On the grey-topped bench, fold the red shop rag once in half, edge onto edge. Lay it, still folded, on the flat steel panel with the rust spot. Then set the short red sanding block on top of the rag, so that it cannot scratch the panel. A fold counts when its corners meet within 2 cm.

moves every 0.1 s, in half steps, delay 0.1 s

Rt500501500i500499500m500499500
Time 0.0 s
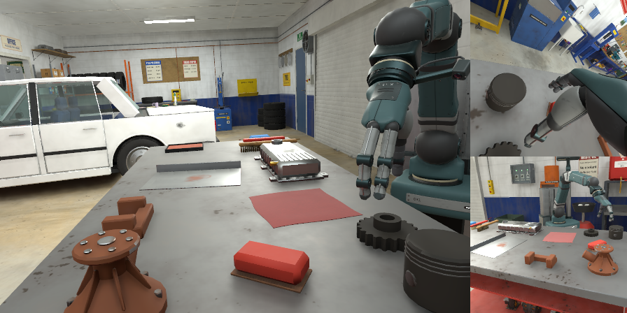C511 R553533362500600500436500423096t515488623i521606624m504606625e623473455

R497500521500504500500t500511501i500489501m500488500
R494498555499510498500t500508502i500495501m500497500
R492494582496516497500t500508501i500494501m500496500
R492492594496518497500t500503500i500498500
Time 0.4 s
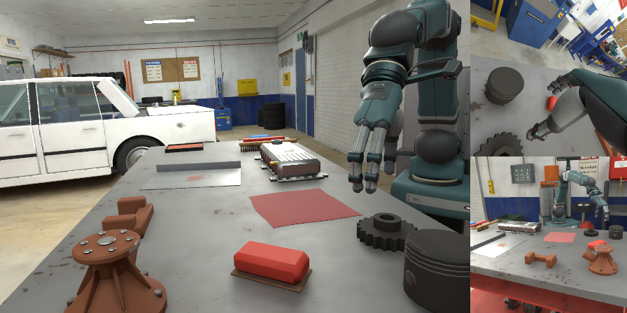C511 R552533372501600498431499427088t515496625i521599626m504601625e627469462

R490494599498520496500t500512501i500491501m500494500
R487496603498522496500t500501500i500497500m500495500
R490498604498522496500i500501500m500499500
R492504603498522496500t500507500i500496500m500498500
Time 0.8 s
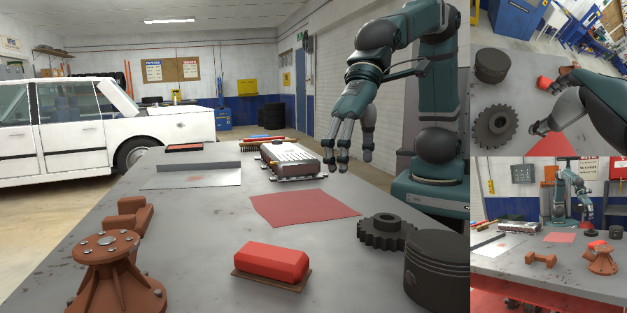C511 R550532393503600495421499439078t515501625i521593626m504596625e635465474

R493510605499522498500t500498500i500501500m500499500
R494516604499522498500t500506500i500496500m500496500
R496520603498524496500t500494499i500503499m500499500
R498522602498526496500
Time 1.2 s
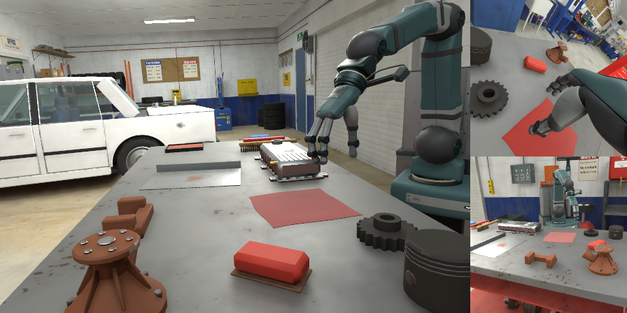C511 R550535412503600493412499452073t515505625i521591626m504594625e642464481

R497522596497524499500
R497520587499522498500
R497512560499516498500
R497504529
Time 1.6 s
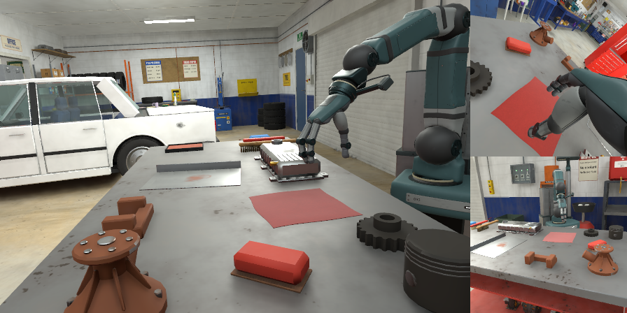C511 R551539431503599489405500469080t515499624i521594625m504594625e651463487

hold
hold
hold
hold
hold
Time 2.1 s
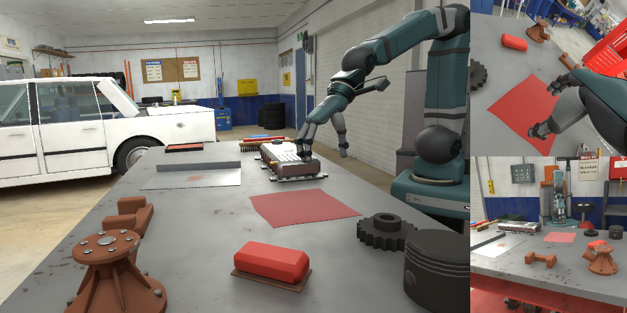C511 R550539432503599490405500469080t515499624i521594625m504594625e652463487

R498500501
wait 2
R496504502
R482524500
R465546498503500501500
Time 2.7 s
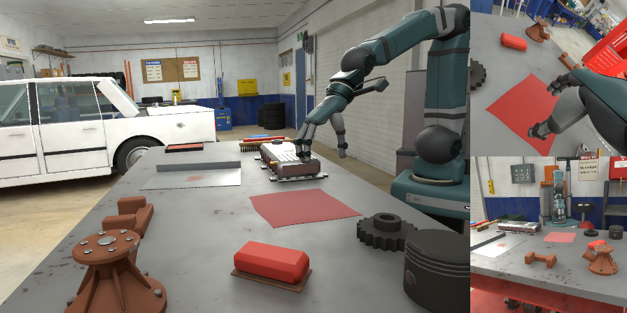C511 R549540432503599490405500469080t515499624i521594625m504594625e651463487

R453562497
R451568496501502502500
R458562497501502502500
R466554499
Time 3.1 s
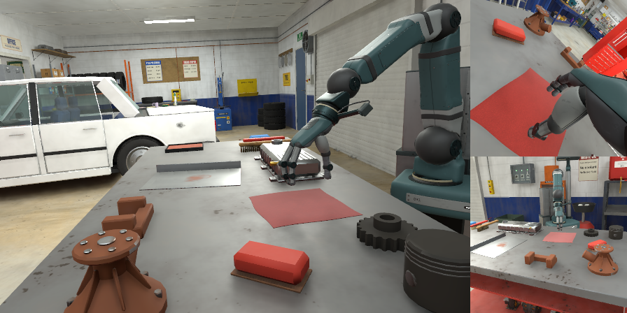C511 R540553431503600492405500470080t515499624i521594625m504594625e640464482

R478542500
R487534500
R494530501
R498526501
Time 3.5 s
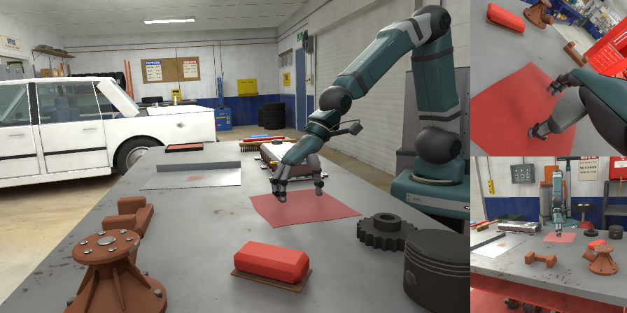C511 R535563431502600492404500470080t515499624i521594625m504594625e630465478

R501516502
hold
hold
hold
R500508500
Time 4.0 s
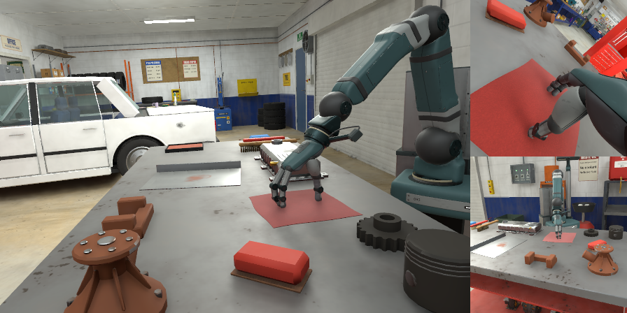C511 R535565431502600492404499470080t515499624i521594625m504594625e629466477

R500514500
hold
R502512499501500497500m499501501
Rt500501500
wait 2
R502510499504496498500
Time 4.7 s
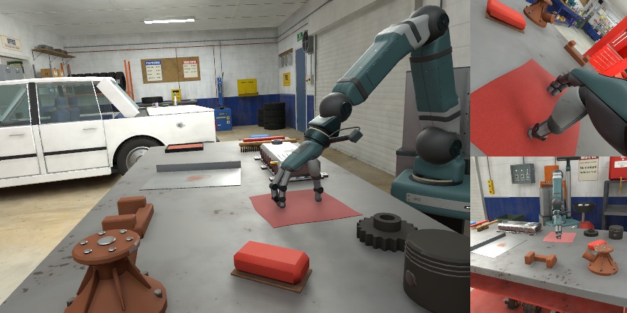C511 R535565431501600492405498470081t515499624i521594625m505594625e629466477

R501508497508490498500m498501501
R501508497511488499500
R501508497512486501500
R503508496512484501500t499501500m500502501
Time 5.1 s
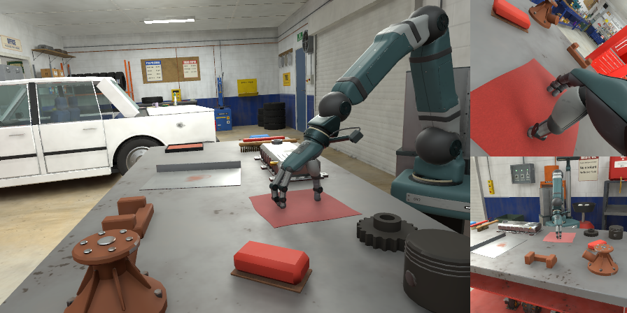C511 R535565432500600496406499465080t516499624i521594625m503593625e629466477

R503508496513482503500m500503501
R504508496511482504500m501503501
R504508496511484504500t498501501
R503508496509486504500m502502501
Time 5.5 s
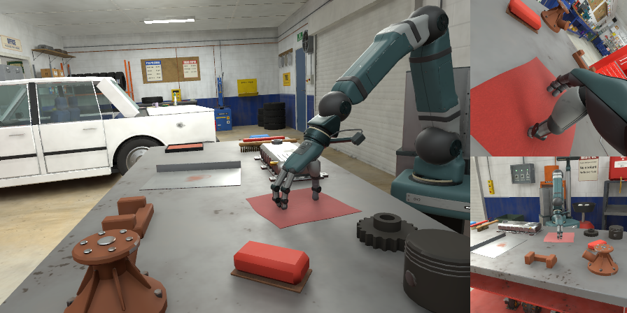C511 R535565432496600505412499452080t516500624i521594625m503595626e629466477

R503508496506488504500
R503508496
Rt500502500i500497500m500501499
R501508497500498500500t501506500i500494500m500499499
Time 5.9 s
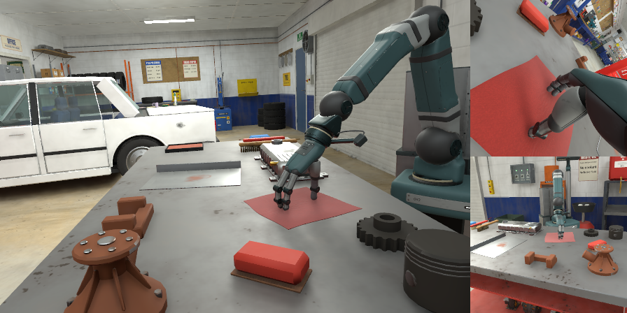C511 R535565432494599509416500446080t514500625i521594625m504595626e629466477

Rt501511501i500491501m500497499
Rm500496500
Rt501507500
Rt501502500i500498500m500499500
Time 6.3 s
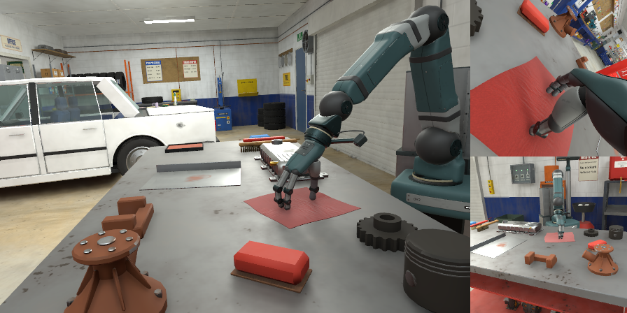C511 R535565431494599509416500446070t514505625i521588626m504592625e629466476

Ri500499500
Rm500499500
R502504499t502499500
R503496501m500499500
R502490499t501498500i501500500m500501500
R502490499t500495500i500507500m500504500
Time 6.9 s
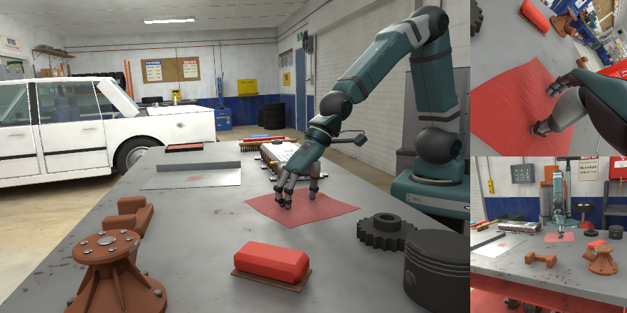C511 R535564431494599509416500446070t515504625i521587626m504591625e629466477

R500496500500500500500
hold
hold
R500490500t501508500i500491500m500489500
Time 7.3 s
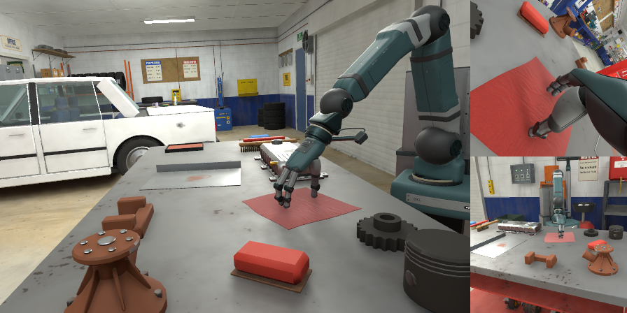C511 R535564431494599509416500446079t515500625i521594626m504594625e630466477

R500482500499502498500t501509500i500490500m500488500
R498484501497504499500t500509500i500490500m500489500
R496492500496506497500t500507500i500497500m500495500
R497498499496506497500t500501500i500496500
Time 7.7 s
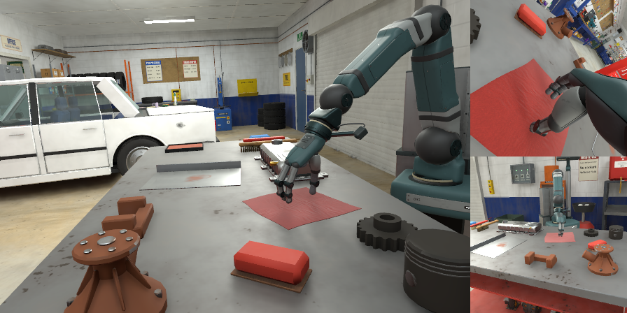C511 R535561431495600508415500448060t515508625i521584626m504583625e631465477

R498500501496506497500t500501500
R498498501496506497500t500501500
R496500502496506497500
R496502500496506500500t500503500
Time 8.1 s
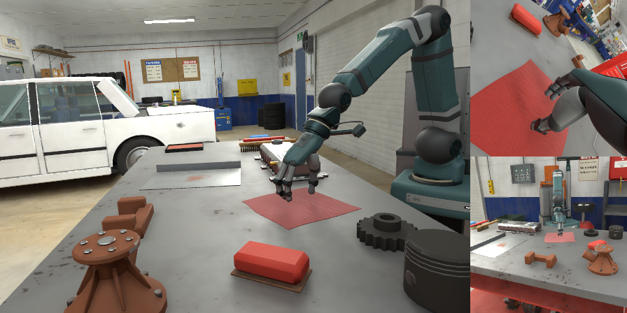C511 R535560431497600505412500452056t515511625i521581626m504581626e630465477

R497502499496506500500t500502499i500497499m500498499
R498506501496506497500i500500499m500499500
R496510502496506497500t500504500i500497500m500498500
R498514501497504499500t499500500i500502500m500501500
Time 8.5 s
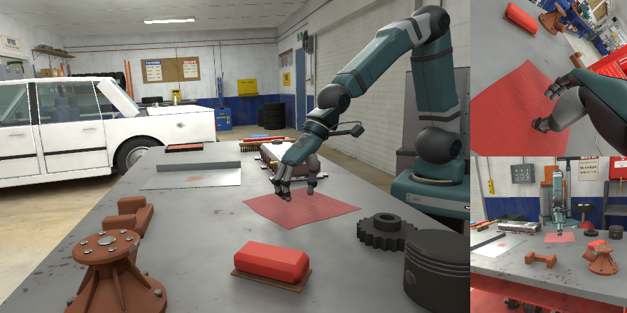C511 R534561431499600503410500456052t515513624i521579625m504580625e629466477

R500518500t500499500
R500522500m500501500
R500522500t500499500
R500512500
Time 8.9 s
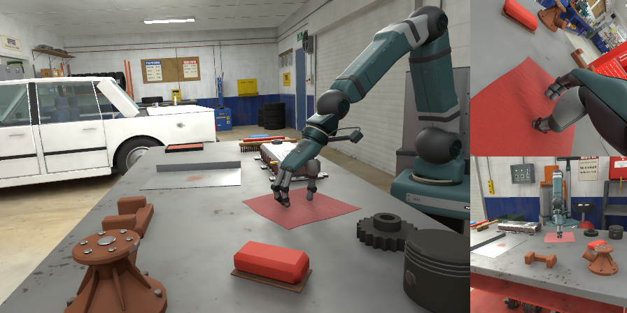C511 R534565431499600502410500457053t515513624i521581625m504581625e628466476

hold
hold
Rt500512500i500488500m500488500
hold
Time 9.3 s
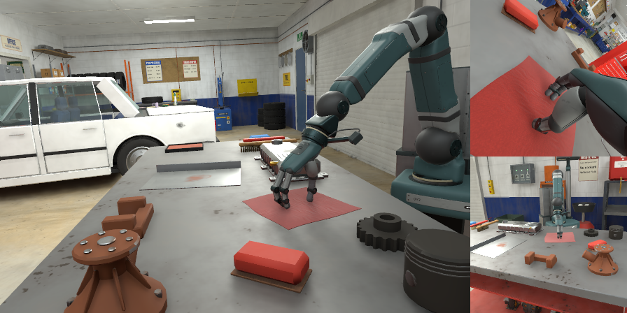C511 R534565431499600502410500457053t515513624i521581625m504581625e627466476

Rt500512500i500488500m500488500
R500512500t501510500i500495500m500495500
Rt501503500i500497500m500497500
Rt501504500
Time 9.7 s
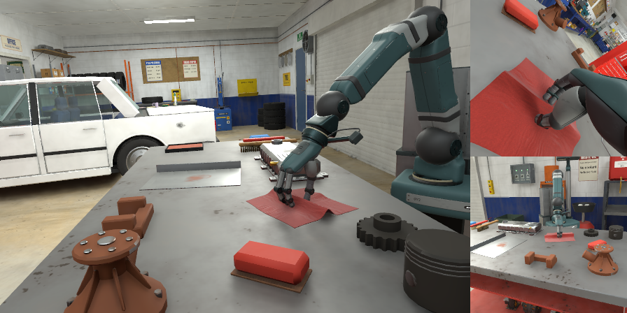C511 R534565431499600502410500457031t514522625i521568625m504568625e628466476

Rt501509498i500493499m500496499
Rt502520495i500487497m500493498
Rt503525492i500484495m500491497
Rt502516495i500490497
Rt500503500i500497500m500498500
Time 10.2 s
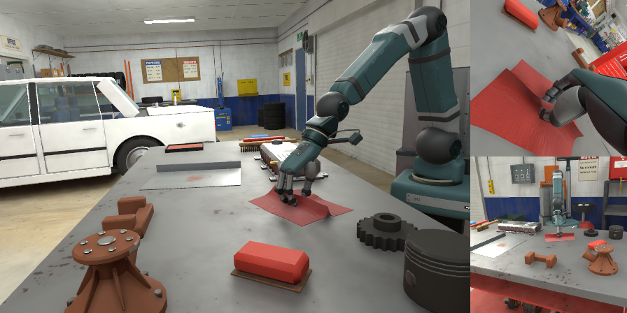C511 R534566431499600502410500457004t516539620i521556622m504560623e627466476

Rt500497502i500501501m500500502
Rt500496502i500501501
Rt500495502i500502501
Rt499495502i500502502
Rt499494502i500503502
Rt499494502m500501501
hold
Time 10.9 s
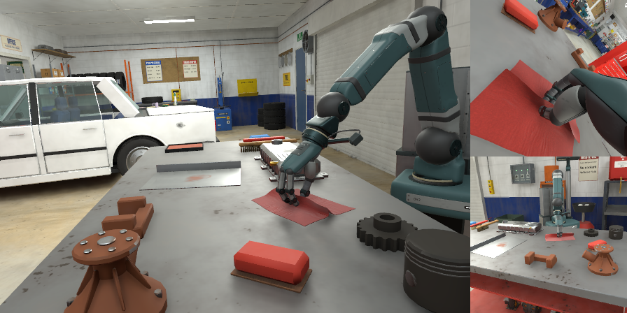C511 R534565431498600501410499457005t516537622i521555624m504558624e628466476

Rt500495502
R501506502t500495502
R501498502
R500494500m500500501
R500494500
Rt500495500i500509500m500508500
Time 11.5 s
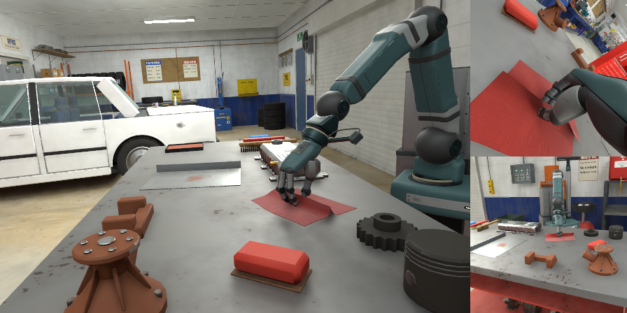C511 R534565431499600502410500457011t515532624i521558625m504558625e628466476

Ri500508501m500508500
hold
hold
Rt506511500i501490498m500506500
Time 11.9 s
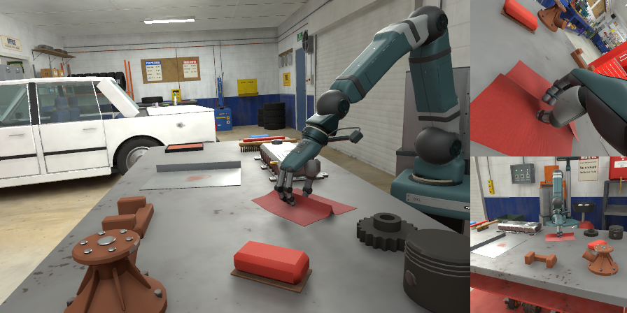C511 R534564431499600502410500457023t515528624i521565626m504566625e628466477

Rt507515498i500486495m500505500
Rt506516497i500486495
Rt503514496i499487494
Rt502511497i499487493
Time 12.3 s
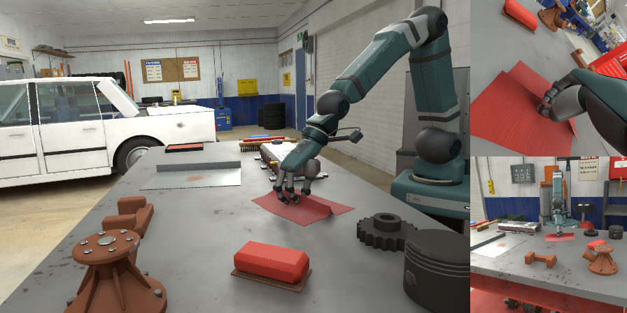C511 R534564431499600502410500457008t521539623i521554622m504571625e628466477

hold
hold
hold
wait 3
R500484500
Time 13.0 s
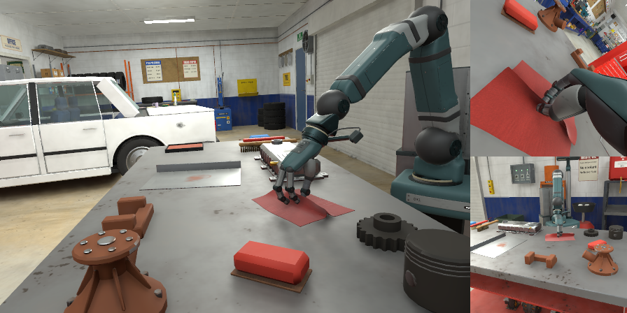C511 R534564431499600502410500457008t521540624i521554622m504571625e628466477

R500468500
R500458500
R500454500
R500454500
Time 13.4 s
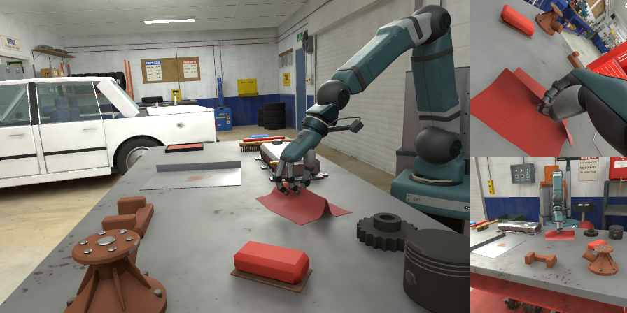C511 R534556431499600502410500457008t521540624i521554622m504571625e632465478

R500454500
R500456500
R500462500
R500476500
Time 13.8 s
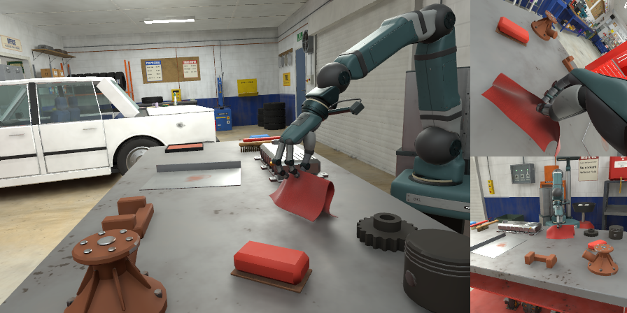C511 R534547431499600502410499457008t521539624i521554622m504571625e635464479

hold
hold
hold
hold
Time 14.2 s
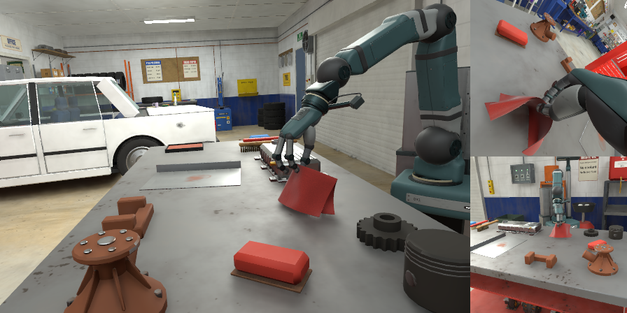C511 R534545431499600502410500457008t521539624i521554622m504571625e636464480

hold
hold
hold
hold
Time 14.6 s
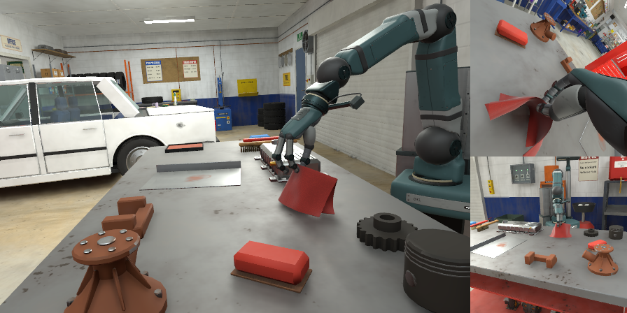C511 R534546431499600502410500457008t521539624i521554622m504571625e636464480

hold
hold
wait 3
R517506503
R535512507
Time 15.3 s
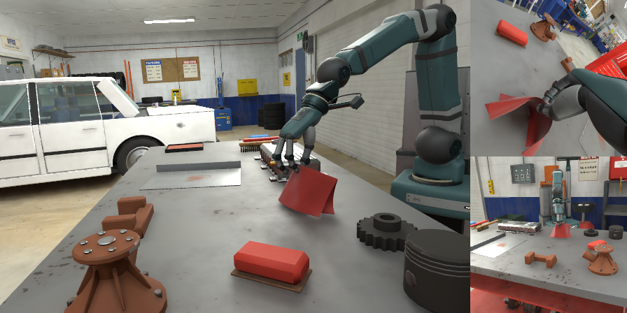C511 R534546431499600502410500457008t521539624i521554622m504571625e636464480

R547514510500498500500
R549518509
R547522508502496499500
R545526509
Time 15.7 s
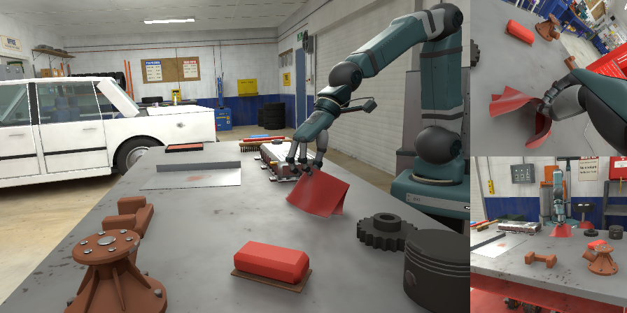C511 R544549433499600501410499456008t521539624i521554622m504571625e644463483

R542530508499498498500
R540532509499498498500
R539532510
R537530511500498500500
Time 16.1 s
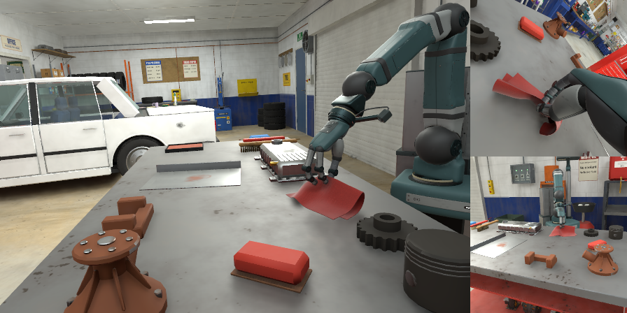C511 R553556435499600501411500454008t521539624i521554622m504571625e649463486

R535526511
R532520511
R519510506
hold
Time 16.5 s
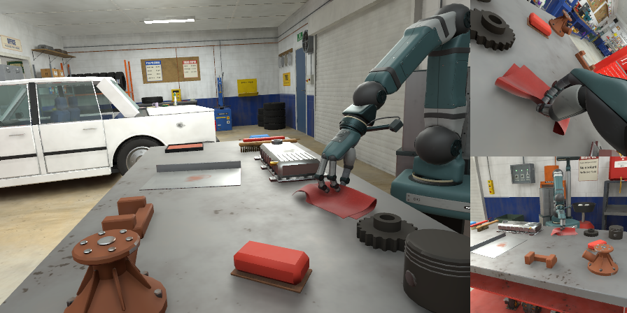C511 R560561437499600501412499453008t521539624i521554622m504571625e652463488

R500502500
hold
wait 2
Rt493477500i499524504m500503500
Rt491467499i499532504m500508500
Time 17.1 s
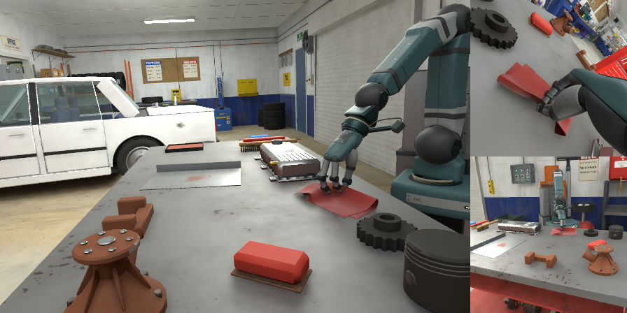C511 R561561437499600501412500453008t521539624i521554622m504571625e653464488

Rt491466499i499535503m500508500
Rt498487499i500512500
Rt501501501i500498500
Rt502506501
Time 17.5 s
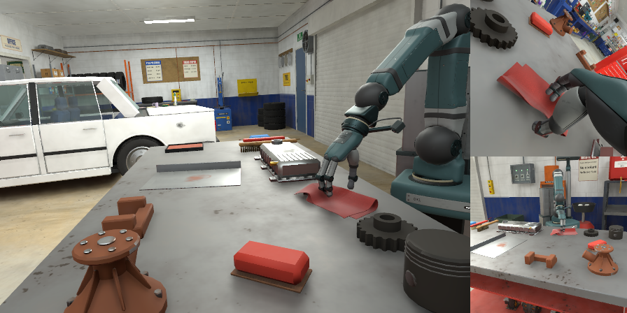C511 R561561437499600501412500453059t513508623i521586625m504579625e653464488

Ri500496500
hold
hold
hold
R503492501
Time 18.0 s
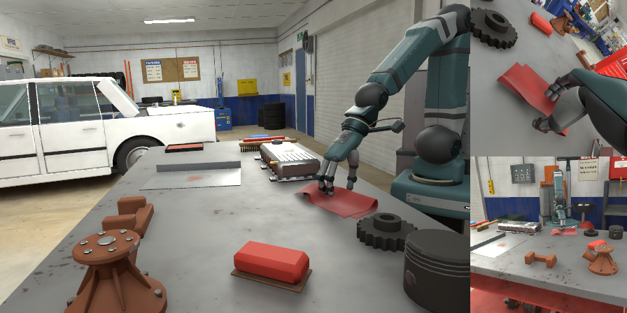C511 R561561437499600501412500453051t515514624i521579625m504579625e653464488

R506478504502498499500
R511466499503496501500
R513460491501494502500
R513460478500492500500
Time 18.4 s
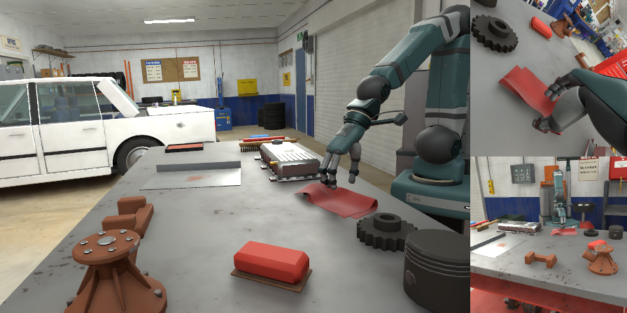C511 R563555437498600502413500451051t515514624i521579625m504579625e657464490

R517464462500488500500
R518470455500486500500
R516472456500488500500
R512480467499490498500
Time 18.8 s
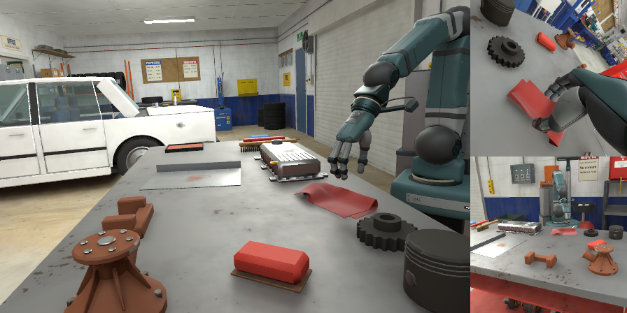C511 R566549430498600502417500444051t515514624i521579625m504579625e658464492

R508492480
R504498494
R501500497500500500500
hold
R494508492
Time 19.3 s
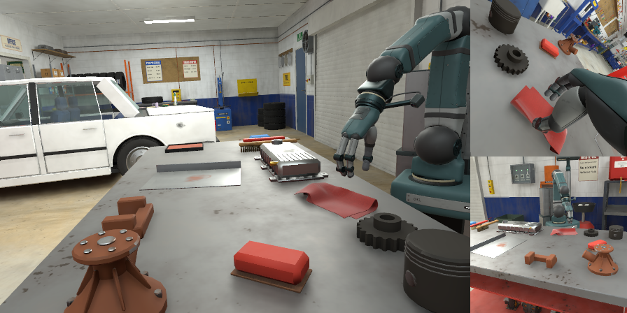C511 R567547427499600502419500441051t515514624i521579625m504579625e658464492

R480522483497502499500
R469536473497504499500
R463542467497504499500
R469542471497502499500
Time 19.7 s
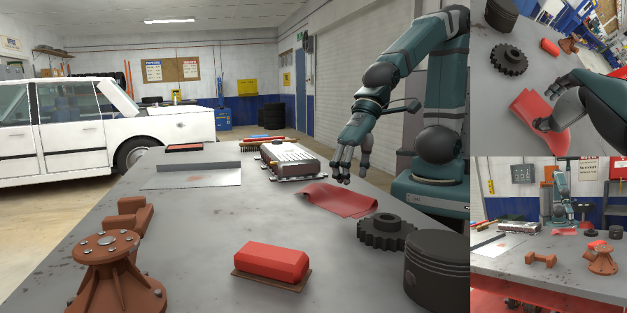C511 R562552422499600501418500442051t515514624i521579625m504579625e649463486

R482538482497502499500
R496532493
R507524501
R516518505499498503500
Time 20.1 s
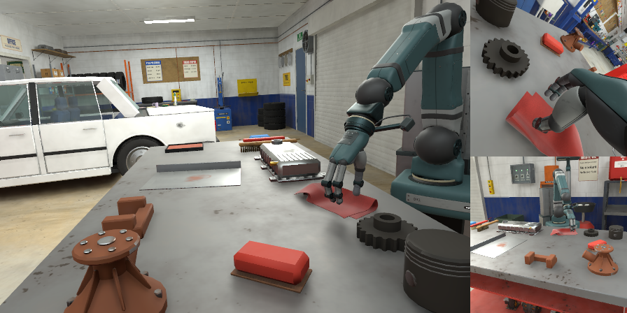C511 R559560419500600500418500443051t515514624i521579625m504579625e643463482

R522512507
R522508507500498500500
R518510504
R515514503500498500500
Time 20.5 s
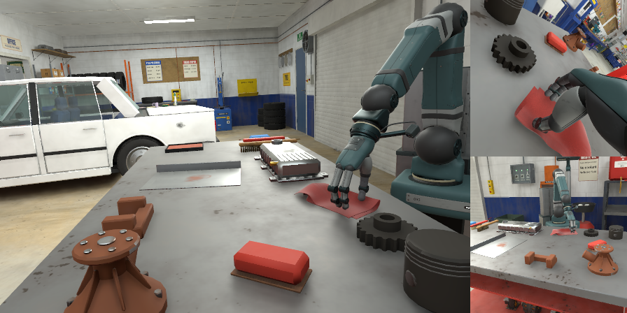C511 R563562420499600499418499442051t515514624i521579625m504579625e645463484

R511516504
R505510502
hold
hold
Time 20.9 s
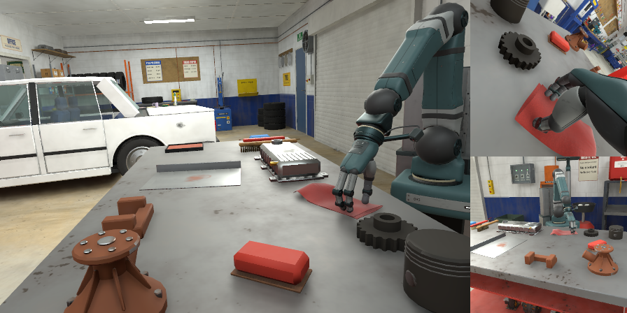C511 R565565421499600499419499442050t515515624i521580625m504580625e646463484

hold
R502508499t501505500i500494500m500494500
R502510499t501511500i500488500m500488500
Ri500488500m500488500
R500512500t501511500m500490500
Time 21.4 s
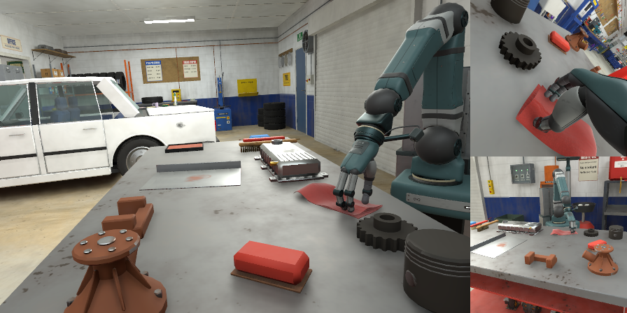C511 R565565421499600499419499442043t514517624i521574625m504575625e646463484

Rt501498500i500494500m500495500
Rt501504499i500496499m500499499
R500512500t502517496i500489497m500495498
Rt503528493i500483495m500492498
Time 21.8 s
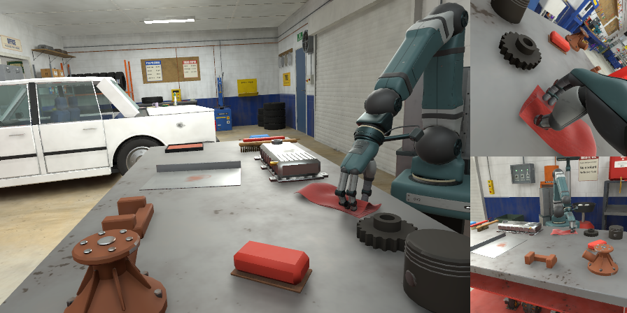C511 R565565421499600499419499442032t515519624i521566625m504566625e646463484

Rt503530491i500483494m500492497
Rt502520493i500488496m500493498
Rt501511497m500495500
Rt500508498i499494499m500497501
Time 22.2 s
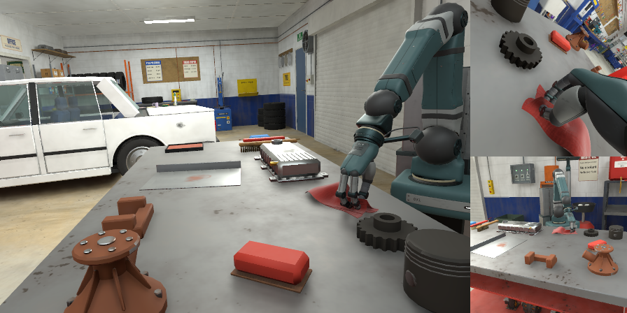C511 R565565421499600499419499442002t517539620i521554622m504559622e646463484

Rt500505499i499495499
Rt499501500i499497500m500499501
Rt499499501i500498500
R501502502t499496502i500500501m500500501
R501496502t499496502m500501501
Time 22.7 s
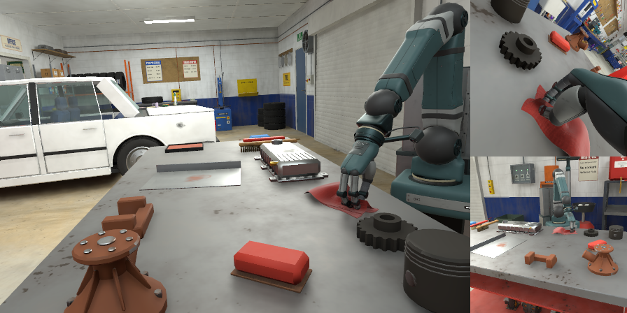C511 R565565421499600499419499442003t516537622i521554623m504556624e646463484

R500494500i500501501
Rt499498501m500500501
R500498500t500498501
hold
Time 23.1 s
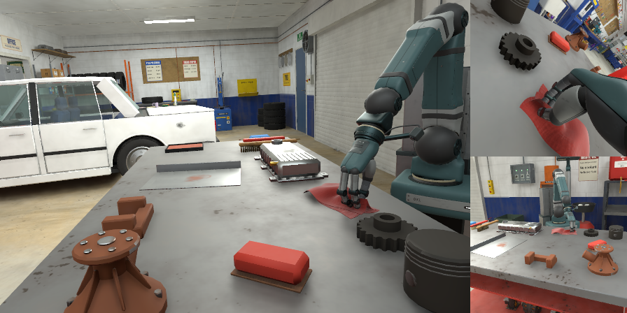C511 R565564421499600499419499442007t515534624i521555624m504557625e646463484

Rt500499500
Ri500500501
Rt504503501i500492497m500505500
Rt507516497i500491496m500507499
Rt507516496m500507499
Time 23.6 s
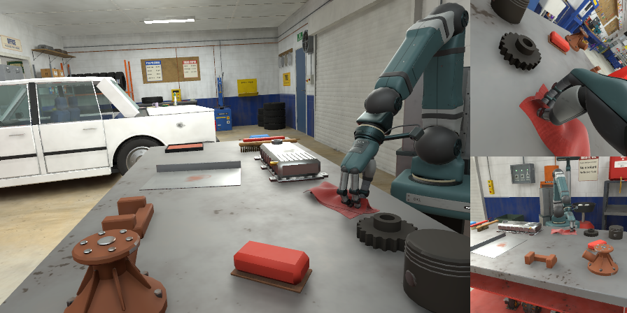C511 R565564421499600499419499442006t518535625i521551623m504561625e646463484

Rt505515495i500494496m500509500
Rt505513496i499492496m500508501
Ri499491495
Rt504512496
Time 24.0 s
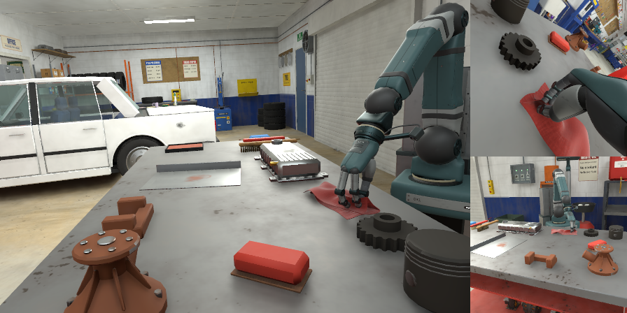C511 R565564421499600499419499442009t519538624i522553623m504570625e646463484

Ri499490495
Rm500501500
Ri498489494
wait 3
Ri500488494
hold
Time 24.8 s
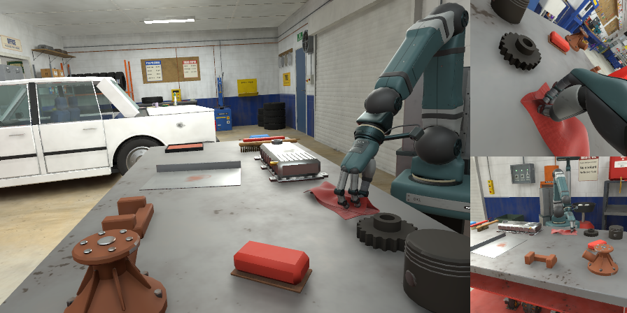C511 R565564421499600499419499442009t519539624i521554623m504571625e646463484

hold
hold
hold
hold
hold
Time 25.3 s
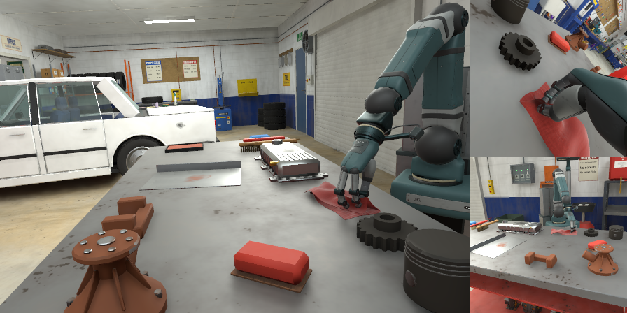C511 R565564421499600499419499442009t519539624i522554623m504571625e646463484

hold
hold
hold
hold
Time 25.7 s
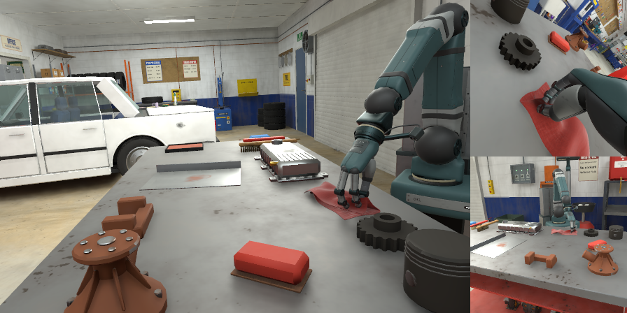C511 R565564421499600499419499442009t520539624i522553623m504571625e646463484

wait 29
Ri498488494
hold
hold
hold
hold
hold
hold
hold
hold
hold
hold
hold
hold
hold
R500506500t498494500i501509502m500496500
R500512500t495471499i501527503m500508500
R497510499t494467498i501532502m500509500
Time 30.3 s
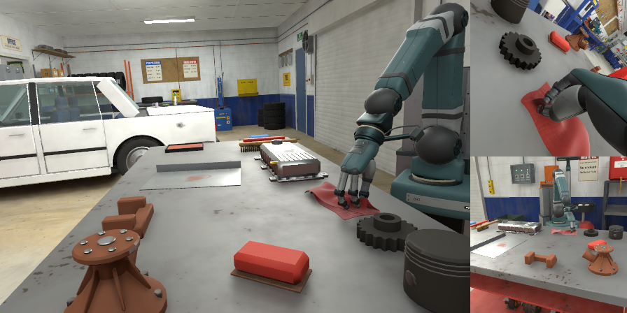C511 R565565421499600499419499442017t518534624i521562624m504570625e646463484

R497508499t494466498i501522501m500512500
R496508497t496475498i500512500m500508501
R496508497t499489499i500502500m500502500
R496508497t502513501i500492500m500496500
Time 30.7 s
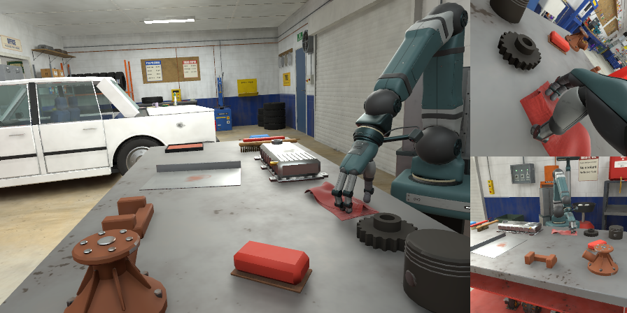C511 R564565420499600499419498442066t512500622i521582625m504580624e645463483

R496508497t503529500i500484498m500491499
R496506497t502510502i500498501m500501501
R496506497t501503501i500495500m500497501
R496506497t501509499i500489499m500493500
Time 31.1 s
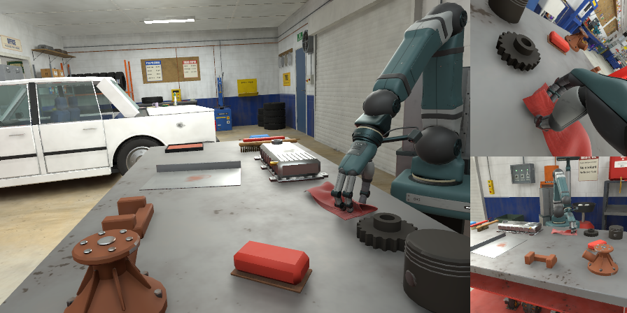C511 R563565420499600499419498442041t515518624i521573625m504575624e644463483

R496508497m500491499
R496508497t501508499i500492499
R496506497t500502500i500497500m500495500
R496506497t500499501i500499501m500496501
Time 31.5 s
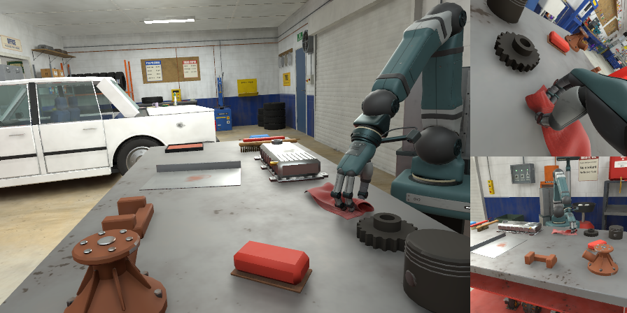C511 R562565419499600499419499442026t516524623i521563624m504567624e643463482

R496506497t500498501i500500501
Rm500498501
Ri500500501m500498501
hold
Rt499500500m500498500
Rm500498500
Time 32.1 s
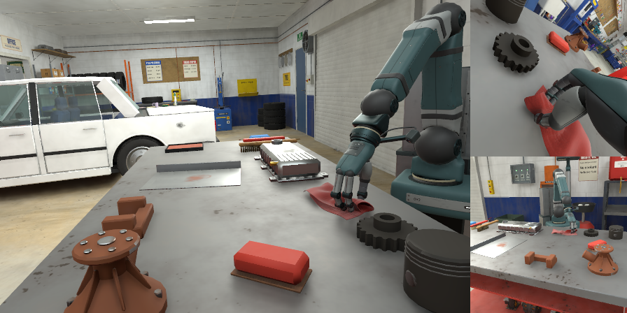C511 R562565419499600499419498442025t516521624i521561625m504562625e643464482

hold
R502504499t499498500i500506501m500504501
R502502499t499493500i500515501m500514501
R500502500t500490500i500521500m500515500
Rt500491500i500519500m500516500
Ri501514499m500515499
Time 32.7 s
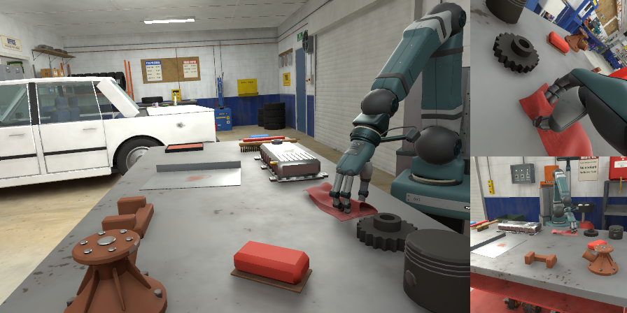C511 R562565419499600499419499442050t515513624i521580625m504577625e643464482

Ri501509499m500512499
Rm500509499
Ri500502500m500505500
Rm500502501
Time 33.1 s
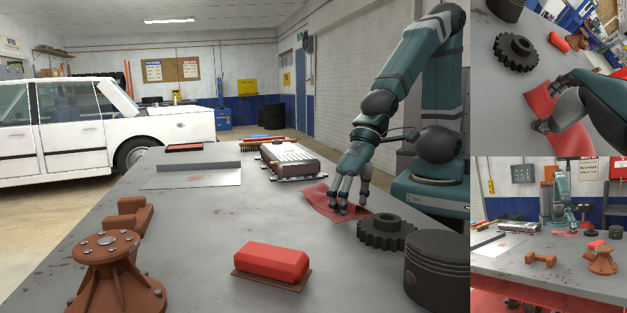C511 R562565419499600499419499442063t515510624i521588624m504588624e643464482

Ri500496501m500500501
Ri500495501m500499501
Rm500498501
R500498500t500502500i500495500m500496501
R496486497m500495500
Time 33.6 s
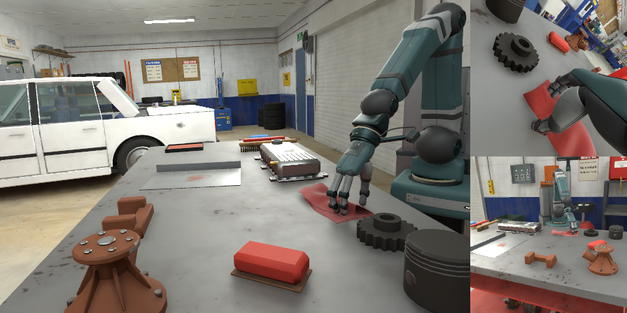C511 R562565419499600499419499442061t515510624i521585625m504588625e643464482

R489474492499502498500m500495500
R478478487497504499500t500504500i500498500m500499500
R470488486497504499500t500508500i500496500m500499500
R479496490t500500501i499500500m500499500
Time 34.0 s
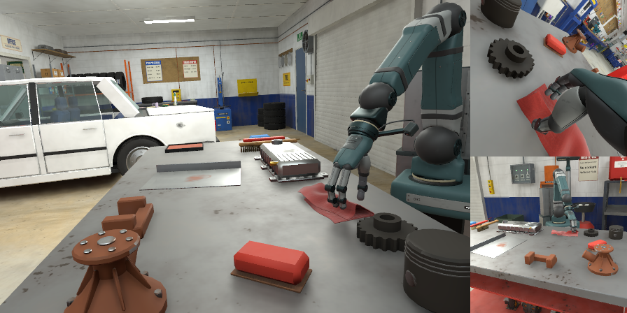C511 R559561417500600498418499443055t515512624i521581625m504583625e643464482

Rt500498500i500501500
Rt500496500
R500500500
R499502498
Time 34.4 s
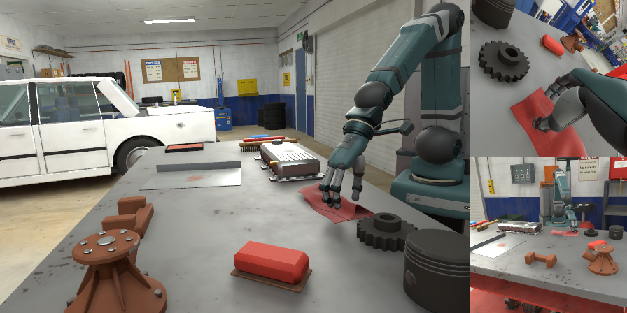C511 R557560416500600498417499444053t515513624i521581625m504582625e641464480

R499512498
R499522498
R499526498501500497500
R499524498
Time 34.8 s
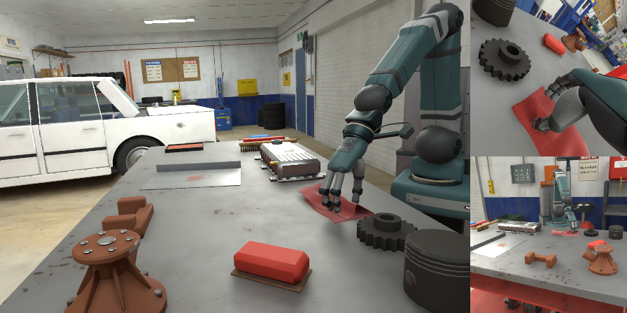C511 R557563415500600498417499444054t515513624i521581625m504582625e639464479

R499514498
hold
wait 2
Rt500513500i500488500m500489500
hold
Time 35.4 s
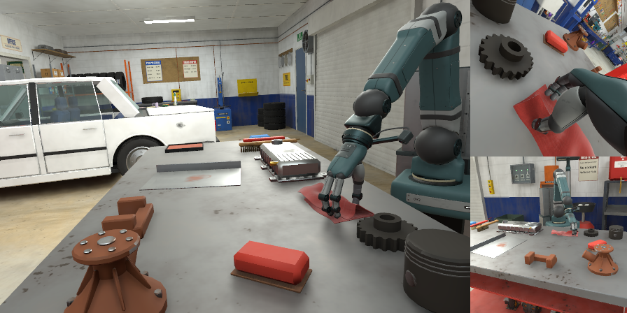C511 R556565415501600498417500444054t515512624i521581625m504581625e638464478

Ri500488500m500489500
R500510500t500511500i500488500m500489500
Rt500511500i500495500m500490500
Rt501511500i500494500m500496500
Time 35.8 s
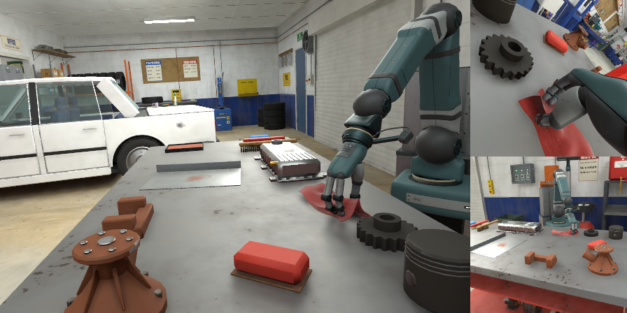C511 R557565415501600499417500444024t514525625i521564626m504564625e638464478

Rt501505500m500496500
Rt501505500m500498500
Rt501509497i499493498m500496499
Rt502519494i499488496m500493498
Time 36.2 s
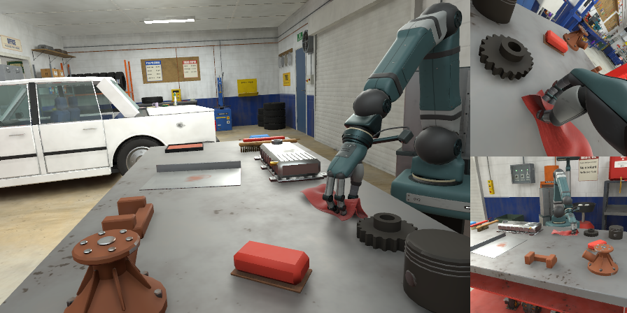C511 R557565415501600499417500444014t515532624i521560625m504561625e638464478

Rt502518494i499488496
Rt501510497i500493498m500497499
Rt501506498i500496499m500499500
Rt500503499i500497499
Rt500501500i500499500m500500501
Rt500499501
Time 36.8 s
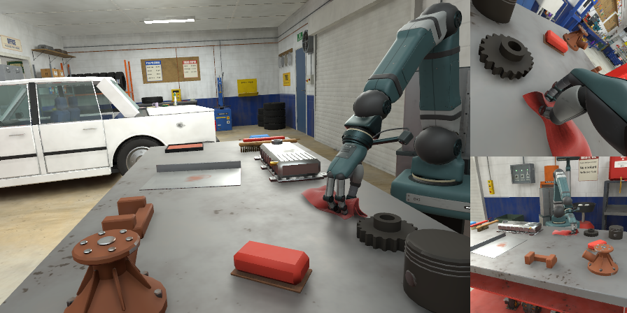C511 R556565415501600498417499444005t516537623i521556625m504557624e638464478

Rt500498501i500501501m500501501
hold
Rt500498501
hold
Rt500498501
hold
hold
Rt507513497i500489495m500507501
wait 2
Ri499489495
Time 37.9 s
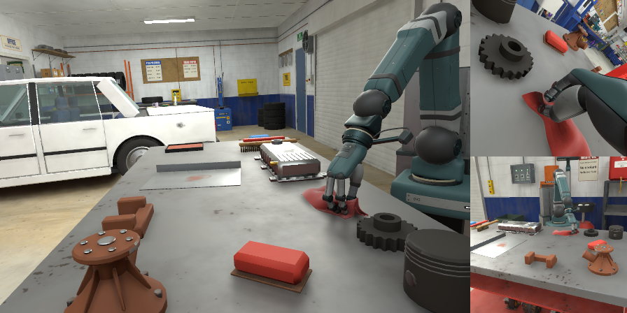C511 R556565415501600498417500444004t518540624i522556625m504561625e638464478

hold
Ri498488495
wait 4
R501492502
R500474504
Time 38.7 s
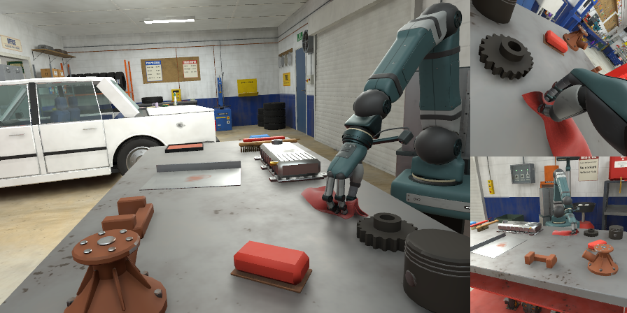C511 R557564415501600499417500444005t519540624i521556624m504563625e638464478

R497454508500502500500
R496444511500504500500
R494442514500504500500i500488495
R488440517500504500500
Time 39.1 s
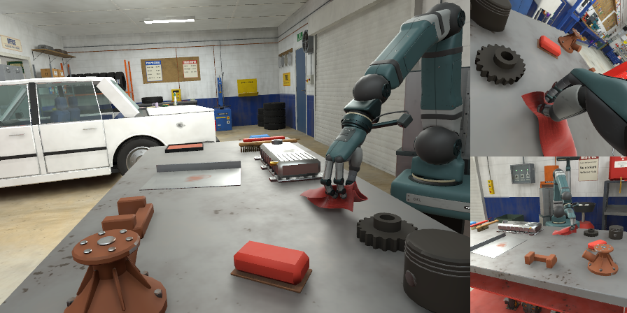C511 R556553417501600498416500446006t519540624i521556624m504564626e644463482

R488442520500506500500
R488448517500506500500
R493470513
hold
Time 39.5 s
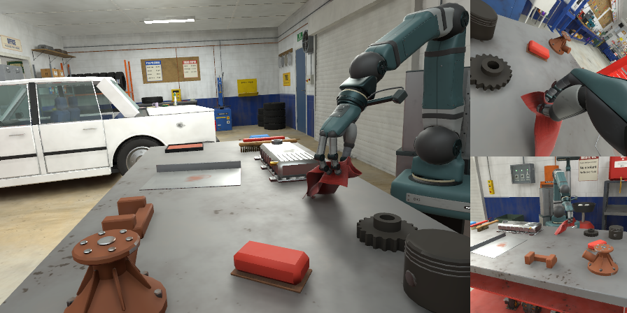C511 R554543420501600498414500449006t520539624i522556624m504564626e647463485

R498500501
hold
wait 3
R495472512500502500500
R488444522500506500500
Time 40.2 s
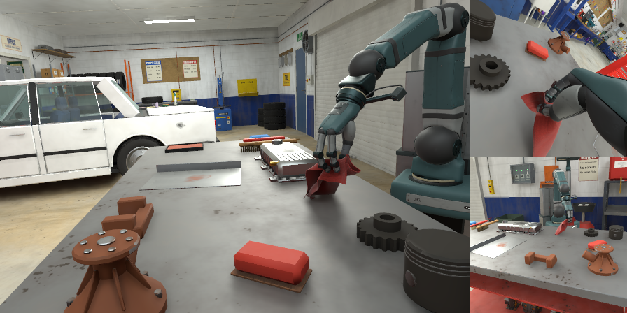C511 R554543421501600498414500449006t520539624i522556624m504564626e647463485

R480432528500508500500
R470434533500510500500
R454444541500514500500
R438452550500516500500
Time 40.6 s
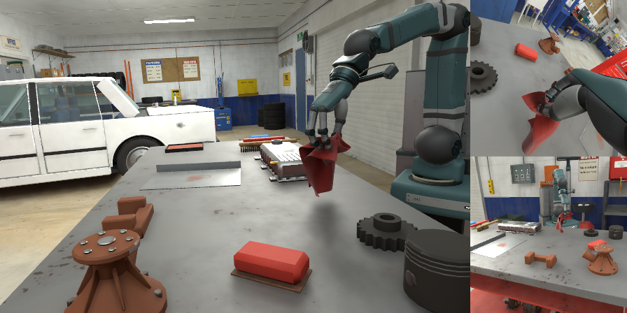C511 R550530426501600498411500454006t520539624i522556624m504564626e650463486

R426458553502516499500
R421464556503518501500
R418470559501518502500
R418474564501518502500
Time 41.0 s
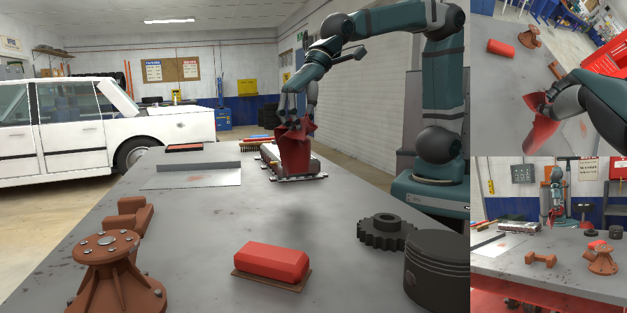C511 R535520437501600499406500465006t520539624i522556624m504564626e643463483

R421480569503518501500
R421488574503518501500
R422494576501518502500
R424500579501516502500
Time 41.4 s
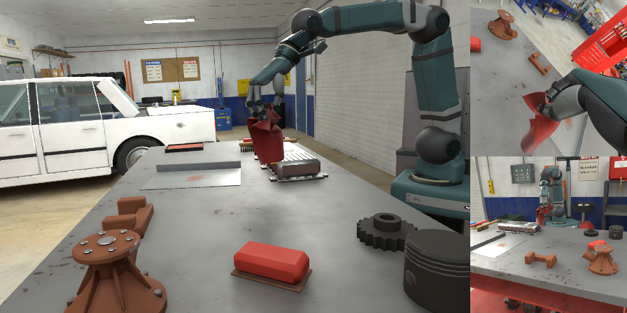C511 R516515453501600499402501480006t520539624i522556624m504564626e628466481

R427502582503516501500
R428502584501516502500
R432504582501516502500
R438506581501514502500
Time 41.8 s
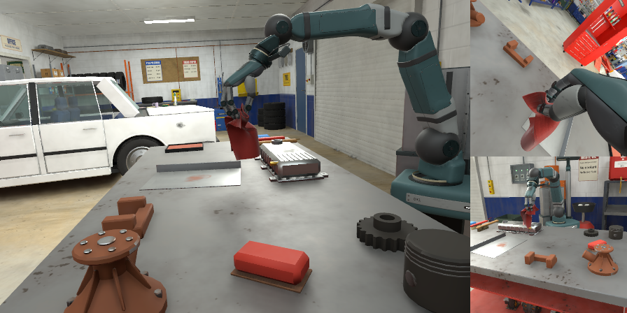C511 R502516467501600500400501491006t520539624i522556624m504564626e618469482

R445506582501514502500
R449506582501512502500
R452506583503512501500
R455508583501512502500
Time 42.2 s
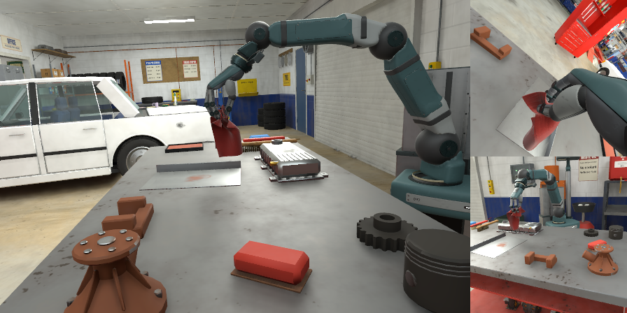C511 R489517486501600501400501502006t520539624i522556624m504564626e604475487

R455510583501512502500
R456508581501512502500
R460508572501510502500
R469506558501508502500
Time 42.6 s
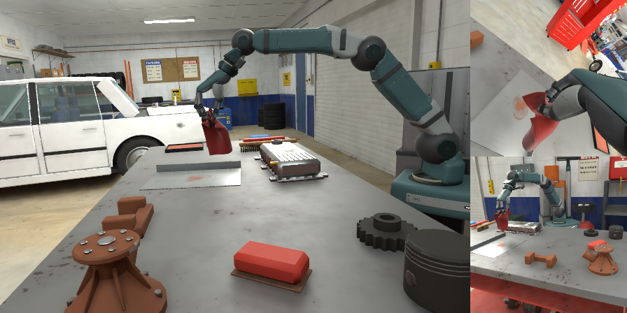C511 R479519504501600501401500511006t520539624i522556624m504564626e593483493

R484502535
hold
R501500502500500500500
hold
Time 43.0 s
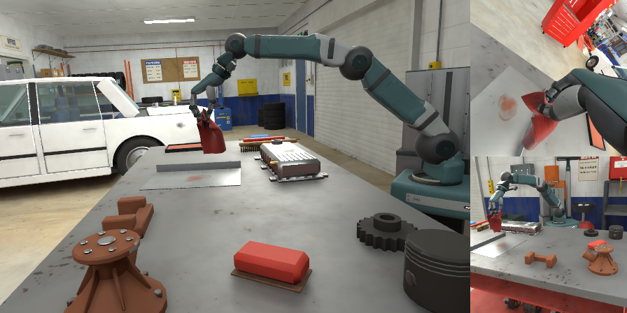C511 R476519510500600501401500514006t520539624i522556624m504564626e590486494

hold
hold
hold
hold
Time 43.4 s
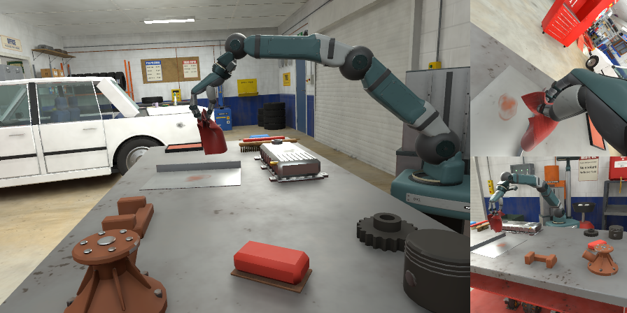C511 R476519510500600501401500514006t520539624i522556624m504564626e590486495

hold
hold
hold
hold
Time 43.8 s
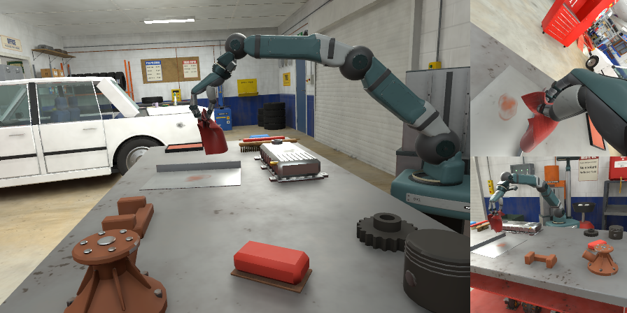C511 R476519510500600501401500514006t520539624i522556624m504564626e590486494

hold
hold
hold
hold
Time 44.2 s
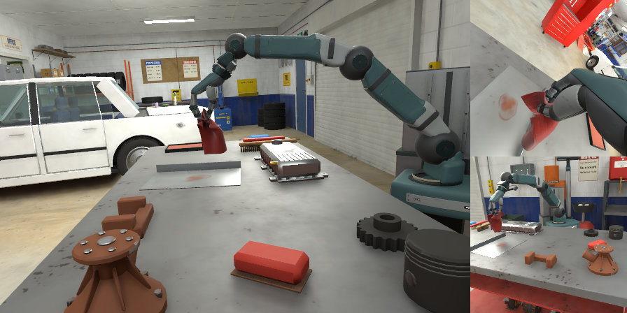C511 R476519510500600501401500514006t520539624i522556624m504564626e590486494

hold
hold
hold
hold
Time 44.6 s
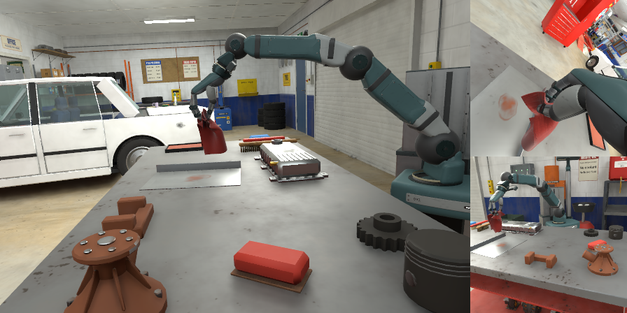C511 R476519510500600501401500514006t520539624i522556624m504564626e590486494

hold
hold
hold
hold
hold
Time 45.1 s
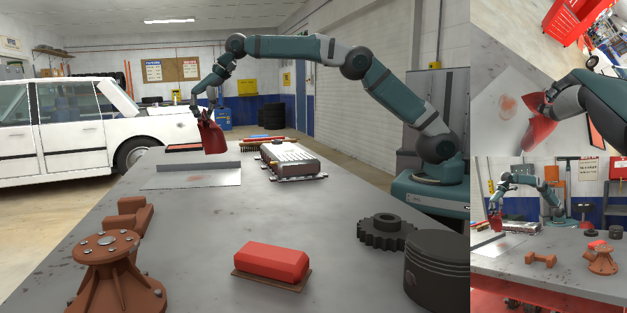C511 R476519510500600501401500514006t520539624i522556624m504564626e590486494

hold
hold
R495518512
R490540521502500499500
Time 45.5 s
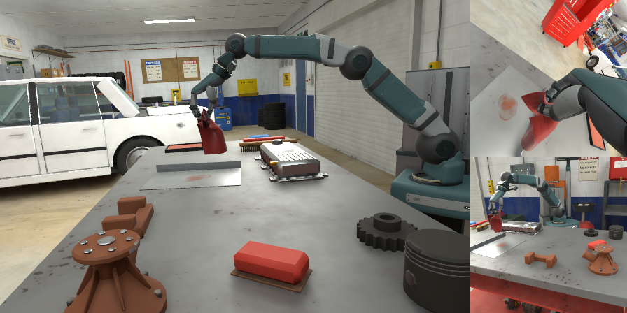C511 R476521510500600502401500514006t520539624i522556624m504564626e590486495

R488554515503498501500
R488556499503496501500
R492550479503492501500
R495548464504490500500
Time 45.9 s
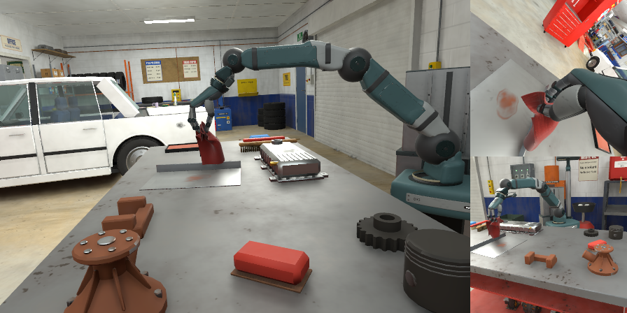C511 R473531511500600503401500512006t520539624i522556624m504564626e589487495

R499544458503490501500
R500542455502490499500
R497544454502488499500
R497546454503488501500
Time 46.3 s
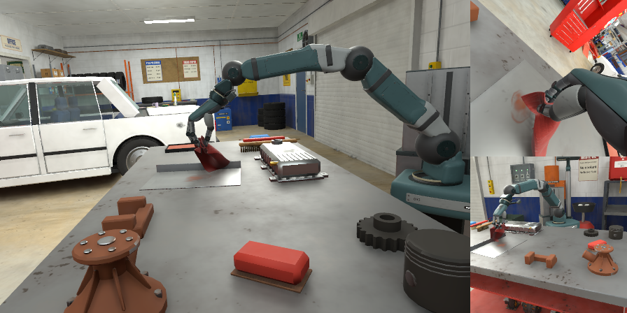C511 R473541503501600506400500504006t520539624i522556624m504564626e590487492

R499544458503490501500
R500542460502490499500
R499544462502492499500
R500542464503492501500
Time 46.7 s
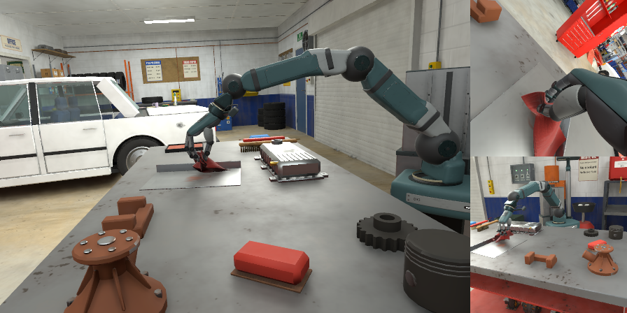C511 R472552493500600508400500496006t520539624i522556624m504564626e588487489

R503536470501494502500
R505532475500496500500
R509530478500496500500
R509526482500496500500
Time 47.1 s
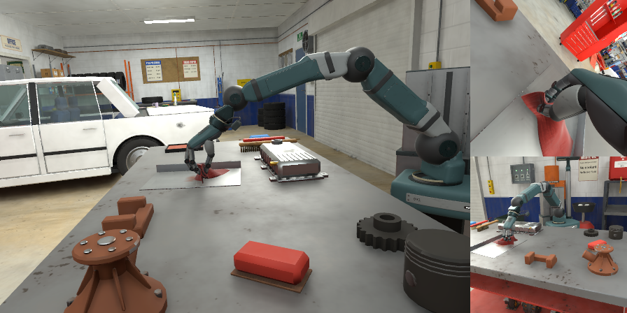C511 R473559488499600508400500492006t520539624i522556624m504564626e588488487

R506516490
hold
hold
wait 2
R501476511500502500500
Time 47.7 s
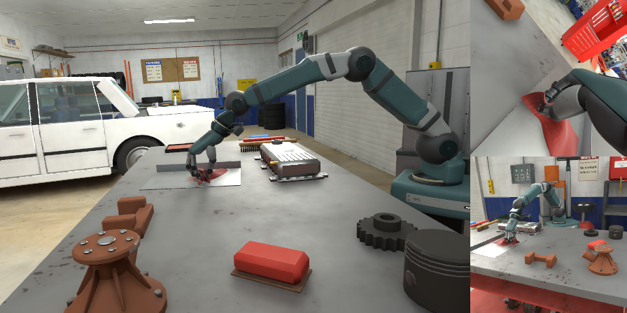C511 R474562486499600509400500491006t520539624i522556624m504564626e588487486

R500452522500506500500
R499436530498508501500
R498434532497508499500
R500432536499508498500
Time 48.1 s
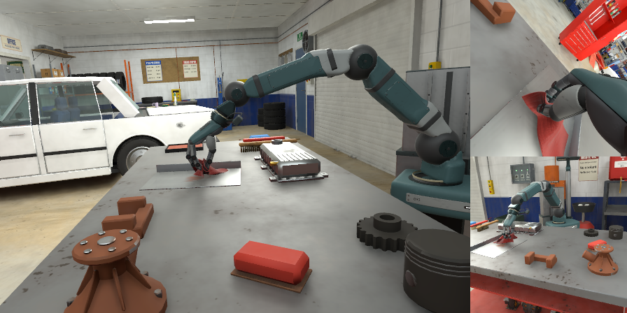C511 R474551491499600508400500495006t520539624i522556624m504564626e590486488

R502430539498508501500
R503430541498510501500
R501432542497510499500
R501434547497510499500
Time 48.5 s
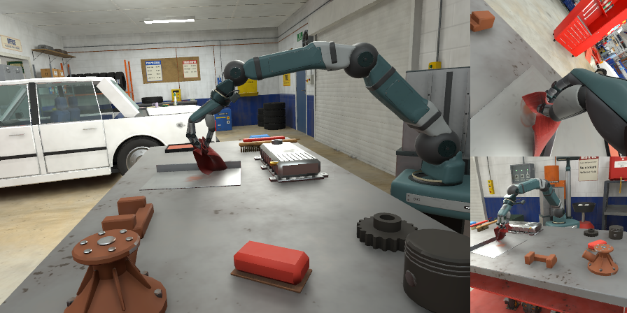C511 R474536499500600506400500502006t520539624i522556624m504564626e591485491

R504438552497512499500
R504444561497514499500
R502456566498514501500
R502476566498514501500
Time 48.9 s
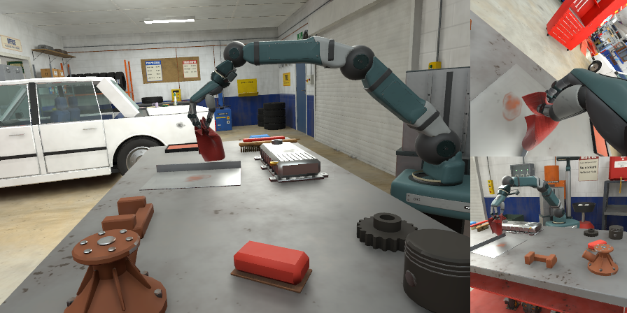C511 R475523510501600504401500511006t520539624i522556624m504564626e589487495

R503492563498512501500
R501502560500510500500
R502508553500508500500
R500506531
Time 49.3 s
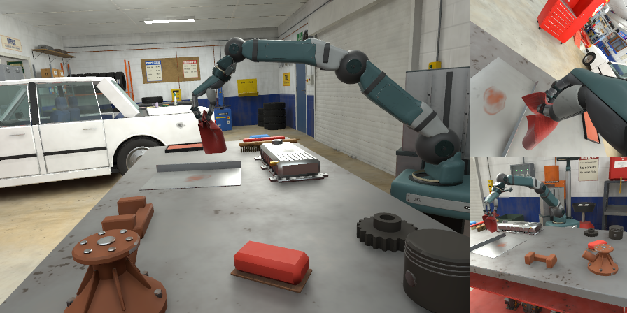C511 R475522523501600503402500520006t520539624i522556624m504564626e588489500

R501502511500502500500
hold
hold
hold
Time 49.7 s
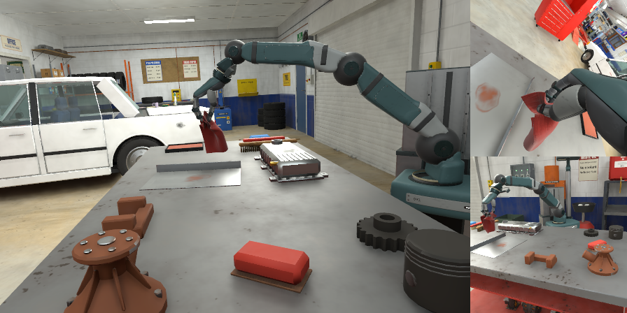C511 R475522526501600503402500521006t519539624i522556624m504564626e588490500

hold
hold
hold
R502500499
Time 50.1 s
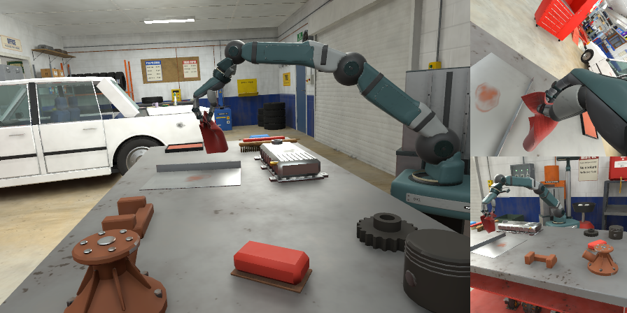C511 R475522526501600503402500521006t519539624i522556624m504564626e588490500

hold
hold
hold
hold
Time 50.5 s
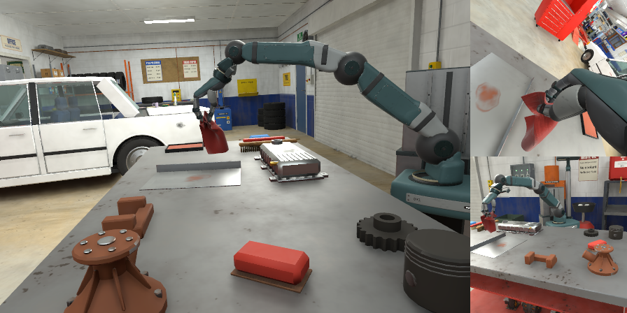C511 R476522526501600503402500521006t519539624i522556624m504564626e588489500

hold
hold
hold
hold
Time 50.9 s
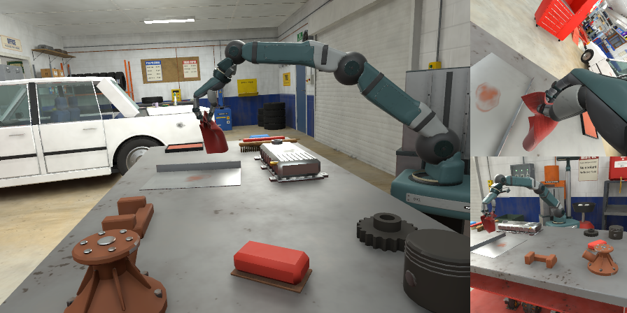C511 R476522526501600503402500521006t519539624i522556624m504564626e588489500

hold
hold
hold
hold
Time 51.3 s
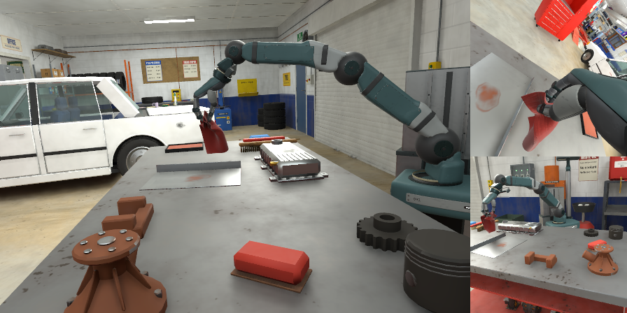C511 R476522526501600503402500521006t519539624i522556624m504564626e588489500

hold
hold
hold
hold
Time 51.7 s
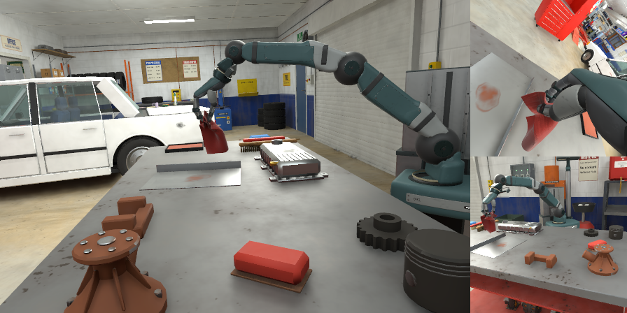C511 R476522526501600503402500521006t519539624i522556624m504564626e588489500

hold
hold
R498520501
R496540502
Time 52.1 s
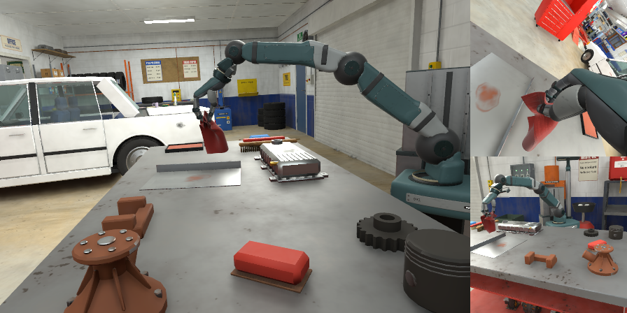C511 R476522526501600503402500521006t519539624i522556624m504564626e588489500

R494548496500498500500
R495546485500496500500
R494538467503492501500
R495530455503490501500
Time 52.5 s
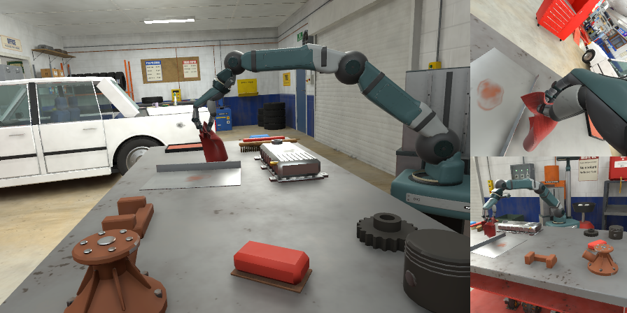C511 R474532525501600503402500520006t519539624i522556624m504564626e589489500

R497530450502490499500
R497532450502490499500
R497532450502490499500
R497530450503490501500
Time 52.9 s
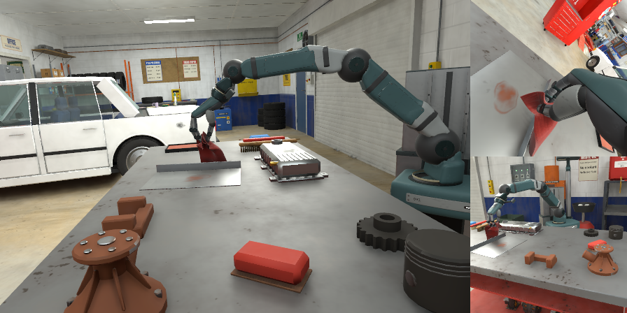C511 R473540513501600505401500511006t520539624i522556624m504564626e589487495

R498534452503490501500
R499536453502490499500
R499538458502490499500
R497542463503490501500
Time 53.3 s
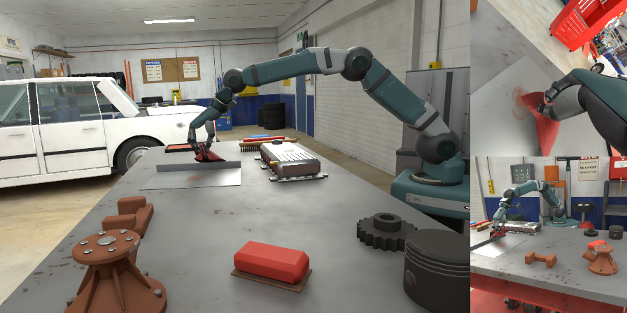C511 R473547503501600507400500503006t520539624i522556624m504564626e589487492

R497542468503492501500
R499540467502492499500
R501534466500492500500
R502528468500494500500
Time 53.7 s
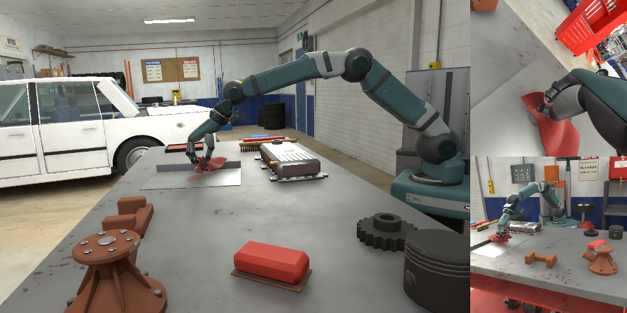C511 R472555497500600508400500497006t520539624i522556624m504564626e588488490

R503522467500494500500
R503516467500494500500
R507512470500496500500
R509510473500496500500
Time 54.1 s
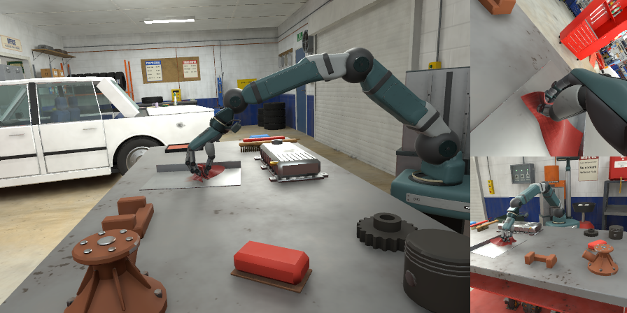C511 R473560490500600509400500493006t520539624i522556624m504564626e588488488

R504504482
hold
hold
hold
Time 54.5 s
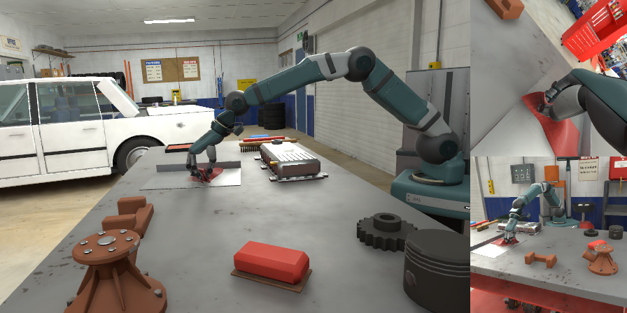C511 R474562487500600509400500491006t520539624i522556624m504564626e588487487

R509504500
R516508501498502501500
R519508502498504501500
R516508501497504499500
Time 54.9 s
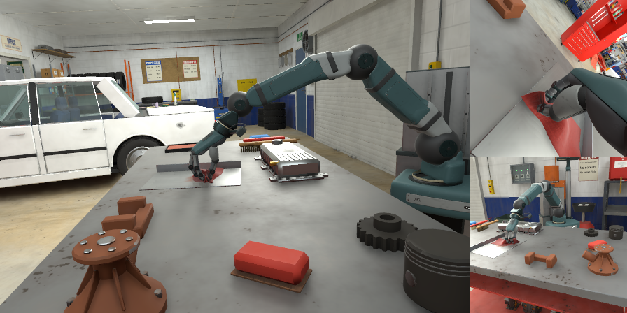C511 R476563487499600508400500492006t520539624i522556624m504564626e590486487

R510504502
hold
hold
hold
Rt494481500i498517501m500507500
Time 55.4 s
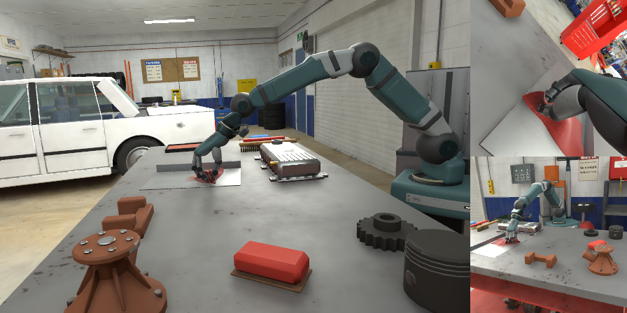C511 R478563487500600507400500493006t520539624i522556624m504564626e591485487

Rt494466499i497528500m500517499
Rt493459497i496532499m500518499
Rt498479499i498528498m500514500
Rt500497500i500514499
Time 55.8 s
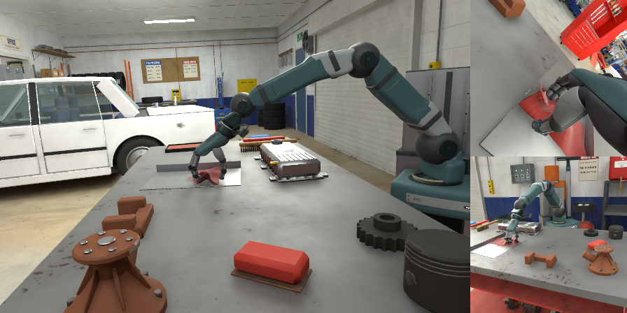C511 R478563487500600507400500493067t513503623i519587624m504582625e591485487

Ri502500501m500502500
Rt501505501i502492502
hold
hold
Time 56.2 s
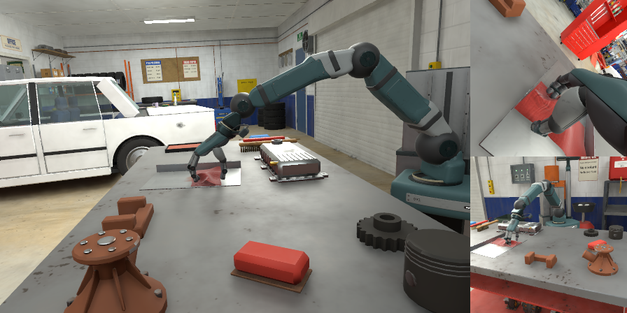C511 R478563487500600507400500493062t515509624i521587625m504584625e591485487

Ri500498500
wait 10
Rt500488500i500512500m500512500
Rt500486500i500514500m500514500
hold
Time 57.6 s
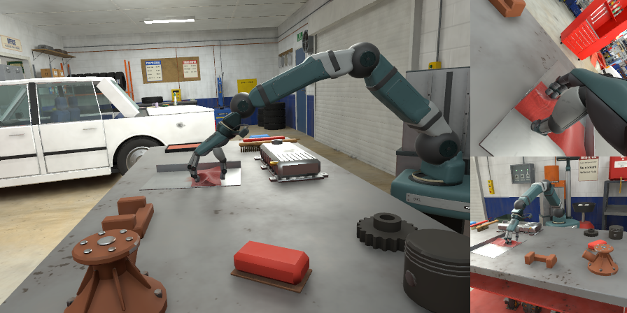C511 R478563487500600507400500493071t515504625i521590626m504590625e591485487

Rm500505500
hold
hold
R499500498
R496500500
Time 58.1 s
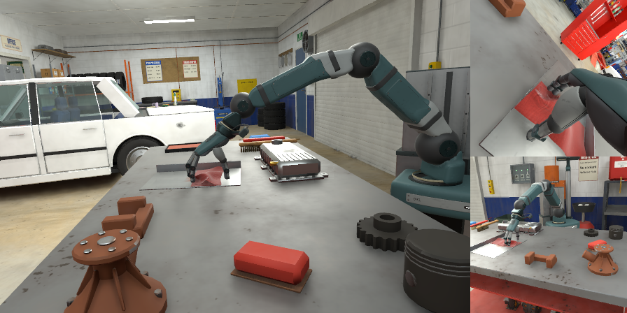C511 R478563487500600507400500493088t515495624i521598625m504598625e591485487

R493500499
R494500501
R495494498
R496480497498502501500
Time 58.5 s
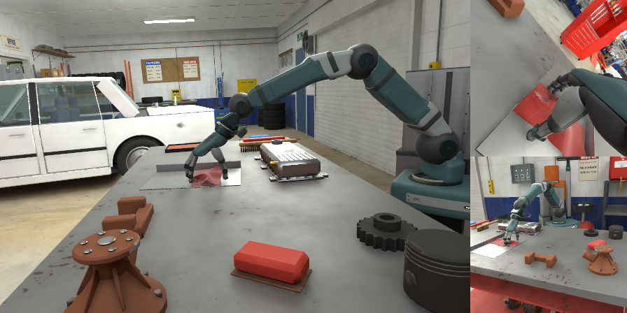C511 R476563487500600507400500493088t515495624i521598625m504598625e590486487

R497468495497504499500
R500460491496504500500
R502454486496504500500
R503444479496502500500
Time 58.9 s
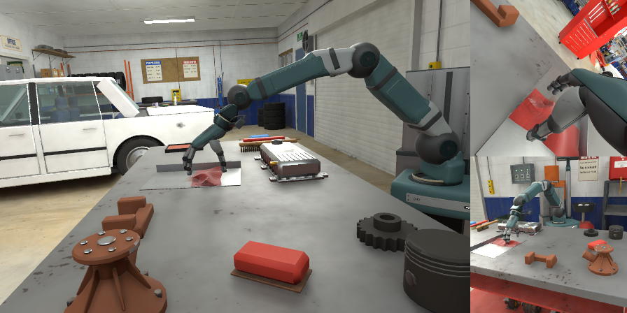C511 R476556485500600505400500496088t515495624i521598625m504598625e591485486

R501442475
R503446476497500499500
R504460482497502499500
R502480490
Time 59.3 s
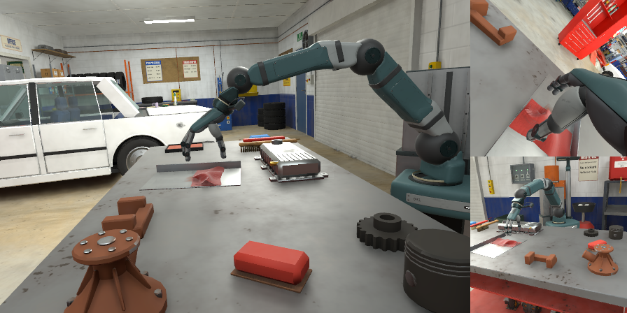C511 R477544480500600502400500497088t515495624i521598625m504598625e594483485

R499496498500500500500
hold
hold
R510494461503490501500t500504500i500498500m500499500
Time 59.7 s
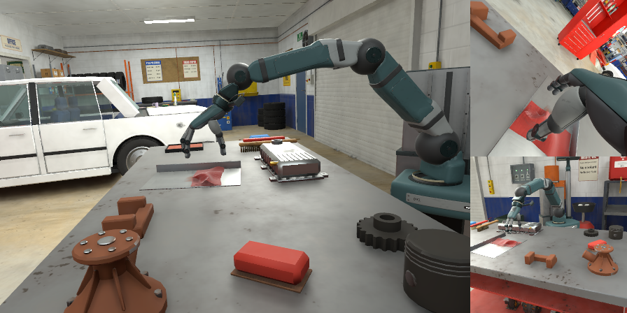C511 R477543480500600502400500497088t515495624i521598625m504598625e594483485

R517486424505480502500t501513501i500492501m500496500
R524480402507474501500t500505501i500497501m500498500
R524478398508472503500t500515501i500490501m500493500
R526482393506472504500t500502500i500500499m500499500
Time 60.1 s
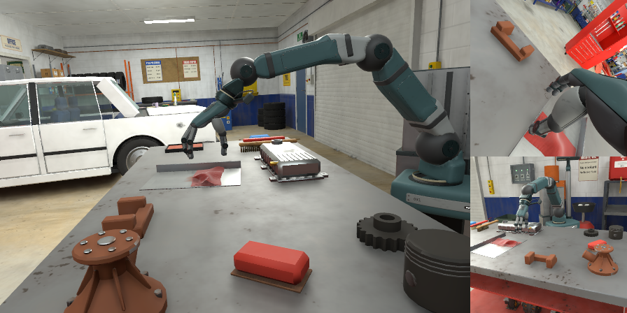C511 R480540464499600506402500481076t515503625i521593626m504596625e596481480

R532484390506472504500t500510500i500495500m500496500
R535490392508470503500t500491499i500504499m500501500
R538494393508470503500
R541498392506472504500m500501500
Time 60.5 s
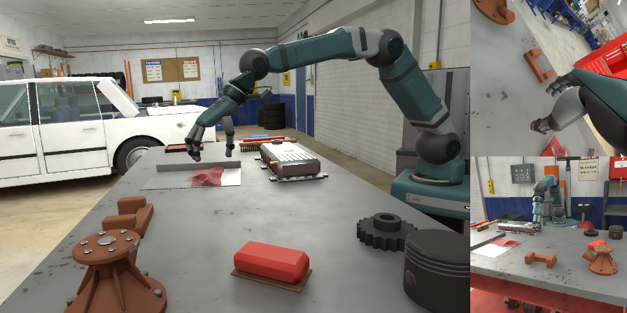C511 R488537439493599511410499457073t515504625i521591626m504593625e601479472

R544500392506472504500i500502500
R544500392506470504500
R542500393506470504500
R543500395505470506500
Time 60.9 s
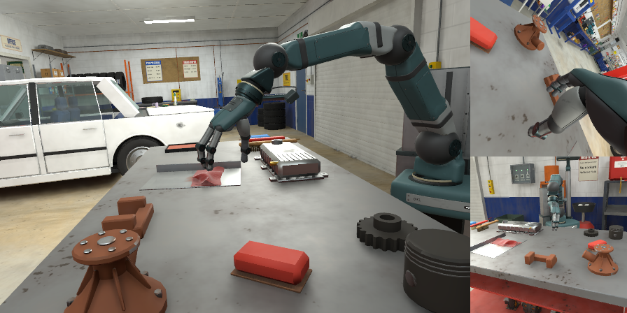C511 R495537419488598514420499440078t515500625i521593626m504593625e603478467

R546502396505472506500
R550502396504472504500
R554504399506470504500
R558504401505470506500
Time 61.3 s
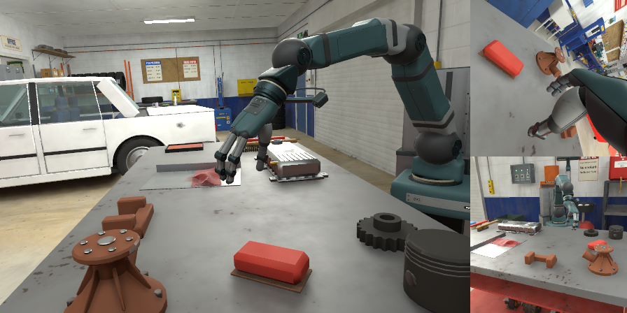C511 R505537397481597515435499424078t515500625i521593626m504593625e606479460

R558504403505472506500
R554504412504474504500
R545504426503478505500
R527502457
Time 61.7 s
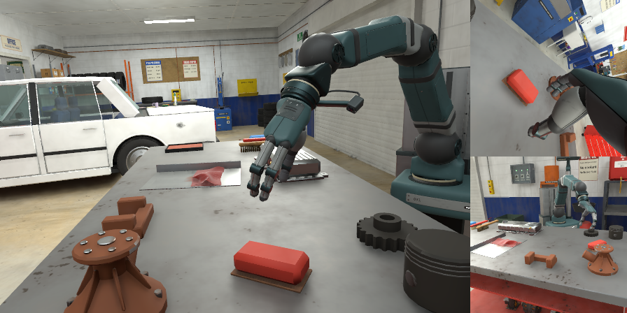C511 R515538378474595515452500412078t515500625i521593626m504593625e608480454

R512500483500496500500
hold
hold
hold
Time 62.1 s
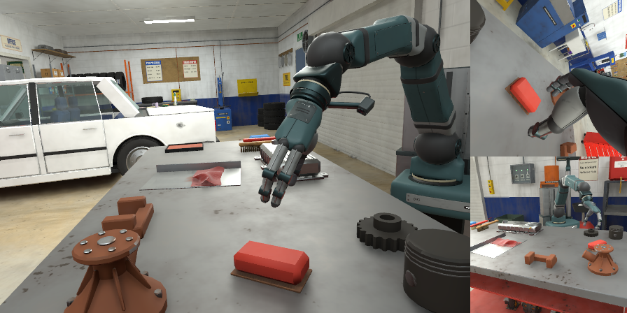C511 R518538374473595514455500411078t515500625i521593626m504593625e609481452

hold
R489514483499502498500
R480532465498502496500
R475546455497504495500
R475550455
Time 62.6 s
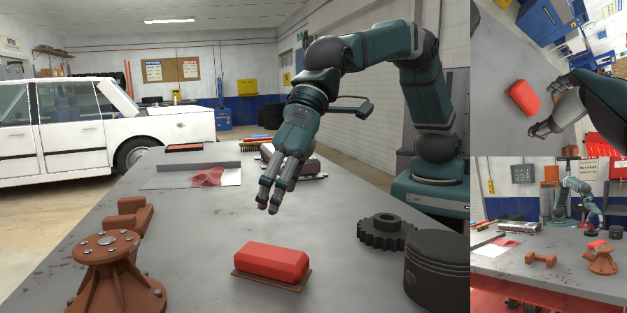C511 R516541370474596514454501411078t515500625i521593626m504593625e606484448

R480548465496502497500
R487548479
R494544492
R498546496
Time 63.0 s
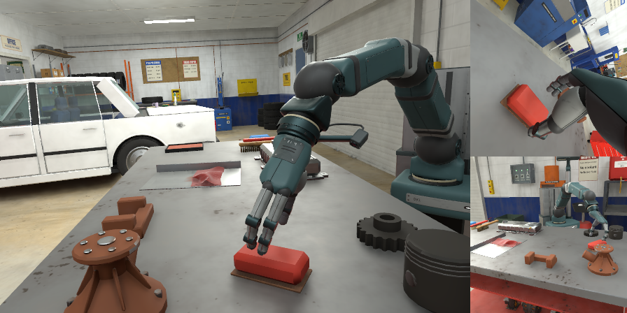C511 R511553363477596513452500412078t515500625i521593626m504593625e599493442

R499544498500500500500
R500540500
R501522502
hold
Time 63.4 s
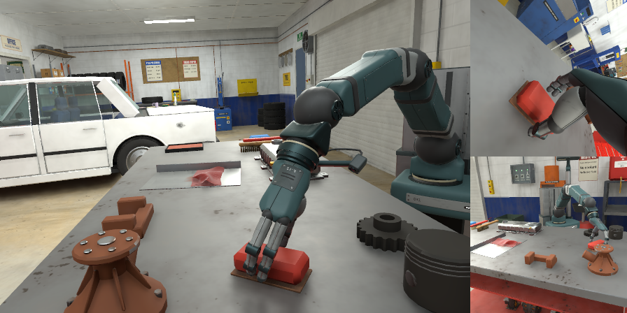C511 R511561362477596513452500412078t515500625i521593626m504593625e599495441

R500500500
hold
R500500500
hold
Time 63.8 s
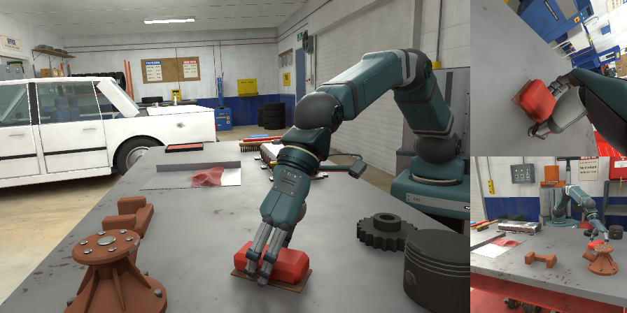C511 R511563362477596513452500412078t515500625i521593626m504593625e599495441

Rt500504500i500496500m500495500
hold
Rt500504500i500496500m500495500
Rt500504500i500496500m500495500
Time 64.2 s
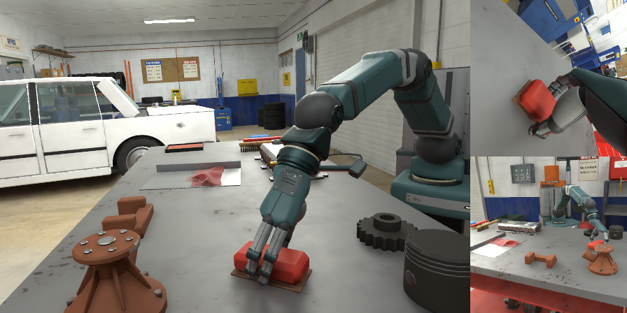C511 R511562362477596513452500412071t515503625i521590626m504589625e599495441

Rt500504500i500496500m500495500
Rt500504500i500496500m500495500
Rt500504500i500496500m500495500
Rt500504500i500496500m500495500
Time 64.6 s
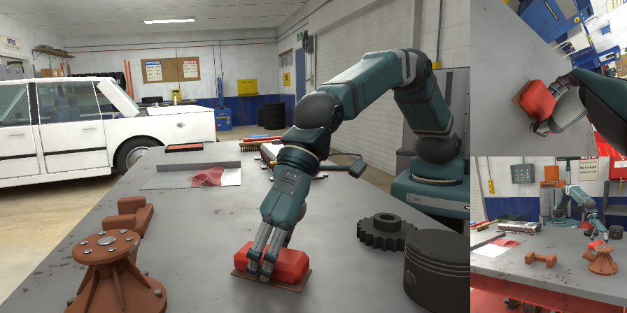C511 R511562362477596513452500412063t515507625i521586626m504584625e599495441

Rt500504500i500496500m500495500
Rt500504500i500495500m500501500
Rt500504500i500495500m500502500
Rt500499500i500495500
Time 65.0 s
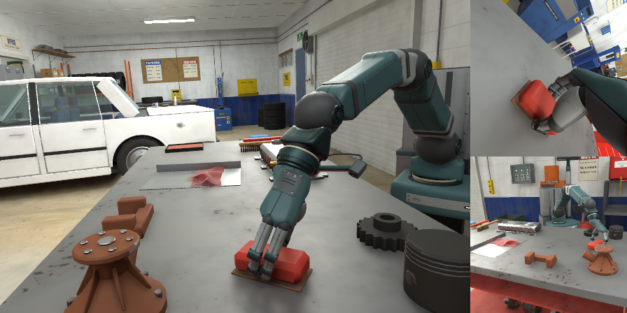C511 R511562362477596513452500412055t515512625i521580626m504582625e599495441

Rt500504500i500497500m500497500
Rt501515498i500491499m500493499
Rt501526495i500486497m500490498
Rt502527495i500484497
Rt502527495i500482497m500489498
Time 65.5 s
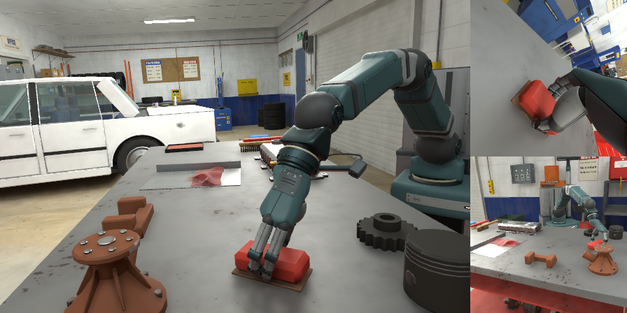C511 R511562362477596513452500412049t515514624i521578625m504579625e599495441

Ri499481497
hold
Rt502526494
hold
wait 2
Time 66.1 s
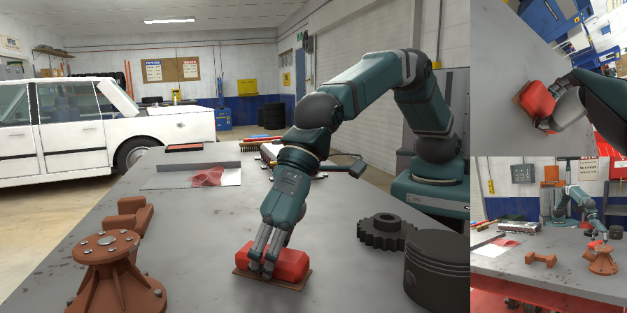C511 R511562362477596513452500412047t516515624i521577626m504577625e599495441

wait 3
R500490500
R500472500
R500452500
R500438500
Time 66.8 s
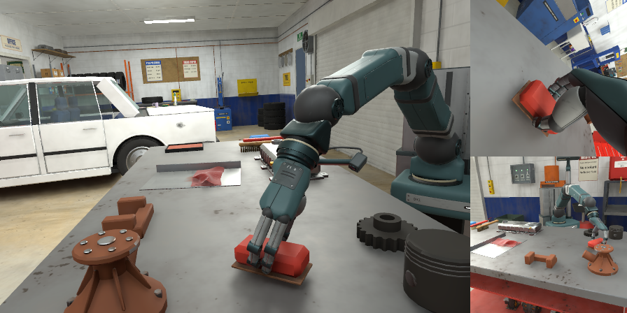C511 R511557362477596513452500412047t516515624i521577626m504577625e599494441

R500430500
R500428500
R500444500
R500474500
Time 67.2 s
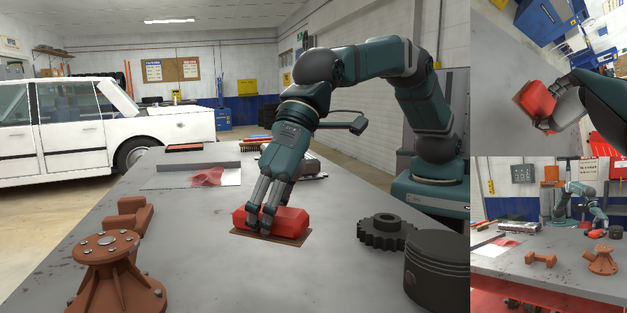C511 R511543362477596513452500412047t516515624i520577626m504577625e600493442

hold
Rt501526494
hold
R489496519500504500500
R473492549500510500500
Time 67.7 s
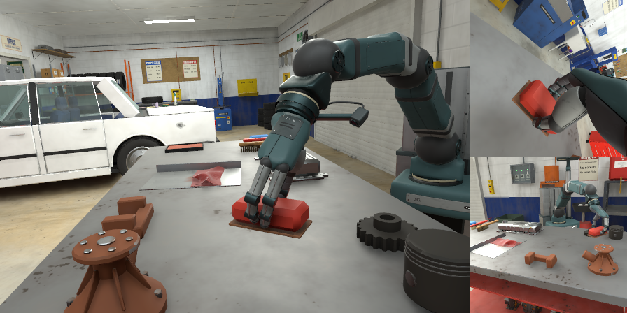C511 R511542363477596513452500412047t516515624i521577626m504577625e600492443

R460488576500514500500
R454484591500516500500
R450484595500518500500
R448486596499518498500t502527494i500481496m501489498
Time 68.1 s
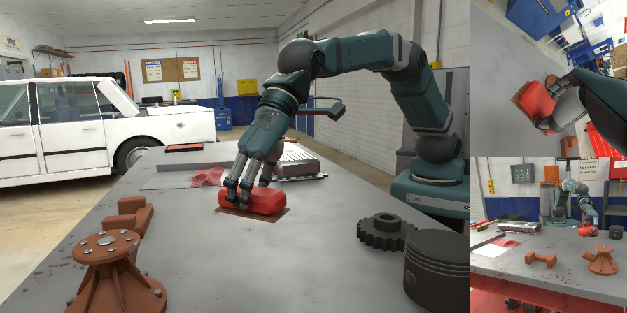C511 R504540377478597515444500417043t515518624i520576625m504576625e599489448

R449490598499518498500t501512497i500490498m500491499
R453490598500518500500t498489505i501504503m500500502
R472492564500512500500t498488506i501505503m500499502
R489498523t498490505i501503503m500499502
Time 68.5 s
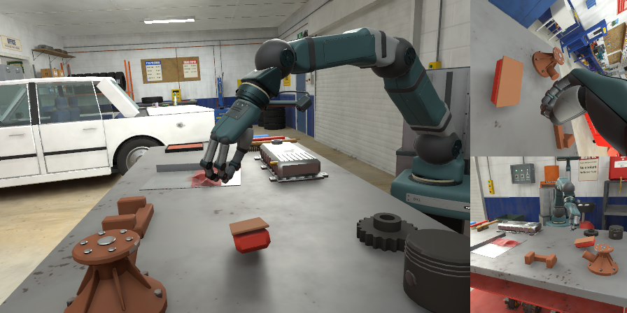C511 R494537397481597517433500426003t517542619i520557623m504564623e597486456

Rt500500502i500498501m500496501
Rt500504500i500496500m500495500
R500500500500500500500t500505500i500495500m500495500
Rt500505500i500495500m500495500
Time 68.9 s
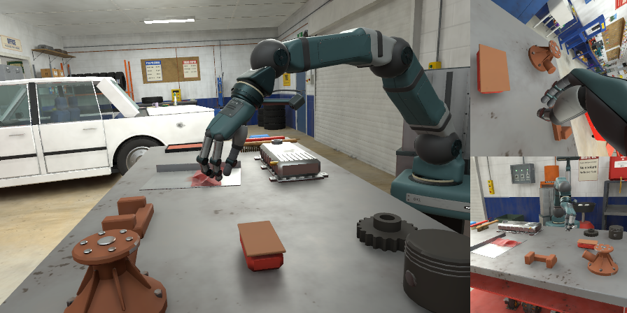C511 R492537400482597517432500427012t515534624i521559625m504562625e597486457

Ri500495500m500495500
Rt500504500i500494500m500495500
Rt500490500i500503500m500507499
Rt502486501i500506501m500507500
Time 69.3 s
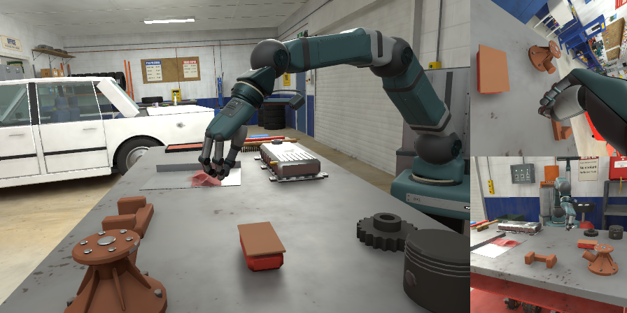C511 R492537400482597517432500427001t515539624i521554626m504556625e597486457

Rt502476503i500506501m500509502
Rt503472502i500502500m500513504
Rt502473499i500500499m500513503
Rt502474496i500500499m500512502
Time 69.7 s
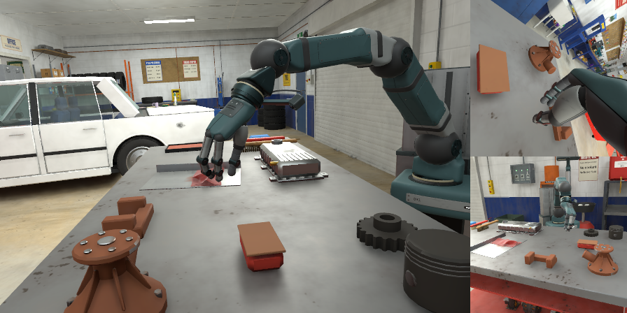C511 R492537400482597517432500427031t517516627i521558627m504566627e597486457

Rt500474494m500512501
Rt499480495m500511501
Rt499484495m500511500
Rt499487494m500510499
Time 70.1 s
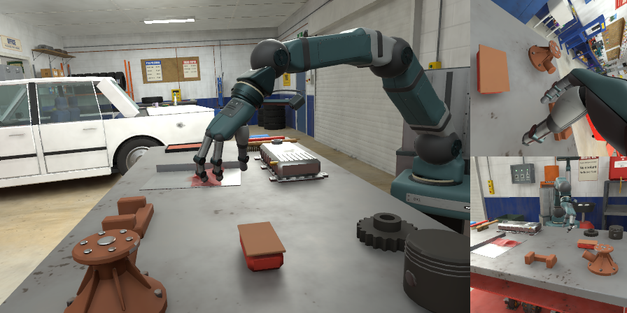C511 R492537400482597517432500427070t518485622i521558626m504582629e597486457

Rt499490495m500510499
Rt499491495m500510498
Rm500510498
R501500497497502499500m500510498
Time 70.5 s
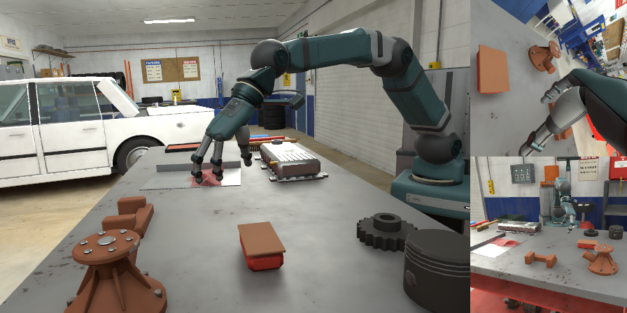C511 R492537400482597517432500427091t517472616i521558626m504596628e597486457

R505504484493508495500m500509498
R508506471488514490500
R508510462486518489500
R509510460483520488500
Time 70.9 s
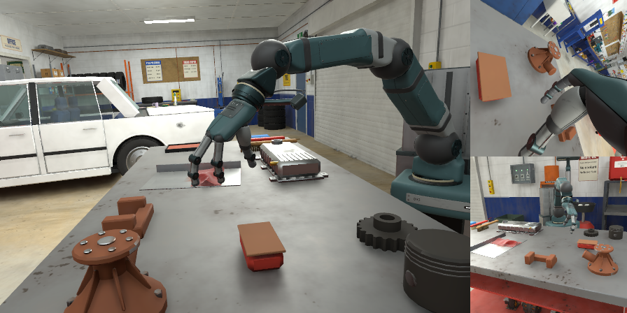C511 R493538397486598513428499431096t517470615i521558626m504605626e596487456

R511510459481522489500
R511510459483522488500
R511512459483522488500
R511516459483520488500
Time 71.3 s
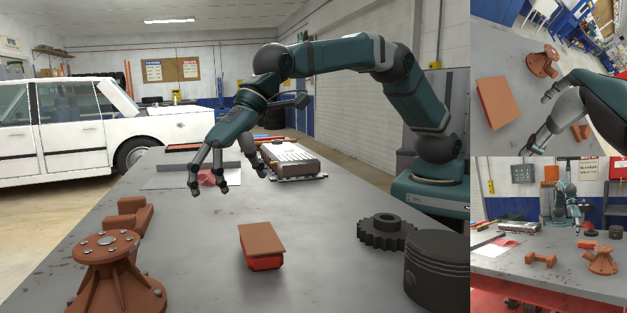C511 R496540388496600502417498444096t517470615i521558626m504606626e595490453

R511524459485520488500
R510532466487518488500
R505546479492510493500
R504544489495504498500
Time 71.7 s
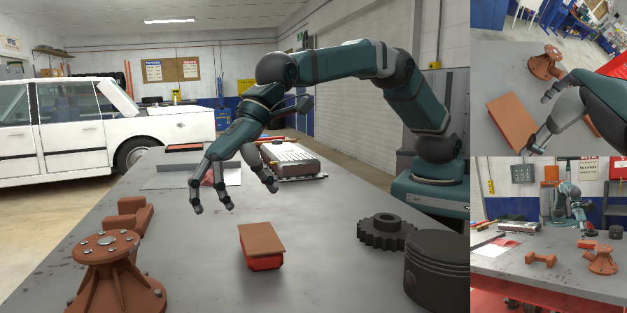C511 R498546379505599490410500457096t517470615i521558626m504606626e594493449

R502528495
hold
R500500500500500500500
hold
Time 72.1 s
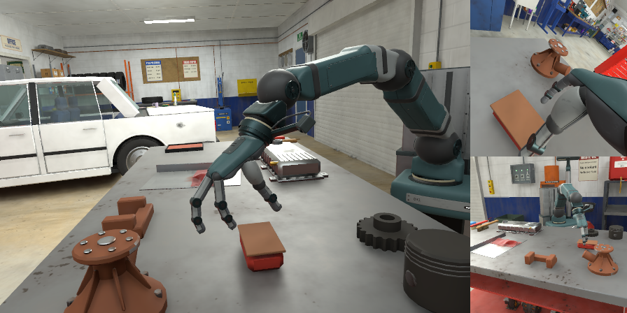C511 R498552377505599488409500459096t517470615i521558626m504606626e593494448

R500502500501502497500
R503514501504506489500
R504526500506508481500
R504530498504508482500
R504532498503508487500
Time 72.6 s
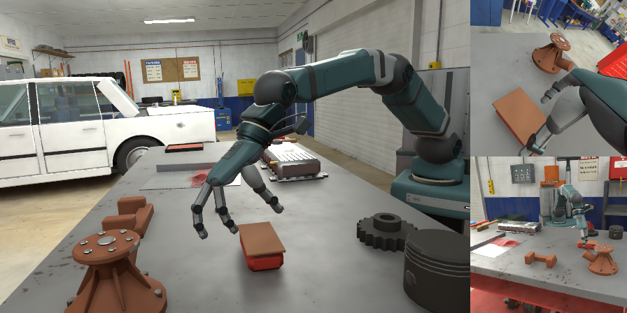C511 R499555377513599490408508462096t517470615i521558626m504606626e591497447

R505530502500508491500
R505526502498506496500
R507516501
R512506501
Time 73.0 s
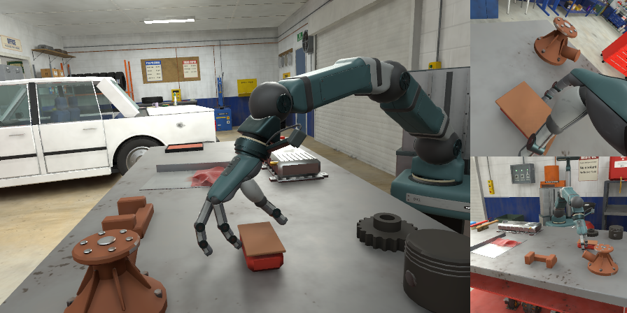C511 R500561377519598490407514467096t517470615i521558626m504606626e590500446

R515500503i500499500
R517496503
R519488502499498503500i500497499
R521480503497498504500
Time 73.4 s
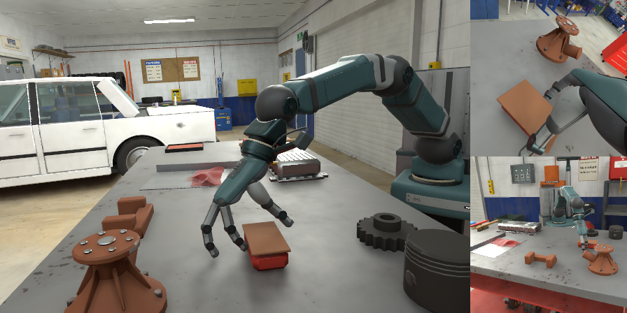C511 R504561378518598489407514467096t517470615i521559626m504606626e593495447

R525476505496498504500i499497498
R527476504496498504500i499499499
R529480503496498504500i499500500
R531484504496498506500i500502501
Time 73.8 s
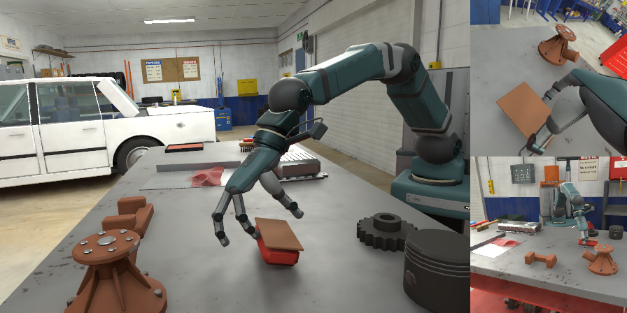C511 R509556378515598486407509465096t517470615i520557624m504606626e599488450

R536488504496496506500i501503502
R536488504496496506500i502502502
R536490504496498504500i502501501
R537494506497498504500i502498499
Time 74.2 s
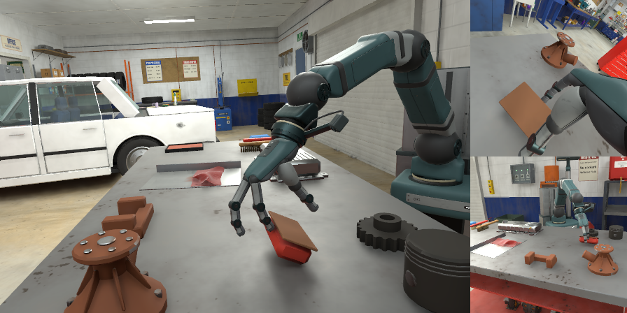C511 R515554379511598484407504463096t517470615i521561627m504606626e604482453

R538498505497496504500i500497499
R539500502499496503500i500497499
R538504503500496500500
R536508504502496499500
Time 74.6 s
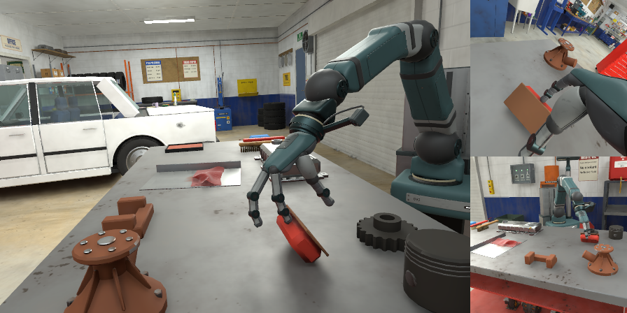C511 R524551380507598481408499461096t517470615i523559626m504606626e613476458

R533510503
R531510504501496497500
R529510503
R528510502
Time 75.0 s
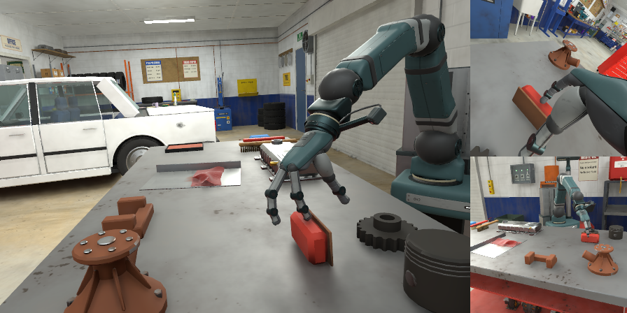C511 R531551381507598481409498459096t517470615i523559626m504606626e617473460

R522498500504496498500
R513486500
R502470499502500499500
R495460498
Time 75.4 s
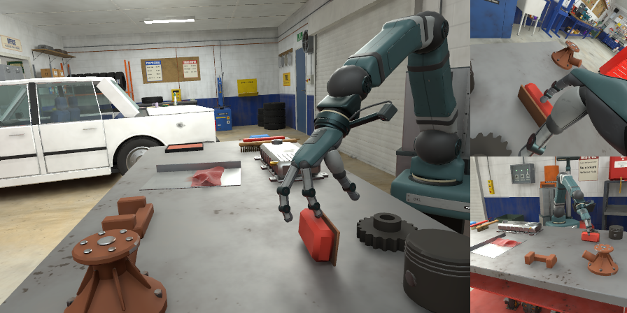C511 R535550382508598482410500457096t517470615i523559626m504606626e619472461

R497476499
R499494498
hold
hold
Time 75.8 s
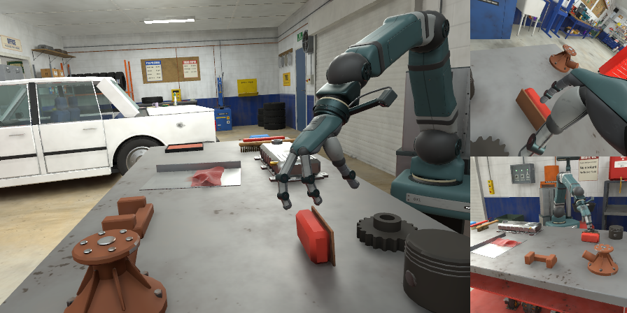C511 R534545381508598482410500457096t517470615i523558626m504606626e620472462

R498500501498504496500t498525510i499522501m500492500
R496500502497508495500t498529510i498530500m500488500
R496502502497508495500t499525507i498526499m500489500
R496502500497508495500t500517502m500489500
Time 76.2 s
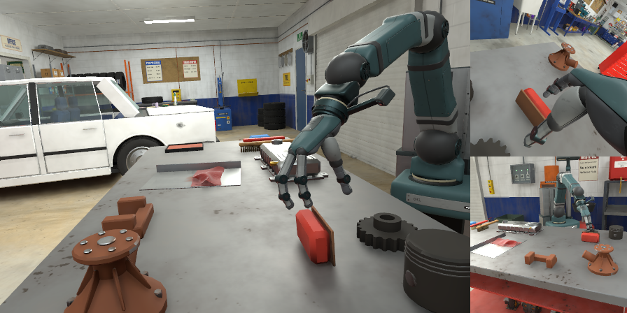C511 R534545382510597480408502461079t515496625i521584626m504596626e619472461

R496500500498510492500t500501501i500502499m500502500
R496500502498510492500t500506502i500493500m500501500
R496502502497510495500t500502500i500501500m500496500
R496502502497510495500t500506499m500496500
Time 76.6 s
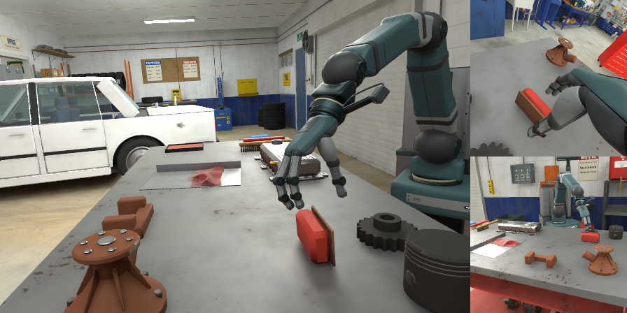C511 R533545382514596478406506467073t515501626i521584626m504595626e618472461

R496502500497508495500m500495500
R496502500497508495500t500499500i500497500
R496502502498510492500t500510500i500489500m500494499
R496502502498510492500t500502500i500498500m500499500
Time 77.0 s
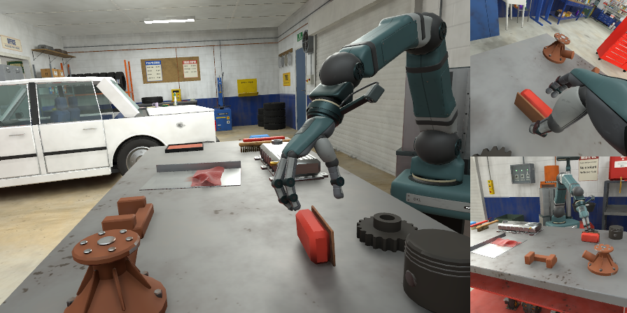C511 R532546382516595475404509473068t515505625i521586626m504589626e617473460

R495502503497510495500t500510499i500496500m500497499
R496502502497510495500t500495499i500508500m500502500
R496500502497510495500
R496500502497510495500
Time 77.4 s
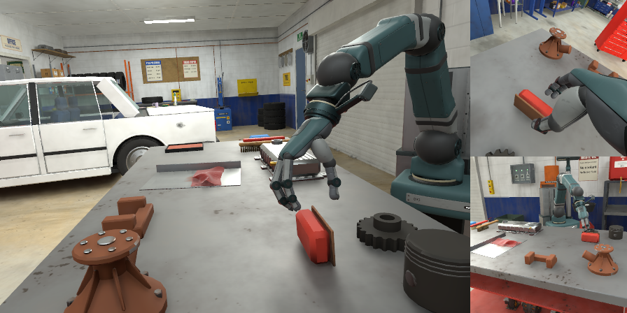C511 R531546382519594471403514481064t515508625i521586626m504588625e616474460

R496502502499510494500
R496502502499508494500
R496502500497508495500
R496502502497508495500
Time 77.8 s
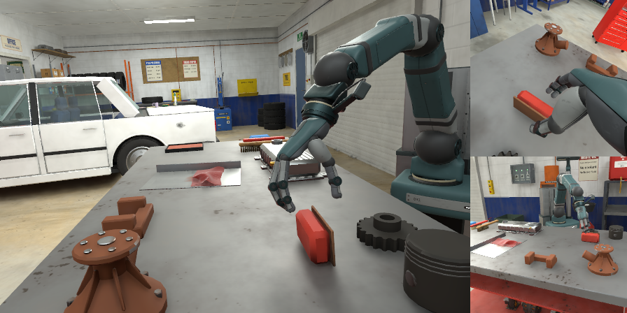C511 R531546382521592468402518488068t515506624i521588626m504588625e615474459

hold
R498500501499502498500
hold
hold
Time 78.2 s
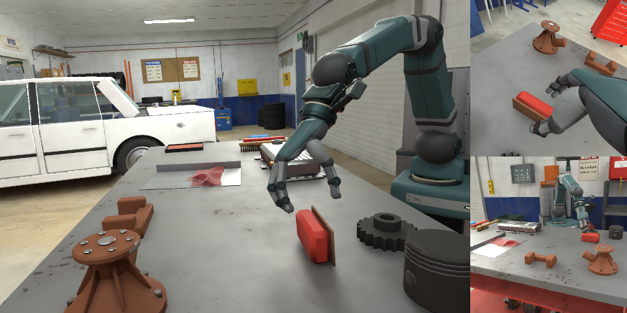C511 R530546382522592467403520490068t515506624i521588626m504588625e615474459

R500516496
R500532491500498500500
R500538487
R501538488500498500500
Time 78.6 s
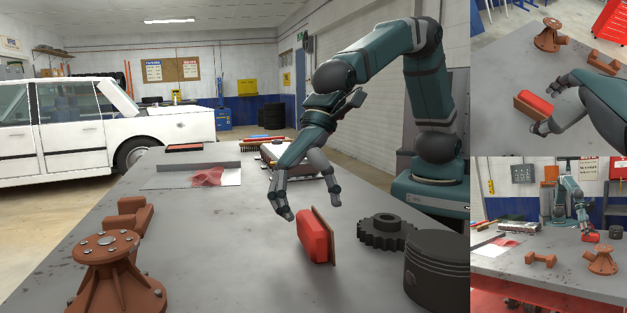C511 R530551381522592467403520489068t515505624i521588626m504588625e614475458

R501536488
R502532490500498500500
R501520493
hold
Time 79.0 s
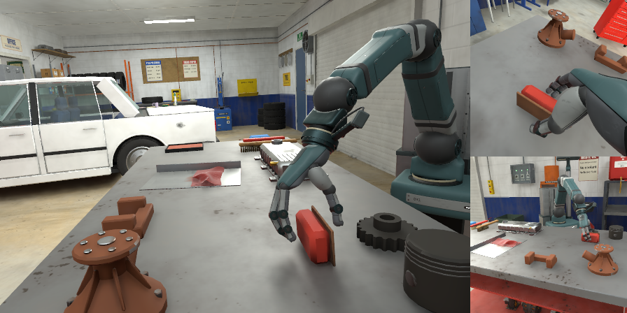C511 R531558378523592468403520488068t515505624i521588626m504588625e611477455

hold
hold
Rt500506500i500496500m500495500
hold
Rm500495500
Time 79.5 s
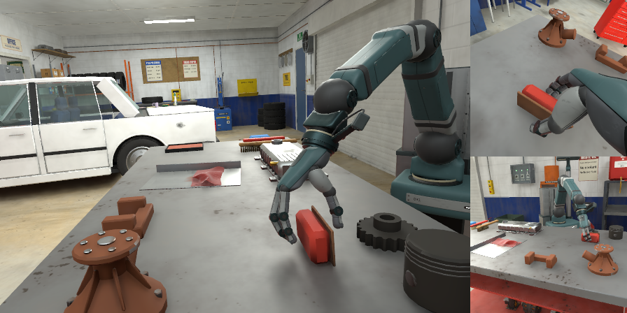C511 R531558378523592468403520488064t515508624i521587626m504586625e611477455

Rt500505500i500496500m500495500
Rt500504500i500496500m500495500
Rt500504500i500496500m500495500
Rt500504500i500496500m500495500
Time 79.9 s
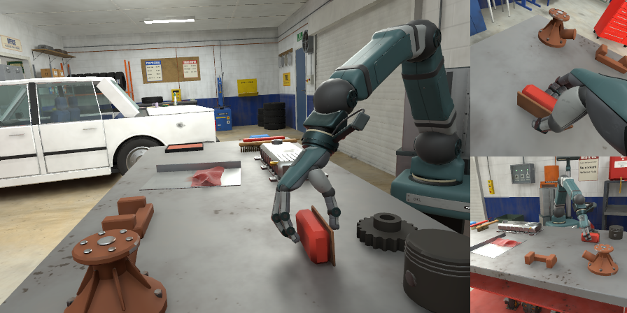C511 R531558378523592468403520488051t515514624i521581626m504579625e611477455

Rt500504500i500495500m500495500
Rt500504500i500495500m500495500
Rt500504500i500495500m500495500
Rt500504500i500494500m500499500
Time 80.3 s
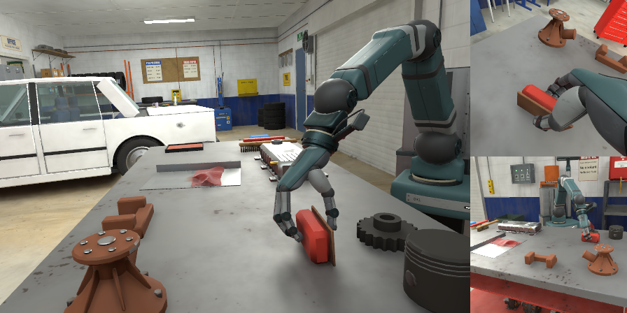C511 R531558378523592468403520488043t516518624i521576626m504575625e611477455

Rt500504500i500494500m500501500
Rt500504500i500494500
Rt500504500i500499500m500501500
Rt499500500i500497499m500499500
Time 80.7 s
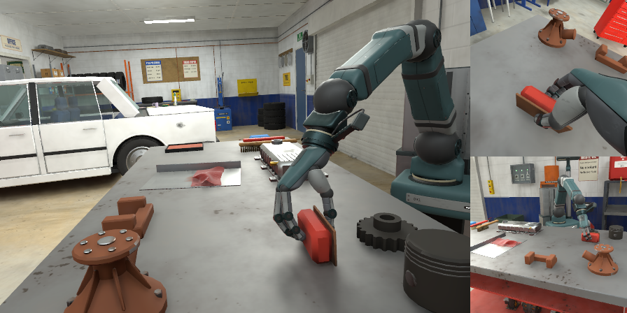C511 R530558378523592468403520488037t516522624i521571626m504575625e611477455

Rt500504499i500495498m500498499
Rt500507498i500492498m500496499
Rt501511498i500492499
Rt501510498
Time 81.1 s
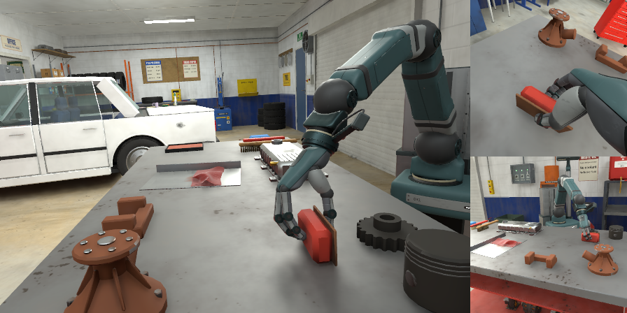C511 R531558378523592468403520488033t515523624i521570625m504572625e611477455

Ri500492499m500498500
Ri499491498m500497500
hold
hold
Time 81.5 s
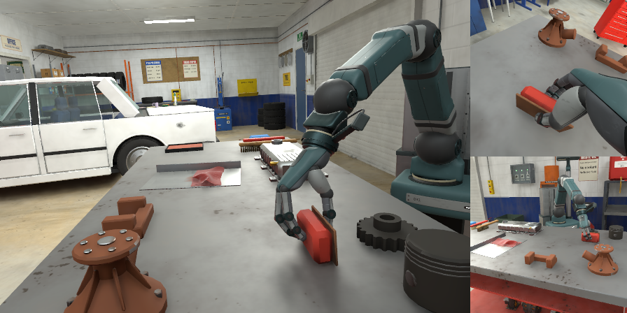C511 R531558378523592468403520488032t515524624i521570626m504571625e611477455

hold
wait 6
R493500504504496503500
R487498509506490504500
R481498512509486504500
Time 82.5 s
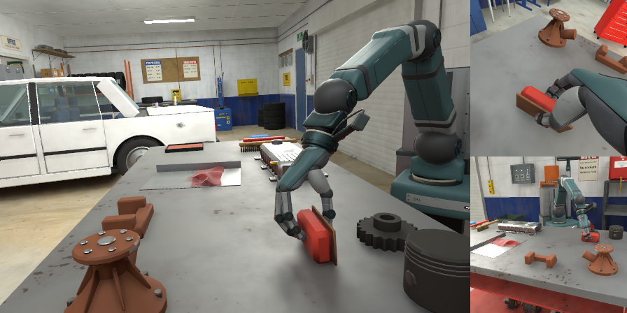C511 R530558379523593470403519486032t515524624i521570626m504571625e610478455

R479500511511484504500
R479500511512484505500
R479498513510484506500
R479500513509484504500
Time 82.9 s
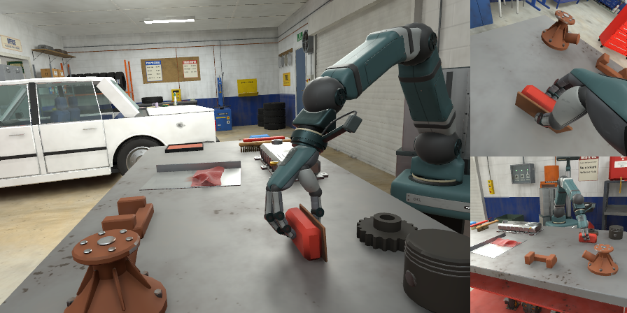C511 R525558382522595480404517476032t515524624i521570626m504571625e608480455

R479500513511484504500
R477500512511484504500
R478500514509484504500
R478500514509484504500
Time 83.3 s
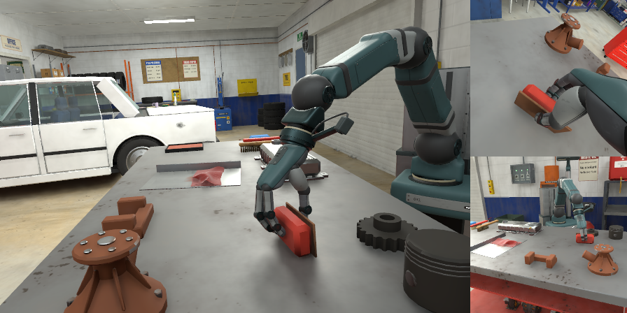C511 R521558384522597489407517468032t516524624i521570626m504570625e605482454

R479500513509484504500
R479500511509484504500
R479500513511484504500
R478500514511484504500
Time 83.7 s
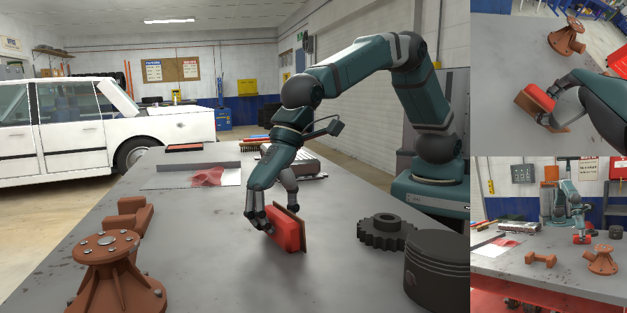C511 R517558387519598498411517458032t516524624i521570626m504570625e602484453

R478500514511484504500
R479500513511482504500
R481500512509484504500
R481500512508486503500
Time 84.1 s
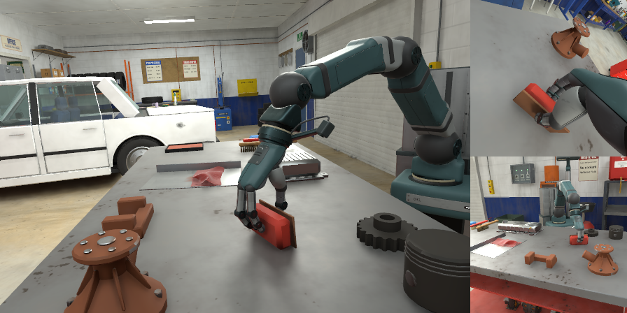C511 R512558390517598508417518448032t515523624i521570626m504570625e599487452

R481500512508486503500
hold
hold
hold
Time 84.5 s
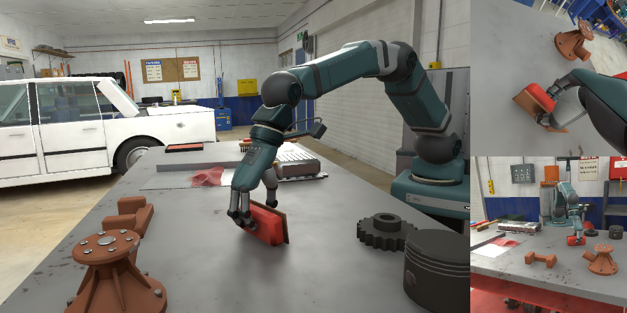C511 R509558392514598515421520442031t515523624i521570625m504570625e596489452

hold
R503500505495500507500
R506498508490502516500
R510496511486502521500
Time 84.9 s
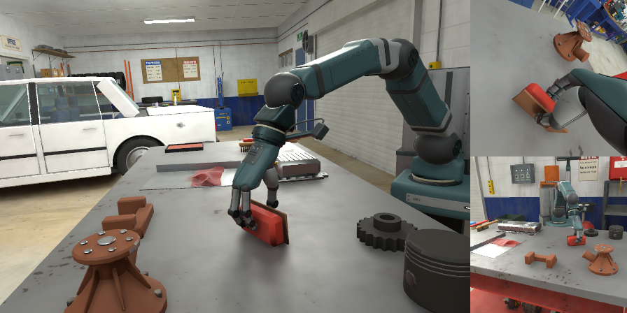C511 R510558393508599511420513441031t515523624i521569625m504570625e599485454

R512494510483500524500
R513494509482500527500
R514494511481500530500
R515498512480500531500
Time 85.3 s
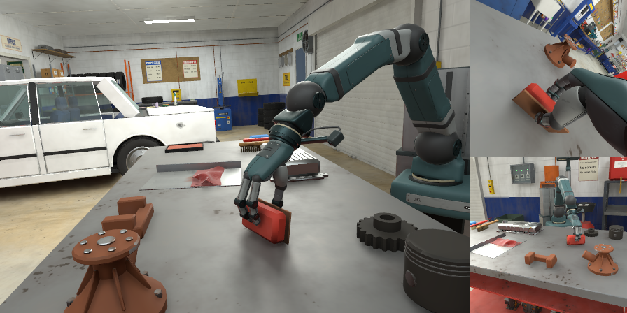C511 R512557394488599498420489441031t515523624i521569625m504570625e609477460

R518498513479500533500t502509498m500498498
R517500512479500533500
R517502512481500532500
R514502511480500531500
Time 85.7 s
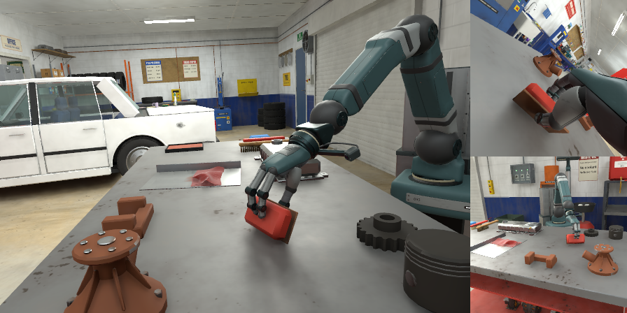C511 R514557396467593484425464445031t516523624i521569625m504569624e614473464

R514504511481500530500
R513504509482500527500
R513506507484500526500
R511506508485500523500
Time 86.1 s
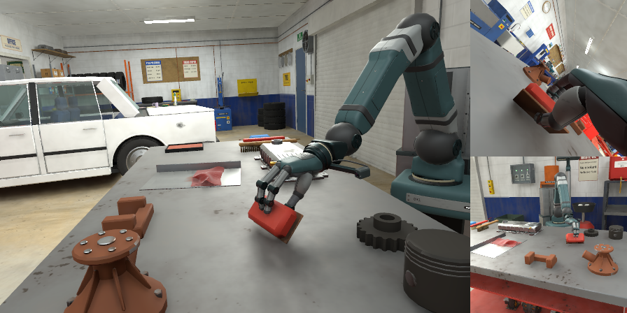C511 R517557397448581472435441451031t516523624i521569625m504569623e616472465

R510506506488500520500
R504504504492500511500t499510498
R500500500
hold
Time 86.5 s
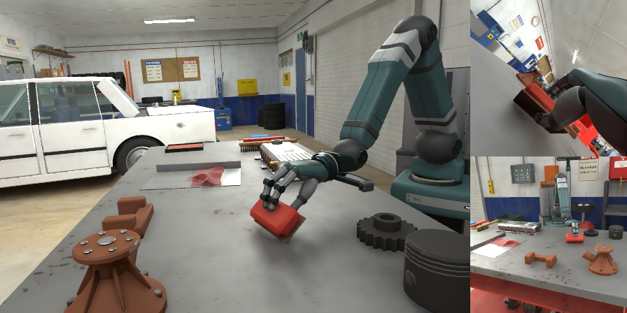C511 R518558398439571466443430456031t516523624i521569625m504569623e614473463

hold
Rt500507499i500494499m500499500
Rt500502500i500498500m500499500
Rt500499500i500501500m500501500
Rt500497500i500503500m500503500
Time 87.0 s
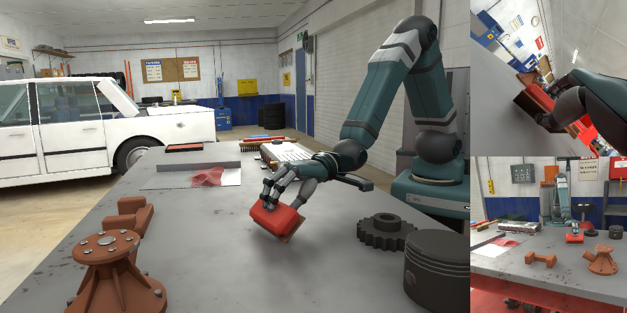C511 R518558398439572466443431456033t515522624i521570626m504569624e614473463

Rt500496500i500505500m500506500
Rt500492500i500510500m500507501
Ri500507500m500506501
Rt500494500m500504501
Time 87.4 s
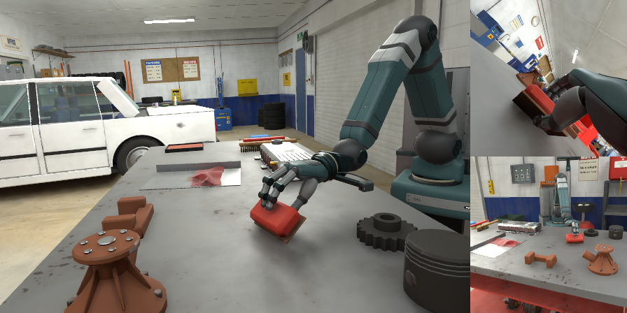C511 R518558398439572466443431456046t515516624i521577626m504576624e614473463

hold
Rm500502501
Rt499500500
hold
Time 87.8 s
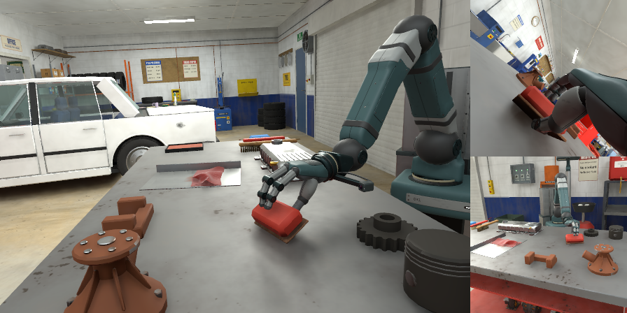C511 R518558398439572466443431456053t515511624i521579626m504579626e614473463

Rt499501500
Rt499502500
hold
R503500501t499495500i500507500m500507500
R510498506502500499500t500486500i500514500m500514500
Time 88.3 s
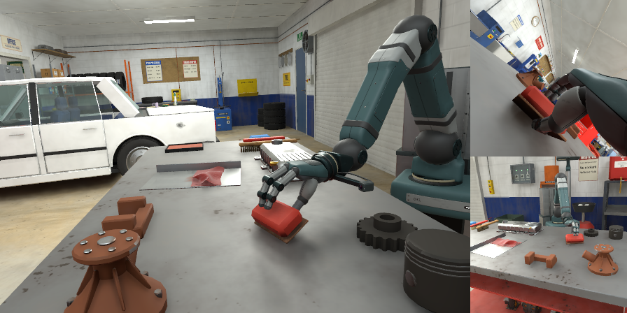C511 R518558398439572466443431456053t515512624i521579626m504580626e614473463

R517496512503500496500t500484500
R518496513504500494500t500487499
R518496513505500493500t500492499
R514494511506500490500
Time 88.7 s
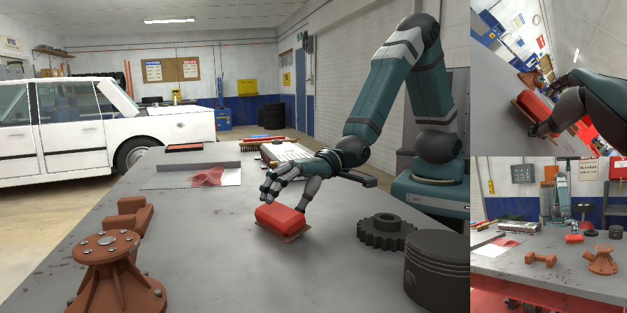C511 R521557400441573467441433455079t515499625i521593626m504593626e617472465

R511492508506500490500
R508488507507500487500t500502500
R507486505510500484500t500506501
R507484505512500483500
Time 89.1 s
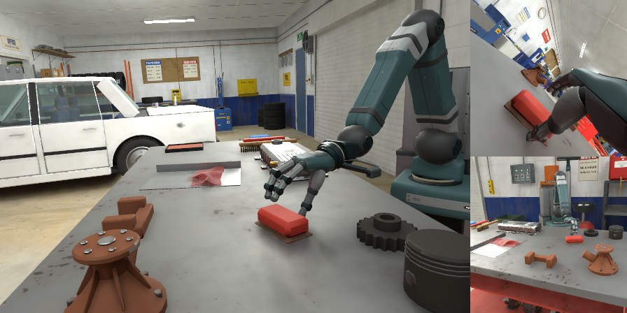C511 R524556402447579471436440452084t515494624i521593626m504593626e621469468

R506484504512500483500
R506484504512500483500t500502500
R506482504512500483500
R504482503512500480500
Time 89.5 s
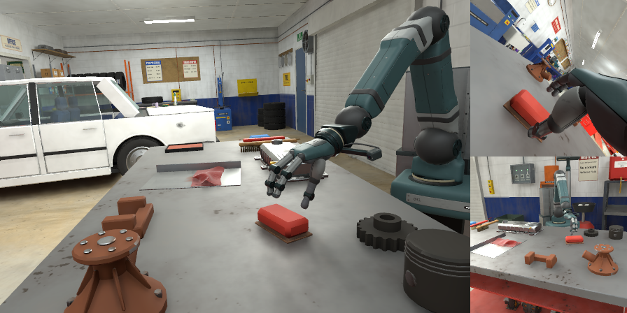C511 R526553404457588478429453448079t515499625i521593626m504593626e626467471

R504480504513502478500
R507478505514502475500
R507474505515502472500
R507474505515502472500
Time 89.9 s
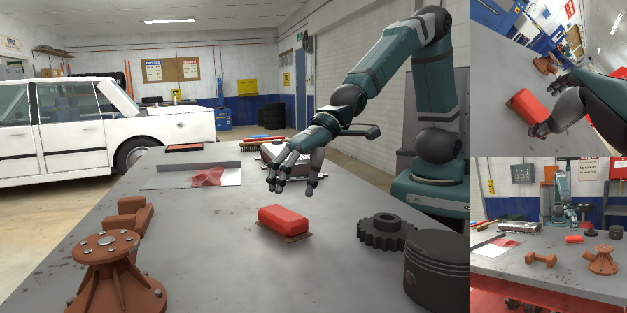C511 R528548405475596488422473444078t515500624i521593626m504593626e628466473

R507474505515502472500
R507476505514502475500
R506480504513502478500
R504488503508502485500
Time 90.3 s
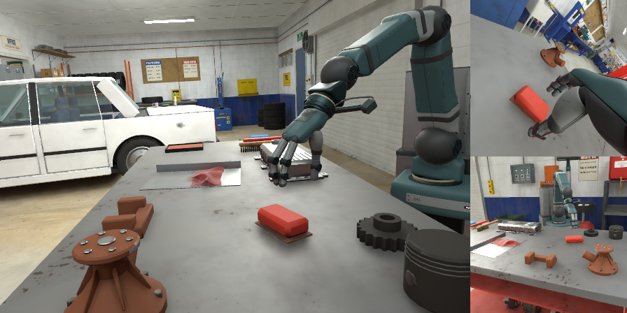C511 R530543406494600499417495444078t515500624i521593626m504593626e626467471

hold
hold
hold
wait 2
R478516487495508498500
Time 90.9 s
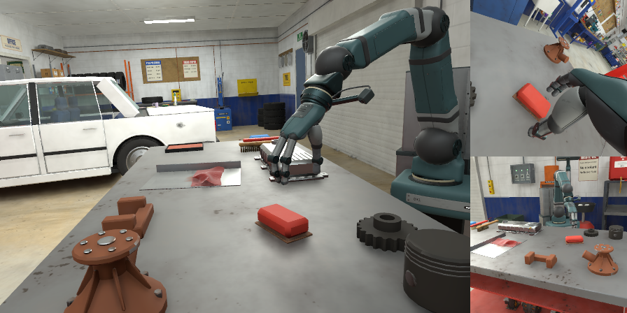C511 R531542407499600502417500444078t515500624i521593626m504593626e626467471

R455532473491514496500
R452544471490516494500
R463546476491514496500
R479550486495508498500
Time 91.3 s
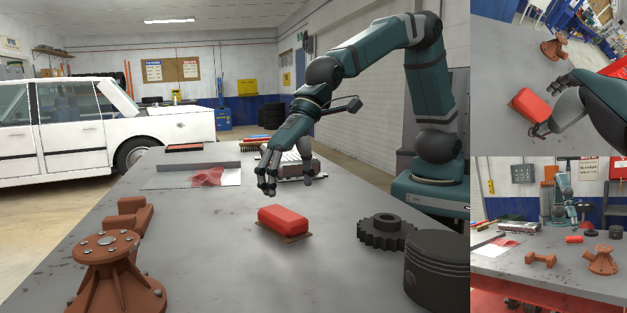C511 R524548402502600497413500451078t515500624i521593626m504593626e618471467

R490554494
R497552499
R500544500
R501528502
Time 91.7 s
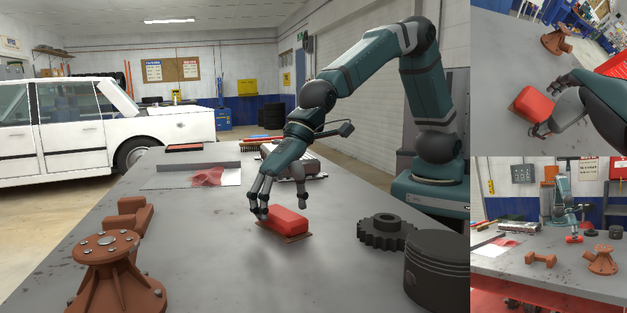C511 R521560400503600494411500455078t515500624i521593626m504593626e612474463

hold
hold
hold
Rt500504500i500497500m500495500
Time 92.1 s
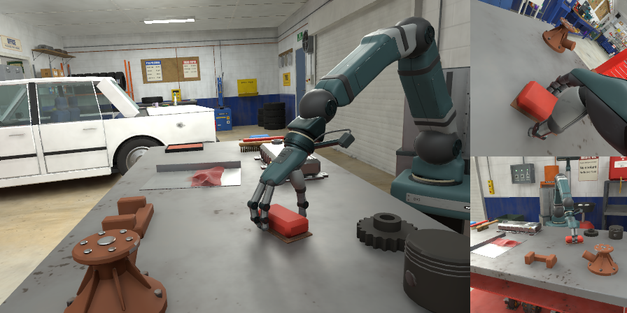C511 R521562400503600494411500455078t515500624i521593626m504593626e612475463

hold
Rt500504500i500497500
Rt500504500i500497500m500495500
Rt500504500i500497500m500495500
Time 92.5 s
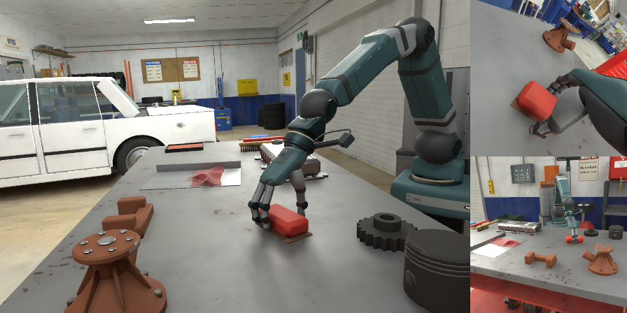C511 R521562400503600494411500455070t515504624i521590626m504588626e612474463

Rt500504500i500497500m500495500
Rt500504500i500497500m500495500
Rt500504500i500497500m500499500
Rt500504500i501497500
Rt500504500i501496500m500501500
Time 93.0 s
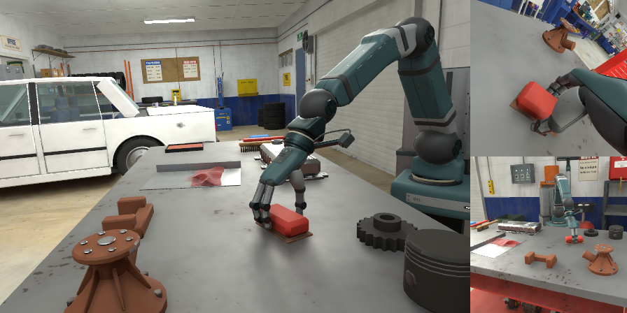C511 R521562400503600494411500455061t515509624i521586626m504583626e612474463

Rt500504500i500496500
Rt500504500i500496500
Rt500504500i500500499
Rt500499500i500501500
Rt501508499i500494499m500496499
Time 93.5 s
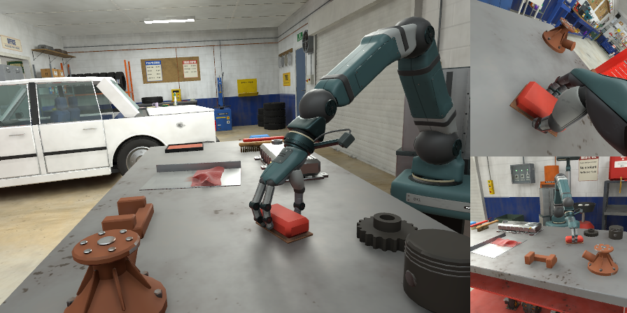C511 R521562400503600494411500455053t515515624i521582625m504583625e612474463

Rt501518497i499487499m500493499
Rt502526495i499482498m500490498
hold
Rt502526494i500482497m500490498
Rt502526494
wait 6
R500496500
R500482500
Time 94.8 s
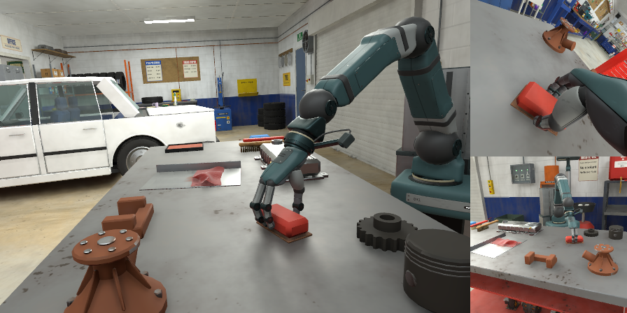C511 R521562400503600494411500455047t515518624i521579625m504580625e612474463

R500464500
R500444500
R500432500
R500428500
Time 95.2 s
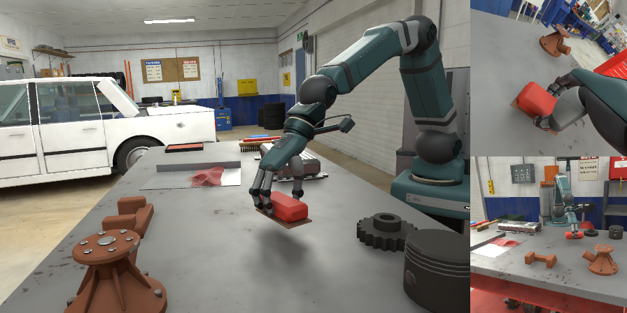C511 R521551400503600494411500455047t515518624i521579625m504580625e615473465

R500434500
R500460500
R500486500
hold
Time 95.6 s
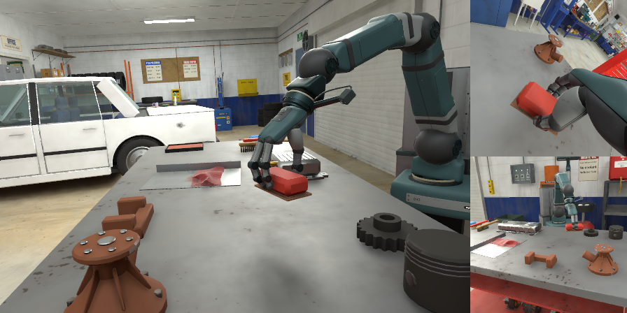C511 R521542400503600494411500455047t515518624i521579625m504580625e617472466

hold
R484496526500506500500
R465492554500512500500
R451490572501514502500
R447490581503514501500
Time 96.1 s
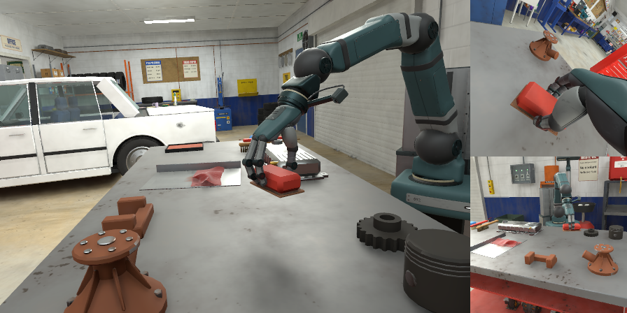C511 R516541408503600494408500460047t515518624i521579625m504580625e615472468

R445492586503516501500
R445492591503516501500
R449492593503516501500
R451496594503516501500
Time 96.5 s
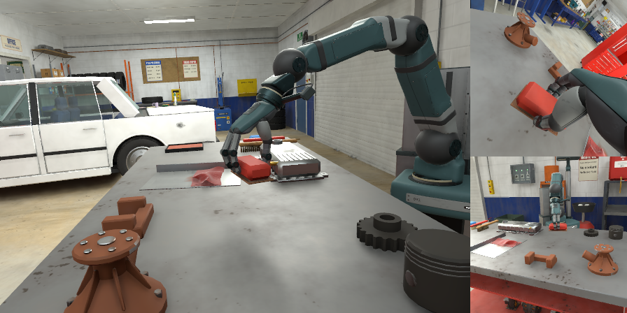C511 R505540426502600495404500471047t515518624i521579625m504580625e611473472

R455498597503516501500
R458500598503516501500
R458498598503516501500
R458498598503516501500
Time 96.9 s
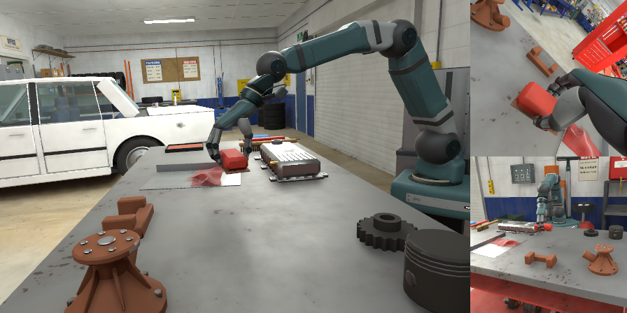C511 R495539446501600497402500483047t515518624i521579625m504580625e607474477

R458500598503516501500
R460500599503514501500
R462502598503514501500
R465502599503514501500
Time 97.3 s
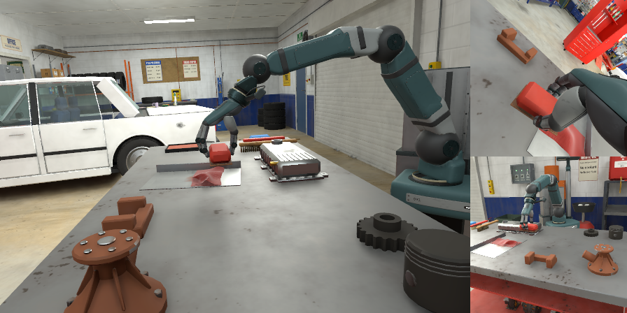C511 R486539467501600498400501494047t515518624i521579625m504580625e602477482

R468504601503514501500
R473506601503514501500
R476510602503514501500
R476512599503514501500
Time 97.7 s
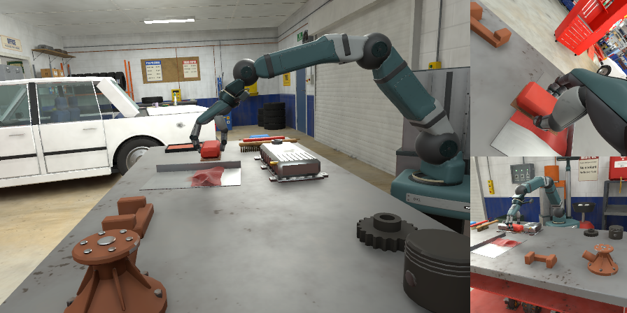C511 R480541488500600500400501505047t515518624i521579625m504580625e596481488

R479522587503512501500
R484536566503510501500
R491546540
R497546520
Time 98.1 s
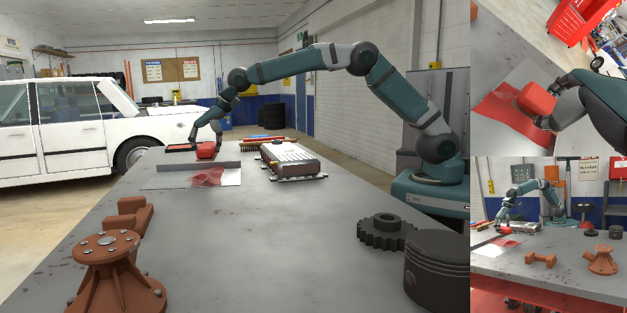C511 R476546503500600500401500512047t515518624i521579625m504580625e592484492

R501530506
R501510502
hold
hold
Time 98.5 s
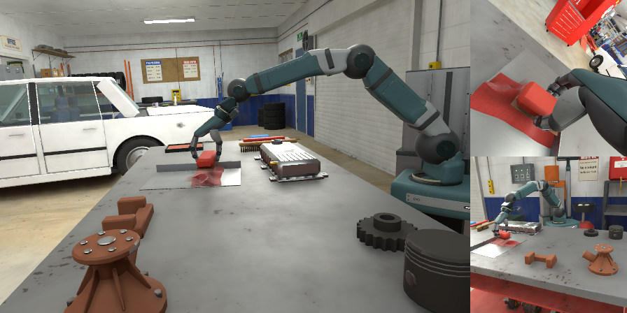C511 R476553506500600501401500513047t515518624i521579625m504580625e591485493

R500514500
R500528500
R500530500
R500524500
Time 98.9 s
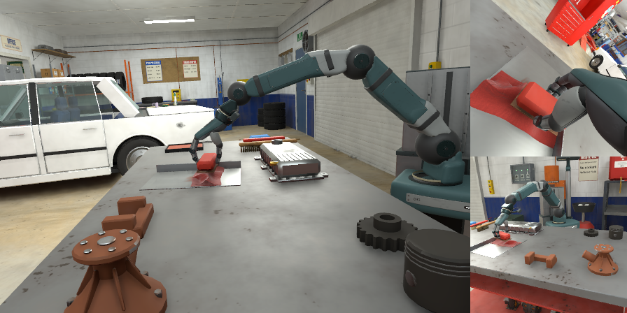C511 R476556506500600501401500513047t515518624i521579625m504580625e591486493

R502520499
R500518500
R500510500
hold
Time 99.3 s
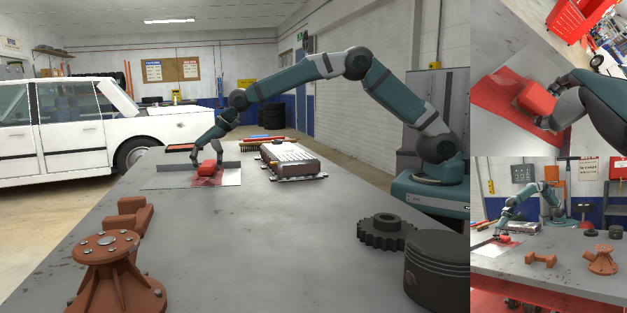C511 R476561506500600501401500513047t515518624i521579625m504580625e590487493

hold
hold
hold
hold
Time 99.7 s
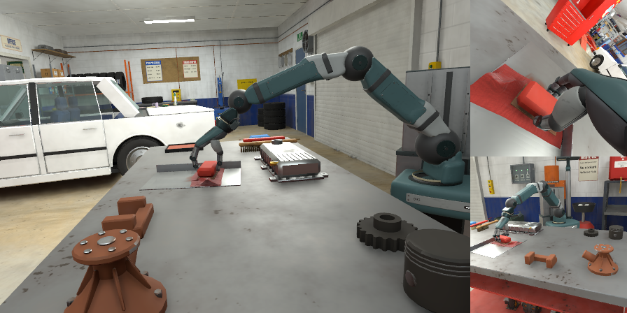C511 R476561506500600501401500513047t515518624i521579625m504580625e590487493

hold
Rt501525494m501491499
hold
hold
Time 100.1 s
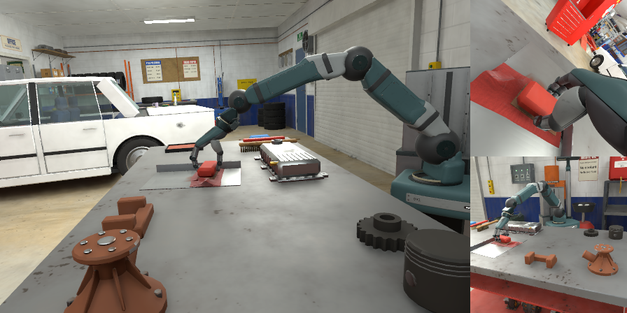C511 R476561506500600501401500513047t515518624i521579625m504580625e590487493

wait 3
Rt501521496i499486498m500493498
Rt500508499i500495500m500497500
Rt500499500i500501500m500501500
Rt500497500i500503500m500503500
Rt500496500i500505500m500505500
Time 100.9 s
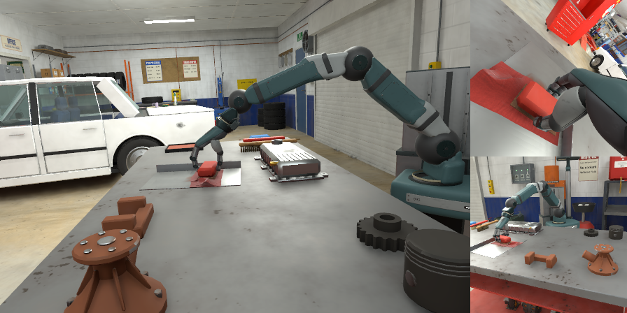C511 R476561506500600501401500513051t514515624i522581625m505582626e590487493

Rt501484500i500515500m500514500
Rt501483499i500513500m500511499
Rt501489499i500507499m500506499
Rt500498500i499500500
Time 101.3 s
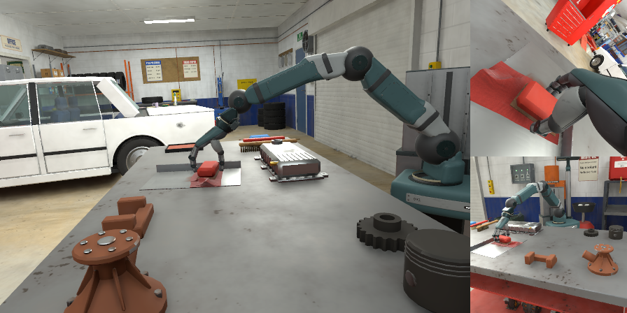C511 R476561506500600501401500513076t515503625i522593626m504593626e590487493

hold
Ri500499500
Ri500499500
hold
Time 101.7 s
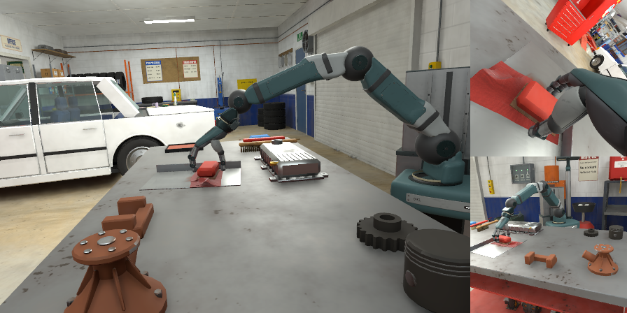C511 R476561506500600501401500513078t515501625i521593625m504593625e590487493

hold
R500498500
R500480500
R500460500
R502444499
R504440500
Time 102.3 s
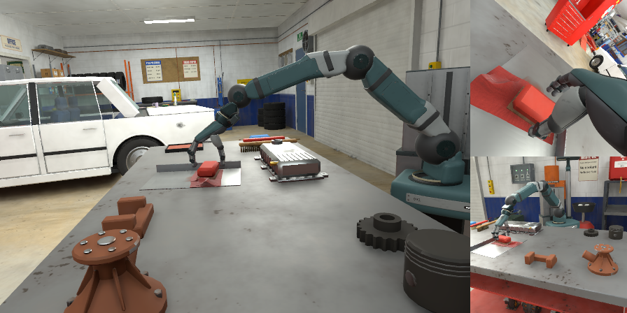C511 R476555506500600501401500513078t515501625i521593625m504593625e590486493

R520438499
R538438496499502498500
R562436493498502501500
R574436492
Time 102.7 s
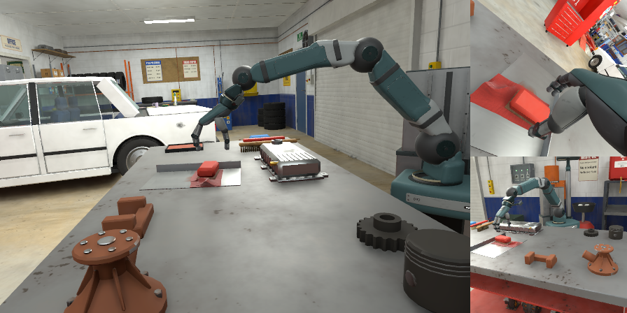C511 R484540505500600501401500514077t515501625i521593625m504593625e600478492

R570444492
R554458495499502498500
R530478498
R511492499
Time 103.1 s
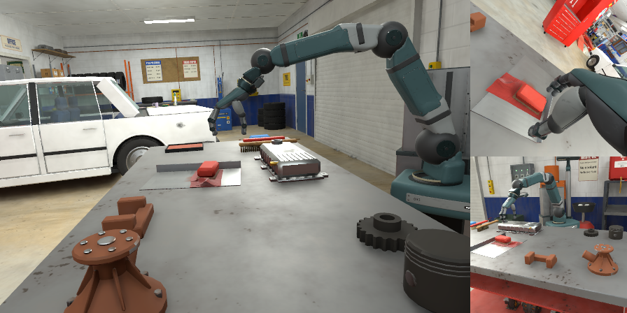C511 R496531504499600500401499515077t515501625i521593625m504593625e612471490

hold
hold
hold
hold
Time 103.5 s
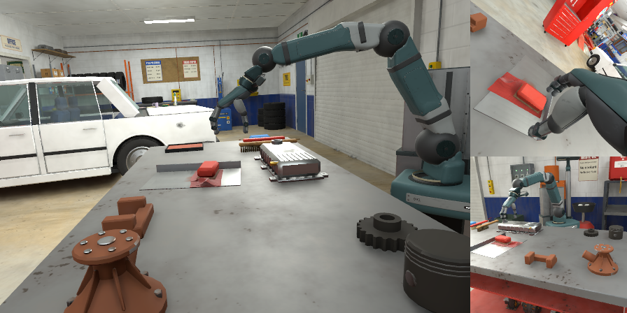C511 R496531504500600500401500515077t515501625i521593625m504593625e612471490

hold
hold
hold
hold
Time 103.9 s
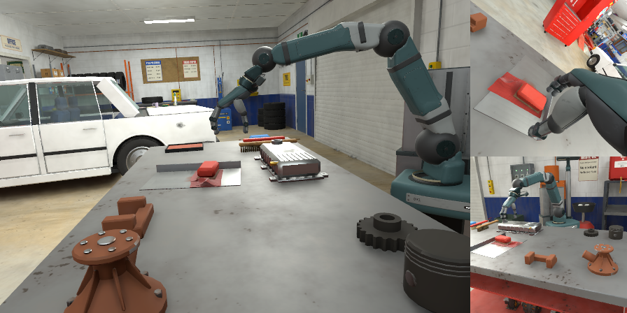C511 R496531504500600500401500515077t515501625i521593625m504593625e612471490

hold
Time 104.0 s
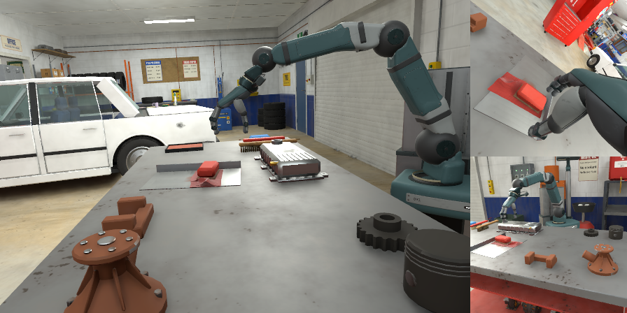C511 R496531504500600500401500515077t515501625i521593625m504593625e612471490

hold
hold
hold
hold
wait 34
done
